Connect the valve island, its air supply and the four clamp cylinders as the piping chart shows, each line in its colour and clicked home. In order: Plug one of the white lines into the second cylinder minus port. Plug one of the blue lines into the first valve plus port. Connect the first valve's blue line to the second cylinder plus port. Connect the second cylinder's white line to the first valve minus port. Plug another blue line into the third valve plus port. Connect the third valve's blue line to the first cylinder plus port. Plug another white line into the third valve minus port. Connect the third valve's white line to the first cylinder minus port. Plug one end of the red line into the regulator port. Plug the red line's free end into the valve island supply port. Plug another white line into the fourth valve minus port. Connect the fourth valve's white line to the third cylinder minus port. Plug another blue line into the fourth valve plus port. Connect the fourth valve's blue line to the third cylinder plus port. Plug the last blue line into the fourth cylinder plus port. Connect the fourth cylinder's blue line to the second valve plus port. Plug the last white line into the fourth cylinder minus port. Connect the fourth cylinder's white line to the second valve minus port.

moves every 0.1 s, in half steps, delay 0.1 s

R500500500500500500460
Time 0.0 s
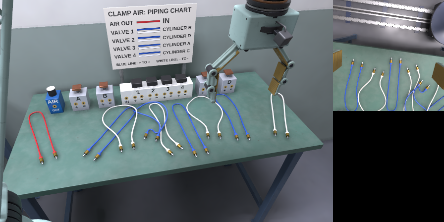C541 R550600380501600500402501479176e453486331

R499506504500508500460
R495514509500518500460
R491528520500536500500
R484540531500558500460
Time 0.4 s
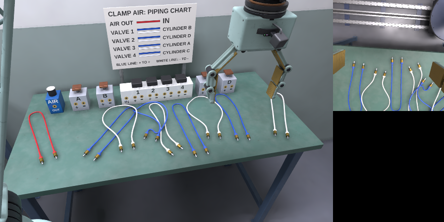C541 R549602382501600500401501489161e453486332

R479552537500572500460
R479554537500574500460
R481554539502574500460
R483554539502576500460
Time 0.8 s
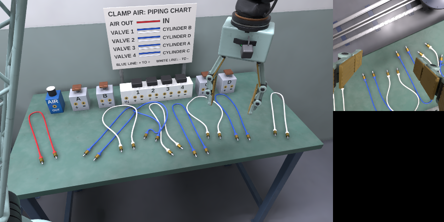C541 R544613393500600499409501541103e455487336

R483552539502576500460
R481552539502574500500
R481552539502574500500
R481552537502572500500
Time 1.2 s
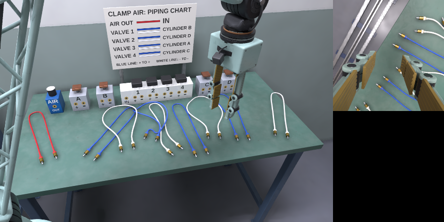C541 R542625405500600498445501584056e458490342

R481552537502572500500
R481552539502572500500
R481554539502572500500
R481554537502574498500
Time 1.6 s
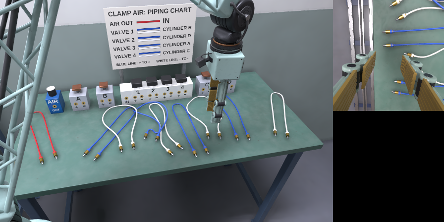C541 R541636415499600498498502600056e461493348

R481552537502574498500
R481556537502574500500
R481556537504574499500
R479554537504576499500
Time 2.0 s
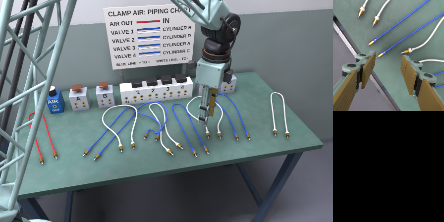C541 R540648423499600498552502586056e464496356

R479552537502574500500
R479552537502574500500
R483548535502568500500
R487534524502550500500
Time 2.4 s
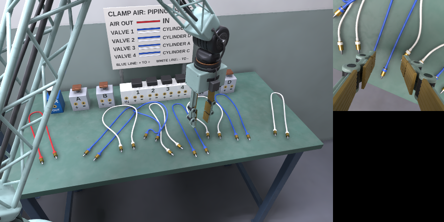C541 R539660430499600499589501545056e466501364

R492520515502530500500
R497508507502514500500
hold
hold
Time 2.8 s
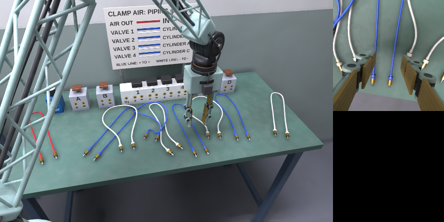C541 R539664432499600499597501526056e468503368

hold
B500501500
B500507500
B500518500
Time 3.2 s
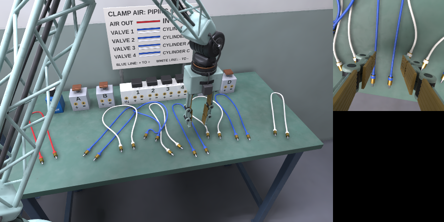C541 R538664432499600500597501526056e468503367

B500530500
B500541500
B500549500
B500556500
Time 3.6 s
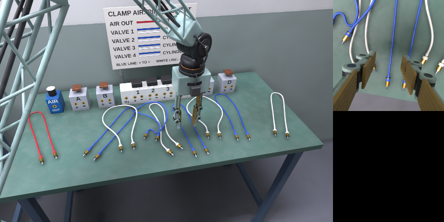C541 R525664429499600500597502526056e457503365

B500560500
B500562500
B500561500
B500559500
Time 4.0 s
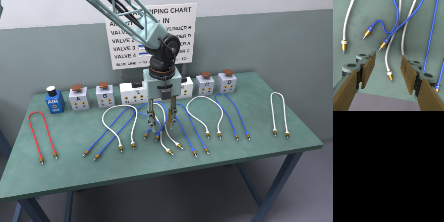C541 R499664424499600500597501526056e432503360

B500556500
B500550499
B500541499
B500530500
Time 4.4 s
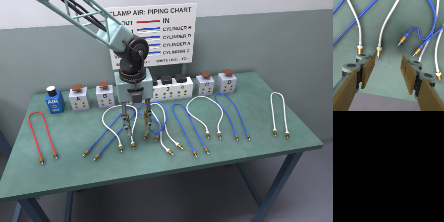C541 R476664419499600500597501526056e408503355

B500519500
B500509500
hold
hold
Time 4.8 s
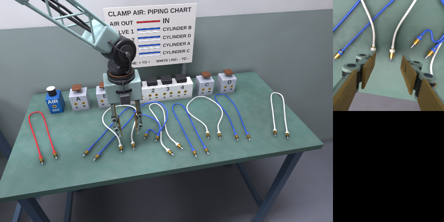C541 R470664418500600500597500526056e398503353

hold
hold
hold
R503512504500498500472
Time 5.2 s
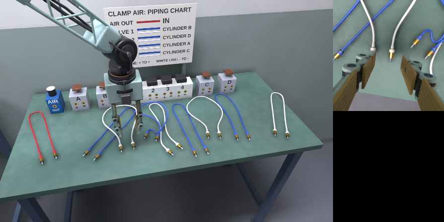C541 R470664418499600500597501526056e399503353

R505526507
R506548511500496500500
R506560513500494500500
R506566511500494500500
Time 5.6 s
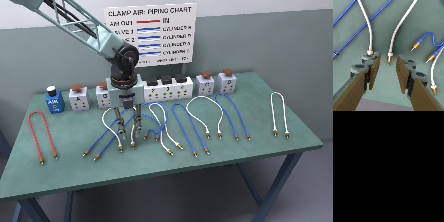C541 R471671420499600499596501528029e402506356

R505558505
R502542500502498498500
R500526500
R498512500
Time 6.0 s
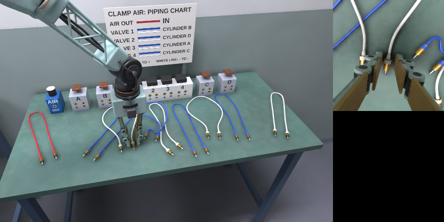C541 R471682421499600499595501531028e407512362

R500506500
R500504500
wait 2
R500504500500500500490
R500504500500500500490
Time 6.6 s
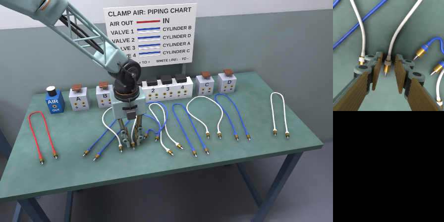C541 R471683421499600500595501531028e408513362

R500504500500500500490
hold
R500502498500500500483
hold
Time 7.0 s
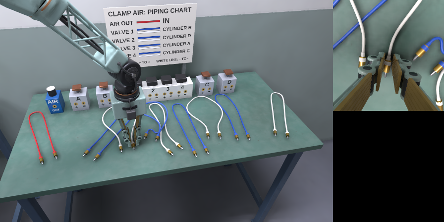C541 R471683421499600500595501531017e408513362

hold
R500502500
hold
hold
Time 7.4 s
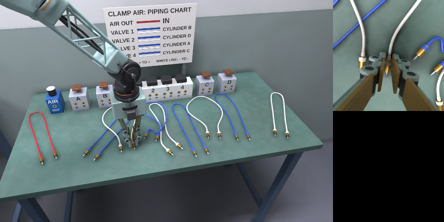C541 R471683421499600500595501531012e408513362

hold
hold
R500490502
R500476502500498500500
R499460504500490500500
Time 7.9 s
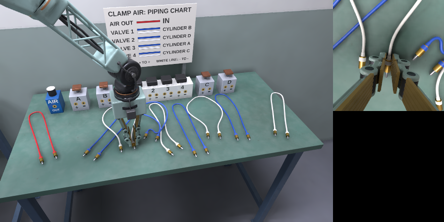C541 R471682421499600500595501531012e407512362

R496450511500478500500
R491442522498456502500
R487436532498434502500
R481442539498420500500
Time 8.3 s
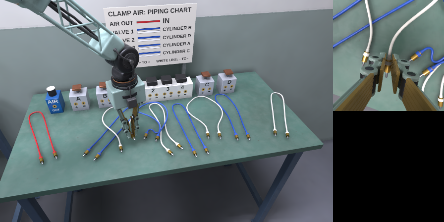C541 R469671425499600500584501554012e403508359

R480450543500412500500
R474458546500410502500
R471464549500410502500
R465470550500410502500
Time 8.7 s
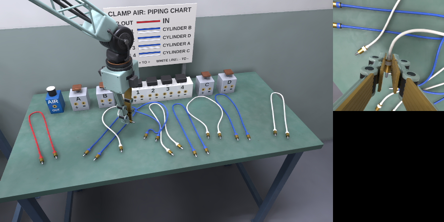C541 R460660436500600499534501594012e396505360

R461476548500412502500
R459484548500412502500
R459494550502412502500
R455502553502410502500
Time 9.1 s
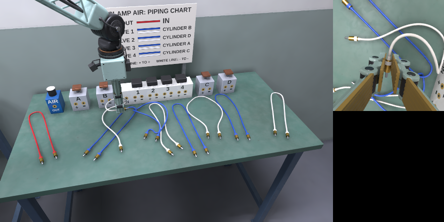C541 R448655446500600498468502595012e391505364

R455510551500410502500
R457520549500410502500
R461528548502412502500
R464536548502412502500
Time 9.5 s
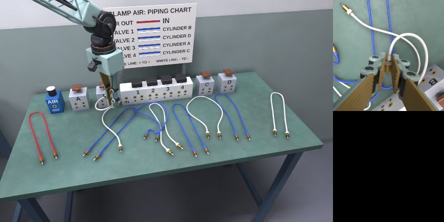C541 R436658453501600498415502553012e387507371

R470542547502412502500
R476544544502422502500
R480544541502436502500
R485538537504458501500
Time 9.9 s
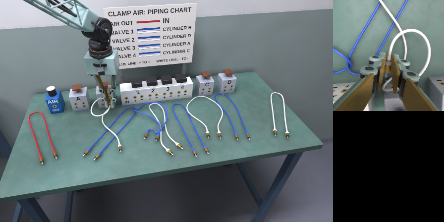C541 R431667459501600498400500494012e387513380

R490532528504478499500
R495522519
R496512513502498500500
hold
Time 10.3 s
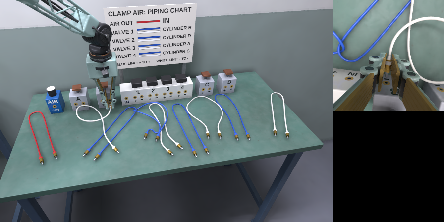C541 R429673464501600499402501479012e387518386

R500502502
hold
R500500500
hold
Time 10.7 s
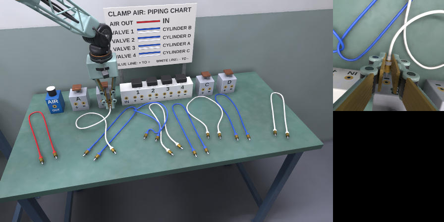C541 R429674464501600500402500479012e387518387

R496500503
R495502507
R495500509
R497498507
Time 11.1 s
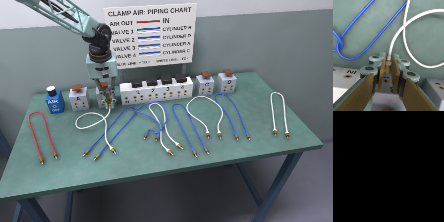C541 R428674465501600499402501479012e387518387

R499498508
R498500512
R498500514
R498500514
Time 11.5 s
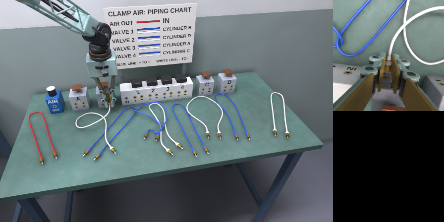C541 R428674467501600499402500479012e387519388

R496500515
R496500517
R496500517
R496500517
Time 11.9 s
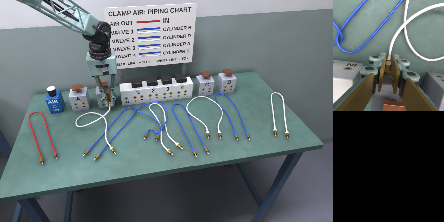C541 R427674469501600498402500479012e386521390

R496500515
hold
R499500504
R500502500
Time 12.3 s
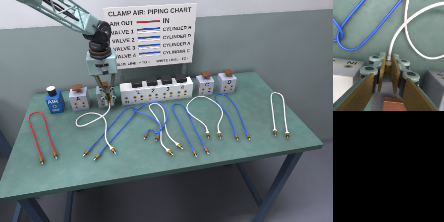C541 R427674471501600499402500479012e386521391

R502502498
R501502494
hold
hold
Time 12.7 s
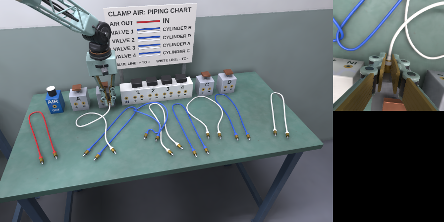C541 R427674470501600500402501479012e386520390

R499500494498500500514
R499500494498500500512
hold
hold
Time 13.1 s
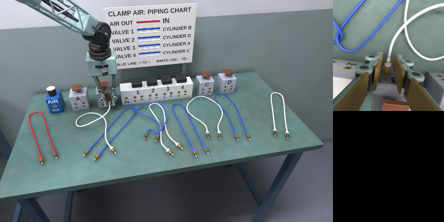C541 R427674470501600500402501479026e386520390

R502498500
R502492500
R502482498500502500500
R503470495500504500500
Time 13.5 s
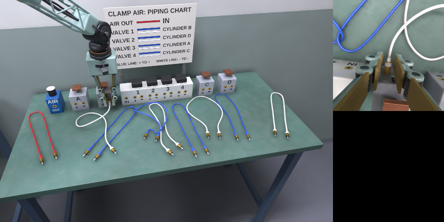C541 R428673470501600499402500479024e386520389

R507464491500512500520
R516466484500530500500
R525474476500550500500
R534484471500570500500
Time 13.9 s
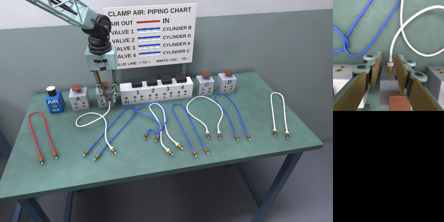C541 R429666468501600500400501496039e386517385

R538494468498584500500
R541498466498588500500
R541500466500588500500
R540498466500586500500
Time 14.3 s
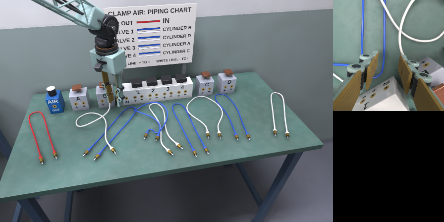C541 R437664465500600499416500555044e389515381

R540500468498586500500
R540500468498586498500
R540498466498588498500
R537498464500586498500
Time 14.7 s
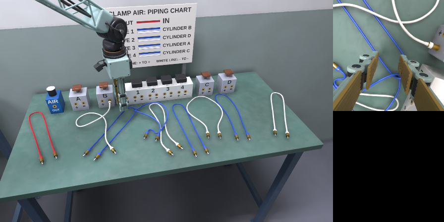C541 R448664461500600499467501595044e394514377

R538502466500586498500
R538504466498586500500
R540506466498586500500
R541510466500586498500
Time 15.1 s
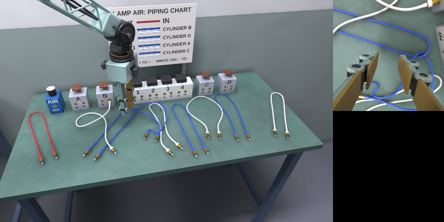C541 R460664455499600499532501595044e398514373

R542514468500586498500
R541518466498588498500
R541520466498588500500
R541516466500586498500
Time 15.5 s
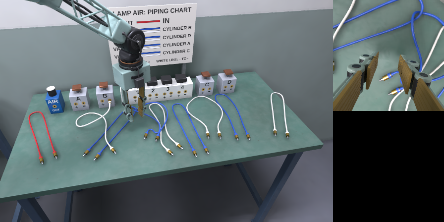C541 R473668446499600499584502555044e404515370

R543516465500586498514
R538514468500580498500
R534514473500572498500
R521510481498554498500
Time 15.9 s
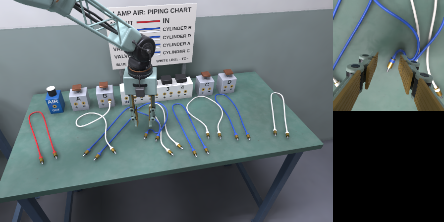C541 R484671436499600501600501496052e409517367

R512508488498534498500
R505504495500516498500
hold
hold
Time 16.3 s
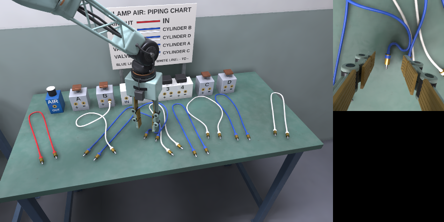C541 R487673432499600500596501473058e412518366

hold
R500512500500498500470
R498524502500496500500
R500536502500496500500
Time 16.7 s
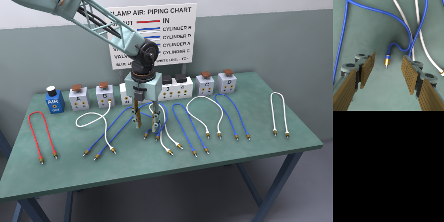C541 R487674432499600500597501474058e412518367

R500540502500496500500
R500534500
R498526500
R500514500
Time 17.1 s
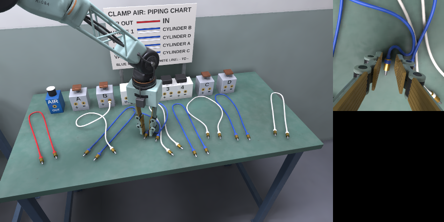C541 R487682432499600500597501476028e415522369

R500510500
R500504500
hold
hold
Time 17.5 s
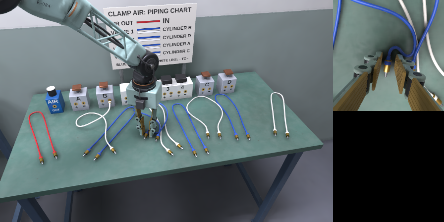C541 R487683432499600500597501476028e415522370

R500504500500500500490
R500504500500500500490
R500504500500500500490
hold
R500502500500500500481
hold
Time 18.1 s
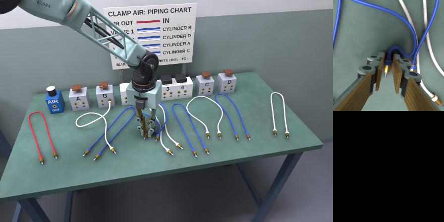C541 R487683432499600500597501476018e415522370

hold
hold
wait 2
R500490502
R500478502500498500500
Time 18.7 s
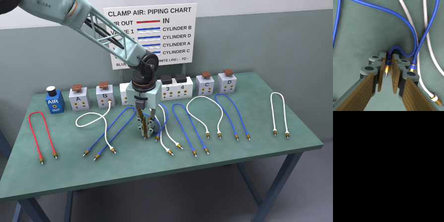C541 R486683432499600500597501476012e415522370

R498462502500492500500
R499456506500480500500
R496454513498460500500
R493458519498440500500
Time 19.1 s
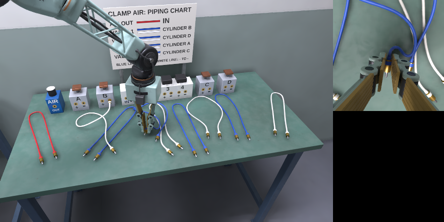C541 R486676434500600501599500484012e413519368

R492468525498426500500
R492474527500420502500
R492482529500416502500
R492482527500416502500
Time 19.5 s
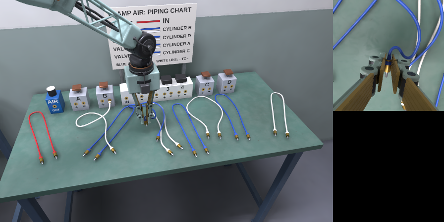C541 R483669442499600499594501535012e409518369

R490482530500416500500
R488482530500416500500
R487484532502416500500
R487488532502416502500
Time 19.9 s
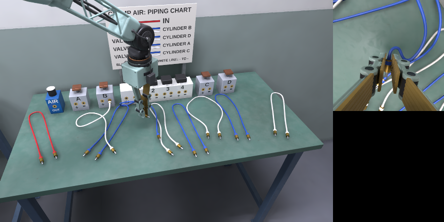C541 R478665450500600499554501584012e407518371

R485488535500416502500
R485492535500416500500
R484496531500416500500
R484498529502416502500
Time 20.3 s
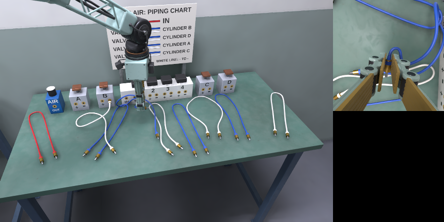C541 R471662457500600498493502600012e405519375

R484500531502416502500
R485506533502416500500
R485510535500416500500
R485514535500416500500
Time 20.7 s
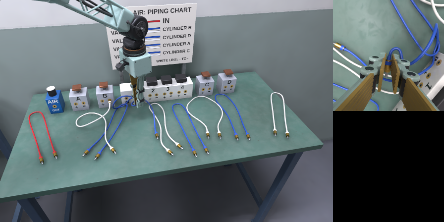C541 R464662461500600499435501576012e404521378

R485516535502416500500
R487518534502416500500
R489522534502418500500
R491528534502430500500
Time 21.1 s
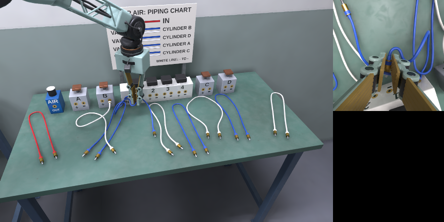C541 R461666464501600499402501522012e403525384

R492526529502446500500
R494522527502468500500
R495522523502488500500
R496518515
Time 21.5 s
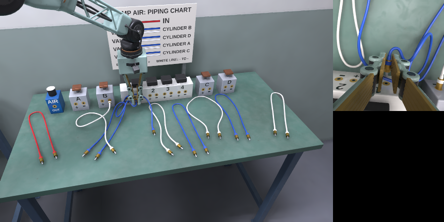C541 R460671469501600499402500481012e404530389

R497510508502500500500
hold
R498502500500498500500
hold
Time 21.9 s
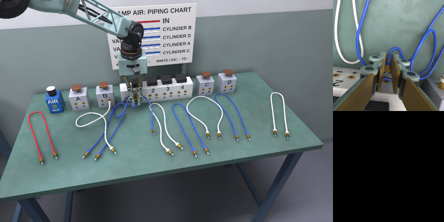C541 R459674471501600500402501479012e404532391

hold
R499500504
R497500510
R496500515
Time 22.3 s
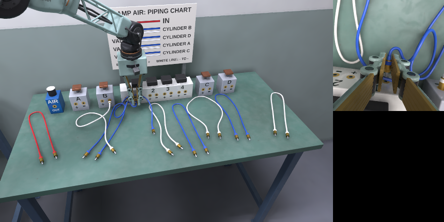C541 R459674471501600500402501479012e404532391

R496500515
R496500515
R496502517
R497500519
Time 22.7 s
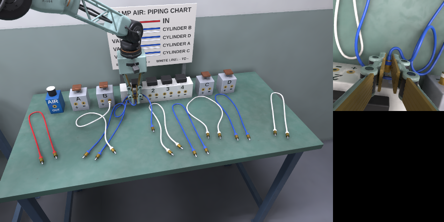C541 R458674474501600499402501479012e404534393

R497502519
R496500517
R497500519
hold
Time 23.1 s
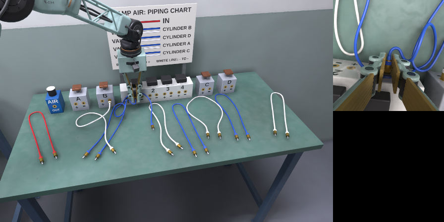C541 R458674477501600499402500479012e404535395

hold
R501502506
R500502502
R500502500
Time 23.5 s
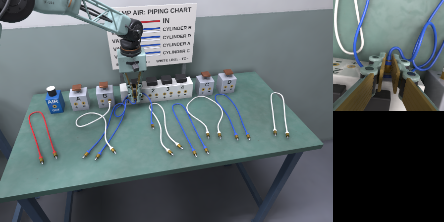C541 R458674477501600499402500479012e404535395

R500502498
hold
hold
R500502498498500500514
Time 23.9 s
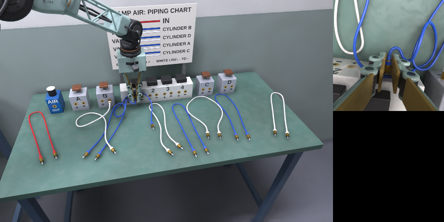C541 R458674477501600500402501479012e403534394

R500502498498500500512
hold
hold
R500496498
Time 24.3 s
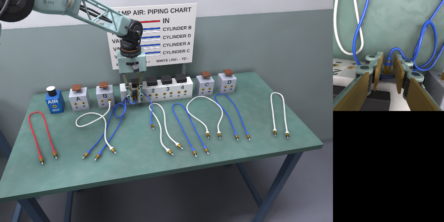C541 R458674477501600499402501479024e404535395

R500490498
R499480496
R501470492500504500500
R504464487500516500520
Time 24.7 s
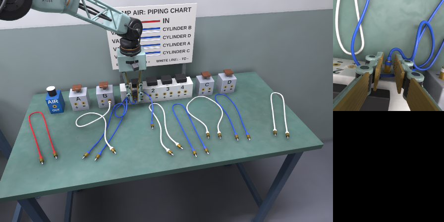C541 R458672476501600499402501479024e403534394

R510464482500534500500
R515474478500554500500
R518484473500572502500
R520496473498582502500
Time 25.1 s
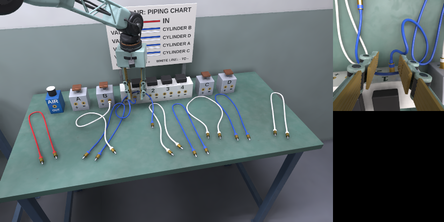C541 R460665474501600500401501510044e403529390

R522504471498584502500
R522506471498584500500
R522504471500584500500
R520502471500584500500
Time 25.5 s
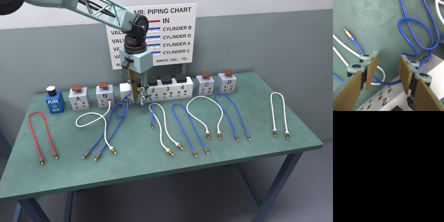C541 R465666471500600499426500568044e405528386

R522500469498584498500
R520502471498584498500
R518504471498584500500
R520504471500584500500
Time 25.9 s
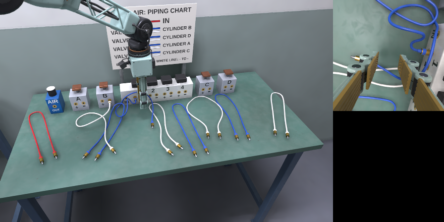C541 R471666468500600499481501598044e408527383

R522506473500584500500
R522510473500584500500
R520514471498584500500
R520516471498584498500
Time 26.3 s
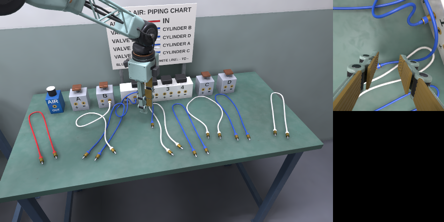C541 R480668462499600500544501590044e410526379

R522516471500584498514
R520514473500580498500
R519512475500576500500
R513510480500560500500
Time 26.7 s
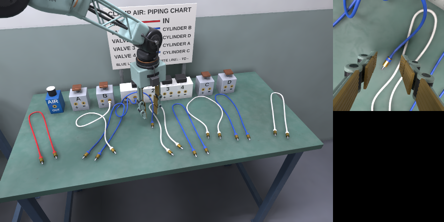C541 R488671455499600500588501548057e413526377

R510506482500540500500
R505504491500522498500
R502502498
R500500502498500500500
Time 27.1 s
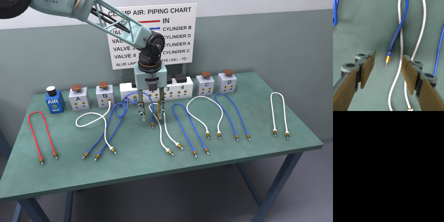C541 R491673450499600500598501522058e415526375

hold
R500500500
hold
hold
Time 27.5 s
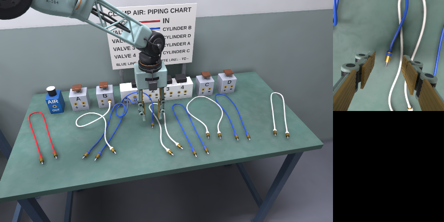C541 R491672450499600500597501522058e415527376

R500504502500502500469
R501508504500506500500
R501518506500508500500
R499528508500510500500
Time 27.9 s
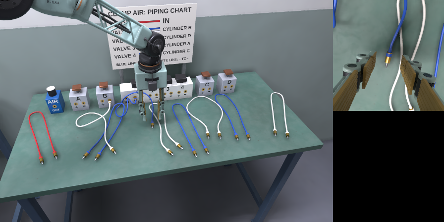C541 R491674451499600500598501520048e415527376

R499536508500510500500
R499538506500508500500
R500530502
R500522500
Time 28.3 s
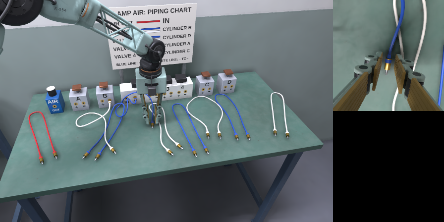C541 R491681452498600499599502513027e417531379

R500512498
R500508500
R500506500502500500473
R500506500500500500500
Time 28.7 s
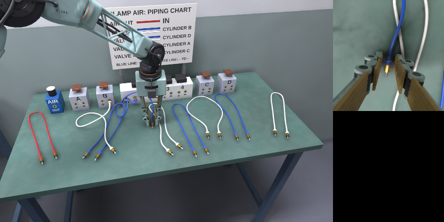C541 R491683452499600500599501513027e418532380

hold
R500504500
hold
hold
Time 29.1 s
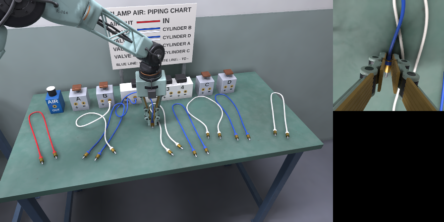C541 R491683452499600500599501513012e418532380

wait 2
R500492500
R498478500500498500500
R496460503500490500500
R495448507500480500500
R485438510500460500500
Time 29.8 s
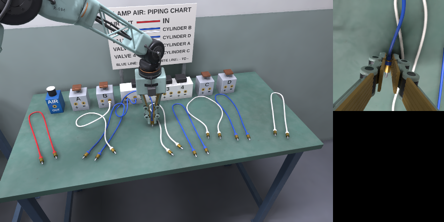C541 R491679452499600500599501516012e416530378

R476438514498440500500
R464444517498424500500
R456454518498416502500
R448464516500412502500
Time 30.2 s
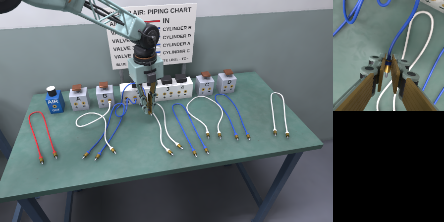C541 R484666457500600500583500555012e410524377

R441470513500412502500
R437478511498412502500
R435482510498412502500
R434486508498412502500
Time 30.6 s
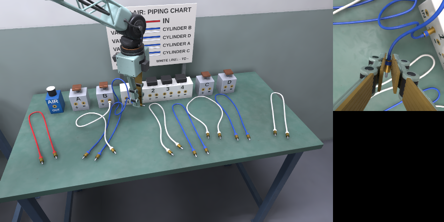C541 R468660462500600499531500595012e402518376

R432492508498412502500
R431496510498412502500
R430504508498412502500
R432508506500410502500
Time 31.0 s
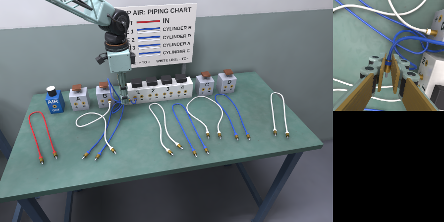C541 R449658462501600499466501594012e393513375

R436512505501410504500
R438516505499412504500
R438522507498414502500
R441530511500412502500
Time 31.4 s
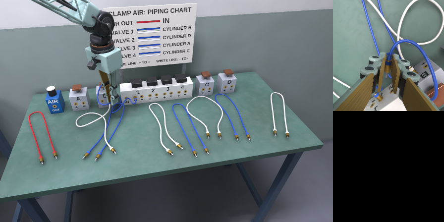C541 R433660460501600499414501552012e386510376

R443536514500414502500
R456540518500428502500
R466538519500448502500
R481534519500470502500
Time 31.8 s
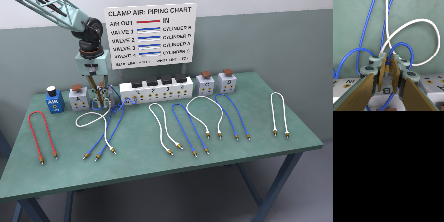C541 R422668459501600499400501492012e381511381

R489526520502488502500
R496516515
R499510508
hold
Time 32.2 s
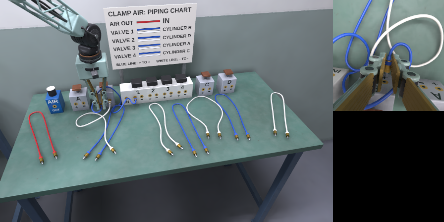C541 R419673462501600499402501479012e382515385

R500500502500500500500
hold
hold
hold
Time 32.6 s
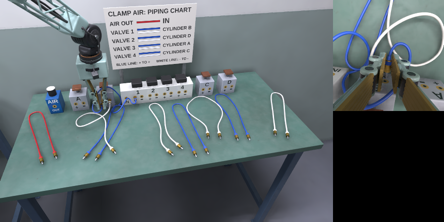C541 R419674463501600500402501479012e382515385

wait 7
R501500506
R499500510
R498500514
R498500514
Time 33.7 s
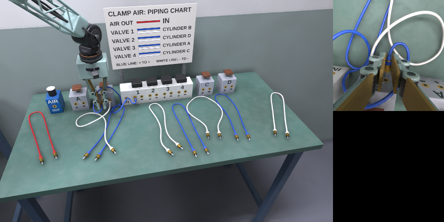C541 R419674464501600499402500479012e382515386

R498500514
R498500514
R497500519
R497502521
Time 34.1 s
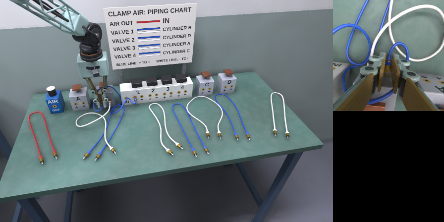C541 R419674467501600499402500479012e382517388

R497502519
R497502519
hold
hold
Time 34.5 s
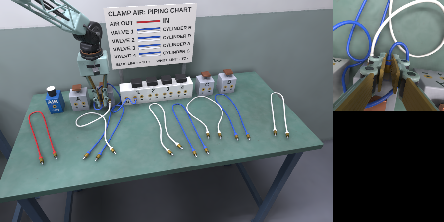C541 R419674469501600498402500479012e381518390

R499502508
R501502504
R500502502
R500500500
R500500500
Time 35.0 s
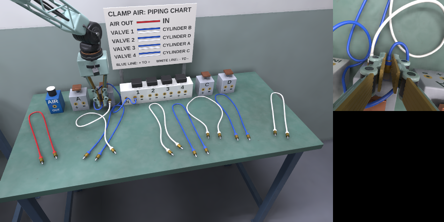C541 R419674469501600499402501479012e381518389

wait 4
R502500500
hold
hold
R502500500500500500514
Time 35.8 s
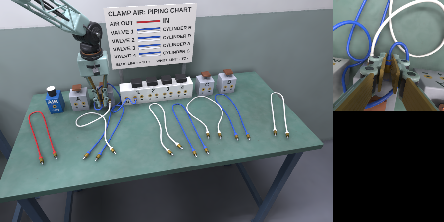C541 R419674469500600499402500479012e382518389

R502500500500500500512
hold
hold
R500498498
R500490498
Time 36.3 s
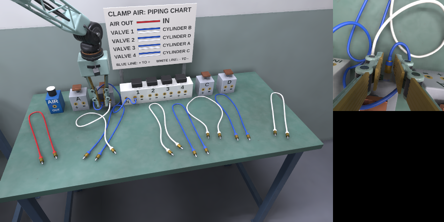C541 R419674469500600500402500479024e382518389

R501478494500502500500
R502468488500506500500
R507464477500520500520
R513464464500542500500
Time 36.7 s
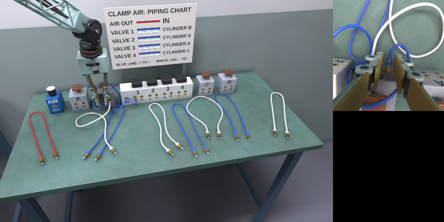C541 R419670467500600500402500480024e381515386

R519476449500562500500
R519488437498576500500
R520496432498584500500
R524498430498586500500
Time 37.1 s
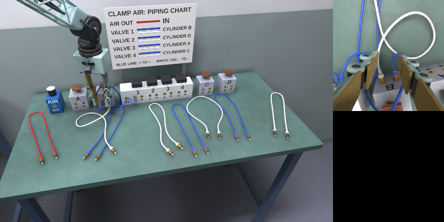C541 R421664459501600500403501523044e381509378

R524498428498588500500
R526500428498590500500
R526500428496590501500
R528504427496590501500
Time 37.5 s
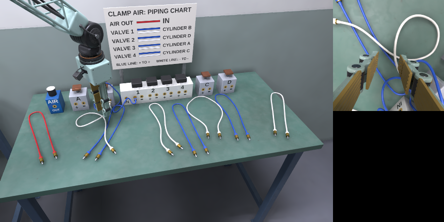C541 R427664448500600500438500579044e383504368

R526510426496590501500
R525516422498592500500
R525522424498592498500
R525524424496590499514
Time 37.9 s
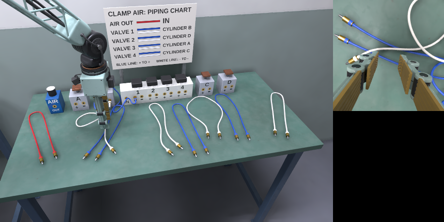C541 R436666434499600500503500600044e386501360

R524522430496584499500
R523520436498578498500
R515514451498558500500
R510508470498538500500
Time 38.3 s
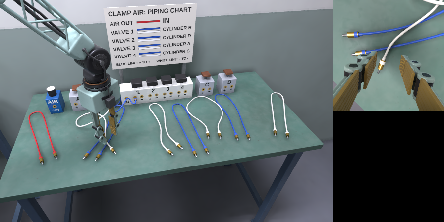C541 R445671419499600500562500578057e390499354

R504504487496518499500
hold
hold
hold
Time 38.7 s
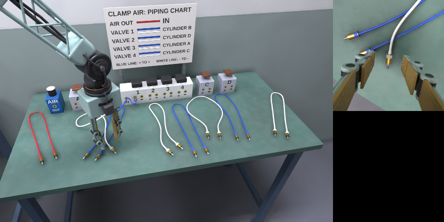C541 R448672414499600500575501566058e391499353

R500512502500500500470
R501526504500498500500
R503538504
R503540504
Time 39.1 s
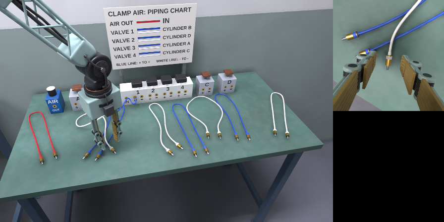C541 R448675415499600499575501566047e392501355

R502534502
R502526500
R500514500
R500510500
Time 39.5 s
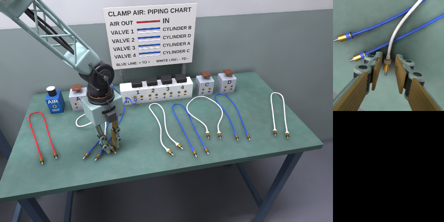C541 R448682415499600499575501567028e396504358

hold
hold
hold
R500504500500500500490
R500504500500500500490
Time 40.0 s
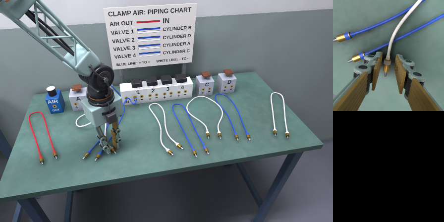C541 R448683415499600500575501567028e396504359

R500504500500500500490
R500504500500500500491
R500502500500500500491
R500502500500500500493
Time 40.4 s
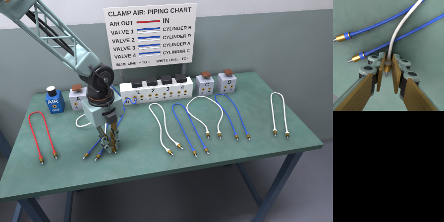C541 R448683415499600500575501567013e396505359

R500502500500500500494
R500502500500500500494
hold
hold
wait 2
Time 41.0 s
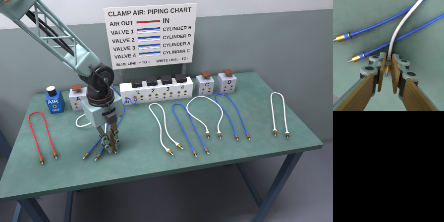C541 R448683415499600500575501567012e396505359

R500492500
R500478500500498500500
R498458502500492500500
R497442510500484500500
R499424522498464500500
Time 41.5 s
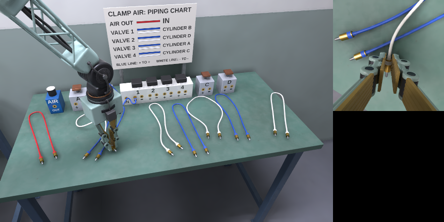C541 R448679416500600500573500569012e394502356

R503414536498444502500
R507410551498428502500
R513412563498418502500
R520422570498414502500
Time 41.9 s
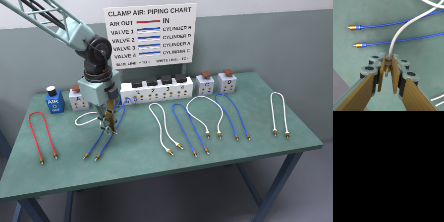C541 R446661423500600500542500591012e387497352

R531434574500416502500
R540452579502416502500
R548468582502416500500
R555488585502416500500
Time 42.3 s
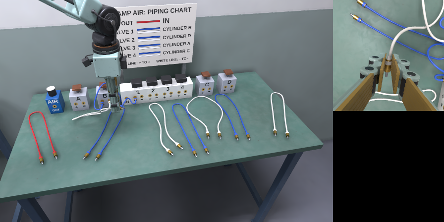C541 R449646438499600498479502598012e388500357

R555508587502416500500
R555524587504416499500
R551542584504416499500
R545554576506414497500
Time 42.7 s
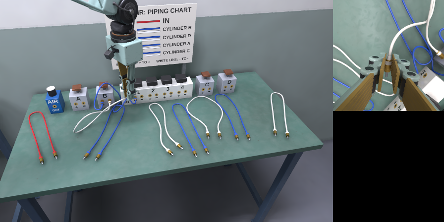C541 R458646453499600497426501567012e397511370

R537568571506414497500
R528576565506418497500
R519580560506426497500
R511574551504442497500
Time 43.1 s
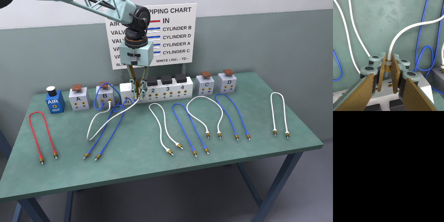C541 R466659464499600498400500510012e406526383

R506558540504462497500
R502542530504482497500
R499526520504494499500
R498516514
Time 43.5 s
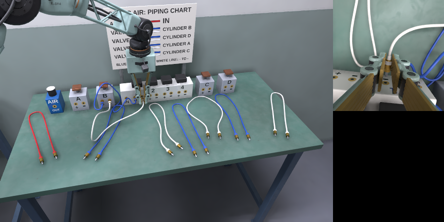C541 R468672471500600498402500480012e409536391

R499510506502498500500
R498504502
hold
hold
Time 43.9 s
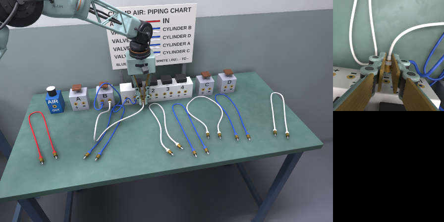C541 R468674473500600500402500478012e409537392

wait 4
R499500504
R497498508
R496500513
R496500515
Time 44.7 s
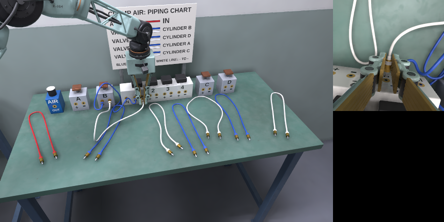C541 R467674474500600500402500478012e409537393

R496500515
R496498515
R497502519
R497500519
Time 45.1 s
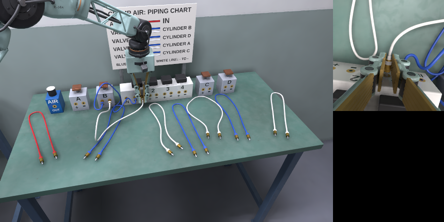C541 R467674477501600499402500479012e409539395

R497502519
R497502519
hold
hold
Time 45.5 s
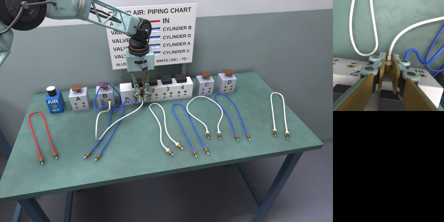C541 R466674479500600499402500478012e409541396

R501502506
R500502502
R502502498
hold
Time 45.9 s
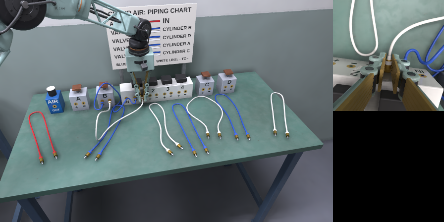C541 R466674479501600499402500478012e409540396

R500502498
hold
hold
R500502498498500500514
R500502498498500500512
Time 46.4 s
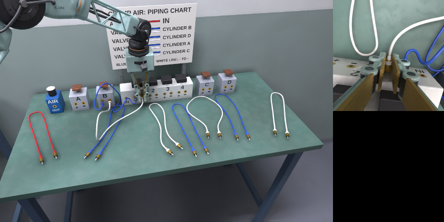C541 R466674479501600500402501479012e408539396

hold
hold
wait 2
R502496500
R502488498
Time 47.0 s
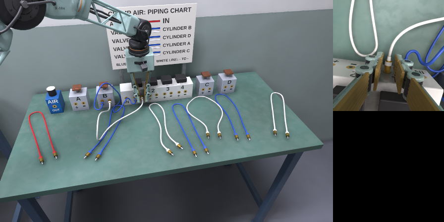C541 R466674478500600499402500479024e409540396

R501478494500502500500
R499468490500506500500
R495464480500518500520
R487466468500536500500
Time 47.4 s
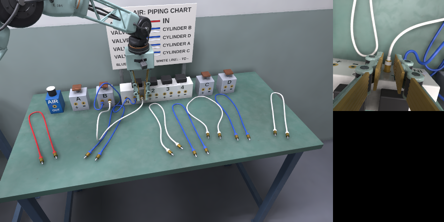C541 R466670477501600499402500480024e408538394

R479476453500556500500
R476484445500572500500
R473490437498580500500
R470492436498582502500
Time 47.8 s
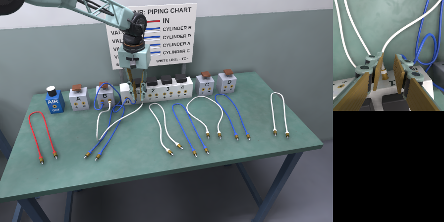C541 R462665470501600500402501520026e404527386

R468492436498584502500
R469492438498584502500
R469496438496584503500
R471496438496584503500
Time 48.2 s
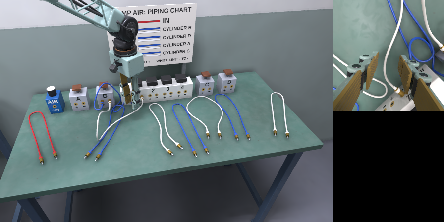C541 R456663461501600501433500574044e399517377

R473496439496584503500
R473496439496584503500
R471498438498584500500
R468498436498584500500
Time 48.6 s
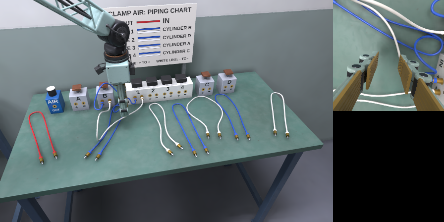C541 R452662450500600500490500600044e394509369

R469502438498584502500
R471510440496584503500
R471516438496584503500
R471518440498582502500
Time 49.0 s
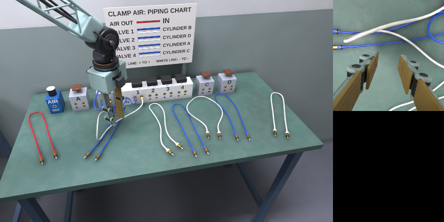C541 R449663437500600500552500585044e390503361

R471518438498584502500
R471520438498584502500
R473520437498584500500
R473520439498582500514
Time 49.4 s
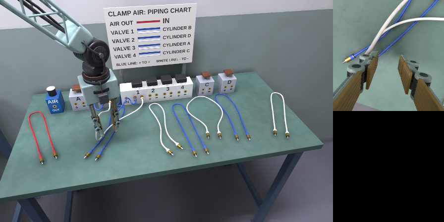C541 R446667421499600501593500538044e387498355

R473518441496578503500
R478514449496566503500
R485512466498546500500
R491506481498524500500
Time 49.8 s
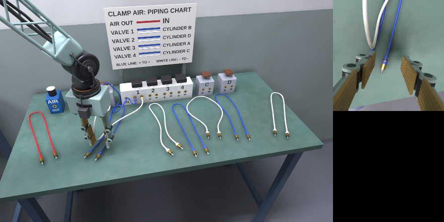C541 R442672406499600501598501481058e386496350

R497502492498510500500
hold
hold
hold
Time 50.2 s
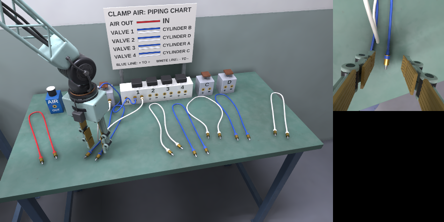C541 R441672402500600501595500469058e385495349

R498512500498498502470
R498524500498496500500
R500538502500496500500
R498540500500496500500
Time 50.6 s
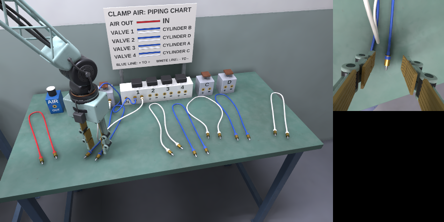C541 R441675403499600500596501471053e387496351

R500536500
R498524500
R500516500
R500510500
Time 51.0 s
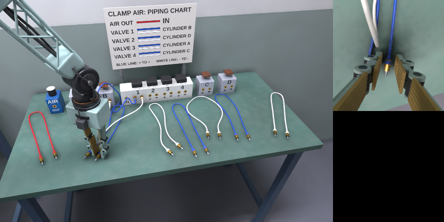C541 R441682403499600499596501472028e390500355

R500506498
R500506498500500500490
R500506498500500500490
R500506500500500500490
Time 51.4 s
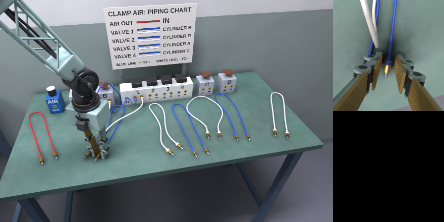C541 R441683403499600500596501472028e391500355

R500504500500500500476
hold
hold
hold
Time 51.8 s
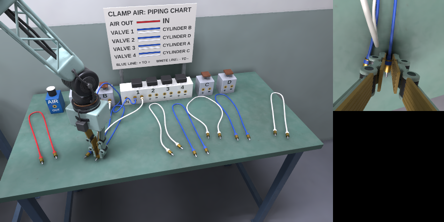C541 R441683403499600500596501472012e391500355

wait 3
R500492500
R500478502500498500500
R501458506500492500500
R502444514498480500500
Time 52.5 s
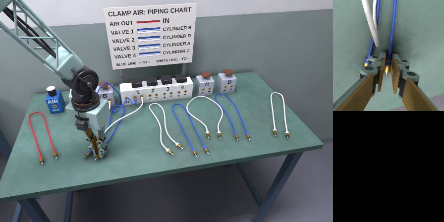C541 R441681403499600501596501473012e390499354

R507432531498458500500
R515428548498440502500
R526436557500428502500
R533446560500420502500
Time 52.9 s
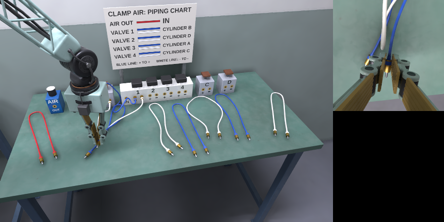C541 R442667411500600500600500502012e384495350

R541456563502418500500
R548462564502418500500
R554468563502416500500
R560476562502418500500
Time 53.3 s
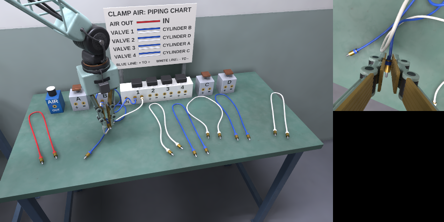C541 R448657427499600499581502558012e385497353

R564482561502420500500
R565486561502422500500
R567490561502420500500
R569494559504420497500
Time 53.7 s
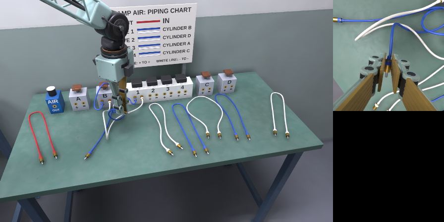C541 R458652441498600498533503594012e393504361

R569502557504420497500
R567506555504422497500
R567512555504422497500
R569514555504420497500
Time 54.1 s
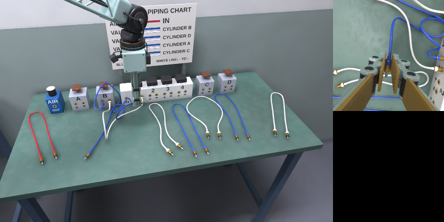C541 R468651452499600498474502597012e402514369

R573518556504420497500
R569524557504422499500
R563530558504422499500
R561536560504420497500
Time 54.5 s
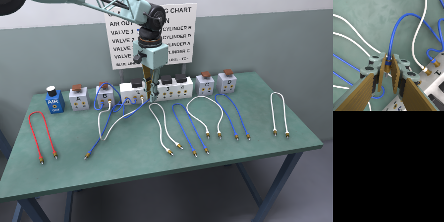C541 R481654460499600498424500565012e413527379

R558544562503418495500
R552552563504418497500
R539556559504428497500
R526556553504442497500
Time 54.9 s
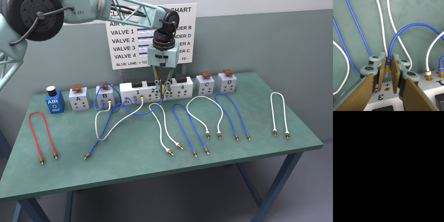C541 R493662469499600498401499510012e423545389

R512546543503460495500
R505536534503480495500
R499522522504492497500
R500514514
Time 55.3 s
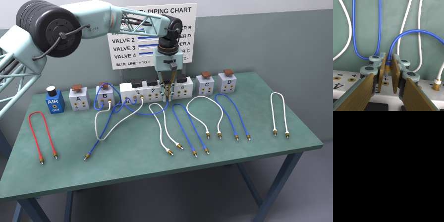C541 R497672477500600498402500480012e426558396

hold
R500502502
hold
hold
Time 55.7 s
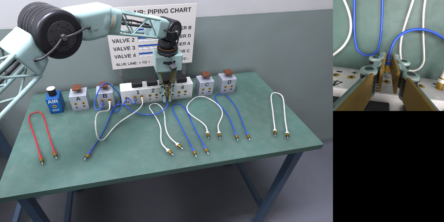C541 R497674479501600500402501478012e426559397

R497500505
R493498509
R494498513
R496498515
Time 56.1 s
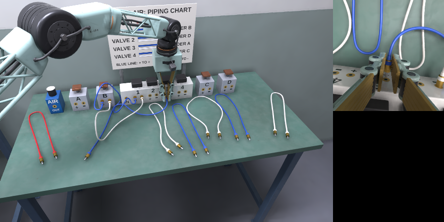C541 R496674480501600500402501478012e426559398

R496500515
R496502515
R495500519
R495500521
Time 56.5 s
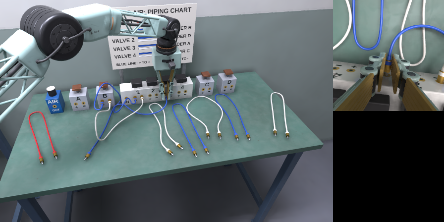C541 R496674483501600499402500478012e426562400

R495500519
R497500519
hold
hold
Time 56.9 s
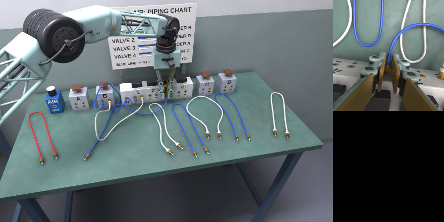C541 R495674484501600498402500479012e426564401

R499502506
R500502502
R500502500
R500500500
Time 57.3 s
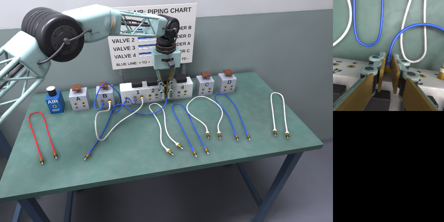C541 R495674484501600499402501479012e426563401

R498500500
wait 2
R498500500500500500515
R500500500500500500512
hold
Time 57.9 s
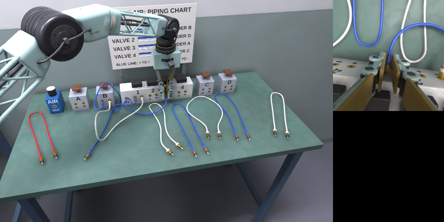C541 R495674484501600499402501479015e425563401

hold
R500498498
R500492498
R499480494500502500500
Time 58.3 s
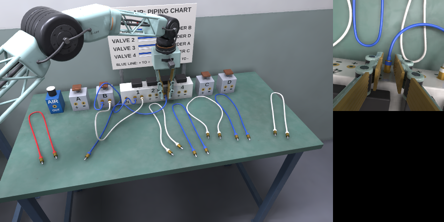C541 R495674484501600500402501479024e425563400

R499468490500504500500
R489462479500516500520
R475462465500536500500
R459470451500556500500
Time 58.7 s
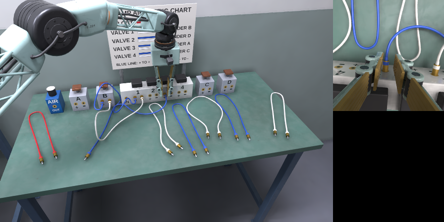C541 R493667481501600500401501488028e424557398

R447478441500570500500
R440488436498578502500
R440488434498582502500
R442490434498582502500
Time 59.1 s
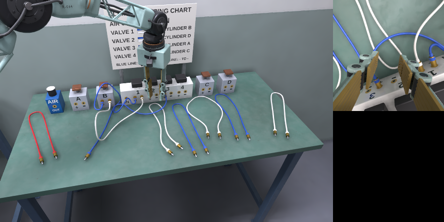C541 R481663472502600500409501540044e416538389

R442492436498580502500
R440496438497578505500
R438496436497580505500
R440494436496580503500
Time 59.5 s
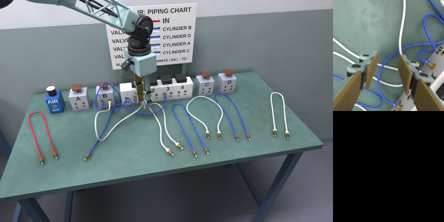C541 R469662462501600500448500586044e407523379

R440492434496580503500
R440494434497580505500
R440494434499580504500
R440498434498580502500
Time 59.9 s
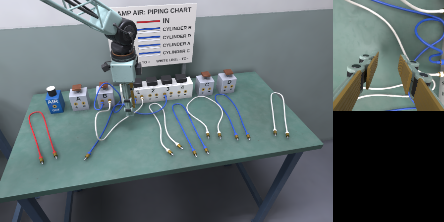C541 R459661450501600500507500600044e398512370

R440504434496580503500
R440512436497578505500
R442518438497578505500
R444522437498580502500
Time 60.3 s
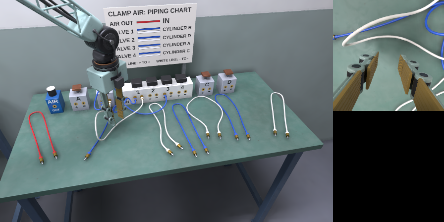C541 R450663435500600501562499578044e390503361

R445524439498580502500
R444522437496580503500
R442520436496580503514
R442522434498578502500
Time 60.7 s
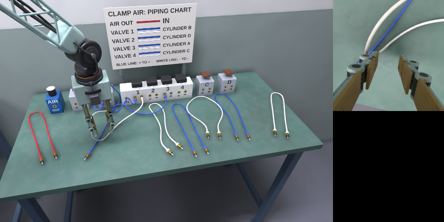C541 R441668420500600501596499529044e384497355

R444522433498574502500
R456518450498560502500
R471512468498540502500
R486506484496520503500
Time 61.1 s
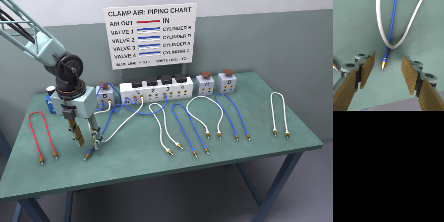C541 R431672405501600501598500479058e379493349

hold
R500500500498500502500
hold
hold
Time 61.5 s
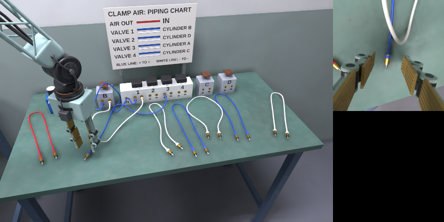C541 R430672403500600500596500473058e379493349

hold
hold
hold
R498512502500500500470
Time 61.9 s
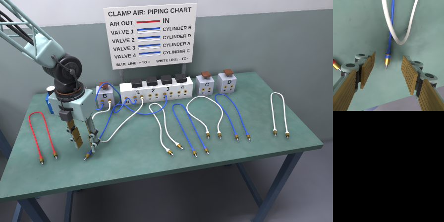C541 R430672403500600500596501474058e379493349

R498524502500498500500
R498536502
R500540500500498500500
R502536502
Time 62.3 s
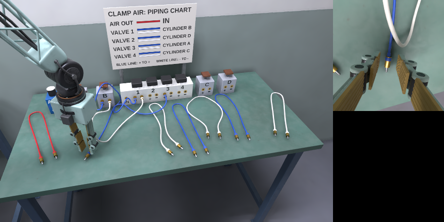C541 R430678404499600500597501475030e381495352

R502524500
R500514500
R498510500
hold
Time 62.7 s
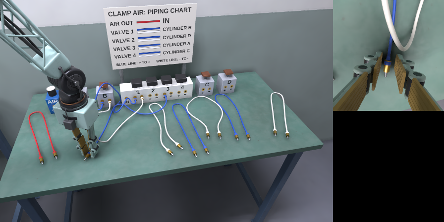C541 R430683404499600500597501475028e385498356

R500504500500500500490
R500504500500500500490
R500504500500500500490
R500502500500500500480
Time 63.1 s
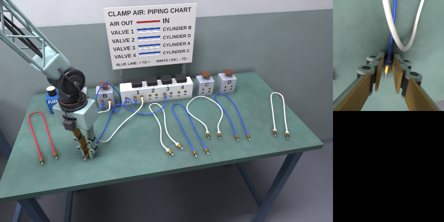C541 R430683404499600500597501475018e385498356

hold
hold
hold
hold
R500490502
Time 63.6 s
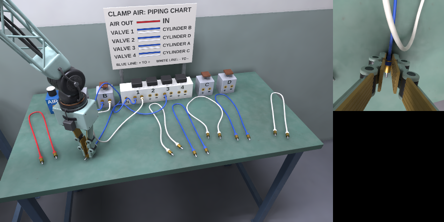C541 R430683404499600500597501475012e385498356

R500478502500498500500
R498462502500492500500
R497452507500480500500
R494446517500460500500
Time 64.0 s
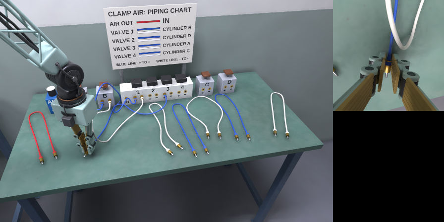C541 R430678405500600500598500479012e382496353

R490444528498440502500
R487452536498424502500
R484462541498416502500
R480468543500412502500
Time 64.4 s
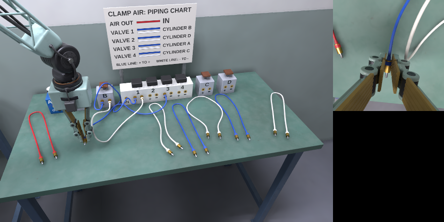C541 R426666414499600499596501527012e376492349

R480472545500412502500
R478472546502412502500
R477476548502410502500
R472480546502412502500
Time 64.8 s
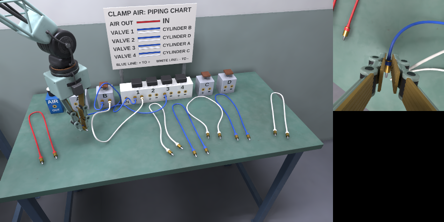C541 R418660426500600499558501581012e371492351

R471484549500412502500
R468488547500412502500
R468494547502412502500
R466502545502412502500
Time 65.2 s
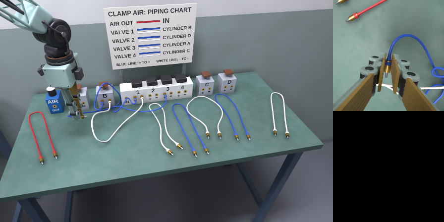C541 R408657436500600498495502600012e368492355

R466506545502412502500
R468510547502410502500
R470516547500412502500
R472522546500412502500
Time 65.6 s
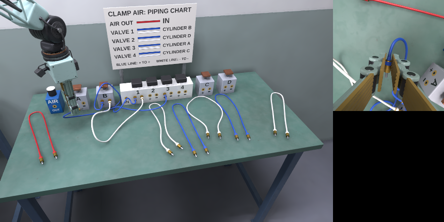C541 R398658443501600498434502575012e365494361

R474526544502412502500
R476530544503412504500
R478534546502414502500
R482536543502426502500
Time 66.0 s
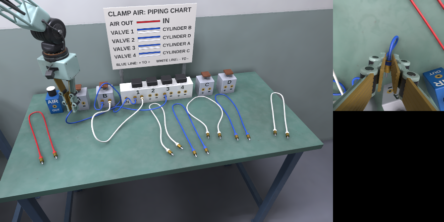C541 R392664449501600498402501518012e365499370

R485534539502442502500
R488530532504462501500
R490528526504482499500
R494520517502494500500
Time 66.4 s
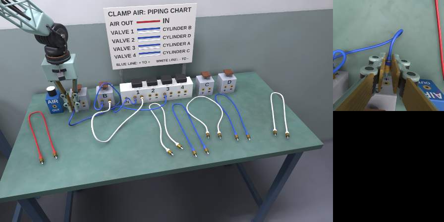C541 R390671455501600499402500480012e365505379

R498512512
R499504506
hold
R500502500502500500500
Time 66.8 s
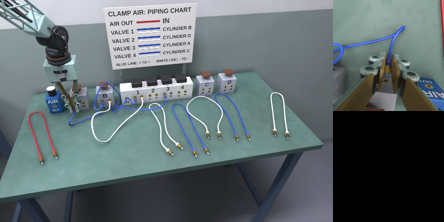C541 R389674457501600499402500479012e365507382

hold
hold
R500500502
R499500506
R497500510
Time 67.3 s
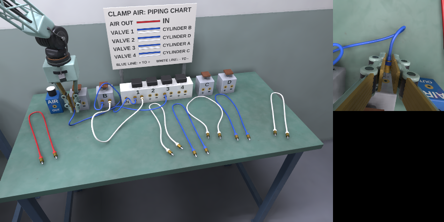C541 R389674457501600499402501479012e365507382

R496500515
R496500515
R496500515
R496500517
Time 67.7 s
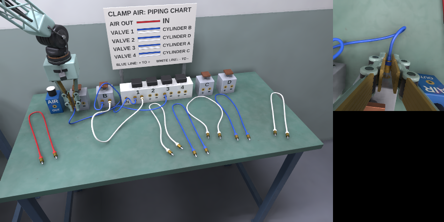C541 R388674460501600499402501479012e365508383

R497500519
R496500517
R497502519
R496502517
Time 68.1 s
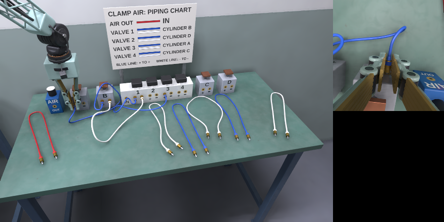C541 R388674462501600498402500479012e365509385

hold
R499502508
R500500502
R500500500
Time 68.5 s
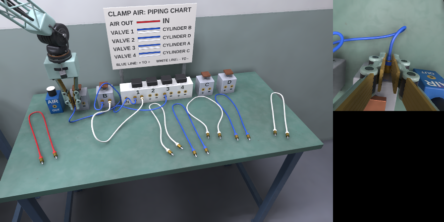C541 R388674462501600499402501479012e365509385

R500500498
hold
hold
R500500498500500500514
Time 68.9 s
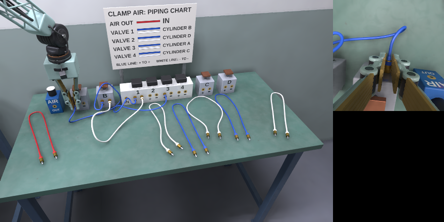C541 R388674462501600500402501479012e364509385

R500500498500500500512
hold
hold
R500498498
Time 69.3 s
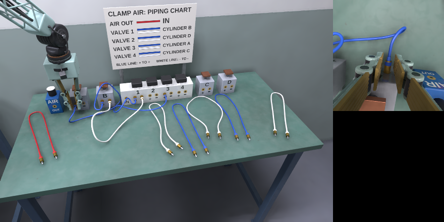C541 R388674462501600500402501479024e364509385

R500494498
R502484498
R505472495500504500500
R517464489500510500520
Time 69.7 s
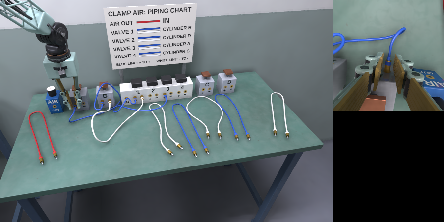C541 R388671462501600500402501479024e364508383

R536464481500522500500
R560470471498538502500
R588478463498554502500
R605486460500566500500
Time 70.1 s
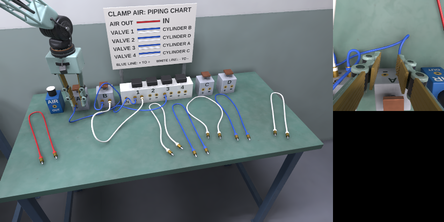C541 R397664458500600500400500501042e367504378

R613486457500572498500
R615484455498574498500
R616488453498574498500
R620492450497574496500
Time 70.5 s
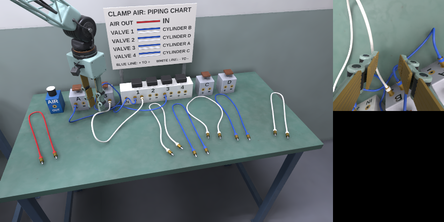C541 R421661452499600500415499552044e378504371

R622494452497574496500
R623496454497576496500
R623496456497576496500
R621498458497574496500
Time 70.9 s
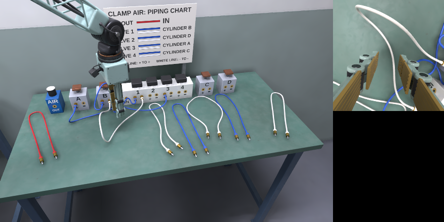C541 R449660444498600499457500590044e392506366

R620508460497572496500
R618522461499572494500
R613532457499572494500
R612536453499572496500
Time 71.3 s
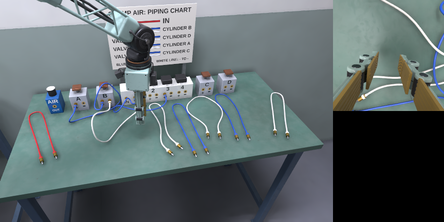C541 R477662437498600499510501599044e406512363

R615536455497572496500
R613532455497570494514
R599530461499562494500
R582526468499552494500
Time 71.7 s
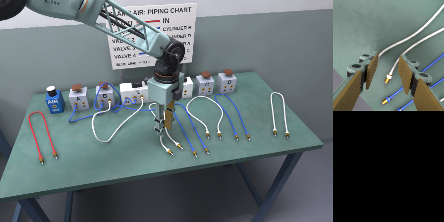C541 R504669427497600499560503580044e422522361

R560520479499536494500
R535512489499520496500
R514504496
hold
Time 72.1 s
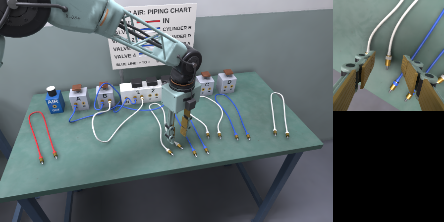C541 R517673421497600499577502564058e431528359

R498500502499500496500
hold
hold
hold
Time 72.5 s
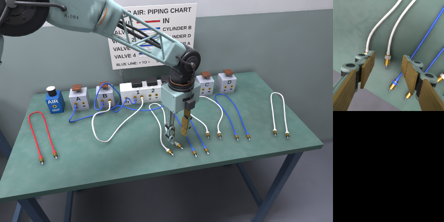C541 R517673422499600499577501564058e430528359

R500510498500498500470
R502522498
R502536498
R500542498500498500500
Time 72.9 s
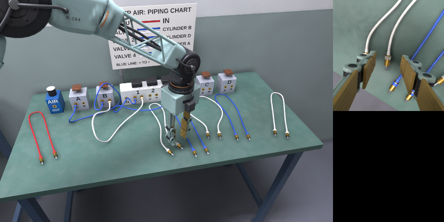C541 R517676421499600499577501564047e431528359

R500536500
R500524500
R500514500
R500510500
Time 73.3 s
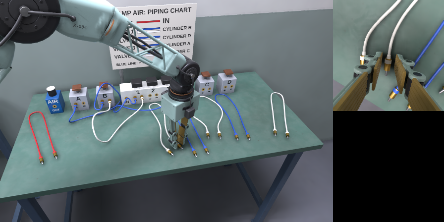C541 R517683421499600499576502565028e433532361

R500506500
R500504500500500500472
R498504500500500500500
hold
hold
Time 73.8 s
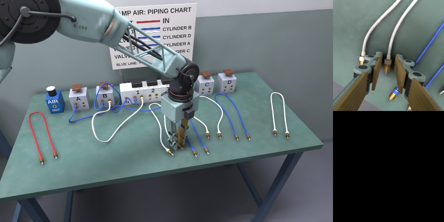C541 R517683421499600499576501565028e433532361

hold
hold
hold
hold
R500492498
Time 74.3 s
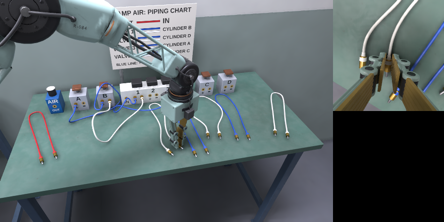C541 R517683421499600499576501565012e433532361

R500480500
R497464507500494500500
R496454515500482500500
R494446529500464500500
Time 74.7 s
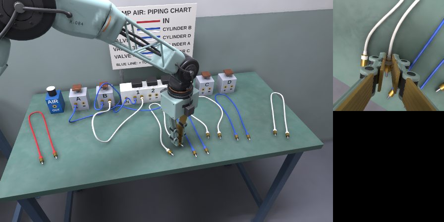C541 R516678422499600500574501568012e432530360

R494448543500446500500
R492456558498428502500
R493464566498416502500
R494472572500412500500
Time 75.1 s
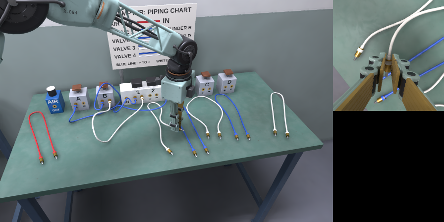C541 R512667433499600499536501593012e428528363

R498478573502412500500
R501482577502412500500
R503486578502412502500
R501492579502412502500
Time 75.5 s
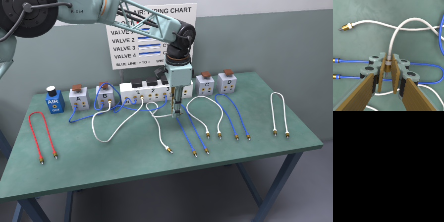C541 R508662448500600498471502596012e428534371

R503496576502412500500
R501504577502412500500
R499512577502412500500
R499520577504412499500
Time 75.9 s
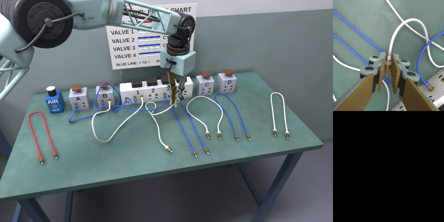C541 R506661461500600498418501557012e429544381

R499528577504412499500
R499534575504416499500
R497538565502434500500
R494536553502452500500
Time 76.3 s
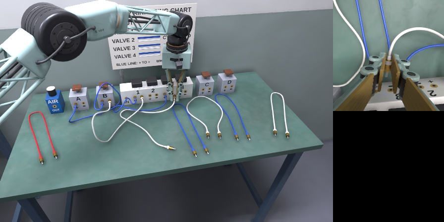C541 R506667473500600498400500496012e431558392

R496530539504472499500
R498524527504488499500
R498516514
R497510510
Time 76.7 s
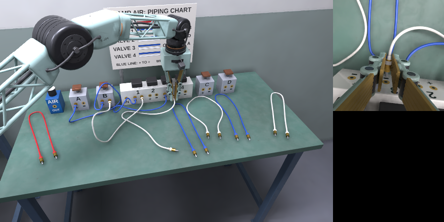C541 R505673480500600499402500478012e432568398

R499504504
hold
R500500500
hold
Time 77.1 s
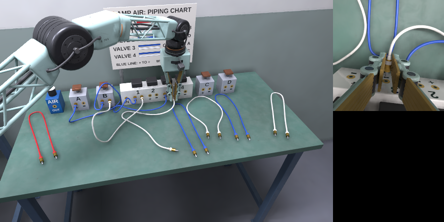C541 R505674480500600500402500479012e432568399

hold
R497500507
R496502511
R496502515
R496500515
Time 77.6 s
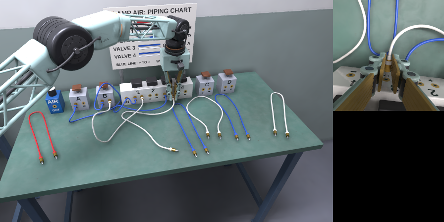C541 R504674482500600500402500479012e431569399

R496498515
R498502514
R496502517500500500500
R497502519
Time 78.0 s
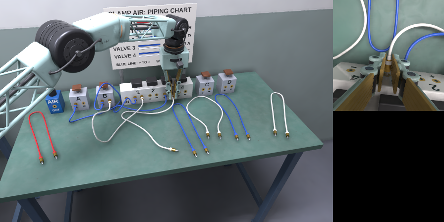C541 R504674484500600500402500479012e431572401

R497504519
R497504519
R498504514
R498504512
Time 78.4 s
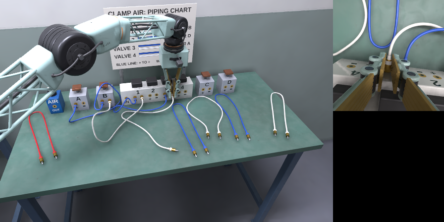C541 R504674486500600499402500479012e431575403

R499504508
R500504502
R500504500
R500504500
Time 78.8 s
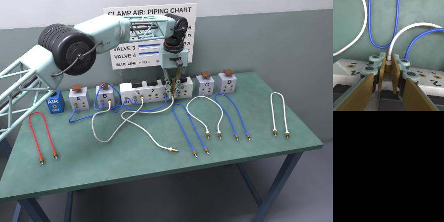C541 R503674486501600499402500479012e431574403

R500504500
hold
hold
R498504500500500500515
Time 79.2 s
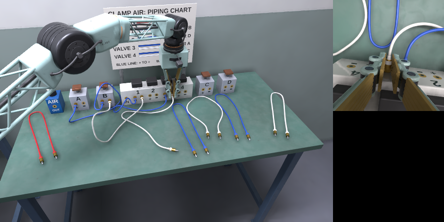C541 R503674486501600500402500479012e431574402

R500504500500500500512
hold
hold
hold
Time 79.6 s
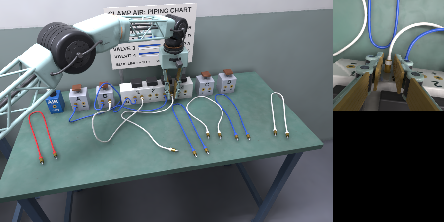C541 R504674486501600500402501479024e431573402

hold
R500496498
R499490496
R499478492500502500500
R500468486500506500500
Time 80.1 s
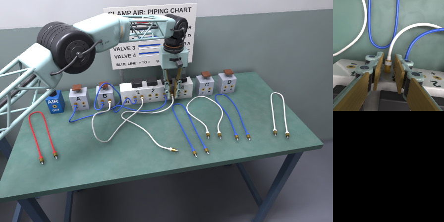C541 R503673486501600500402500479024e431573402

R501462467500520500520
R500464443500538500500
R498470417500558500500
R495482396500576500500
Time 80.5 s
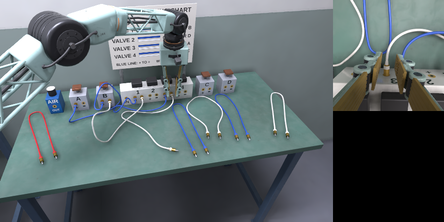C541 R503667480501600500400501494036e430562397

R495490383498588500500
R494492378498590502500
R496498377498592502500
R496502377498592502500
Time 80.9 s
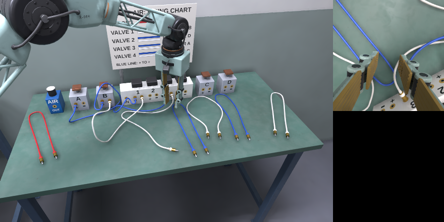C541 R501664460501600500416501554044e426540381

R497508379496592503500
R498518377496592503500
R499526381496590503514
R500530391496580503500
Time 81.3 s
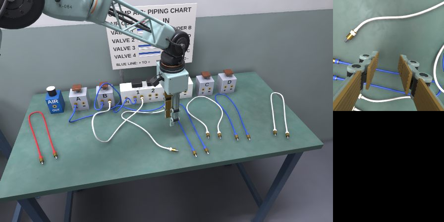C541 R503666437501600501470499596044e424526365

R499526407496570503500
R498518434496550503500
R498510458496530501500
R499506482494514501500
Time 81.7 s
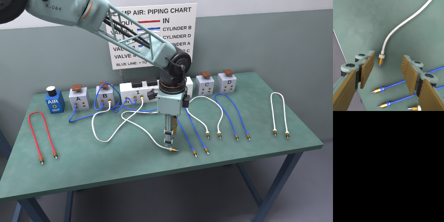C541 R505672418500600501523499597058e425521355

hold
hold
hold
R498512500500498500470
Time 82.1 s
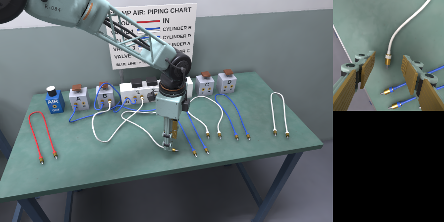C541 R506672415499600499529501596058e426521355

R498526500
R500538500500498500500
R500540500
R498532500500498500500
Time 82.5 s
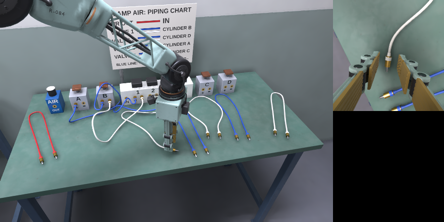C541 R505677415499600499528501596033e427523356

R498524500
R500516500
R500512500
hold
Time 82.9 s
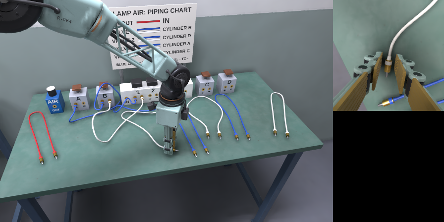C541 R505683415499600499527501596028e429526357

hold
hold
R500504500500500500472
hold
hold
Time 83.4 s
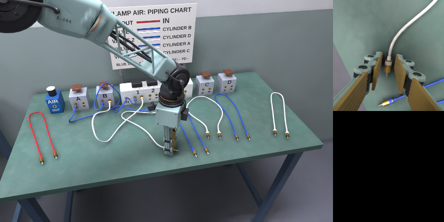C541 R505683415500600499527501596028e429525357

hold
hold
hold
R500502500
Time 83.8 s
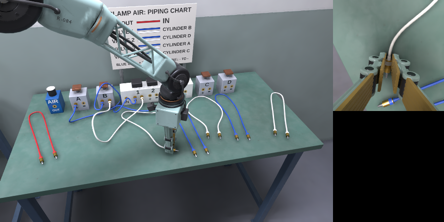C541 R505683415499600499527501596012e429525357

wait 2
R500492500
R502478502
R501458506500496500500
R496442511500490500500
R485424522498480500500
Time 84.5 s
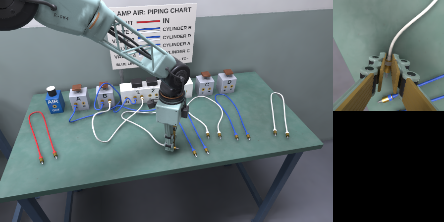C541 R505679416500600499526501597012e428524356

R475412534498468500500
R458408545498458502500
R443408551498452502500
R425416551500448502500
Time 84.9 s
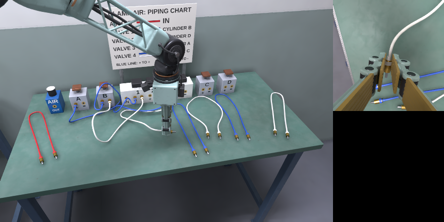C541 R498661422500600499504501600012e418516356

R414426545500446502500
R405438540501446504500
R397448541499448504500
R389462540499446504500
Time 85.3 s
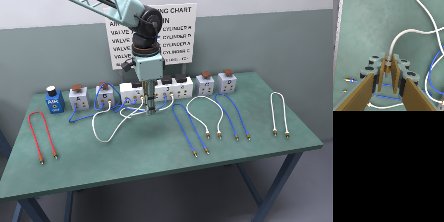C541 R479645431502600499465501594012e403507356

R384476537499446504500
R382490537501448504500
R380502538501448504500
R382514535499446504500
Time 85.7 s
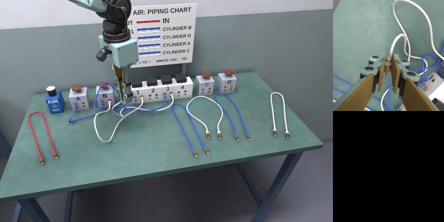C541 R453639438502600499431502572012e388500356

R382524533499446506500
R384536535501448506500
R390546536501448506500
R396558537501448504500
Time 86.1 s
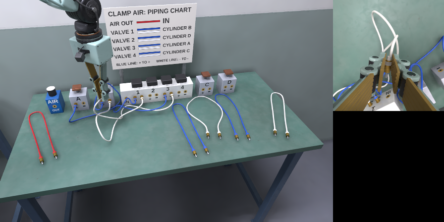C541 R427643443502600498408503540012e377497360

R401568539501448504500
R413576539503448504500
R429582543503452504500
R447576540503462506500
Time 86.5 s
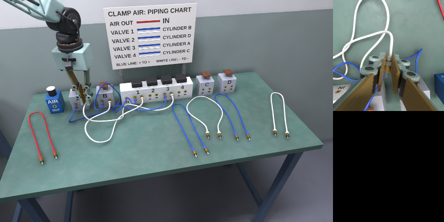C541 R407657449503600498400503501012e370500369

R463566540503474504500
R480548531503484504500
R490534526
R494518515
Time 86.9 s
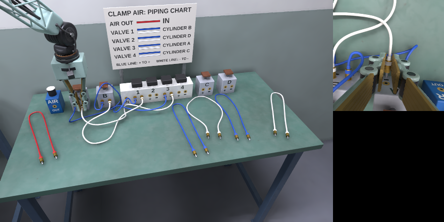C541 R399671456501600498402501479012e370507381

R495510509
R497504505502500500500
hold
hold
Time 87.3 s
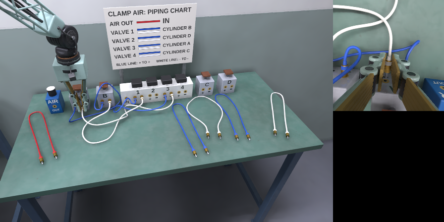C541 R398674459500600499402500479012e370509383

hold
hold
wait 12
R501500504
R501502508
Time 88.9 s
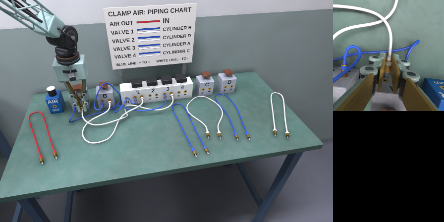C541 R398674459501600499402500479012e370509383

R499502510
R500500512
R498500514
R496500517
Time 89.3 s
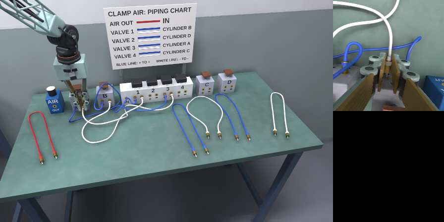C541 R398674461501600499402500479012e370510384

R497500519
R497500521
R497500519
R499500518
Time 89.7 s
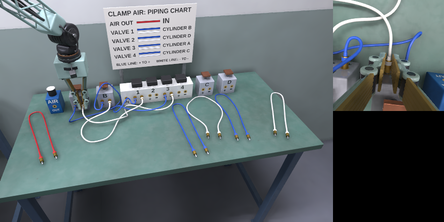C541 R397674464500600498402500478012e370511386

R500500514
R500502512
R501502508
R501502504
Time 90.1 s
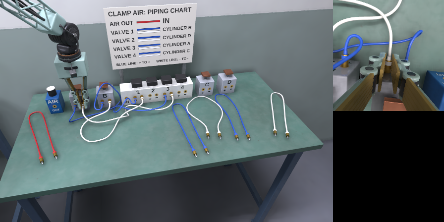C541 R397674464500600498402500478012e370512387

R502500500
R502500498
hold
hold
R502500498500500500515
R502500498500500500512
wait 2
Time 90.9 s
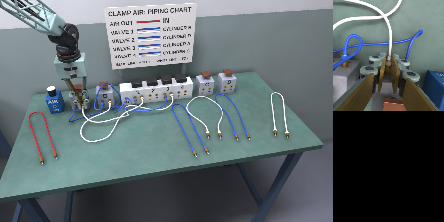C541 R397674464500600500402500478012e370511386

hold
hold
hold
hold
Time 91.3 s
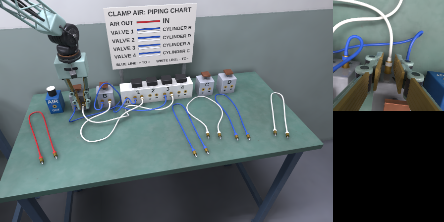C541 R397674464500600500402500479024e370511386

R500498500
R500492498
R499480496500502500500
R499468492500504500500
R499464482500516500520
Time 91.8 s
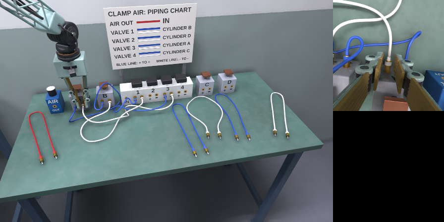C541 R397671463501600500402500479024e369510385

R497466468500534500500
R495474452500554500500
R492484443498570500500
R489492437498580500500
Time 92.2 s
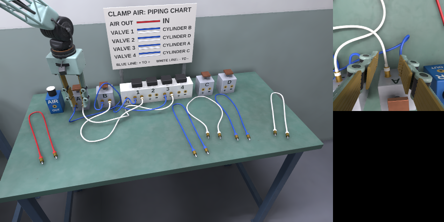C541 R395665457501600500401501510044e367504377

R487496437498582500500
R485496436498582500500
R483498436498580500500
R483500436498580500500
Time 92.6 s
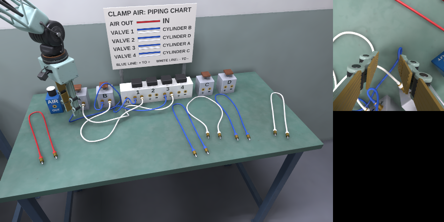C541 R393664447501600500425500566044e365498368

R483500436496582503500
R485502438496582503500
R484504434496582503500
R484508434498582500500
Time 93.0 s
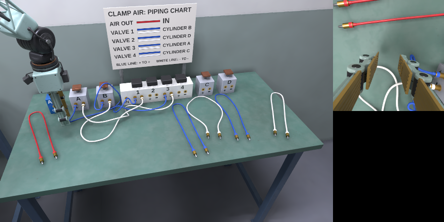C541 R391664436500600500477500597044e362493359

R485512436498584500500
R485518436498584500500
R484520434496586501500
R485522436496582503514
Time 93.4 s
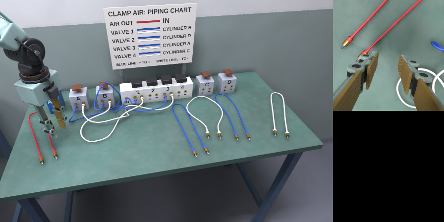C541 R392667423500600500540500592044e360489352

R485522441498576502500
R489518451498562500500
R493512467498542500500
R497508482496524501500
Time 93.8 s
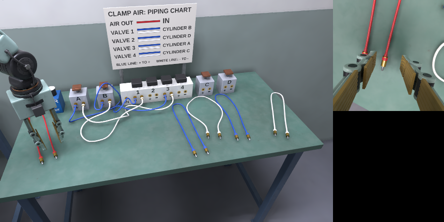C541 R392671411499600501580500560058e360488348

hold
hold
hold
R500512500500500500470
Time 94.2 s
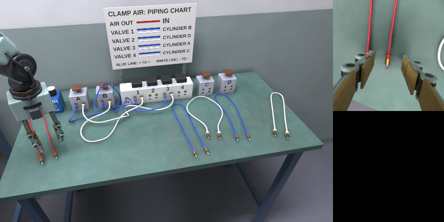C541 R392672409499600499584501554058e360488348

R500524500
R500536502
R500540502
R500538500
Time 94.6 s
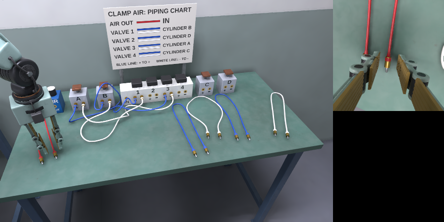C541 R392678409499600499584501554031e362490352

R502526498
R502516498
R500510498
hold
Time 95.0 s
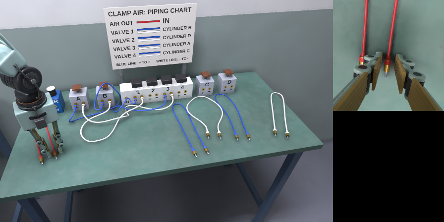C541 R392683409499600499584501554028e365493358

R500504498500498500471
hold
R500504500
hold
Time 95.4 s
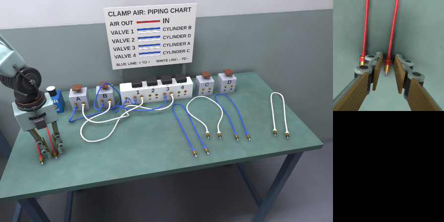C541 R392683409499600500584501554020e365493357

hold
hold
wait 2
R500490500
R500478502
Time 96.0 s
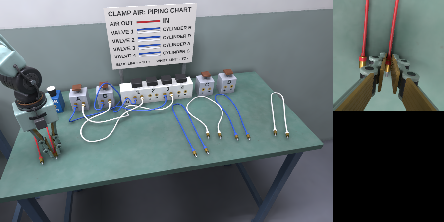C541 R392683409499600500584501554012e365493358

R499462506500492500500
R498454512500480500500
R493450521498462500500
R491452534500442500500
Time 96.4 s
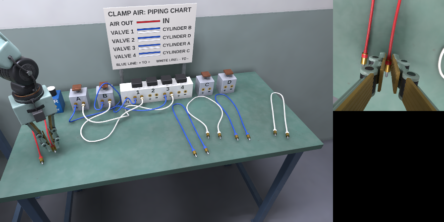C541 R391675411499600500578500563012e362490352

R488462544498426500500
R487468548500416502500
R483476551500412502500
R481478549500412502500
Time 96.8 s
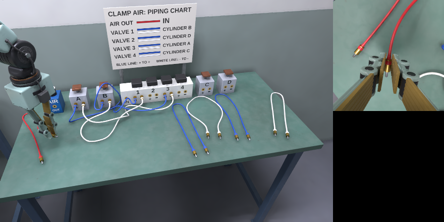C541 R385667421500600498531502595012e357488350

R479482552502414502500
R479488552502414502500
R477492552502414502500
R478496554500412502500
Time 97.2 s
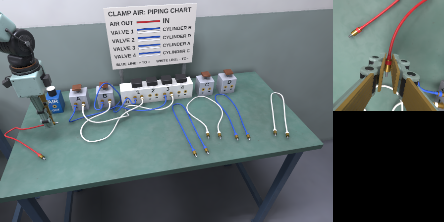C541 R377663431501600498466502594012e355489354

R479500554500412502500
R479506554502412502500
R477510552502414502500
R476514554502412502500
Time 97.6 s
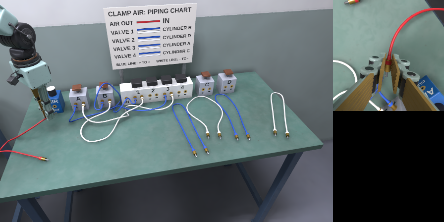C541 R370663439501600498415502553012e353492361

R479520554502414502500
R483526551502420502500
R489532546502436502500
R491530538502458502500
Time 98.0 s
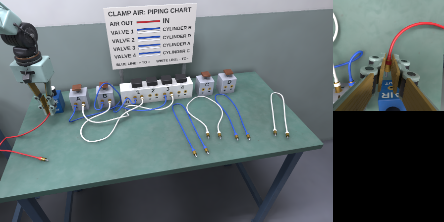C541 R366668446501600498400501494012e352497371

R492526529504478501500
R495520521504492501500
R498514512
R499508506
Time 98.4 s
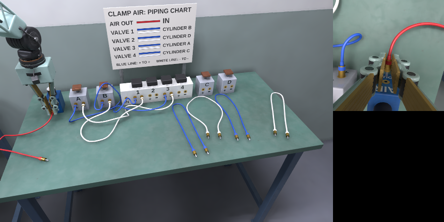C541 R366673452501600499402500479012e352502378

hold
hold
hold
R499498504
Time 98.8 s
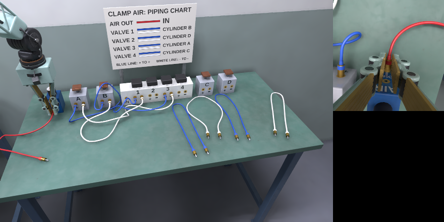C541 R365674452500600500402500479012e353502379

R497496508
R496496513
R496498513
R496500515
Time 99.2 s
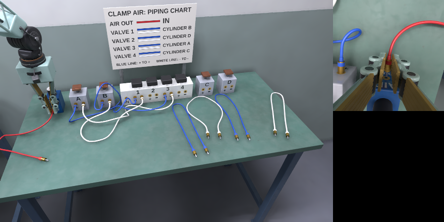C541 R365673454500600499402500479012e352502379

R496500517
R495500519
R495496519
R496496517
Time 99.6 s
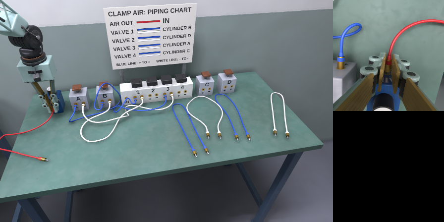C541 R364674457501600498402500479012e352504382

R497496519
hold
hold
R499498504
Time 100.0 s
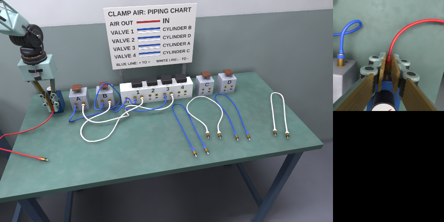C541 R364674458501600498402500479012e352505383

R498498500
R499498496
R499496496
R499496496500498500500
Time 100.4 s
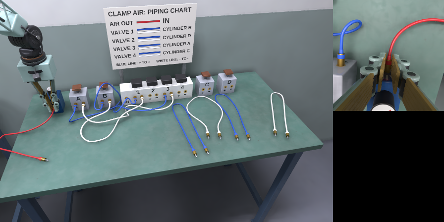C541 R364674458501600500402501479012e352504382

hold
hold
R499496494500500500514
R499496494498500500512
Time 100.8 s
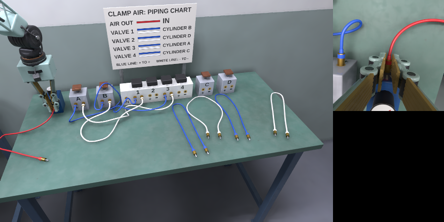C541 R364674458501600500402501479012e352504382

hold
hold
hold
hold
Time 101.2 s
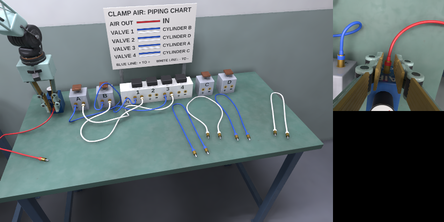C541 R364673457501600499402501479024e352504381

R500498500
R500492500
R501480496500502500500
R503468492500504500500
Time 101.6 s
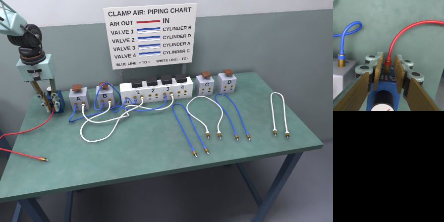C541 R364672457501600499402501479024e352503381

R505464477500516500520
R506470459500532500500
R507476436500552500500
R508486418500572500500
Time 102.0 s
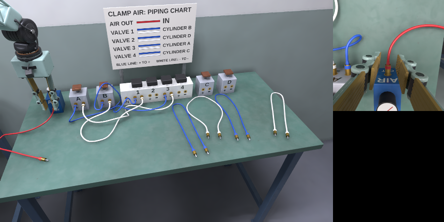C541 R364665451501600500400501496042e351499374

R511494407498584500500
R514496405498588500500
R514500403496588501500
R512504401496588501500
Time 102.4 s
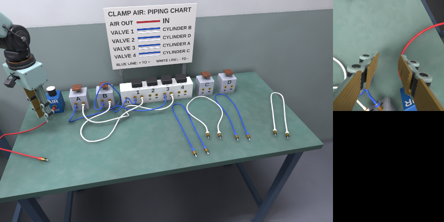C541 R367664436500600501417500556044e351491360

R510510404496588501500
R510518404496588501500
R511526406496588501514
R511528411496582499500
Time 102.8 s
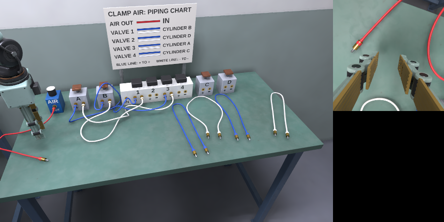C541 R371667418499600501470499595044e352487349

R510524418496574499500
R507520436496556499500
R506514459496536501500
R503506481496518501500
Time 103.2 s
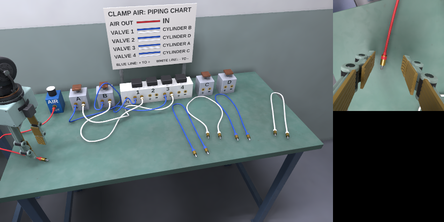C541 R376672404499600501519499598058e354485343

hold
R500500500496500499500
R500500500
hold
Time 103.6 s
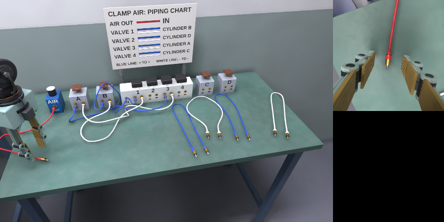C541 R376672402499600499524501597058e354485343

R500500500500500500470
R500510500500498500500
R498522500
R498534502500498500500
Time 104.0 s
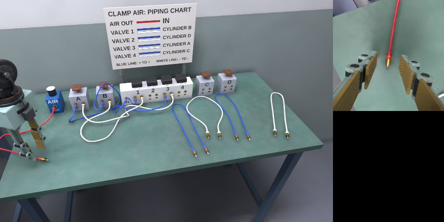C541 R376674402499600499523501597041e354485344

R500538502500498500500
R500534500
R500526500
R500518498
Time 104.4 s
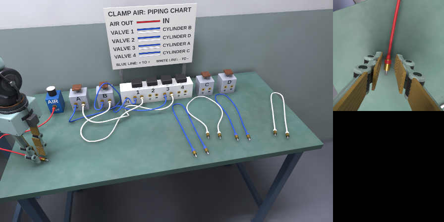C541 R376681402499600499522502597028e358489352

R502514500
hold
hold
hold
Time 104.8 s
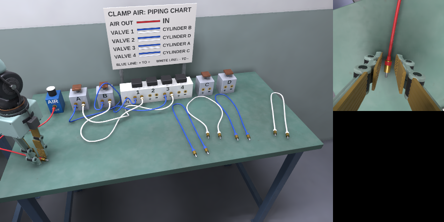C541 R376683402499600499522501597028e359490354

R502504500500500500490
R502504500500500500490
R502504500500500500490
R500504500500500500474
R500502500
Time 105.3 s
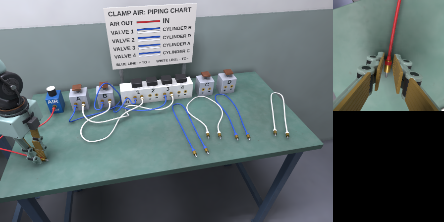C541 R376683402499600499522501597018e359490354

hold
hold
hold
hold
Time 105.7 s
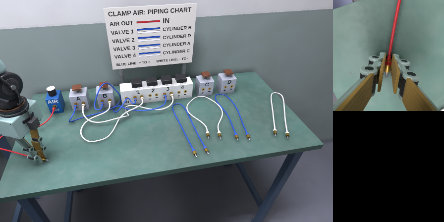C541 R376683402499600499522501597012e359490354

hold
R500490500
R498476500
R498456502500496500500
R501440510498490500500
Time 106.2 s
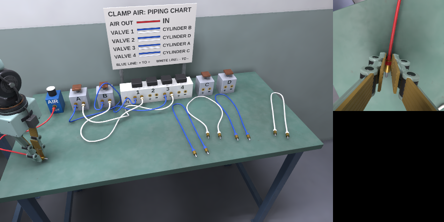C541 R376680402499600500522500598012e358489352

R507418519498480500500
R511404535498470500500
R519398546498458500500
R529402558498452500500
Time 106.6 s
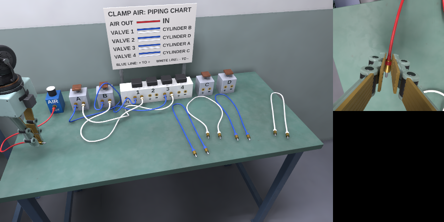C541 R377661407500600499504501600012e352483338

R546412564498450502500
R562424566500448502500
R577438572500448500500
R586448576502448498500
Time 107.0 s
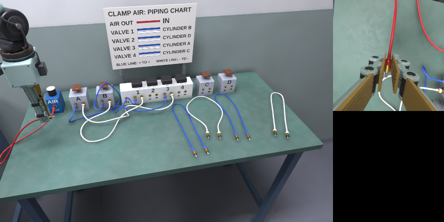C541 R385643420499600499466501594012e351482334

R594464579502448498500
R598476575502448498500
R601494572502448498500
R601508570501448496500
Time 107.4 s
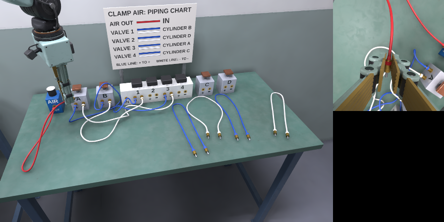C541 R404635434498600498433500574012e361486344

R601522572503448495500
R599530572503448495500
R595542569503448495500
R589552570505448495500
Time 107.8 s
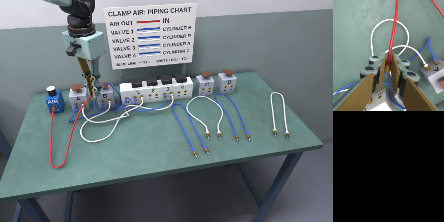C541 R424640446499600497410500543012e375496359

R582564565506448497500
R578574561506448497500
R565586559503450495500
R550590553503454495500
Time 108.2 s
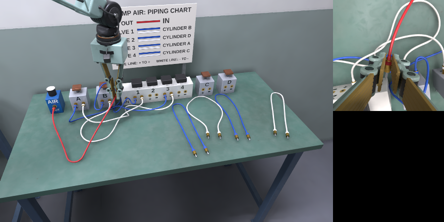C541 R442653457498600498400498505012e389510374

R534584550505462495500
R520570544506474497500
R509550535506484497500
R504536526
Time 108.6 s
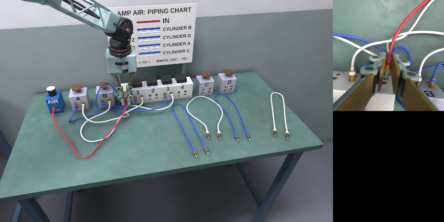C541 R449670466499600498402499480012e398523386

R498520516
R497512510502500498500
hold
R500502502
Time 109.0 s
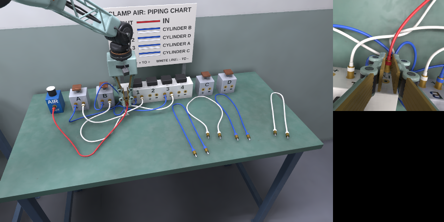C541 R449674469501600499402501479012e398527390

R500502502
hold
hold
R499502506
R497502510
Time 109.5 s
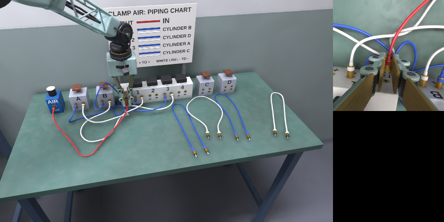C541 R449674469501600499402501479012e398527390

R498504512
R498502514
R498502514
R496502515
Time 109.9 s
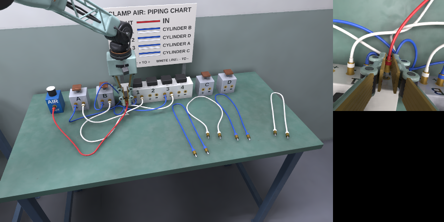C541 R448674471501600499402501479012e398528391

R497502519
R497502521
R497502519
R497504519
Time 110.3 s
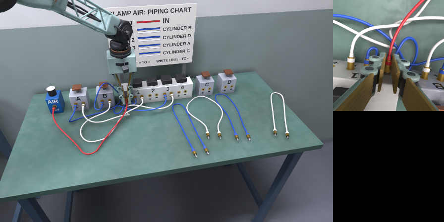C541 R448674474501600498402500479012e398530393

hold
hold
R499502508
R501502504
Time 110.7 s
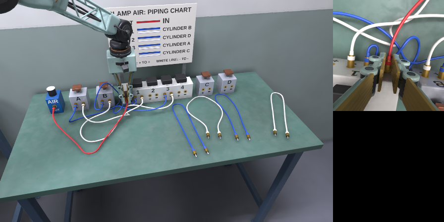C541 R447674475501600498402500479012e398530394

R500502500
R500502498
hold
hold
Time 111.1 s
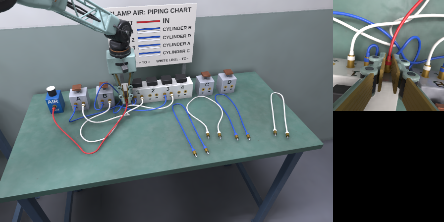C541 R447674475501600499402501479012e397529393

R500502500500498502515
R500502500500500500512
R500502500500500500500
hold
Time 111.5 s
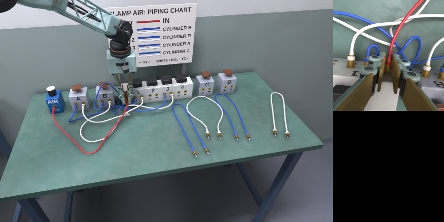C541 R447674475501600499402501479019e398530393

hold
hold
R500496498
R500490498
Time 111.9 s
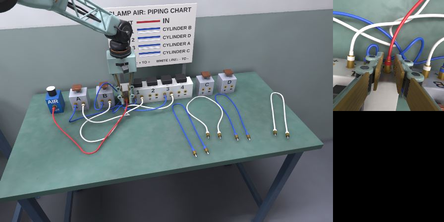C541 R447674475501600499402500479024e398530393

R501480494500502500500
R503470490500506500500
R505464481500518500520
R508464471500538500500
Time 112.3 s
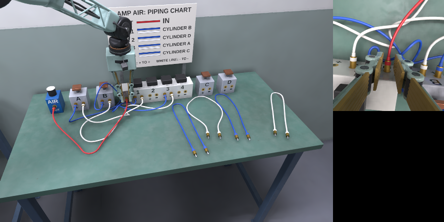C541 R448669473501600500402501482024e397527391

R510472458500558500500
R511484450500574500500
R513492448498582500500
R514496445498586502500
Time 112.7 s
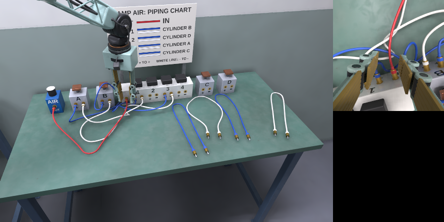C541 R449664466501600500404501529044e396521384

R514496445498584500500
R516496443498586500500
R516498445498586500500
R516496445498586500500
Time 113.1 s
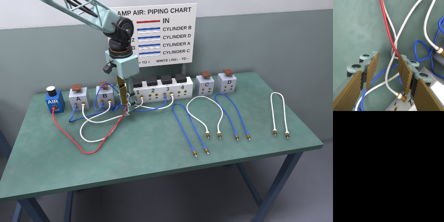C541 R453663458500600500441500581044e397516377

R512496446498584500500
R512500444498584500500
R514498443498586500500
R516496443498588500500
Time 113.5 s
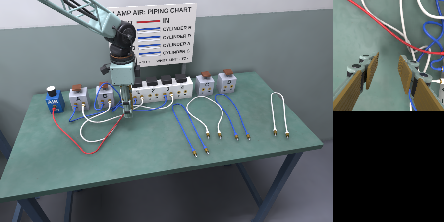C541 R459663449500600500502500600044e398512370

R516496443498590500500
R516496443498590500500
R516496441498588500500
R516496443498588500500
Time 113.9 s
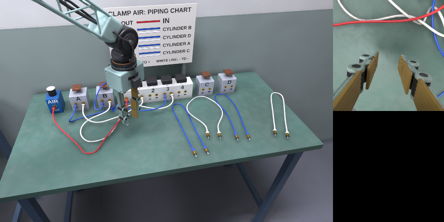C541 R467662436499600500565500576044e399508362

R514496445498588500512
R513496452498582500500
R512500456496572501500
R509498466496554501500
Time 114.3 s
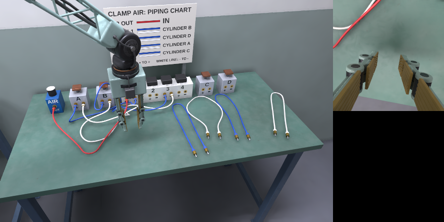C541 R473661422499600501597501523052e400504355

R507498479498534500500
hold
R502502498
hold
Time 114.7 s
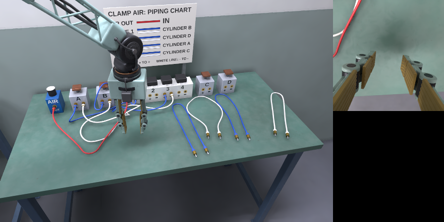C541 R475661417499600501600501501056e400504353

R500500500
B500499500
B500494500
R500500500500502500500 B500486500
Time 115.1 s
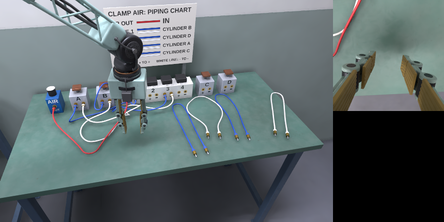C541 R475661417499600500600501502056e400504353

B500476500
B500466499
B500458499
B500452499
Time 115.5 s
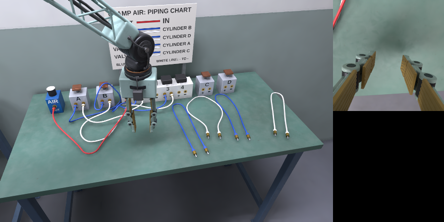C541 R486661419500600500600500501056e409504355

B500446500
B500441500
B500437499
B501435499
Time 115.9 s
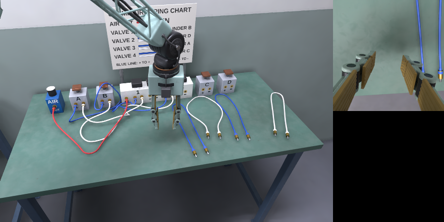C541 R510661424499600500600501501056e432504359

B501434499
B500436499
B500438499
B500441500
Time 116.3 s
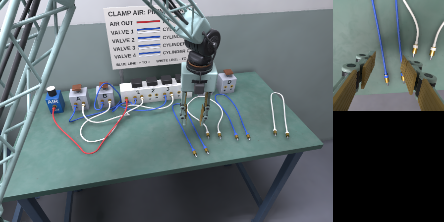C541 R538661429499600500600501500056e460504365

B501446500
B501453499
B500460499
B500468500
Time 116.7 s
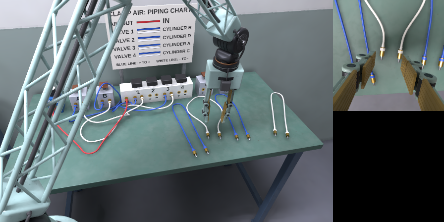C541 R560661433499600500600501500056e483504369

B500477500
B500486500
hold
hold
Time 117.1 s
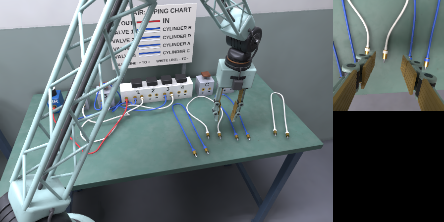C541 R569661435498600500600502500056e494504371

hold
hold
hold
R498508500500500500472
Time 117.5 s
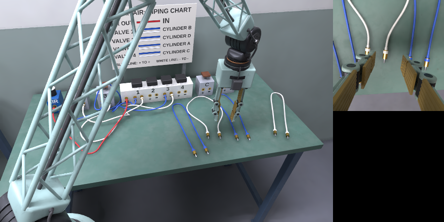C541 R569661435499600500600501500056e494504371

R496520501
R494538503500498500500
R494550503
R494562503
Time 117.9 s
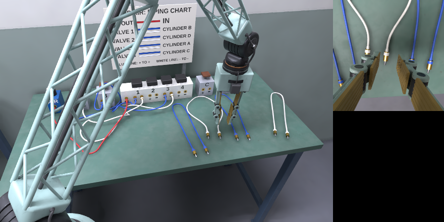C541 R568667435499600500600501501031e495505373

R494562501
R496554501500498500500
R498540498
R500526498
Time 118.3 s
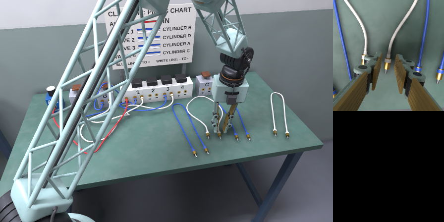C541 R567680436498600499600502502028e500510378

R500518500
R500512500
R500506500
R500502500
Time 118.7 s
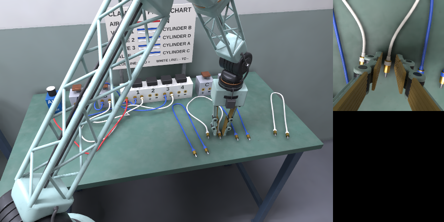C541 R567683436499600500600501502028e502512380

R500502500500500500472
hold
hold
R500502500500500500500
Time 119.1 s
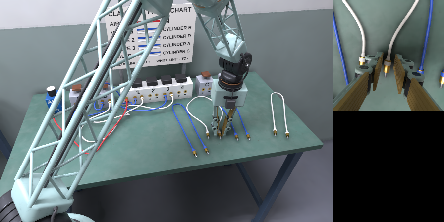C541 R567683435499600500600501502019e502512380

hold
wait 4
R498500500
R496500501
hold
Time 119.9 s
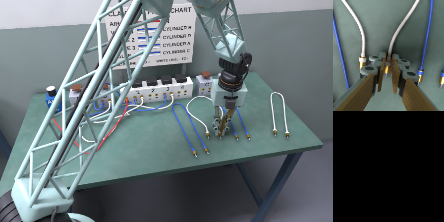C541 R567683436499600500600501502012e502512380

hold
hold
R500488500
R500476502
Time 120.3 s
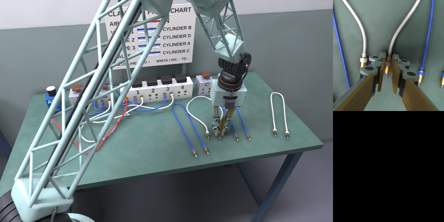C541 R566683436499600500600501502012e501512380

R501460506500490500500
R499452510500478500500
R493442519500458500500
R490438528500438500500
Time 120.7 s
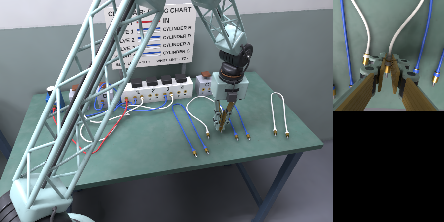C541 R566674438499600500599501514012e498509377

R483446535498422502500
R479456539498416502500
R476462544500412502500
R474466546500412502500
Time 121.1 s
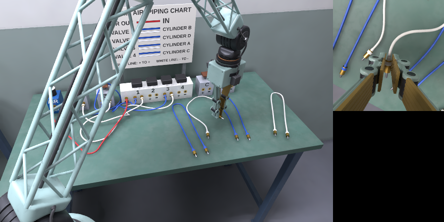C541 R560663448499600499575501566012e492505377

R472470546502412502500
R469476549502412502500
R465480552502410502500
R461488554500410502500
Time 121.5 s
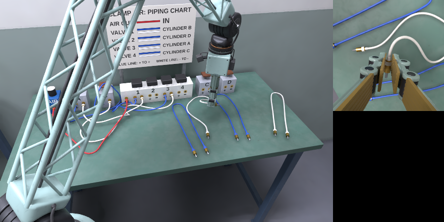C541 R549656459500600499517501599012e487505380

R461494552500410500500
R461502552502410502500
R461508548502408502500
R462516546502410502500
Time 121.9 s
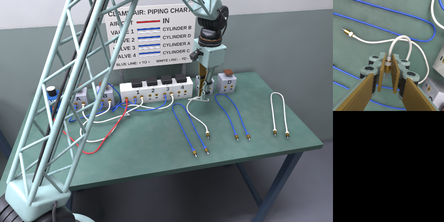C541 R537656468500600498451502587012e483506386

R464522546502412502500
R468528545502412502500
R470532545502412502500
R472536546502412502500
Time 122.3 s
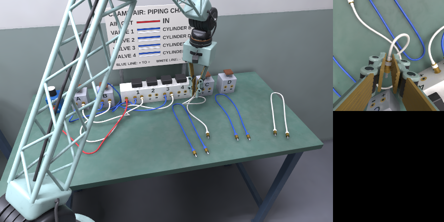C541 R528661474500600498407501537012e481509393

R476540546502422502500
R482544543502438502500
R487536534504460499500
R494528527504480499500
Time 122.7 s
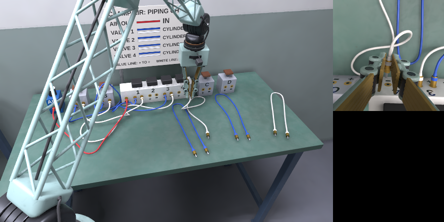C541 R524670481500600498401500484012e481516402

R494518517
R498514512
R499506506502500500500
hold
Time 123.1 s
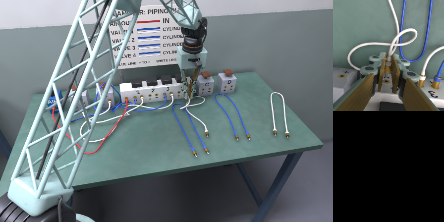C541 R524673484500600499402500479012e481519406

hold
R496500501
R494504503
R497504505
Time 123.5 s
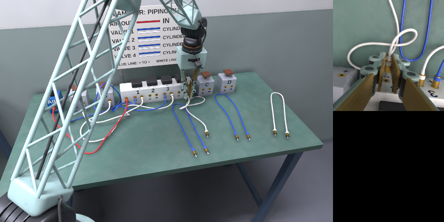C541 R523673484501600500402500479012e481519406

R499500506
R497498508
R496500511
R496500513
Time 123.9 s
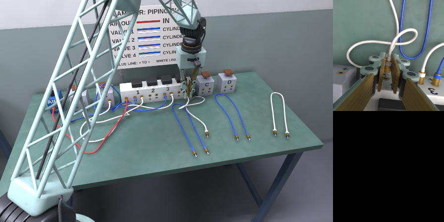C541 R523674486501600500402500479012e481519407

R498500514
R497500519
R495498519
R495500519
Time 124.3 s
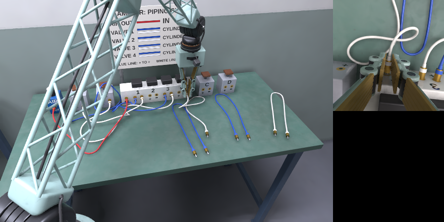C541 R522674488501600499402500479012e480521409

R497500519
hold
hold
R499500506
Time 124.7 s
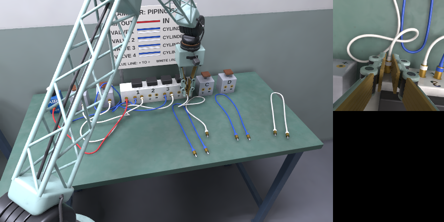C541 R522674490501600498402500479012e480522410

R498498500
R500500498
R499500496
hold
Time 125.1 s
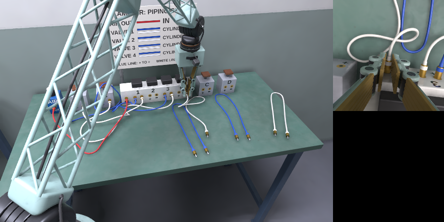C541 R522674489501600500402501479012e480521409

hold
R497498496500500500515
R499498496500500500512
hold
hold
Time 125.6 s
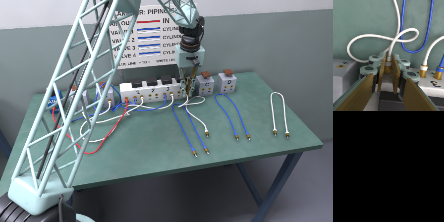C541 R522674489501600500402501480018e480521409

hold
hold
R500498500
R500492498
R499482496
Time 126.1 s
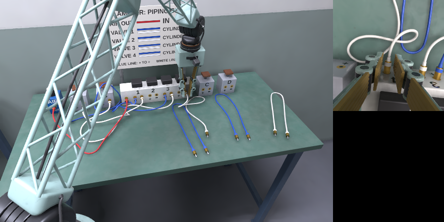C541 R522673489501600500402501479024e480521408

R503470492500506500500
R506464483500520500520
R510464472498538502500
R513474462498556502500
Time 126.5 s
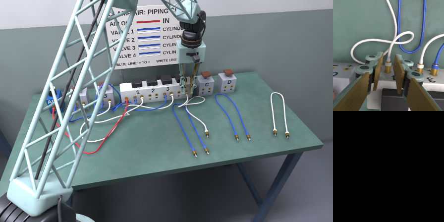C541 R522667487501600500401501490024e479517405

R515488453500574500500
R515494449500584500500
R517498449498586500500
R519498449498586500500
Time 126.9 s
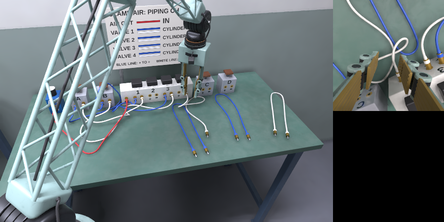C541 R525664480500600500411500545044e480512398

R519498451498586500500
R521498450496588501500
R521498448496590501500
R519500449498590500500
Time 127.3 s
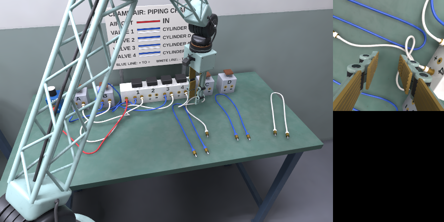C541 R531664473500600500457500590044e481509392

R519504447498588500500
R517506449498588500500
R517508447498588500500
R517512449498588498500
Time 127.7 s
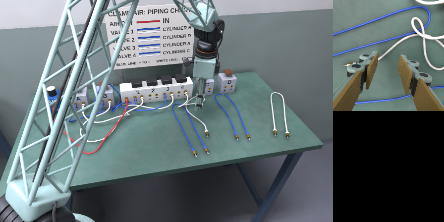C541 R539665463499600500523500597044e483506385

R515518449498588500500
R517520451498588500500
R519520449498588500500
R517520451498586500514
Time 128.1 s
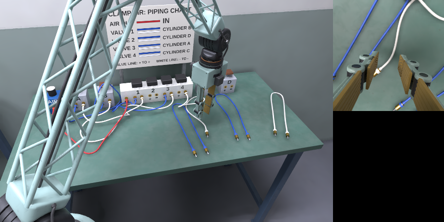C541 R546668451499600501579501562044e486504381

R517518451498580498500
R514516458498568498500
R510510470498546500500
R504504485498526500500
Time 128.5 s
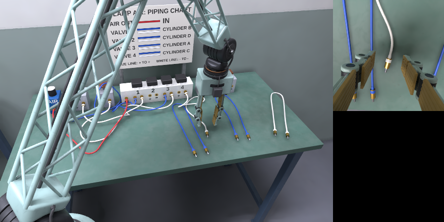C541 R552672439499600501599501510058e489504377

R501502494
R500500498
hold
hold
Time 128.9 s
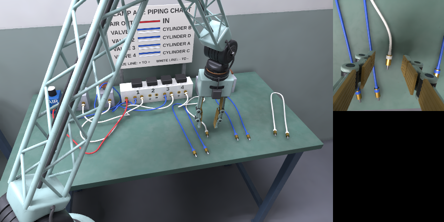C541 R552673437499600501600501503058e489504376

R500510502498500500470
R502524502500498500500
R502536500
R502540498500498500500
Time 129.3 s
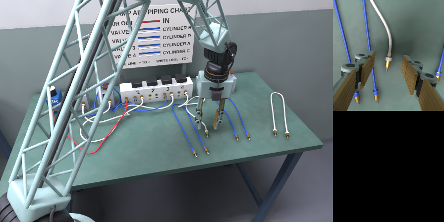C541 R553676438499600500600501504055e490505377

R500534500
R500524500
R500514500
R500510500
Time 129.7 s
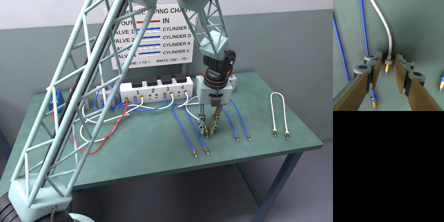C541 R553683437498600500600502504028e494508380

R500504500
hold
hold
R500502500500500500472
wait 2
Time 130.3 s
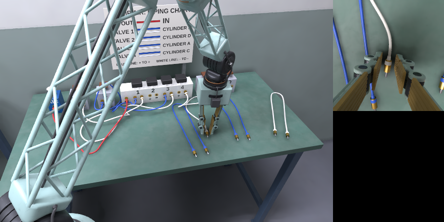C541 R553683438499600500600501504028e494509381

hold
hold
hold
hold
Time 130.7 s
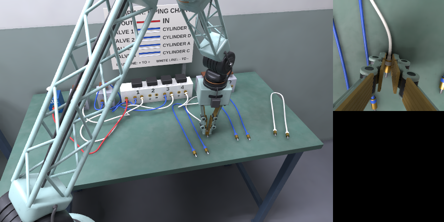C541 R553683437499600500600501504012e494509381

hold
R500490500
R502478500500498500500
R500460502500490500500
R499450508500478500500
R499438520500458500500
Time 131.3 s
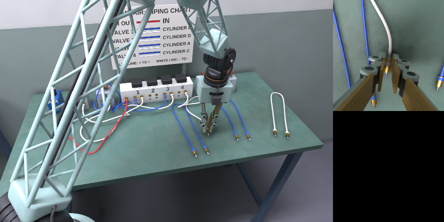C541 R553679438499600500600501508012e492507379

R500436530498438500500
R502440538498424502500
R500446544500418502500
R505452548500414502500
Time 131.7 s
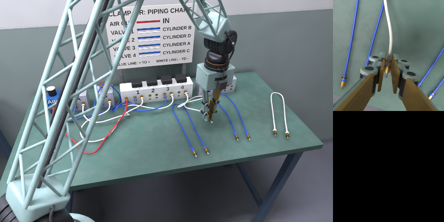C541 R551666446499600500588501548012e487503377

R509458549500414500500
R515464550500416500500
R516472554502418502500
R520478556502418502500
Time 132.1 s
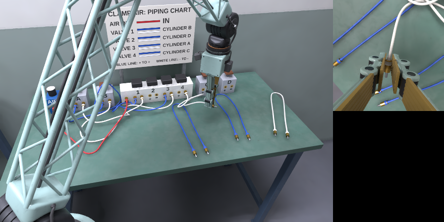C541 R549656458499600498541502591012e485504379

R522486557502416500500
R524490557502416500500
R524498555502418500500
R522508555502418500500
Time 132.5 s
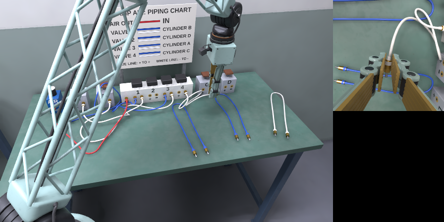C541 R550652469499600498479502598012e488509386

R520518554504416499500
R520526552504416499500
R519532550504418499500
R517536548502418500500
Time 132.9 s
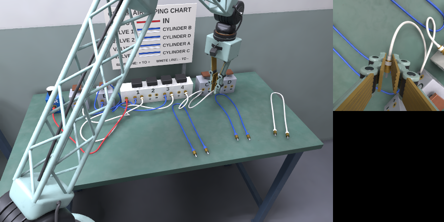C541 R552655477499600498425500567012e493517394

R513542547502416498500
R511546547504418497500
R506548544504428497500
R502546538504442499500
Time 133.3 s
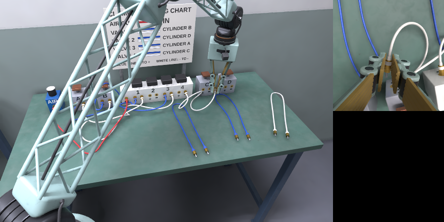C541 R555663484500600498401500510012e498526403

R497538533504462499500
R496532527502482500500
R494520517502494498500
R497514510
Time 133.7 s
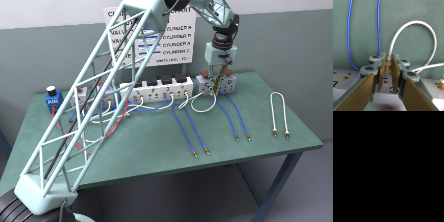C541 R556672489500600499402499480012e499533410

R499504504502500500500
hold
hold
hold
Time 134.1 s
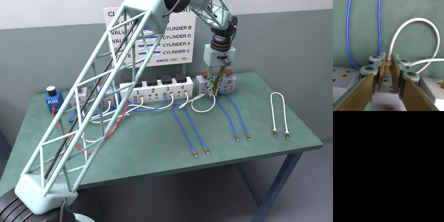C541 R556674491500600499402500479012e499534410

R499502504
R497502510
R498504512
R498502512
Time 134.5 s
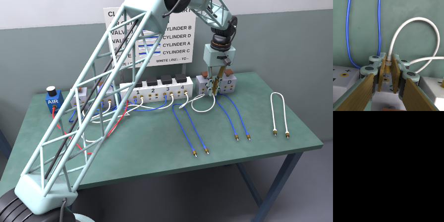C541 R555674492500600500402500479012e499534411

R496502515
R496500515
R497502519
R497502521
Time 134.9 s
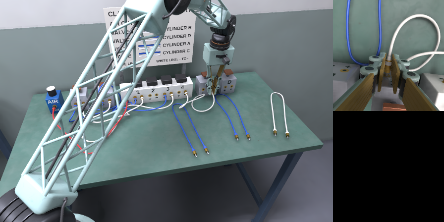C541 R555674494500600499402500479012e499536413

R497502521
R497502519
hold
hold
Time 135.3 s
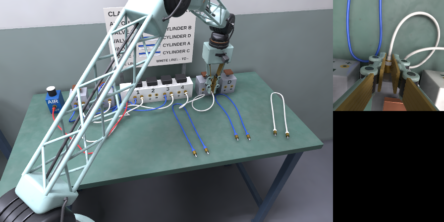C541 R555674496500600498402500479012e499538415

R501502508
R501500504504500499500
R502500502
R500500500
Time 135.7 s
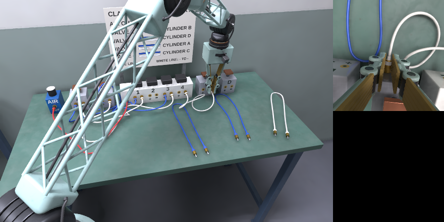C541 R555674496500600499402500479012e499538414

R500500500
hold
hold
R500500500500500500515
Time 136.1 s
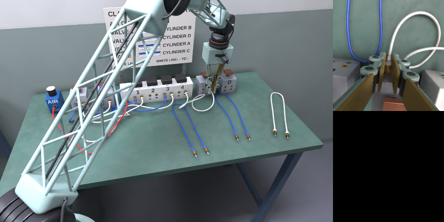C541 R555674496501600500402500479012e499537414

R500500500500500500512
hold
hold
R500496500
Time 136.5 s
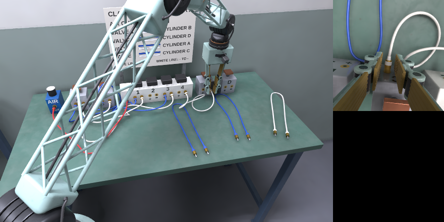C541 R555674496501600499402500479025e499537414

R500490498
R501478492500502500500
R500468486500506500500
R496462472500522500520
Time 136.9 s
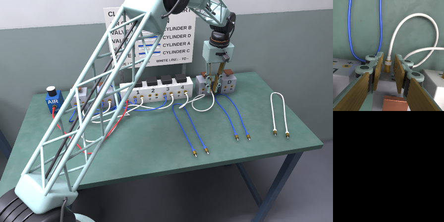C541 R555671495501600500402501480024e498536413

R493464454500542500500
R490472435500562500500
R487482423498576502500
R484488417498584502500
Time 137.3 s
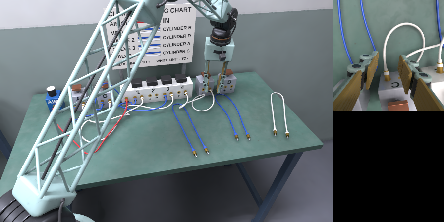C541 R552664486501600500401501516044e496526405

R484492417498584502500
R482494416498584500500
R484496415496586501500
R484494415496586503500
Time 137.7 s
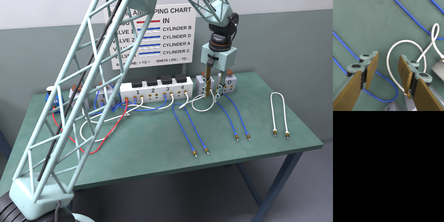C541 R549663472501600501431500572044e492515393

R484494415496584503500
R482498416496584503500
R482502416496586503500
R481508414496586503500
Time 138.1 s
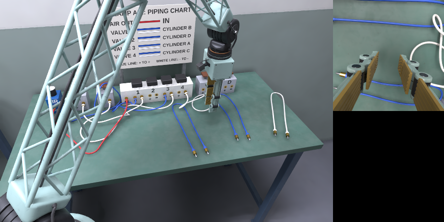C541 R548662457500600501489499599044e488506382

R481514414496586503500
R481520412496588503500
R479524412496588503500
R481526412496588501514
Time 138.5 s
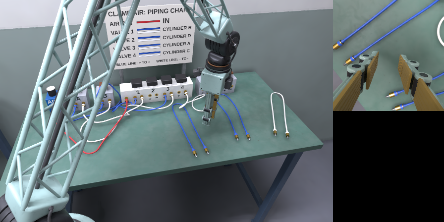C541 R548666439499600501552500585044e486500372

R484526415496584501500
R487526421496580501500
R491518439496562501500
R494512458496540501500
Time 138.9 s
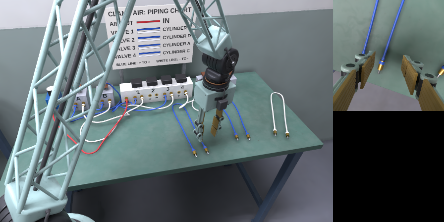C541 R547671419499600501592500539058e486497364

R497506480496520501500
R499502494
hold
hold
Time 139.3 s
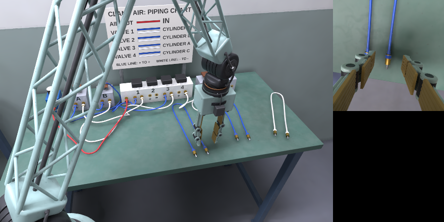C541 R547672414499600500597501526058e486496362

R500512502500498500470
R498524502
R498536502500498500500
R498540502500496500500
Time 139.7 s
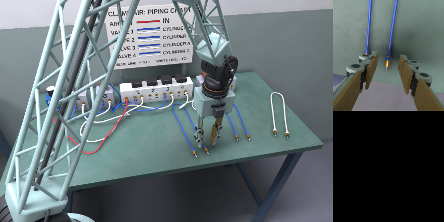C541 R547676415499600500596501527038e487497364

R500534502
R500524500
R500514500
R500510500
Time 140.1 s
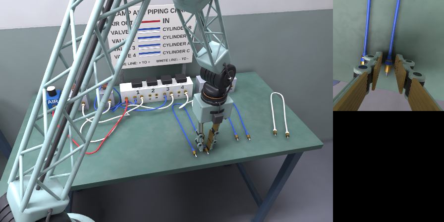C541 R547683415499600500596501529028e491501368

hold
R500504500500500500490
R500504500500500500490
R500504500500500500490
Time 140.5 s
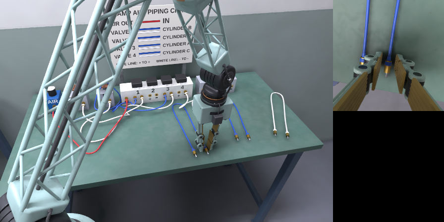C541 R547683415499600500596501529027e492501368

R500502500500500500478
hold
hold
hold
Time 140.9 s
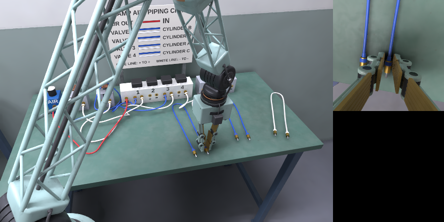C541 R547683415499600500596501529014e492501368

hold
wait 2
R500490500
R498478502
R499462504500492500500
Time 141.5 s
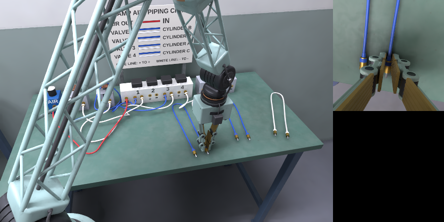C541 R547683415499600500596501529012e491501368

R498454512500482500500
R494450527498464502500
R488454544498444502500
R484462559498424502500
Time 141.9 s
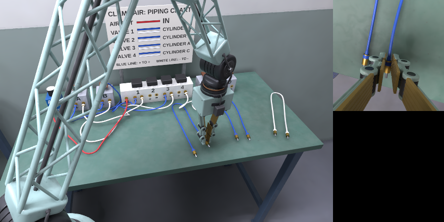C541 R546673419499600500591500542012e486497365

R482468567500412502500
R480474574502408502500
R479478576502406502500
R477482576502406502500
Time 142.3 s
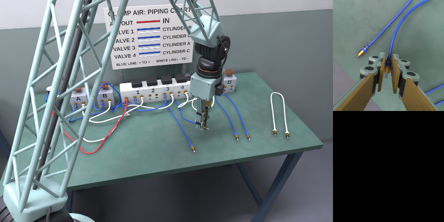C541 R539666434499600498549502587012e481497369

R474484574502408502500
R474488572504408501500
R474494574504410501500
R476500574502410502500
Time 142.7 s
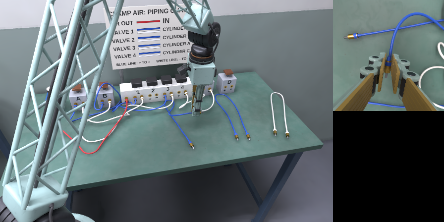C541 R529662450500600498480502598012e478499377

R476502574502410502500
R476506572502412502500
R478512572504412501500
R478516572504412501500
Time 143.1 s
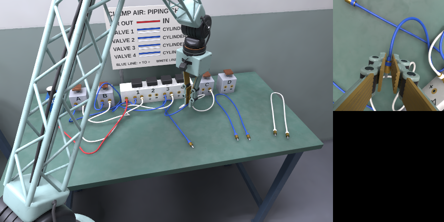C541 R521662463500600497423502564012e476503386

R478520570504412501500
R480526570504416501500
R483530561502432502500
R487530550502452502500
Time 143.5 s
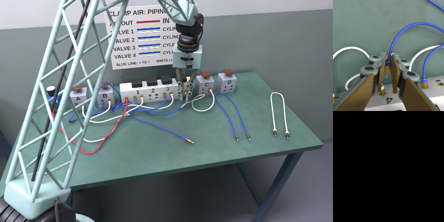C541 R517667474500600498400500503012e476510397

R491526536504474499500
R496522525504490499500
R496514515
R499510508502500500500
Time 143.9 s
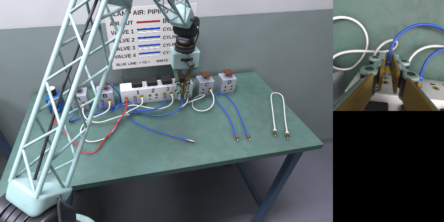C541 R515672481500600499402500479012e476515404

hold
R500502500
hold
hold
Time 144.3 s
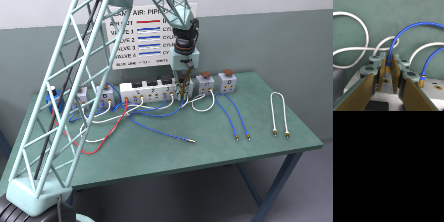C541 R515674482500600499402500479012e476516405

R499500504
R497500508
R496500513
R496500513
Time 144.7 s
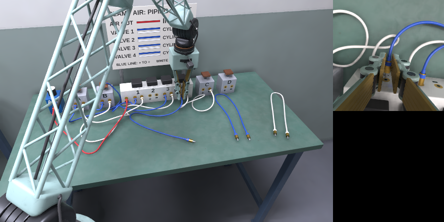C541 R515674483500600499402500479012e476516405

R496502515
R496502517
R495500519
R497500519
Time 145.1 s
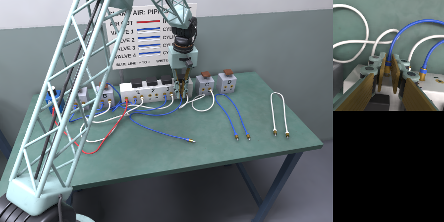C541 R514674486501600499402500479012e476518407

R497502519
R497502519
R496502515
hold
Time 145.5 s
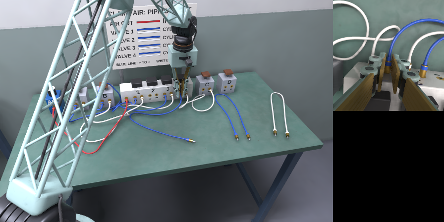C541 R514674488501600498402500479012e476519409

R499500508
R501500504
R500500502
R500500500
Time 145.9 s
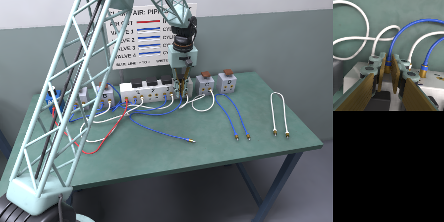C541 R514674488501600499402500479012e476519408

hold
hold
R500500500502498500514
R500500500502500500512
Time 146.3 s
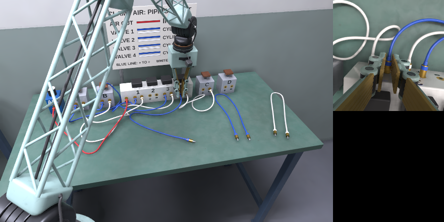C541 R514674488501600499402500479012e476518408

R500500500500500500500
R500500500
R500496498
R500490498
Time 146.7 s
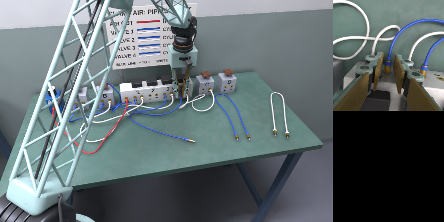C541 R514674488501600499402501479024e476518408

R499482494500502500500
R498472488500506500500
R502464473500518500520
R506462455500536502500
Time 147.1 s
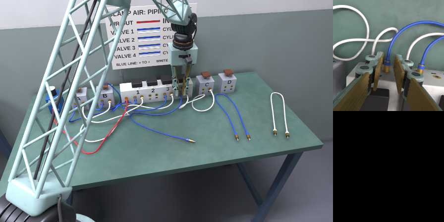C541 R514669486501600500402501482024e475516405

R510470432500558502500
R512482415498576500500
R511492407498586500500
R510496402498590500500
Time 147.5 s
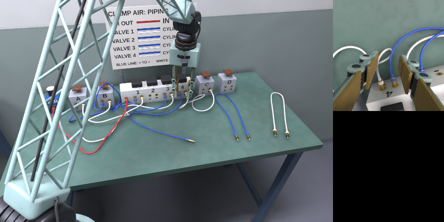C541 R515664474501600500404501529044e474508395

R508496402496588501500
R506502402496588503500
R508508400496590503500
R508516400496592501500
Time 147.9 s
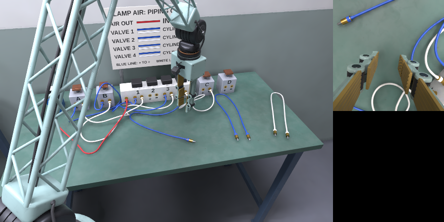C541 R517664456500600501444499583044e473500382

R508526402496592501514
R507530406494586501500
R507528410496578501500
R504524431496560501500
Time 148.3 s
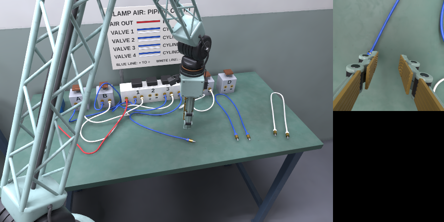C541 R522669438499600501507499600052e475496372

R503514453496540501500
R501508480496520499500
R499502492496506499500
R500500500
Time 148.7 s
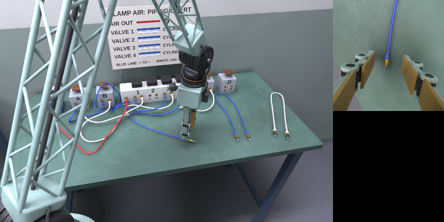C541 R524672429499600501534500594058e476495368

hold
R500502500498500500470
R500508500
R500518500
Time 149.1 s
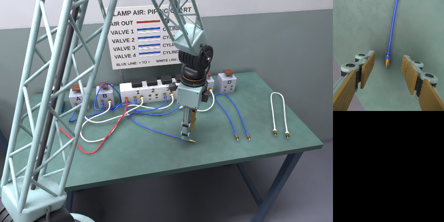C541 R524672429499600499534501594058e476495368

R500532500
R500542500
R500540502
R498530500
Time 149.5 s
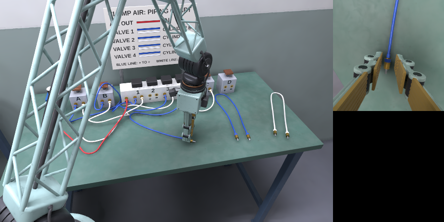C541 R524680429499600499534502594028e480498372

R498518500
R500512500
hold
hold
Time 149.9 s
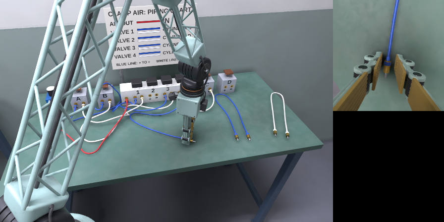C541 R524683429499600499534501594028e482500375

hold
R500504500500500500490
R500504500500500500490
R500504500500500500490
R500504500500500500477
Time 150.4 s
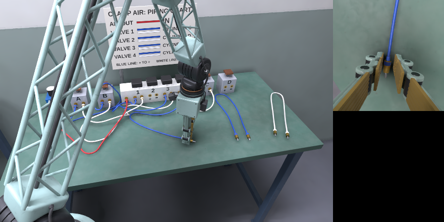C541 R524683429499600499534501594019e482500375

hold
hold
hold
hold
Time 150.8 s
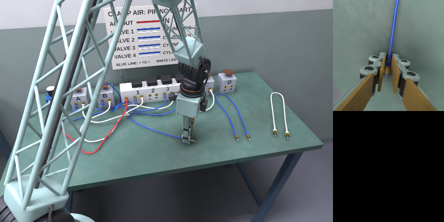C541 R524683429499600499534501594012e482500375

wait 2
R502492498
R500478498
R498458502500494500500
R497442510500486500500
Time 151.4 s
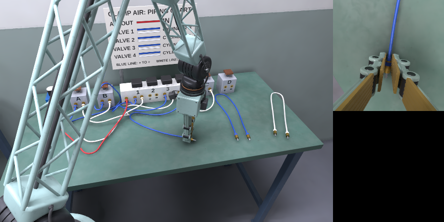C541 R524680429500600500533500594012e481499373

R498424525498470502500
R502414540498454502500
R508408557498440502500
R516406570500428502500
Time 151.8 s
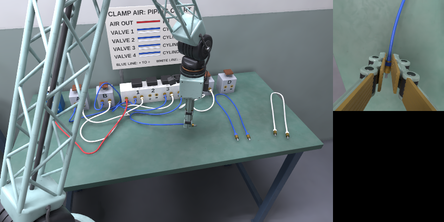C541 R523663435500600499507501600012e473493367

R530414583500422502500
R543428589500422500500
R555450599500422500500
R558468605502422500500
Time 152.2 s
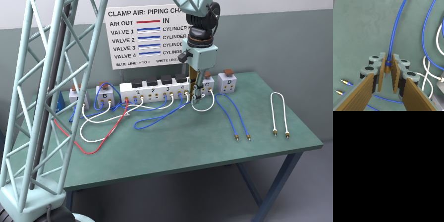C541 R527646451500600498451502587012e471494370

R560498606504422499500
R561524600504422499500
R558552595504424499500
R549572588506424499500
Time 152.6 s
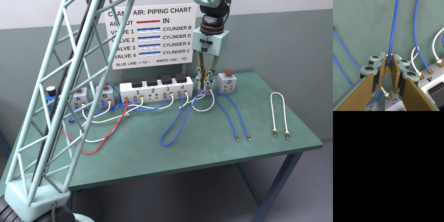C541 R538646469499600497411500546012e481505385

R538584581506426497500
R527586573508430497500
R517580562506442497500
R509568549506458497500
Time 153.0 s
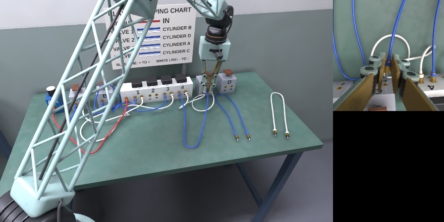C541 R546663482499600497400499494012e491521401

R503552536506476497500
R499536524
R500520516504498497500
R501514508
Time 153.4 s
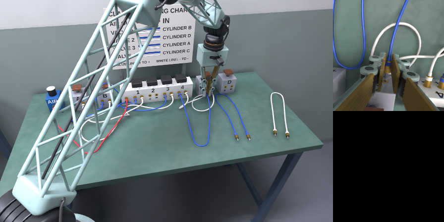C541 R547673488500600499402500479012e494529409

hold
hold
hold
R499500504
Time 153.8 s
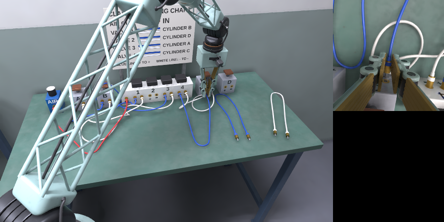C541 R547674489501600500402501479012e494529409

R499500508
R497500510
R497500510
R498498514
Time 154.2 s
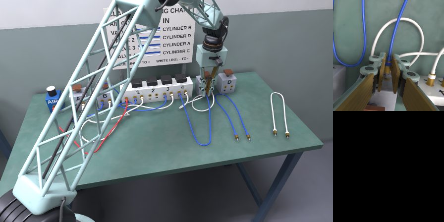C541 R547674491501600499402500479012e494530410

R496498517
R497500519
R497500521
R497500521
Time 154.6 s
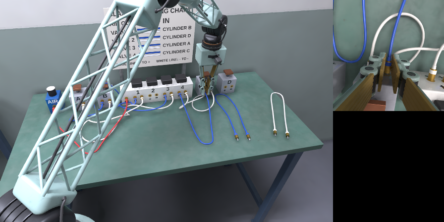C541 R546674493501600499402500479012e494532412

R497500521
R498500514
hold
R499500508
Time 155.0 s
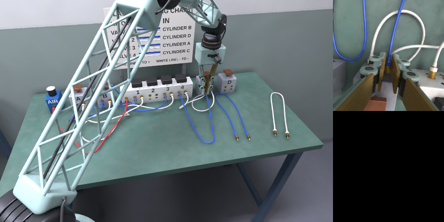C541 R546674494501600498402500479012e494533413

R501500504
R500500500
R500500500
R500500500
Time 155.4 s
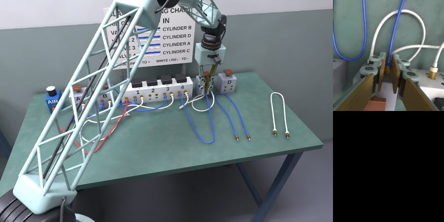C541 R546674494501600499402501479012e494532413

hold
hold
R500500500500500500515
R500500500500500500512
hold
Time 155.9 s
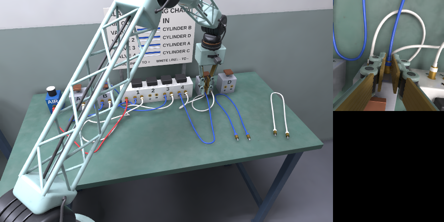C541 R546674494501600499402501479012e494532412

hold
hold
hold
R500496498
R499490496
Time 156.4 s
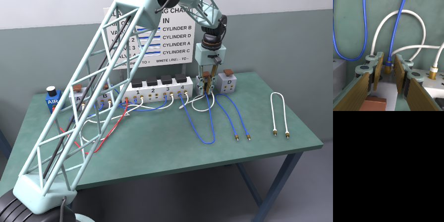C541 R546674494501600499402501479024e494532412

R501480494
R505470491500504500500
R509464480500518500520
R515464467500538500500
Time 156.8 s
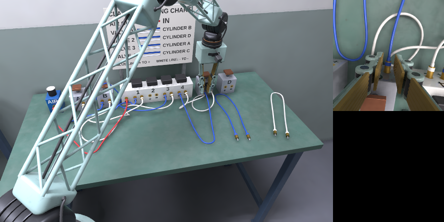C541 R546670493501600499402501480024e493530410

R524472454500558502500
R532484445500578502500
R538494440498588500500
R537498438498590500500
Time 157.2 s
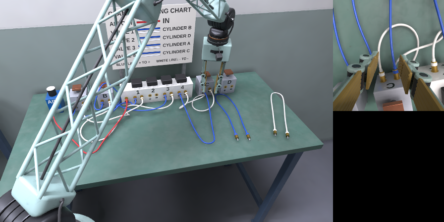C541 R550664486500600500402500522044e494524403

R540496440498588500500
R539494438498588500500
R540498442498588500500
R539498438498588500500
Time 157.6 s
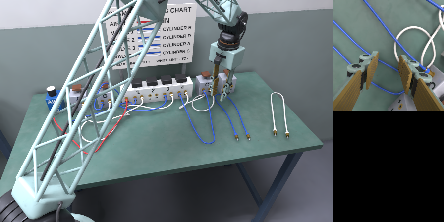C541 R559663477500600500438500578044e498520395

R539498438498590500500
R537502436498592500500
R537508436498592498500
R539512438496592499500
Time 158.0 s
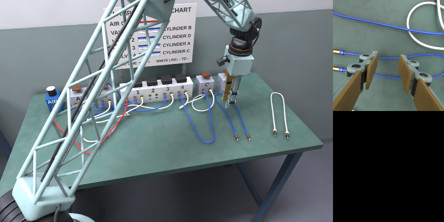C541 R571663466499600500501500600044e502518388

R539516438496592501500
R542520439498592500500
R539522438498592498500
R537522438498590498514
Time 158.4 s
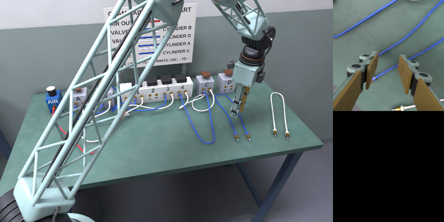C541 R584667452498600500565501576044e508517382

R536522442498584498500
R533520449498574498500
R523516464498554498500
R515508478498534498500
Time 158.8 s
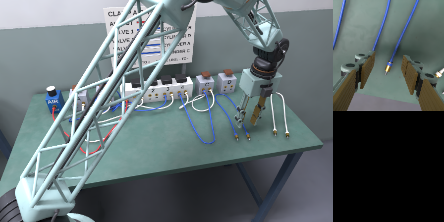C541 R595671437498600500598501522058e513518376

R507504491500516498500
hold
hold
R500498500498498500500
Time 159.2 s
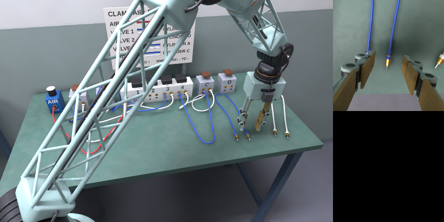C541 R597673433499600501600501506058e514518375

hold
hold
R500512500500500500470
R500526500
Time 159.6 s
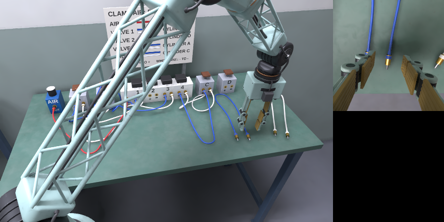C541 R597673433499600500600501506058e515519375

R502540500
R502540502
R502534502
R500526500
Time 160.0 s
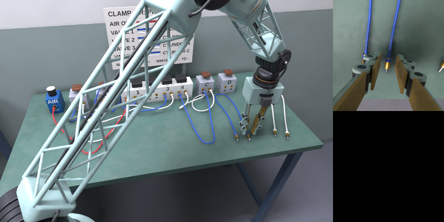C541 R597680433499600500600501506028e517522377

R500514500
R500508500
R500506500
R500506500500498500500
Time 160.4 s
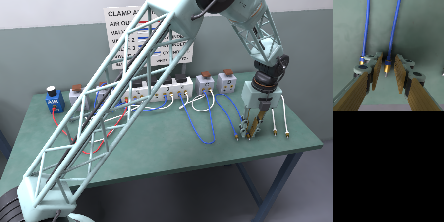C541 R597683433499600500600501506028e519523378

R500506500500498500490
R498506500500500500490
R500506500500500500490
R500506500500500500476
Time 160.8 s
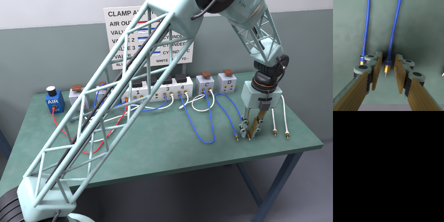C541 R597683434499600500600501507024e518523378

hold
hold
hold
hold
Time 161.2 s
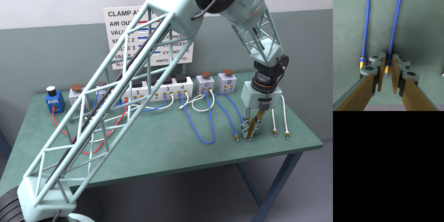C541 R598683434499600500600501507012e518523378

R498494498
R498480500500498500500
R499462504500490500500
R500450512500480502500
R498450527498458502500
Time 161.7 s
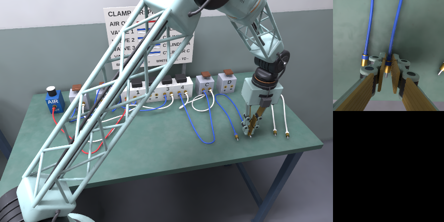C541 R597678434500600501599500512012e517521377

R496454541498438500500
R493466550500424500500
R491474552500418500500
R492480556502414502500
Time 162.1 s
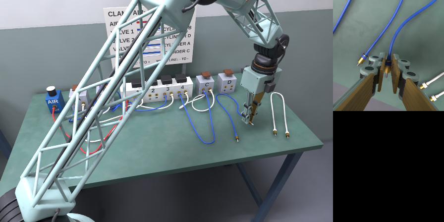C541 R594669445499600499582501557012e513520379

R490482558500414502500
R492482558502414500500
R493486560502414500500
R492484558502414500500
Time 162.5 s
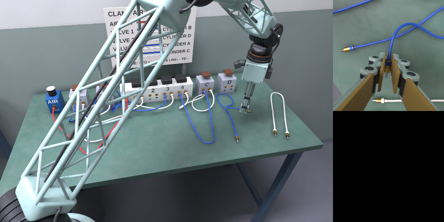C541 R588665459499600498530502595012e512522385

R493488562502414502500
R495492561502414502500
R495498563502414500500
R493502562502414500500
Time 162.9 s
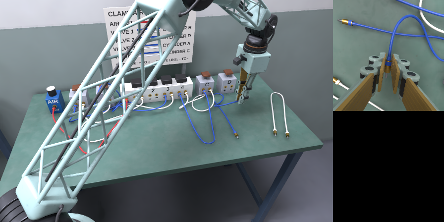C541 R583662471499600498466501594012e511527392

R493504560502416500500
R493510560502414500500
R493512560504414499500
R492516558504414499500
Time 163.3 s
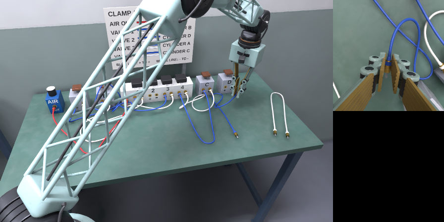C541 R580663480500600498416501554012e511533400

R493518560502414502500
R492522558502420500500
R492530554502434500500
R490530544504454499500
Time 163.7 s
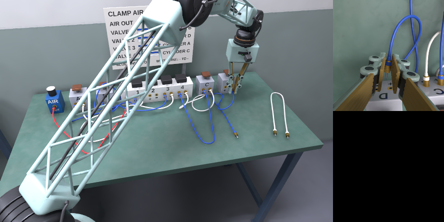C541 R578668489500600498400500495012e512542408

R493528535504476499500
R497522523502492500500
R498514514502498500500
R499508506
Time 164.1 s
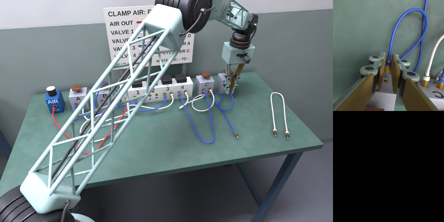C541 R578673495500600499402500479012e512548414

R500502502
hold
hold
hold
R498500502
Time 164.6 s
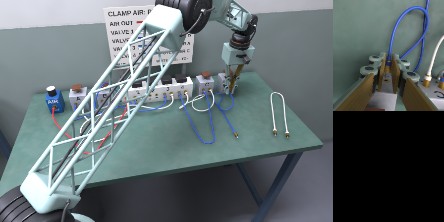C541 R578674495500600500402500479012e512549414

R497500507
R496500511
R496502513
R498502514
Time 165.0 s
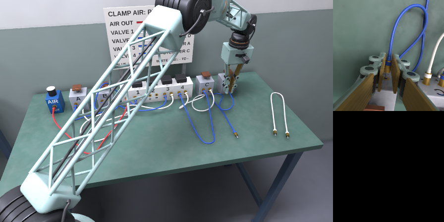C541 R577674497500600500402500479012e512549415

R498502514
R496500517
R495500519
R497500519
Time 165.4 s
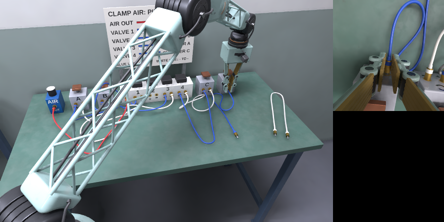C541 R577674499500600499402500479012e512552417

R497502519
hold
hold
R499502506
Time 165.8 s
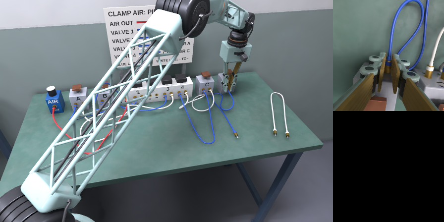C541 R577674501500600498402500479012e512553418

R500502502
R500502500
R500502498
hold
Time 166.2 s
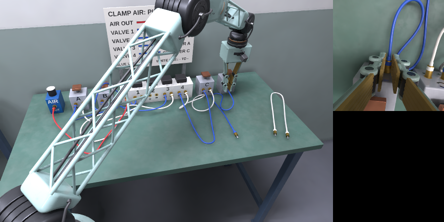C541 R577674501501600499402501479012e512552417

hold
R498502498500500500514
R498502498500500500512
hold
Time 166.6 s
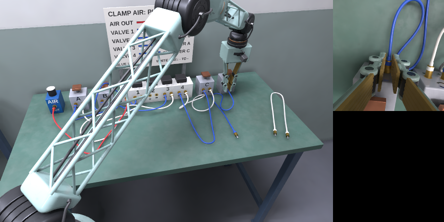C541 R576674500501600500402501479016e512552417

R502500500
R502494500
R502490498
R501480494
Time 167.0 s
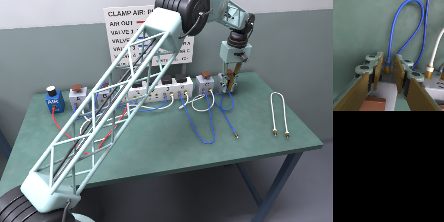C541 R577674500501600500402501479024e512552417

R501472490500504500500
R501466482500516500520
R502466469500534500500
R500472456500554502500
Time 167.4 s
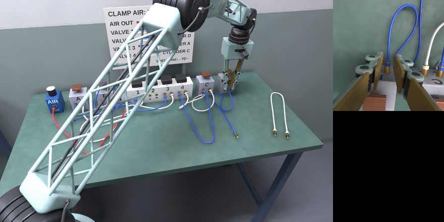C541 R577668498501600500401501488024e511548414

R498482444498572502500
R499492436498584500500
R496496434498586500500
R497494436498586500500
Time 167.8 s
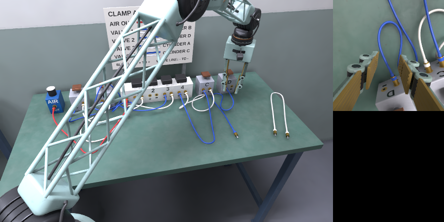C541 R575665489501600500409501542044e509538407

R495496438498586502500
R495496438498584502500
R497496436498584500500
R497500436496584501500
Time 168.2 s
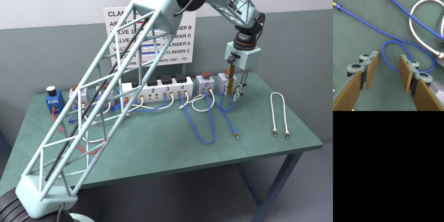C541 R576664479500600500453500588044e508529398

R498502434496586503500
R501506435498586502500
R499508437498584502500
R495512438498584500500
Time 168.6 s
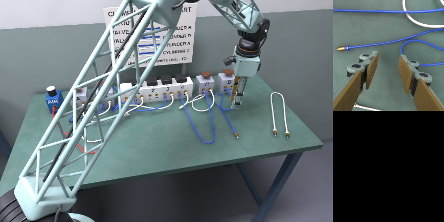C541 R579665467499600500516500599044e507522390

R494518434496586501500
R493518436498584500500
R495520436498584500514
R495520438498582502500
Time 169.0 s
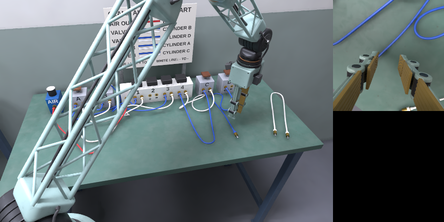C541 R582668452499600501572500570044e506517383

R496518442498576502500
R497514454496560501500
R498510470496540501500
R500506486498522500500
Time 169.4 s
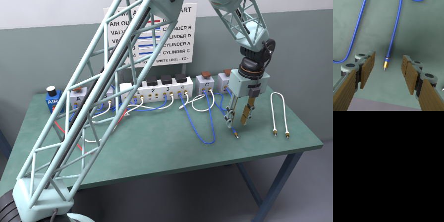C541 R583672439499600501597501525058e507514377

hold
R500500500
hold
R500500500498500500470
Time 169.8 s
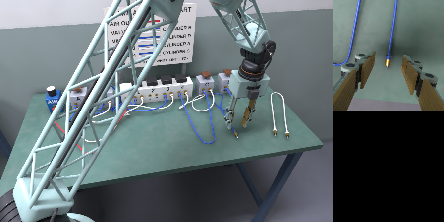C541 R583673438499600500598501519058e507514376

R500508500
R500520500500498500500
R500532498
R502538498
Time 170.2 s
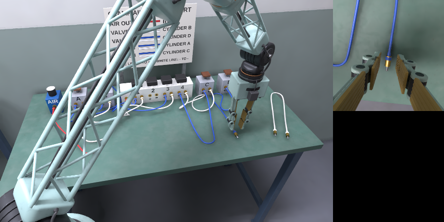C541 R584675438499600500598501519029e508515377

R502538500
R502530502
R500520500
R500512500
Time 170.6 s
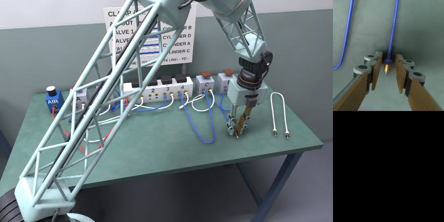C541 R584683437499600500598501519028e511518379

R502506500500500500472
hold
hold
hold
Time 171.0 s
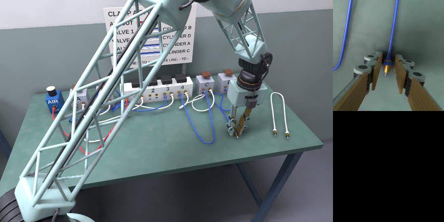C541 R584683437499600500598501519025e511519380

hold
hold
hold
hold
R498492498
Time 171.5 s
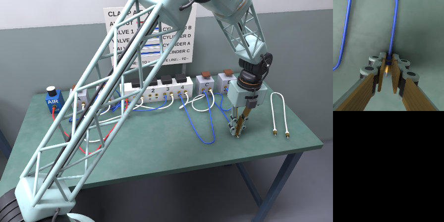C541 R584683437499600500598501519012e512519380

R496478499
R496456503500494500500
R495440509500484500500
R488420518500468500500
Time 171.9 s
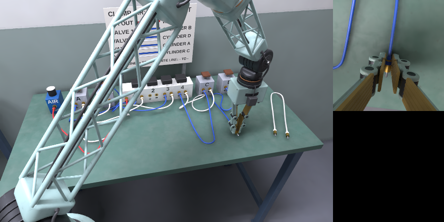C541 R584679438499600500598501521012e509517378

R482404527500452500500
R469396535498436502500
R458394543498424502500
R442400543498418502500
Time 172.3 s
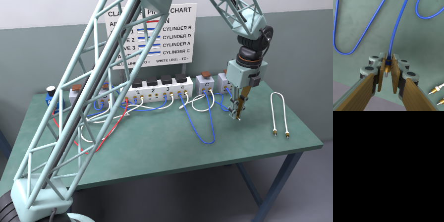C541 R578659444500600500585500553012e500509375

R429410539498418502500
R416426536500420502500
R404436534501418504500
R392450536499418504500
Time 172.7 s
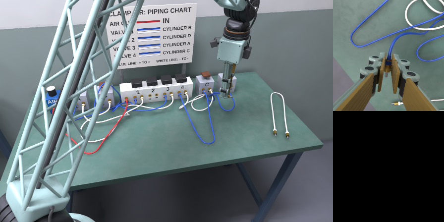C541 R560640455501600499539500592012e486501373

R384464537499418504500
R380482534499420504500
R379498528499420504500
R376518526499418506500
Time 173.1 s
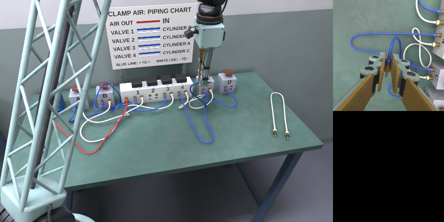C541 R533632461502600499479501598012e471494372

R379534528501418506500
R383548529501418506500
R389558528501420504500
R401574529501420504500
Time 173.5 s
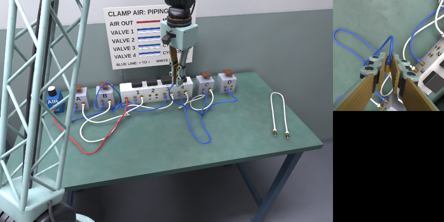C541 R504638465502600499427502568012e460492374

R411584529501418504500
R426594531501422506500
R436598532501428504500
R454590529503440504500
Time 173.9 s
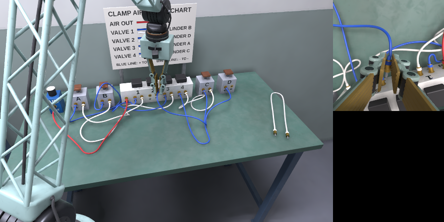C541 R485655468502600498401502514012e455496385

R468576529505456503500
R484554527505476503500
R491536523502490502500
R496520517
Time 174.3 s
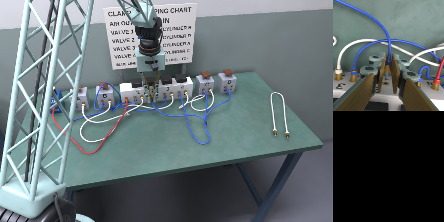C541 R478671472500600499402500480012e456504397

R498512512
hold
hold
R500500500
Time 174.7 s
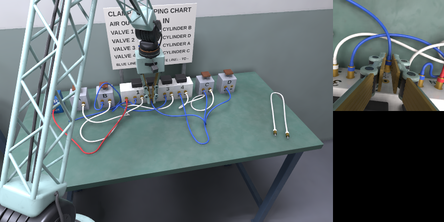C541 R478674475500600499402500479012e456506400

hold
hold
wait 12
R499500504
R497500510
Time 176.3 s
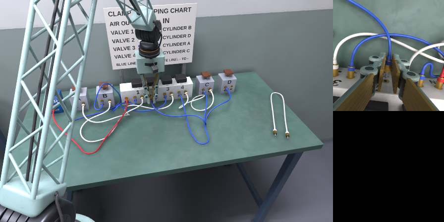C541 R478674475500600500402500479012e456506400

R496500515
R498500514
R498500514
R498500516
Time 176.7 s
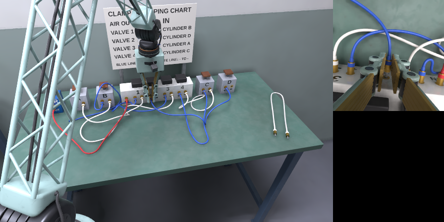C541 R477674477500600499402500479012e456507401

R497500519
R495500519
R495500519
R497500521
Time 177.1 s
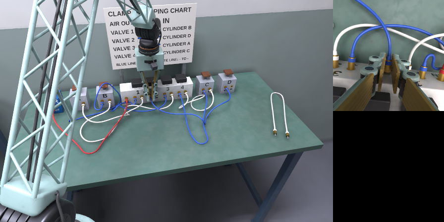C541 R477674480500600498402500479012e456508403

hold
hold
R499500508
R499500504
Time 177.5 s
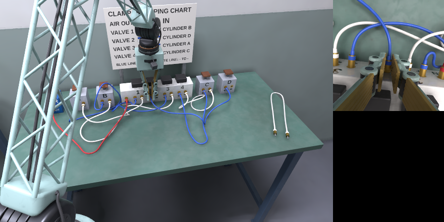C541 R477674481500600498402500479012e456509404

R498500502
R498500500
hold
hold
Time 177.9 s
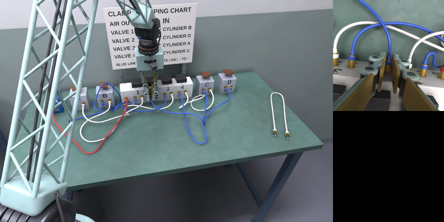C541 R477674481501600499402500479012e455508403

R498500500500500500514
R498500500500500500512
hold
R500500500
R502496500
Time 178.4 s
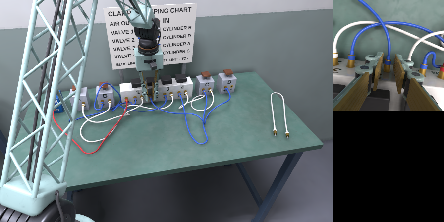C541 R476674481501600499402501479024e455508403

R502490498
R503480495
R509468493500504500500
R526462486500516500520
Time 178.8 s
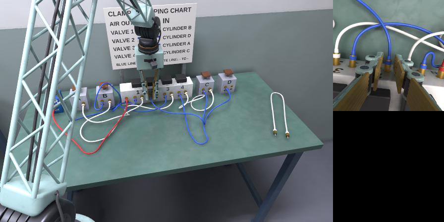C541 R477672480501600499402500479024e455507402

R547462479500532500500
R575472473500550500500
R601482469500566500500
R618488467498578500500
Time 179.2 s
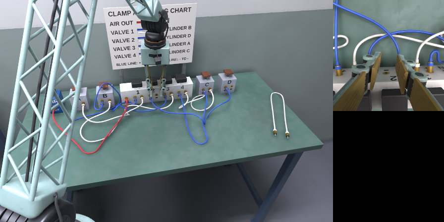C541 R486664477501600500400501502040e459503395

R626490461498582500500
R627490459498582498500
R627490457498584498500
R626492461497584496500
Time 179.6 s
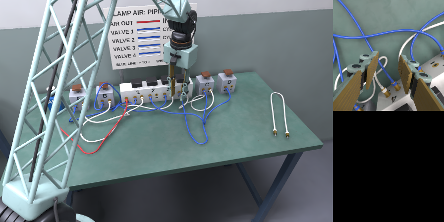C541 R512661473499600499419499558044e472505391

R626492461497582496500
R624488462497582496500
R623486460497584494500
R622488460497582494500
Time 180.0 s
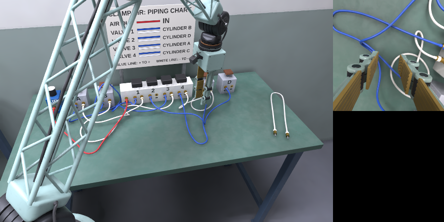C541 R541659467497600499469500595044e486508386

R622494462499582496500
R624500464499582496500
R622512464497580496500
R622522466497580496500
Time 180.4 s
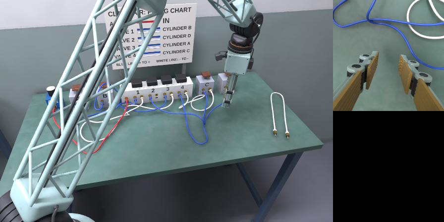C541 R571657460497600500532501595044e500513382

R622530466497582496500
R620532466499580494500
R622534466499580494500
R624534464499580494500
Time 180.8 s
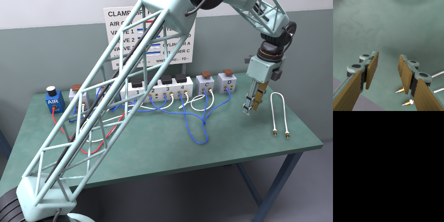C541 R601662451497600500580503559044e517524381

R624534464499580494500
R614532465499576494514
R603530471499566494500
R580524478499552496500
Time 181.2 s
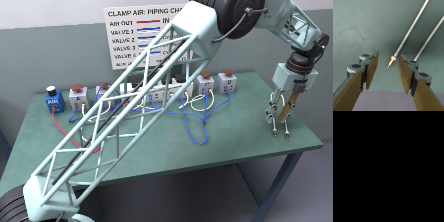C541 R629669440497600500600503503044e534539379

R555516486499534496500
R529508492501518494500
R510504499501506494500
hold
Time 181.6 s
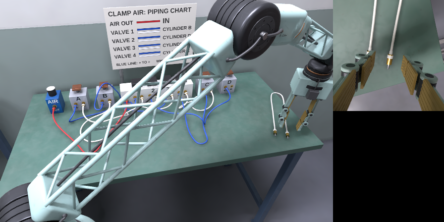C541 R643673434497600500597503474058e542548378

hold
R498500502
hold
hold
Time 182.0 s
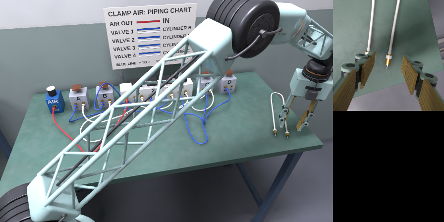C541 R643673434499600501597501474058e541547378

R500500502
hold
R500500502
hold
hold
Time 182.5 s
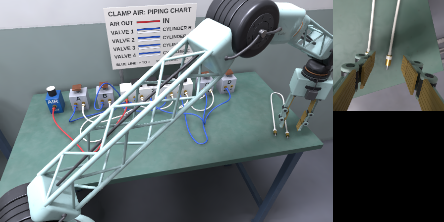C541 R643673434499600501597501474058e541547378

R500512500500500500470
R500524500
R502536500
R502540498
R500536498
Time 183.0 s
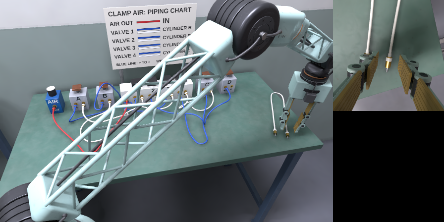C541 R643677434499600501597501474037e542549378

R500526500
R500514500
R500510500
R500506500
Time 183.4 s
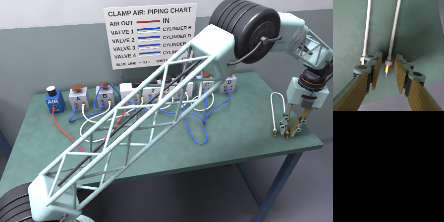C541 R643683434499600501597501474028e544551379

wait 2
R500504500500500500490
R500504500500500500490
R500504500500500500490
R500504500500500500475
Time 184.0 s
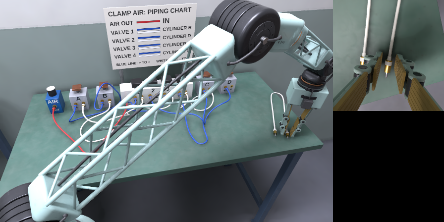C541 R643683434499600501597501474025e544551379

hold
hold
hold
hold
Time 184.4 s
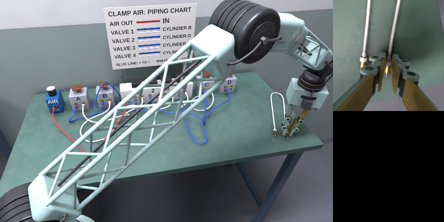C541 R643683434499600501597501474012e544551379

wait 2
R500492502
R500478502500498500500
R499458504500490500500
R497446510500480500500
R495438521498460502500
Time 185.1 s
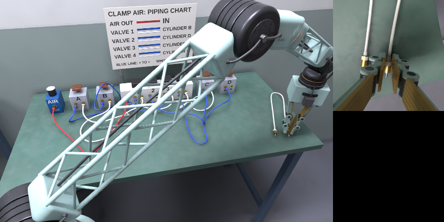C541 R643679435500600501597501477012e542549379

R491434534498440502500
R484436545498424502500
R477442550500416500500
R473450552500412500500
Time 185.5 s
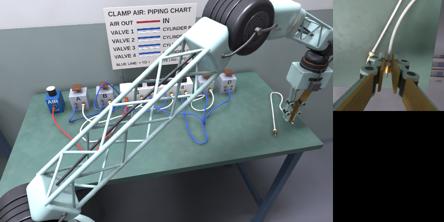C541 R640665444499600500598501519012e539547381

R469452553500412502500
R467458553500412502500
R461466554500412502500
R455470555500410502500
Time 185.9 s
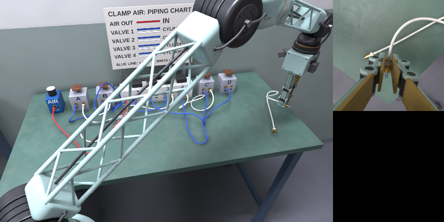C541 R631655458499600499565501576012e534545386

R452478558500410502500
R448486558502412502500
R446496558502412502500
R446502556500412502500
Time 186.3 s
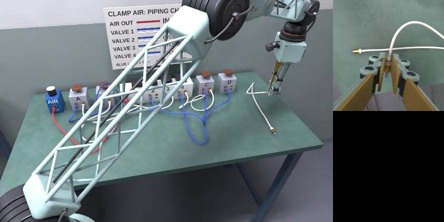C541 R616650470500600499504501600012e528543392

R446510556500412502500
R448520556502412502500
R450528556502412502500
R455534555502412502500
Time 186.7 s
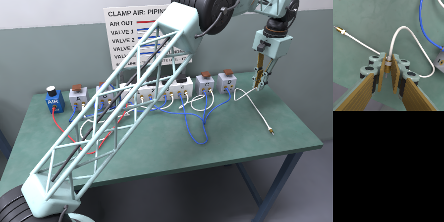C541 R601652480500600498441501581012e522543399

R457538553502412500500
R461548550502412500500
R463554550502412502500
R470554547502426502500
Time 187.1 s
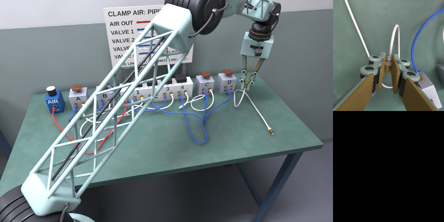C541 R591660488500600499403501526012e518547407

R478550544502442500500
R485540537502464500500
R492530527502482500500
R497522519
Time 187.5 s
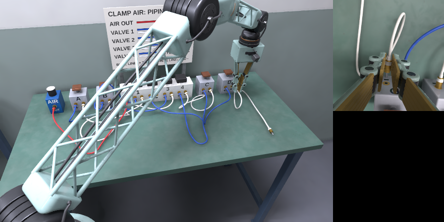C541 R587671495500600498402500482012e517554414

R498514512
hold
hold
hold
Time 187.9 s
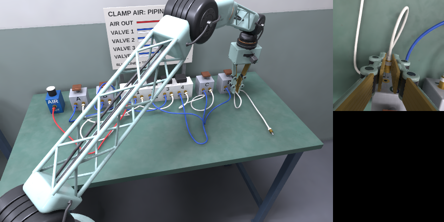C541 R586674497500600499402500479012e518557416

hold
hold
R500502498
hold
R502500498
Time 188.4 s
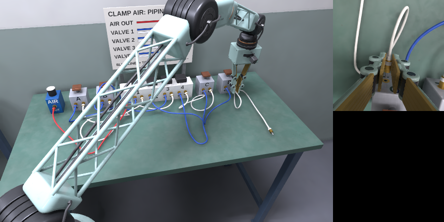C541 R586674497500600499402500479012e518556416

hold
R500500500
hold
R499500504
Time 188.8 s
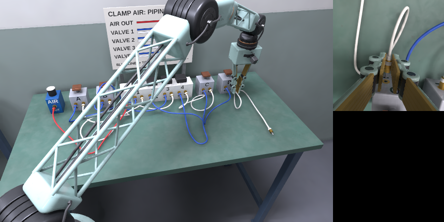C541 R587674497500600500402500479012e518556415

R497500508
R498500512
R498500514
R498500516
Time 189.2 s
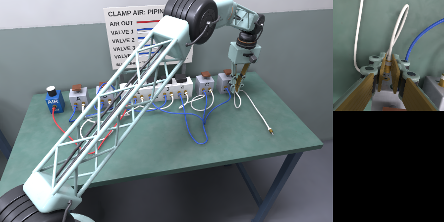C541 R586674499500600499402500479012e517557416

R496500517
R496500517
R496500517
R497502519
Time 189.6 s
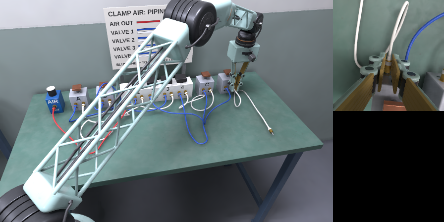C541 R586674501500600499402500479012e517560419

R495502521
hold
R498502512504500499500
R499502508
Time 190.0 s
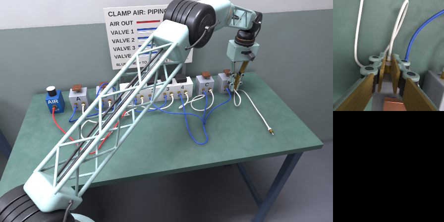C541 R585674503500600498402500479012e517562420

R499502504
R500502502
R500502500
hold
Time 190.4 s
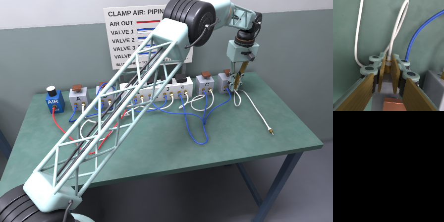C541 R585674502501600499402501479012e517560419

hold
R498502500500500500514
R498502500500500500512
hold
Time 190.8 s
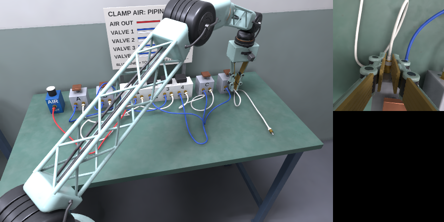C541 R585674503501600499402501479018e517560419

hold
R502496500
R502490498
R501482496
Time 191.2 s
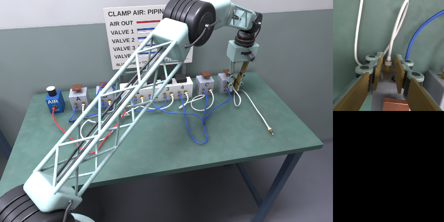C541 R585674502501600499402500479024e517560419

R503470492500504500500
R506464483500514500520
R510464470500532500500
R516474459500550500500
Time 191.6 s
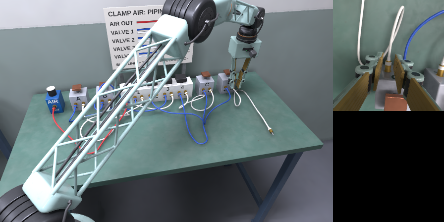C541 R586667500501600500401501487024e516557417

R525484448500570502500
R528492439500584502500
R528496439498586500500
R526494440498586500500
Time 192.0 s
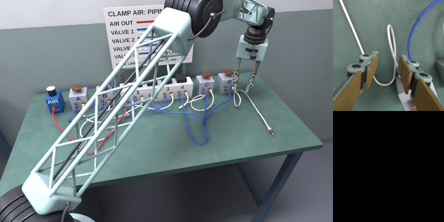C541 R590664492500600500409500541044e518549409

R526498440498588500500
R527496435498590500500
R527496437498588500500
R531498437498588500500
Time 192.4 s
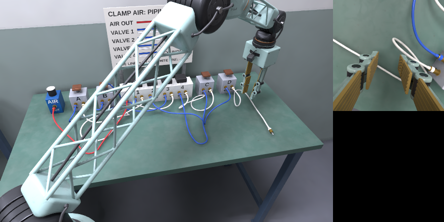C541 R597664482500600500453500588044e520543401

R531500437498590500500
R530502439498590500500
R529512437498590500500
R527516435498590500500
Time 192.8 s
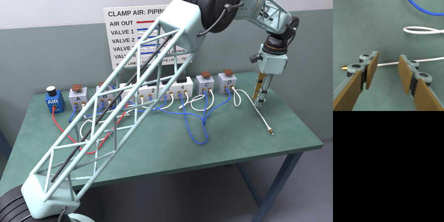C541 R608664471499600500520500598044e524539394

R525520436498590500500
R527520437498590498500
R527520437498590498514
R526520442498584500500
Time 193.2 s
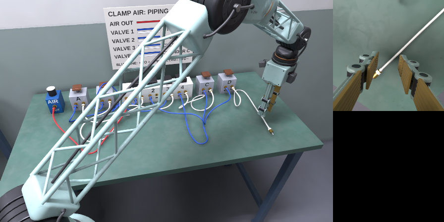C541 R618668456499600500577501563044e527537387

R522522444498574500500
R516516459498554500500
R510510474500534498500
R506504489498516498500
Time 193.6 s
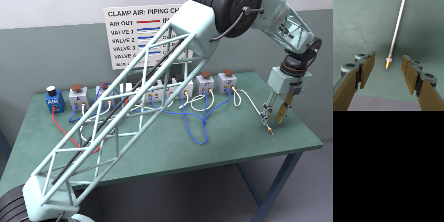C541 R624672443498600501598502519058e531537381

hold
hold
R498500500500500500500
hold
R500502500500500500470
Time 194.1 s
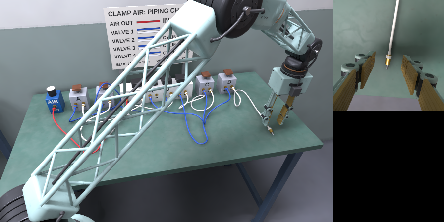C541 R624673442499600500599501515058e531537380

R500510500
R502520500500502500500
R502532500
R500540500500502500500
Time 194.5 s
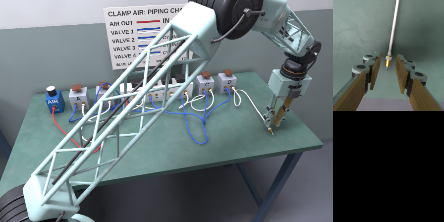C541 R625676442499600500599501514028e532538381

R500538500
R500526500
R500516500
R500512500
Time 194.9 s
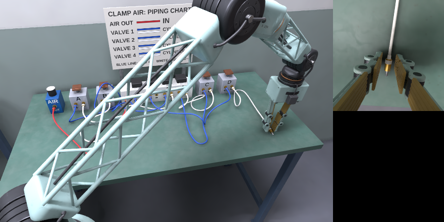C541 R625683442498600500599502513028e534541382

hold
R500506500500502500500
hold
R500506500500500500490
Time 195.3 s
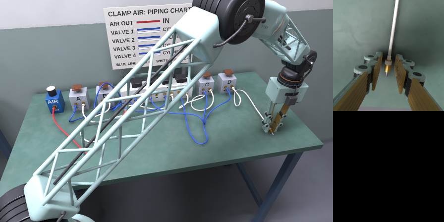C541 R625683442499600500599501512028e534541382

R500506500500500500490
R500506500500500500490
hold
R500504500500500500481
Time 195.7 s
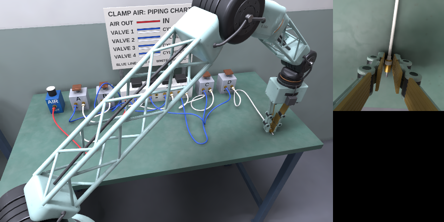C541 R625683442499600500599501512018e534541382

hold
hold
hold
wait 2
R500492500
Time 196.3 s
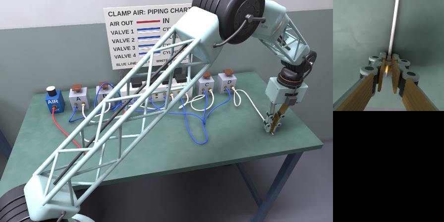C541 R625683442499600500599501512012e534541382

R500478502500498500500
R499454504500494500500
R495438509500486500500
R486416516498472502500
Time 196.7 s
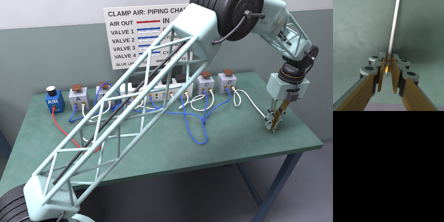C541 R624677443500600500599500516012e532539381

R477402524498460502500
R466394531498446502500
R455396537500436502500
R436404536498430502500
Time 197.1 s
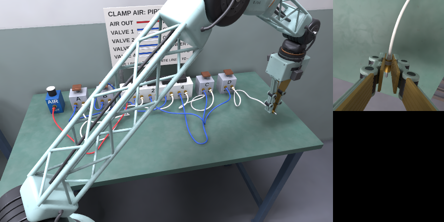C541 R618656450500600500588500548012e525531381

R419412530498430502500
R405422530500432502500
R395432529500432502500
R387444527499430504500
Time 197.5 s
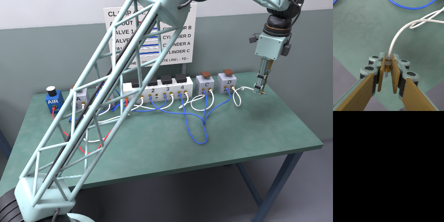C541 R597638458501600500552500585012e511519380

R382456521497430505500
R380472520499430504500
R374482520499430504500
R375492518499432504500
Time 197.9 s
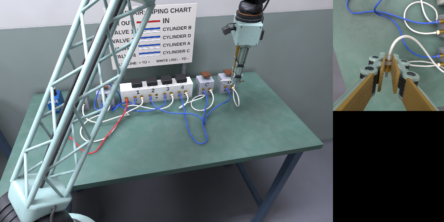C541 R568630463502600500502500600012e493507378

R377500518499432504500
R373510516499430506500
R371518517499430506500
R373532516499432504500
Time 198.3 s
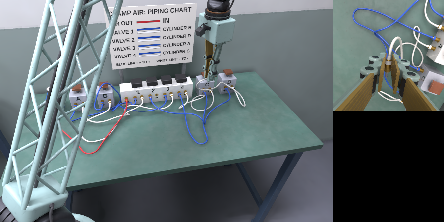C541 R538630466502600499452501587012e478499376

R379542518499432504500
R384556521499430504500
R390564524499430504500
R399574525501432504500
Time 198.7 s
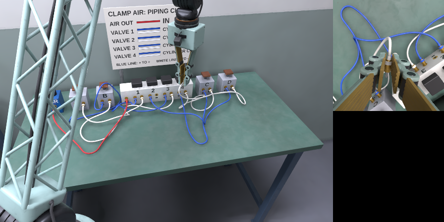C541 R511640467502600499414503551012e466496378

R409580525501434506500
R419588528501434506500
R432590530503438504500
R448582530503450504500
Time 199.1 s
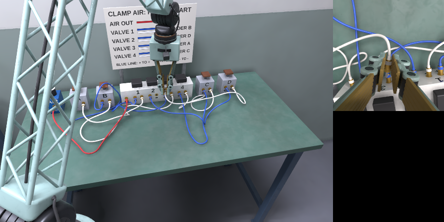C541 R492658470501600498400501503012e461499388

R464570531503464504500
R478554527502480502500
R489536522502492502500
R496520515
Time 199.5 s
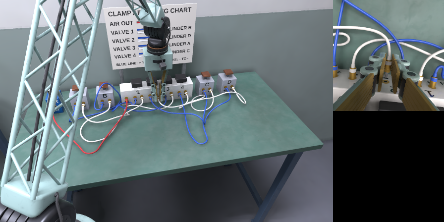C541 R486672475501600498402500479012e460506399

R499512510502500502500
hold
hold
hold
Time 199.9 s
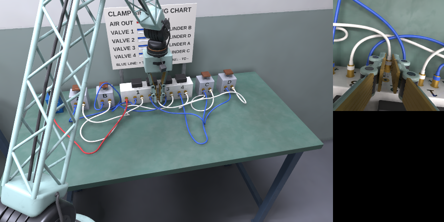C541 R486674477500600499402500479012e460508401

hold
R501500504
R499500508
R497502510
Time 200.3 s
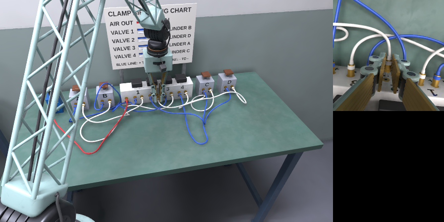C541 R486674477500600500402500479012e460508401

R498502512
R498500514
R498500516
R499500518502500500500
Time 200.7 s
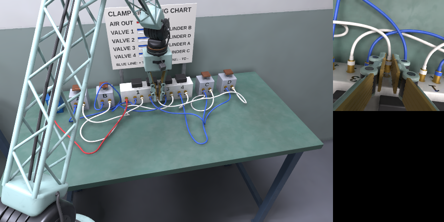C541 R485674480500600499402500479012e460509403

R497502519
R497502519
R497502519
hold
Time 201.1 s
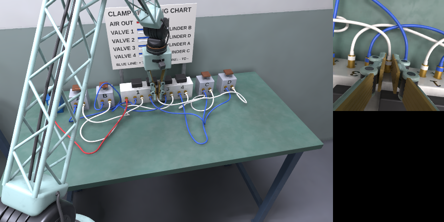C541 R485674482500600499402500479012e460510405

hold
R501502508
R501502504
R500502500
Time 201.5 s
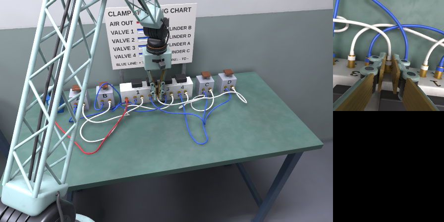C541 R485674482500600499402500479012e460510405

R500502498
hold
hold
R500500498498500500514
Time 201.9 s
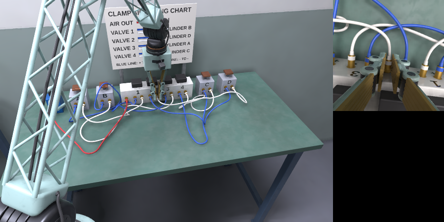C541 R485674482500600500402500479012e460510404

R500500498498500500512
R500500498500500500500
hold
R500498500
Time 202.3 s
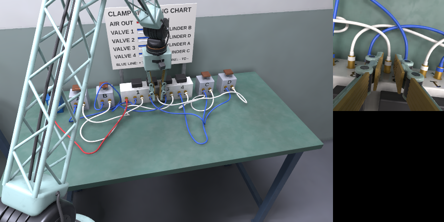C541 R485674482500600500402500479024e460510404

R500492498
R499480496
R499466490
R489456481500500500516
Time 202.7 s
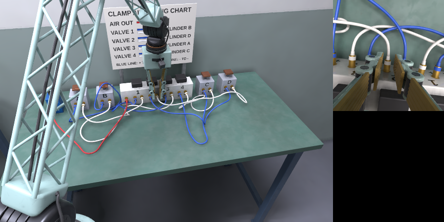C541 R485671481500600500402500479024e460509403

R471452470
R449456467
R427466468
R414482478
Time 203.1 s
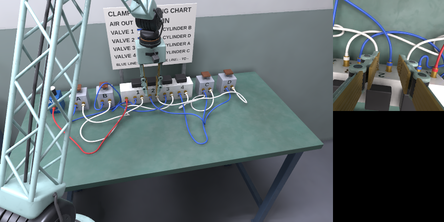C541 R477661475501600501402501479040e454501394

R414498490
R427510500
R450510505
R473508506
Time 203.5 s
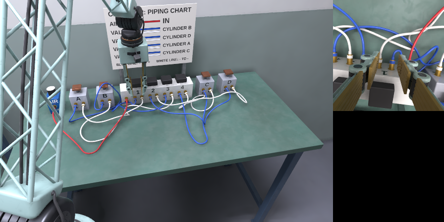C541 R460661474502600500402502479040e445498391

R488504504
hold
hold
hold
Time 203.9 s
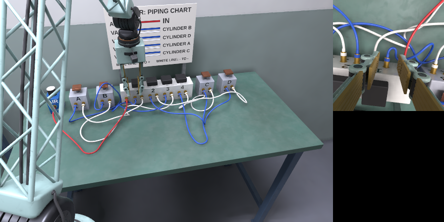C541 R458662474501600500402501479040e443498392

R500500500500500500483
hold
hold
hold
hold
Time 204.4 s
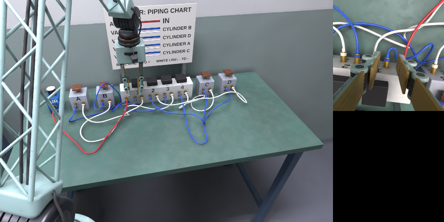C541 R458662474501600500402501479030e443498392

hold
R500508502
R499518508
R497532510
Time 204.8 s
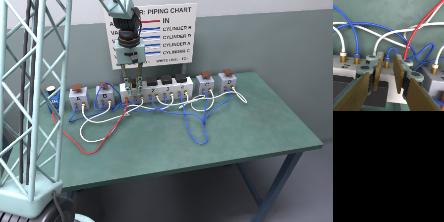C541 R458663475501600500402501479023e444499392

R497542510
R499542506
R499534504
R500522502
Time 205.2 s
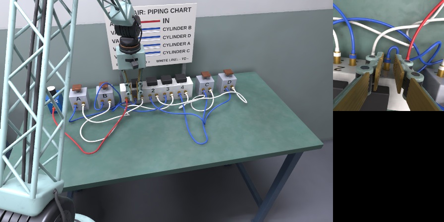C541 R458671477501600499402501479023e445503399

R500512500
R502504500
hold
hold
R500500500500500500477
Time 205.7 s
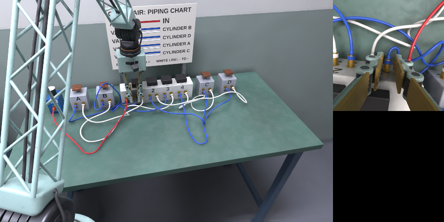C541 R458674477501600500402501479023e445504400

hold
hold
hold
hold
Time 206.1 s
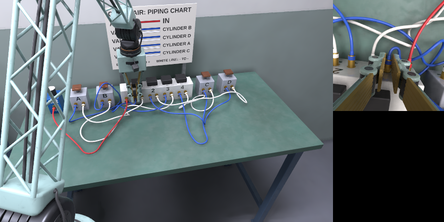C541 R458673477501600500402501479013e445504400

R499500504
R497500507
R497500510
R496500513
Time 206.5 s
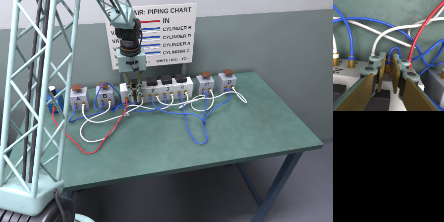C541 R458673477501600499402501479012e445504401

hold
hold
R497500508
R498500502
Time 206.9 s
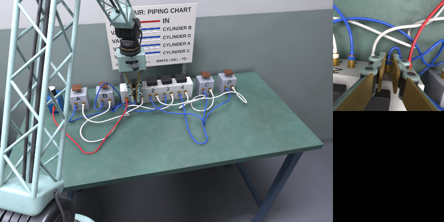C541 R458673477501600498402501479012e445505402

R498502500
R500502500
R498500500
R498500500
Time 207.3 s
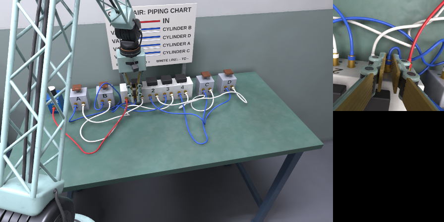C541 R458674477501600500402501479012e445504400

hold
hold
R498500500500498502515
R498500500500498502511
hold
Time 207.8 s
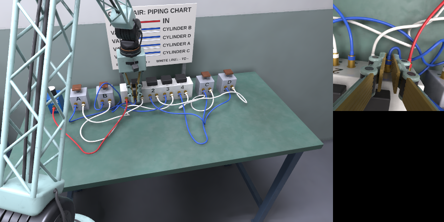C541 R458674477501600500402501479012e445504400

R500500500500500500500
hold
hold
R498496498
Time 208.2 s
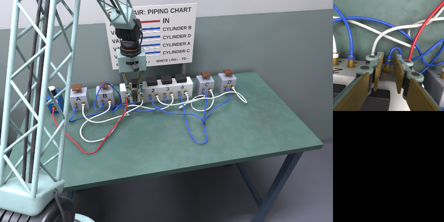C541 R458673477500600500402500479024e445504400

R497490496
R499476494
R503462490
R508448473500500500536
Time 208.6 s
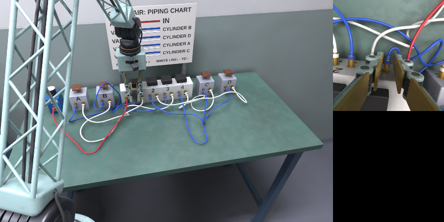C541 R457671476500600500402500479024e445503398

R513438454
R516428431
R517426409
R516428401498500500540
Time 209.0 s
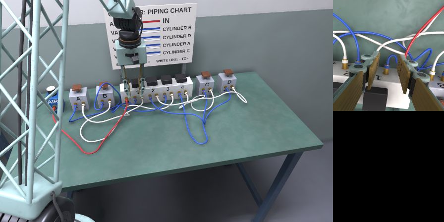C541 R460658467501600501402501479047e444494384

R517436409496500501540
R516450429494500501540
R512468456494500499540
R507484477494500499533
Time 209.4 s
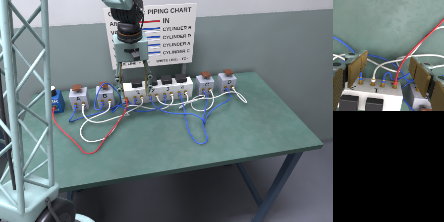C541 R463644448500600502402501479098e441484363

hold
hold
hold
hold
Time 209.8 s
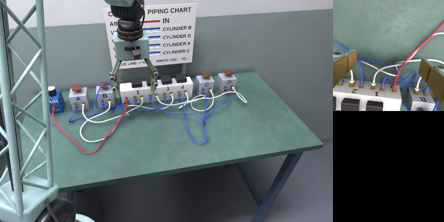C541 R464642445500600500402500479131e441484360

hold
hold
hold
hold
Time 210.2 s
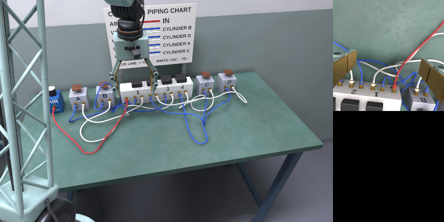C541 R464642445501600500402500479131e441484361

hold
hold
hold
hold
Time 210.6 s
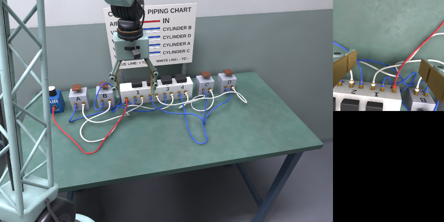C541 R464642445501600499402500479131e441484361

hold
hold
hold
hold
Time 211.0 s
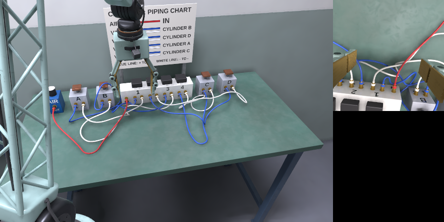C541 R464642445501600499402500479131e441484361

done
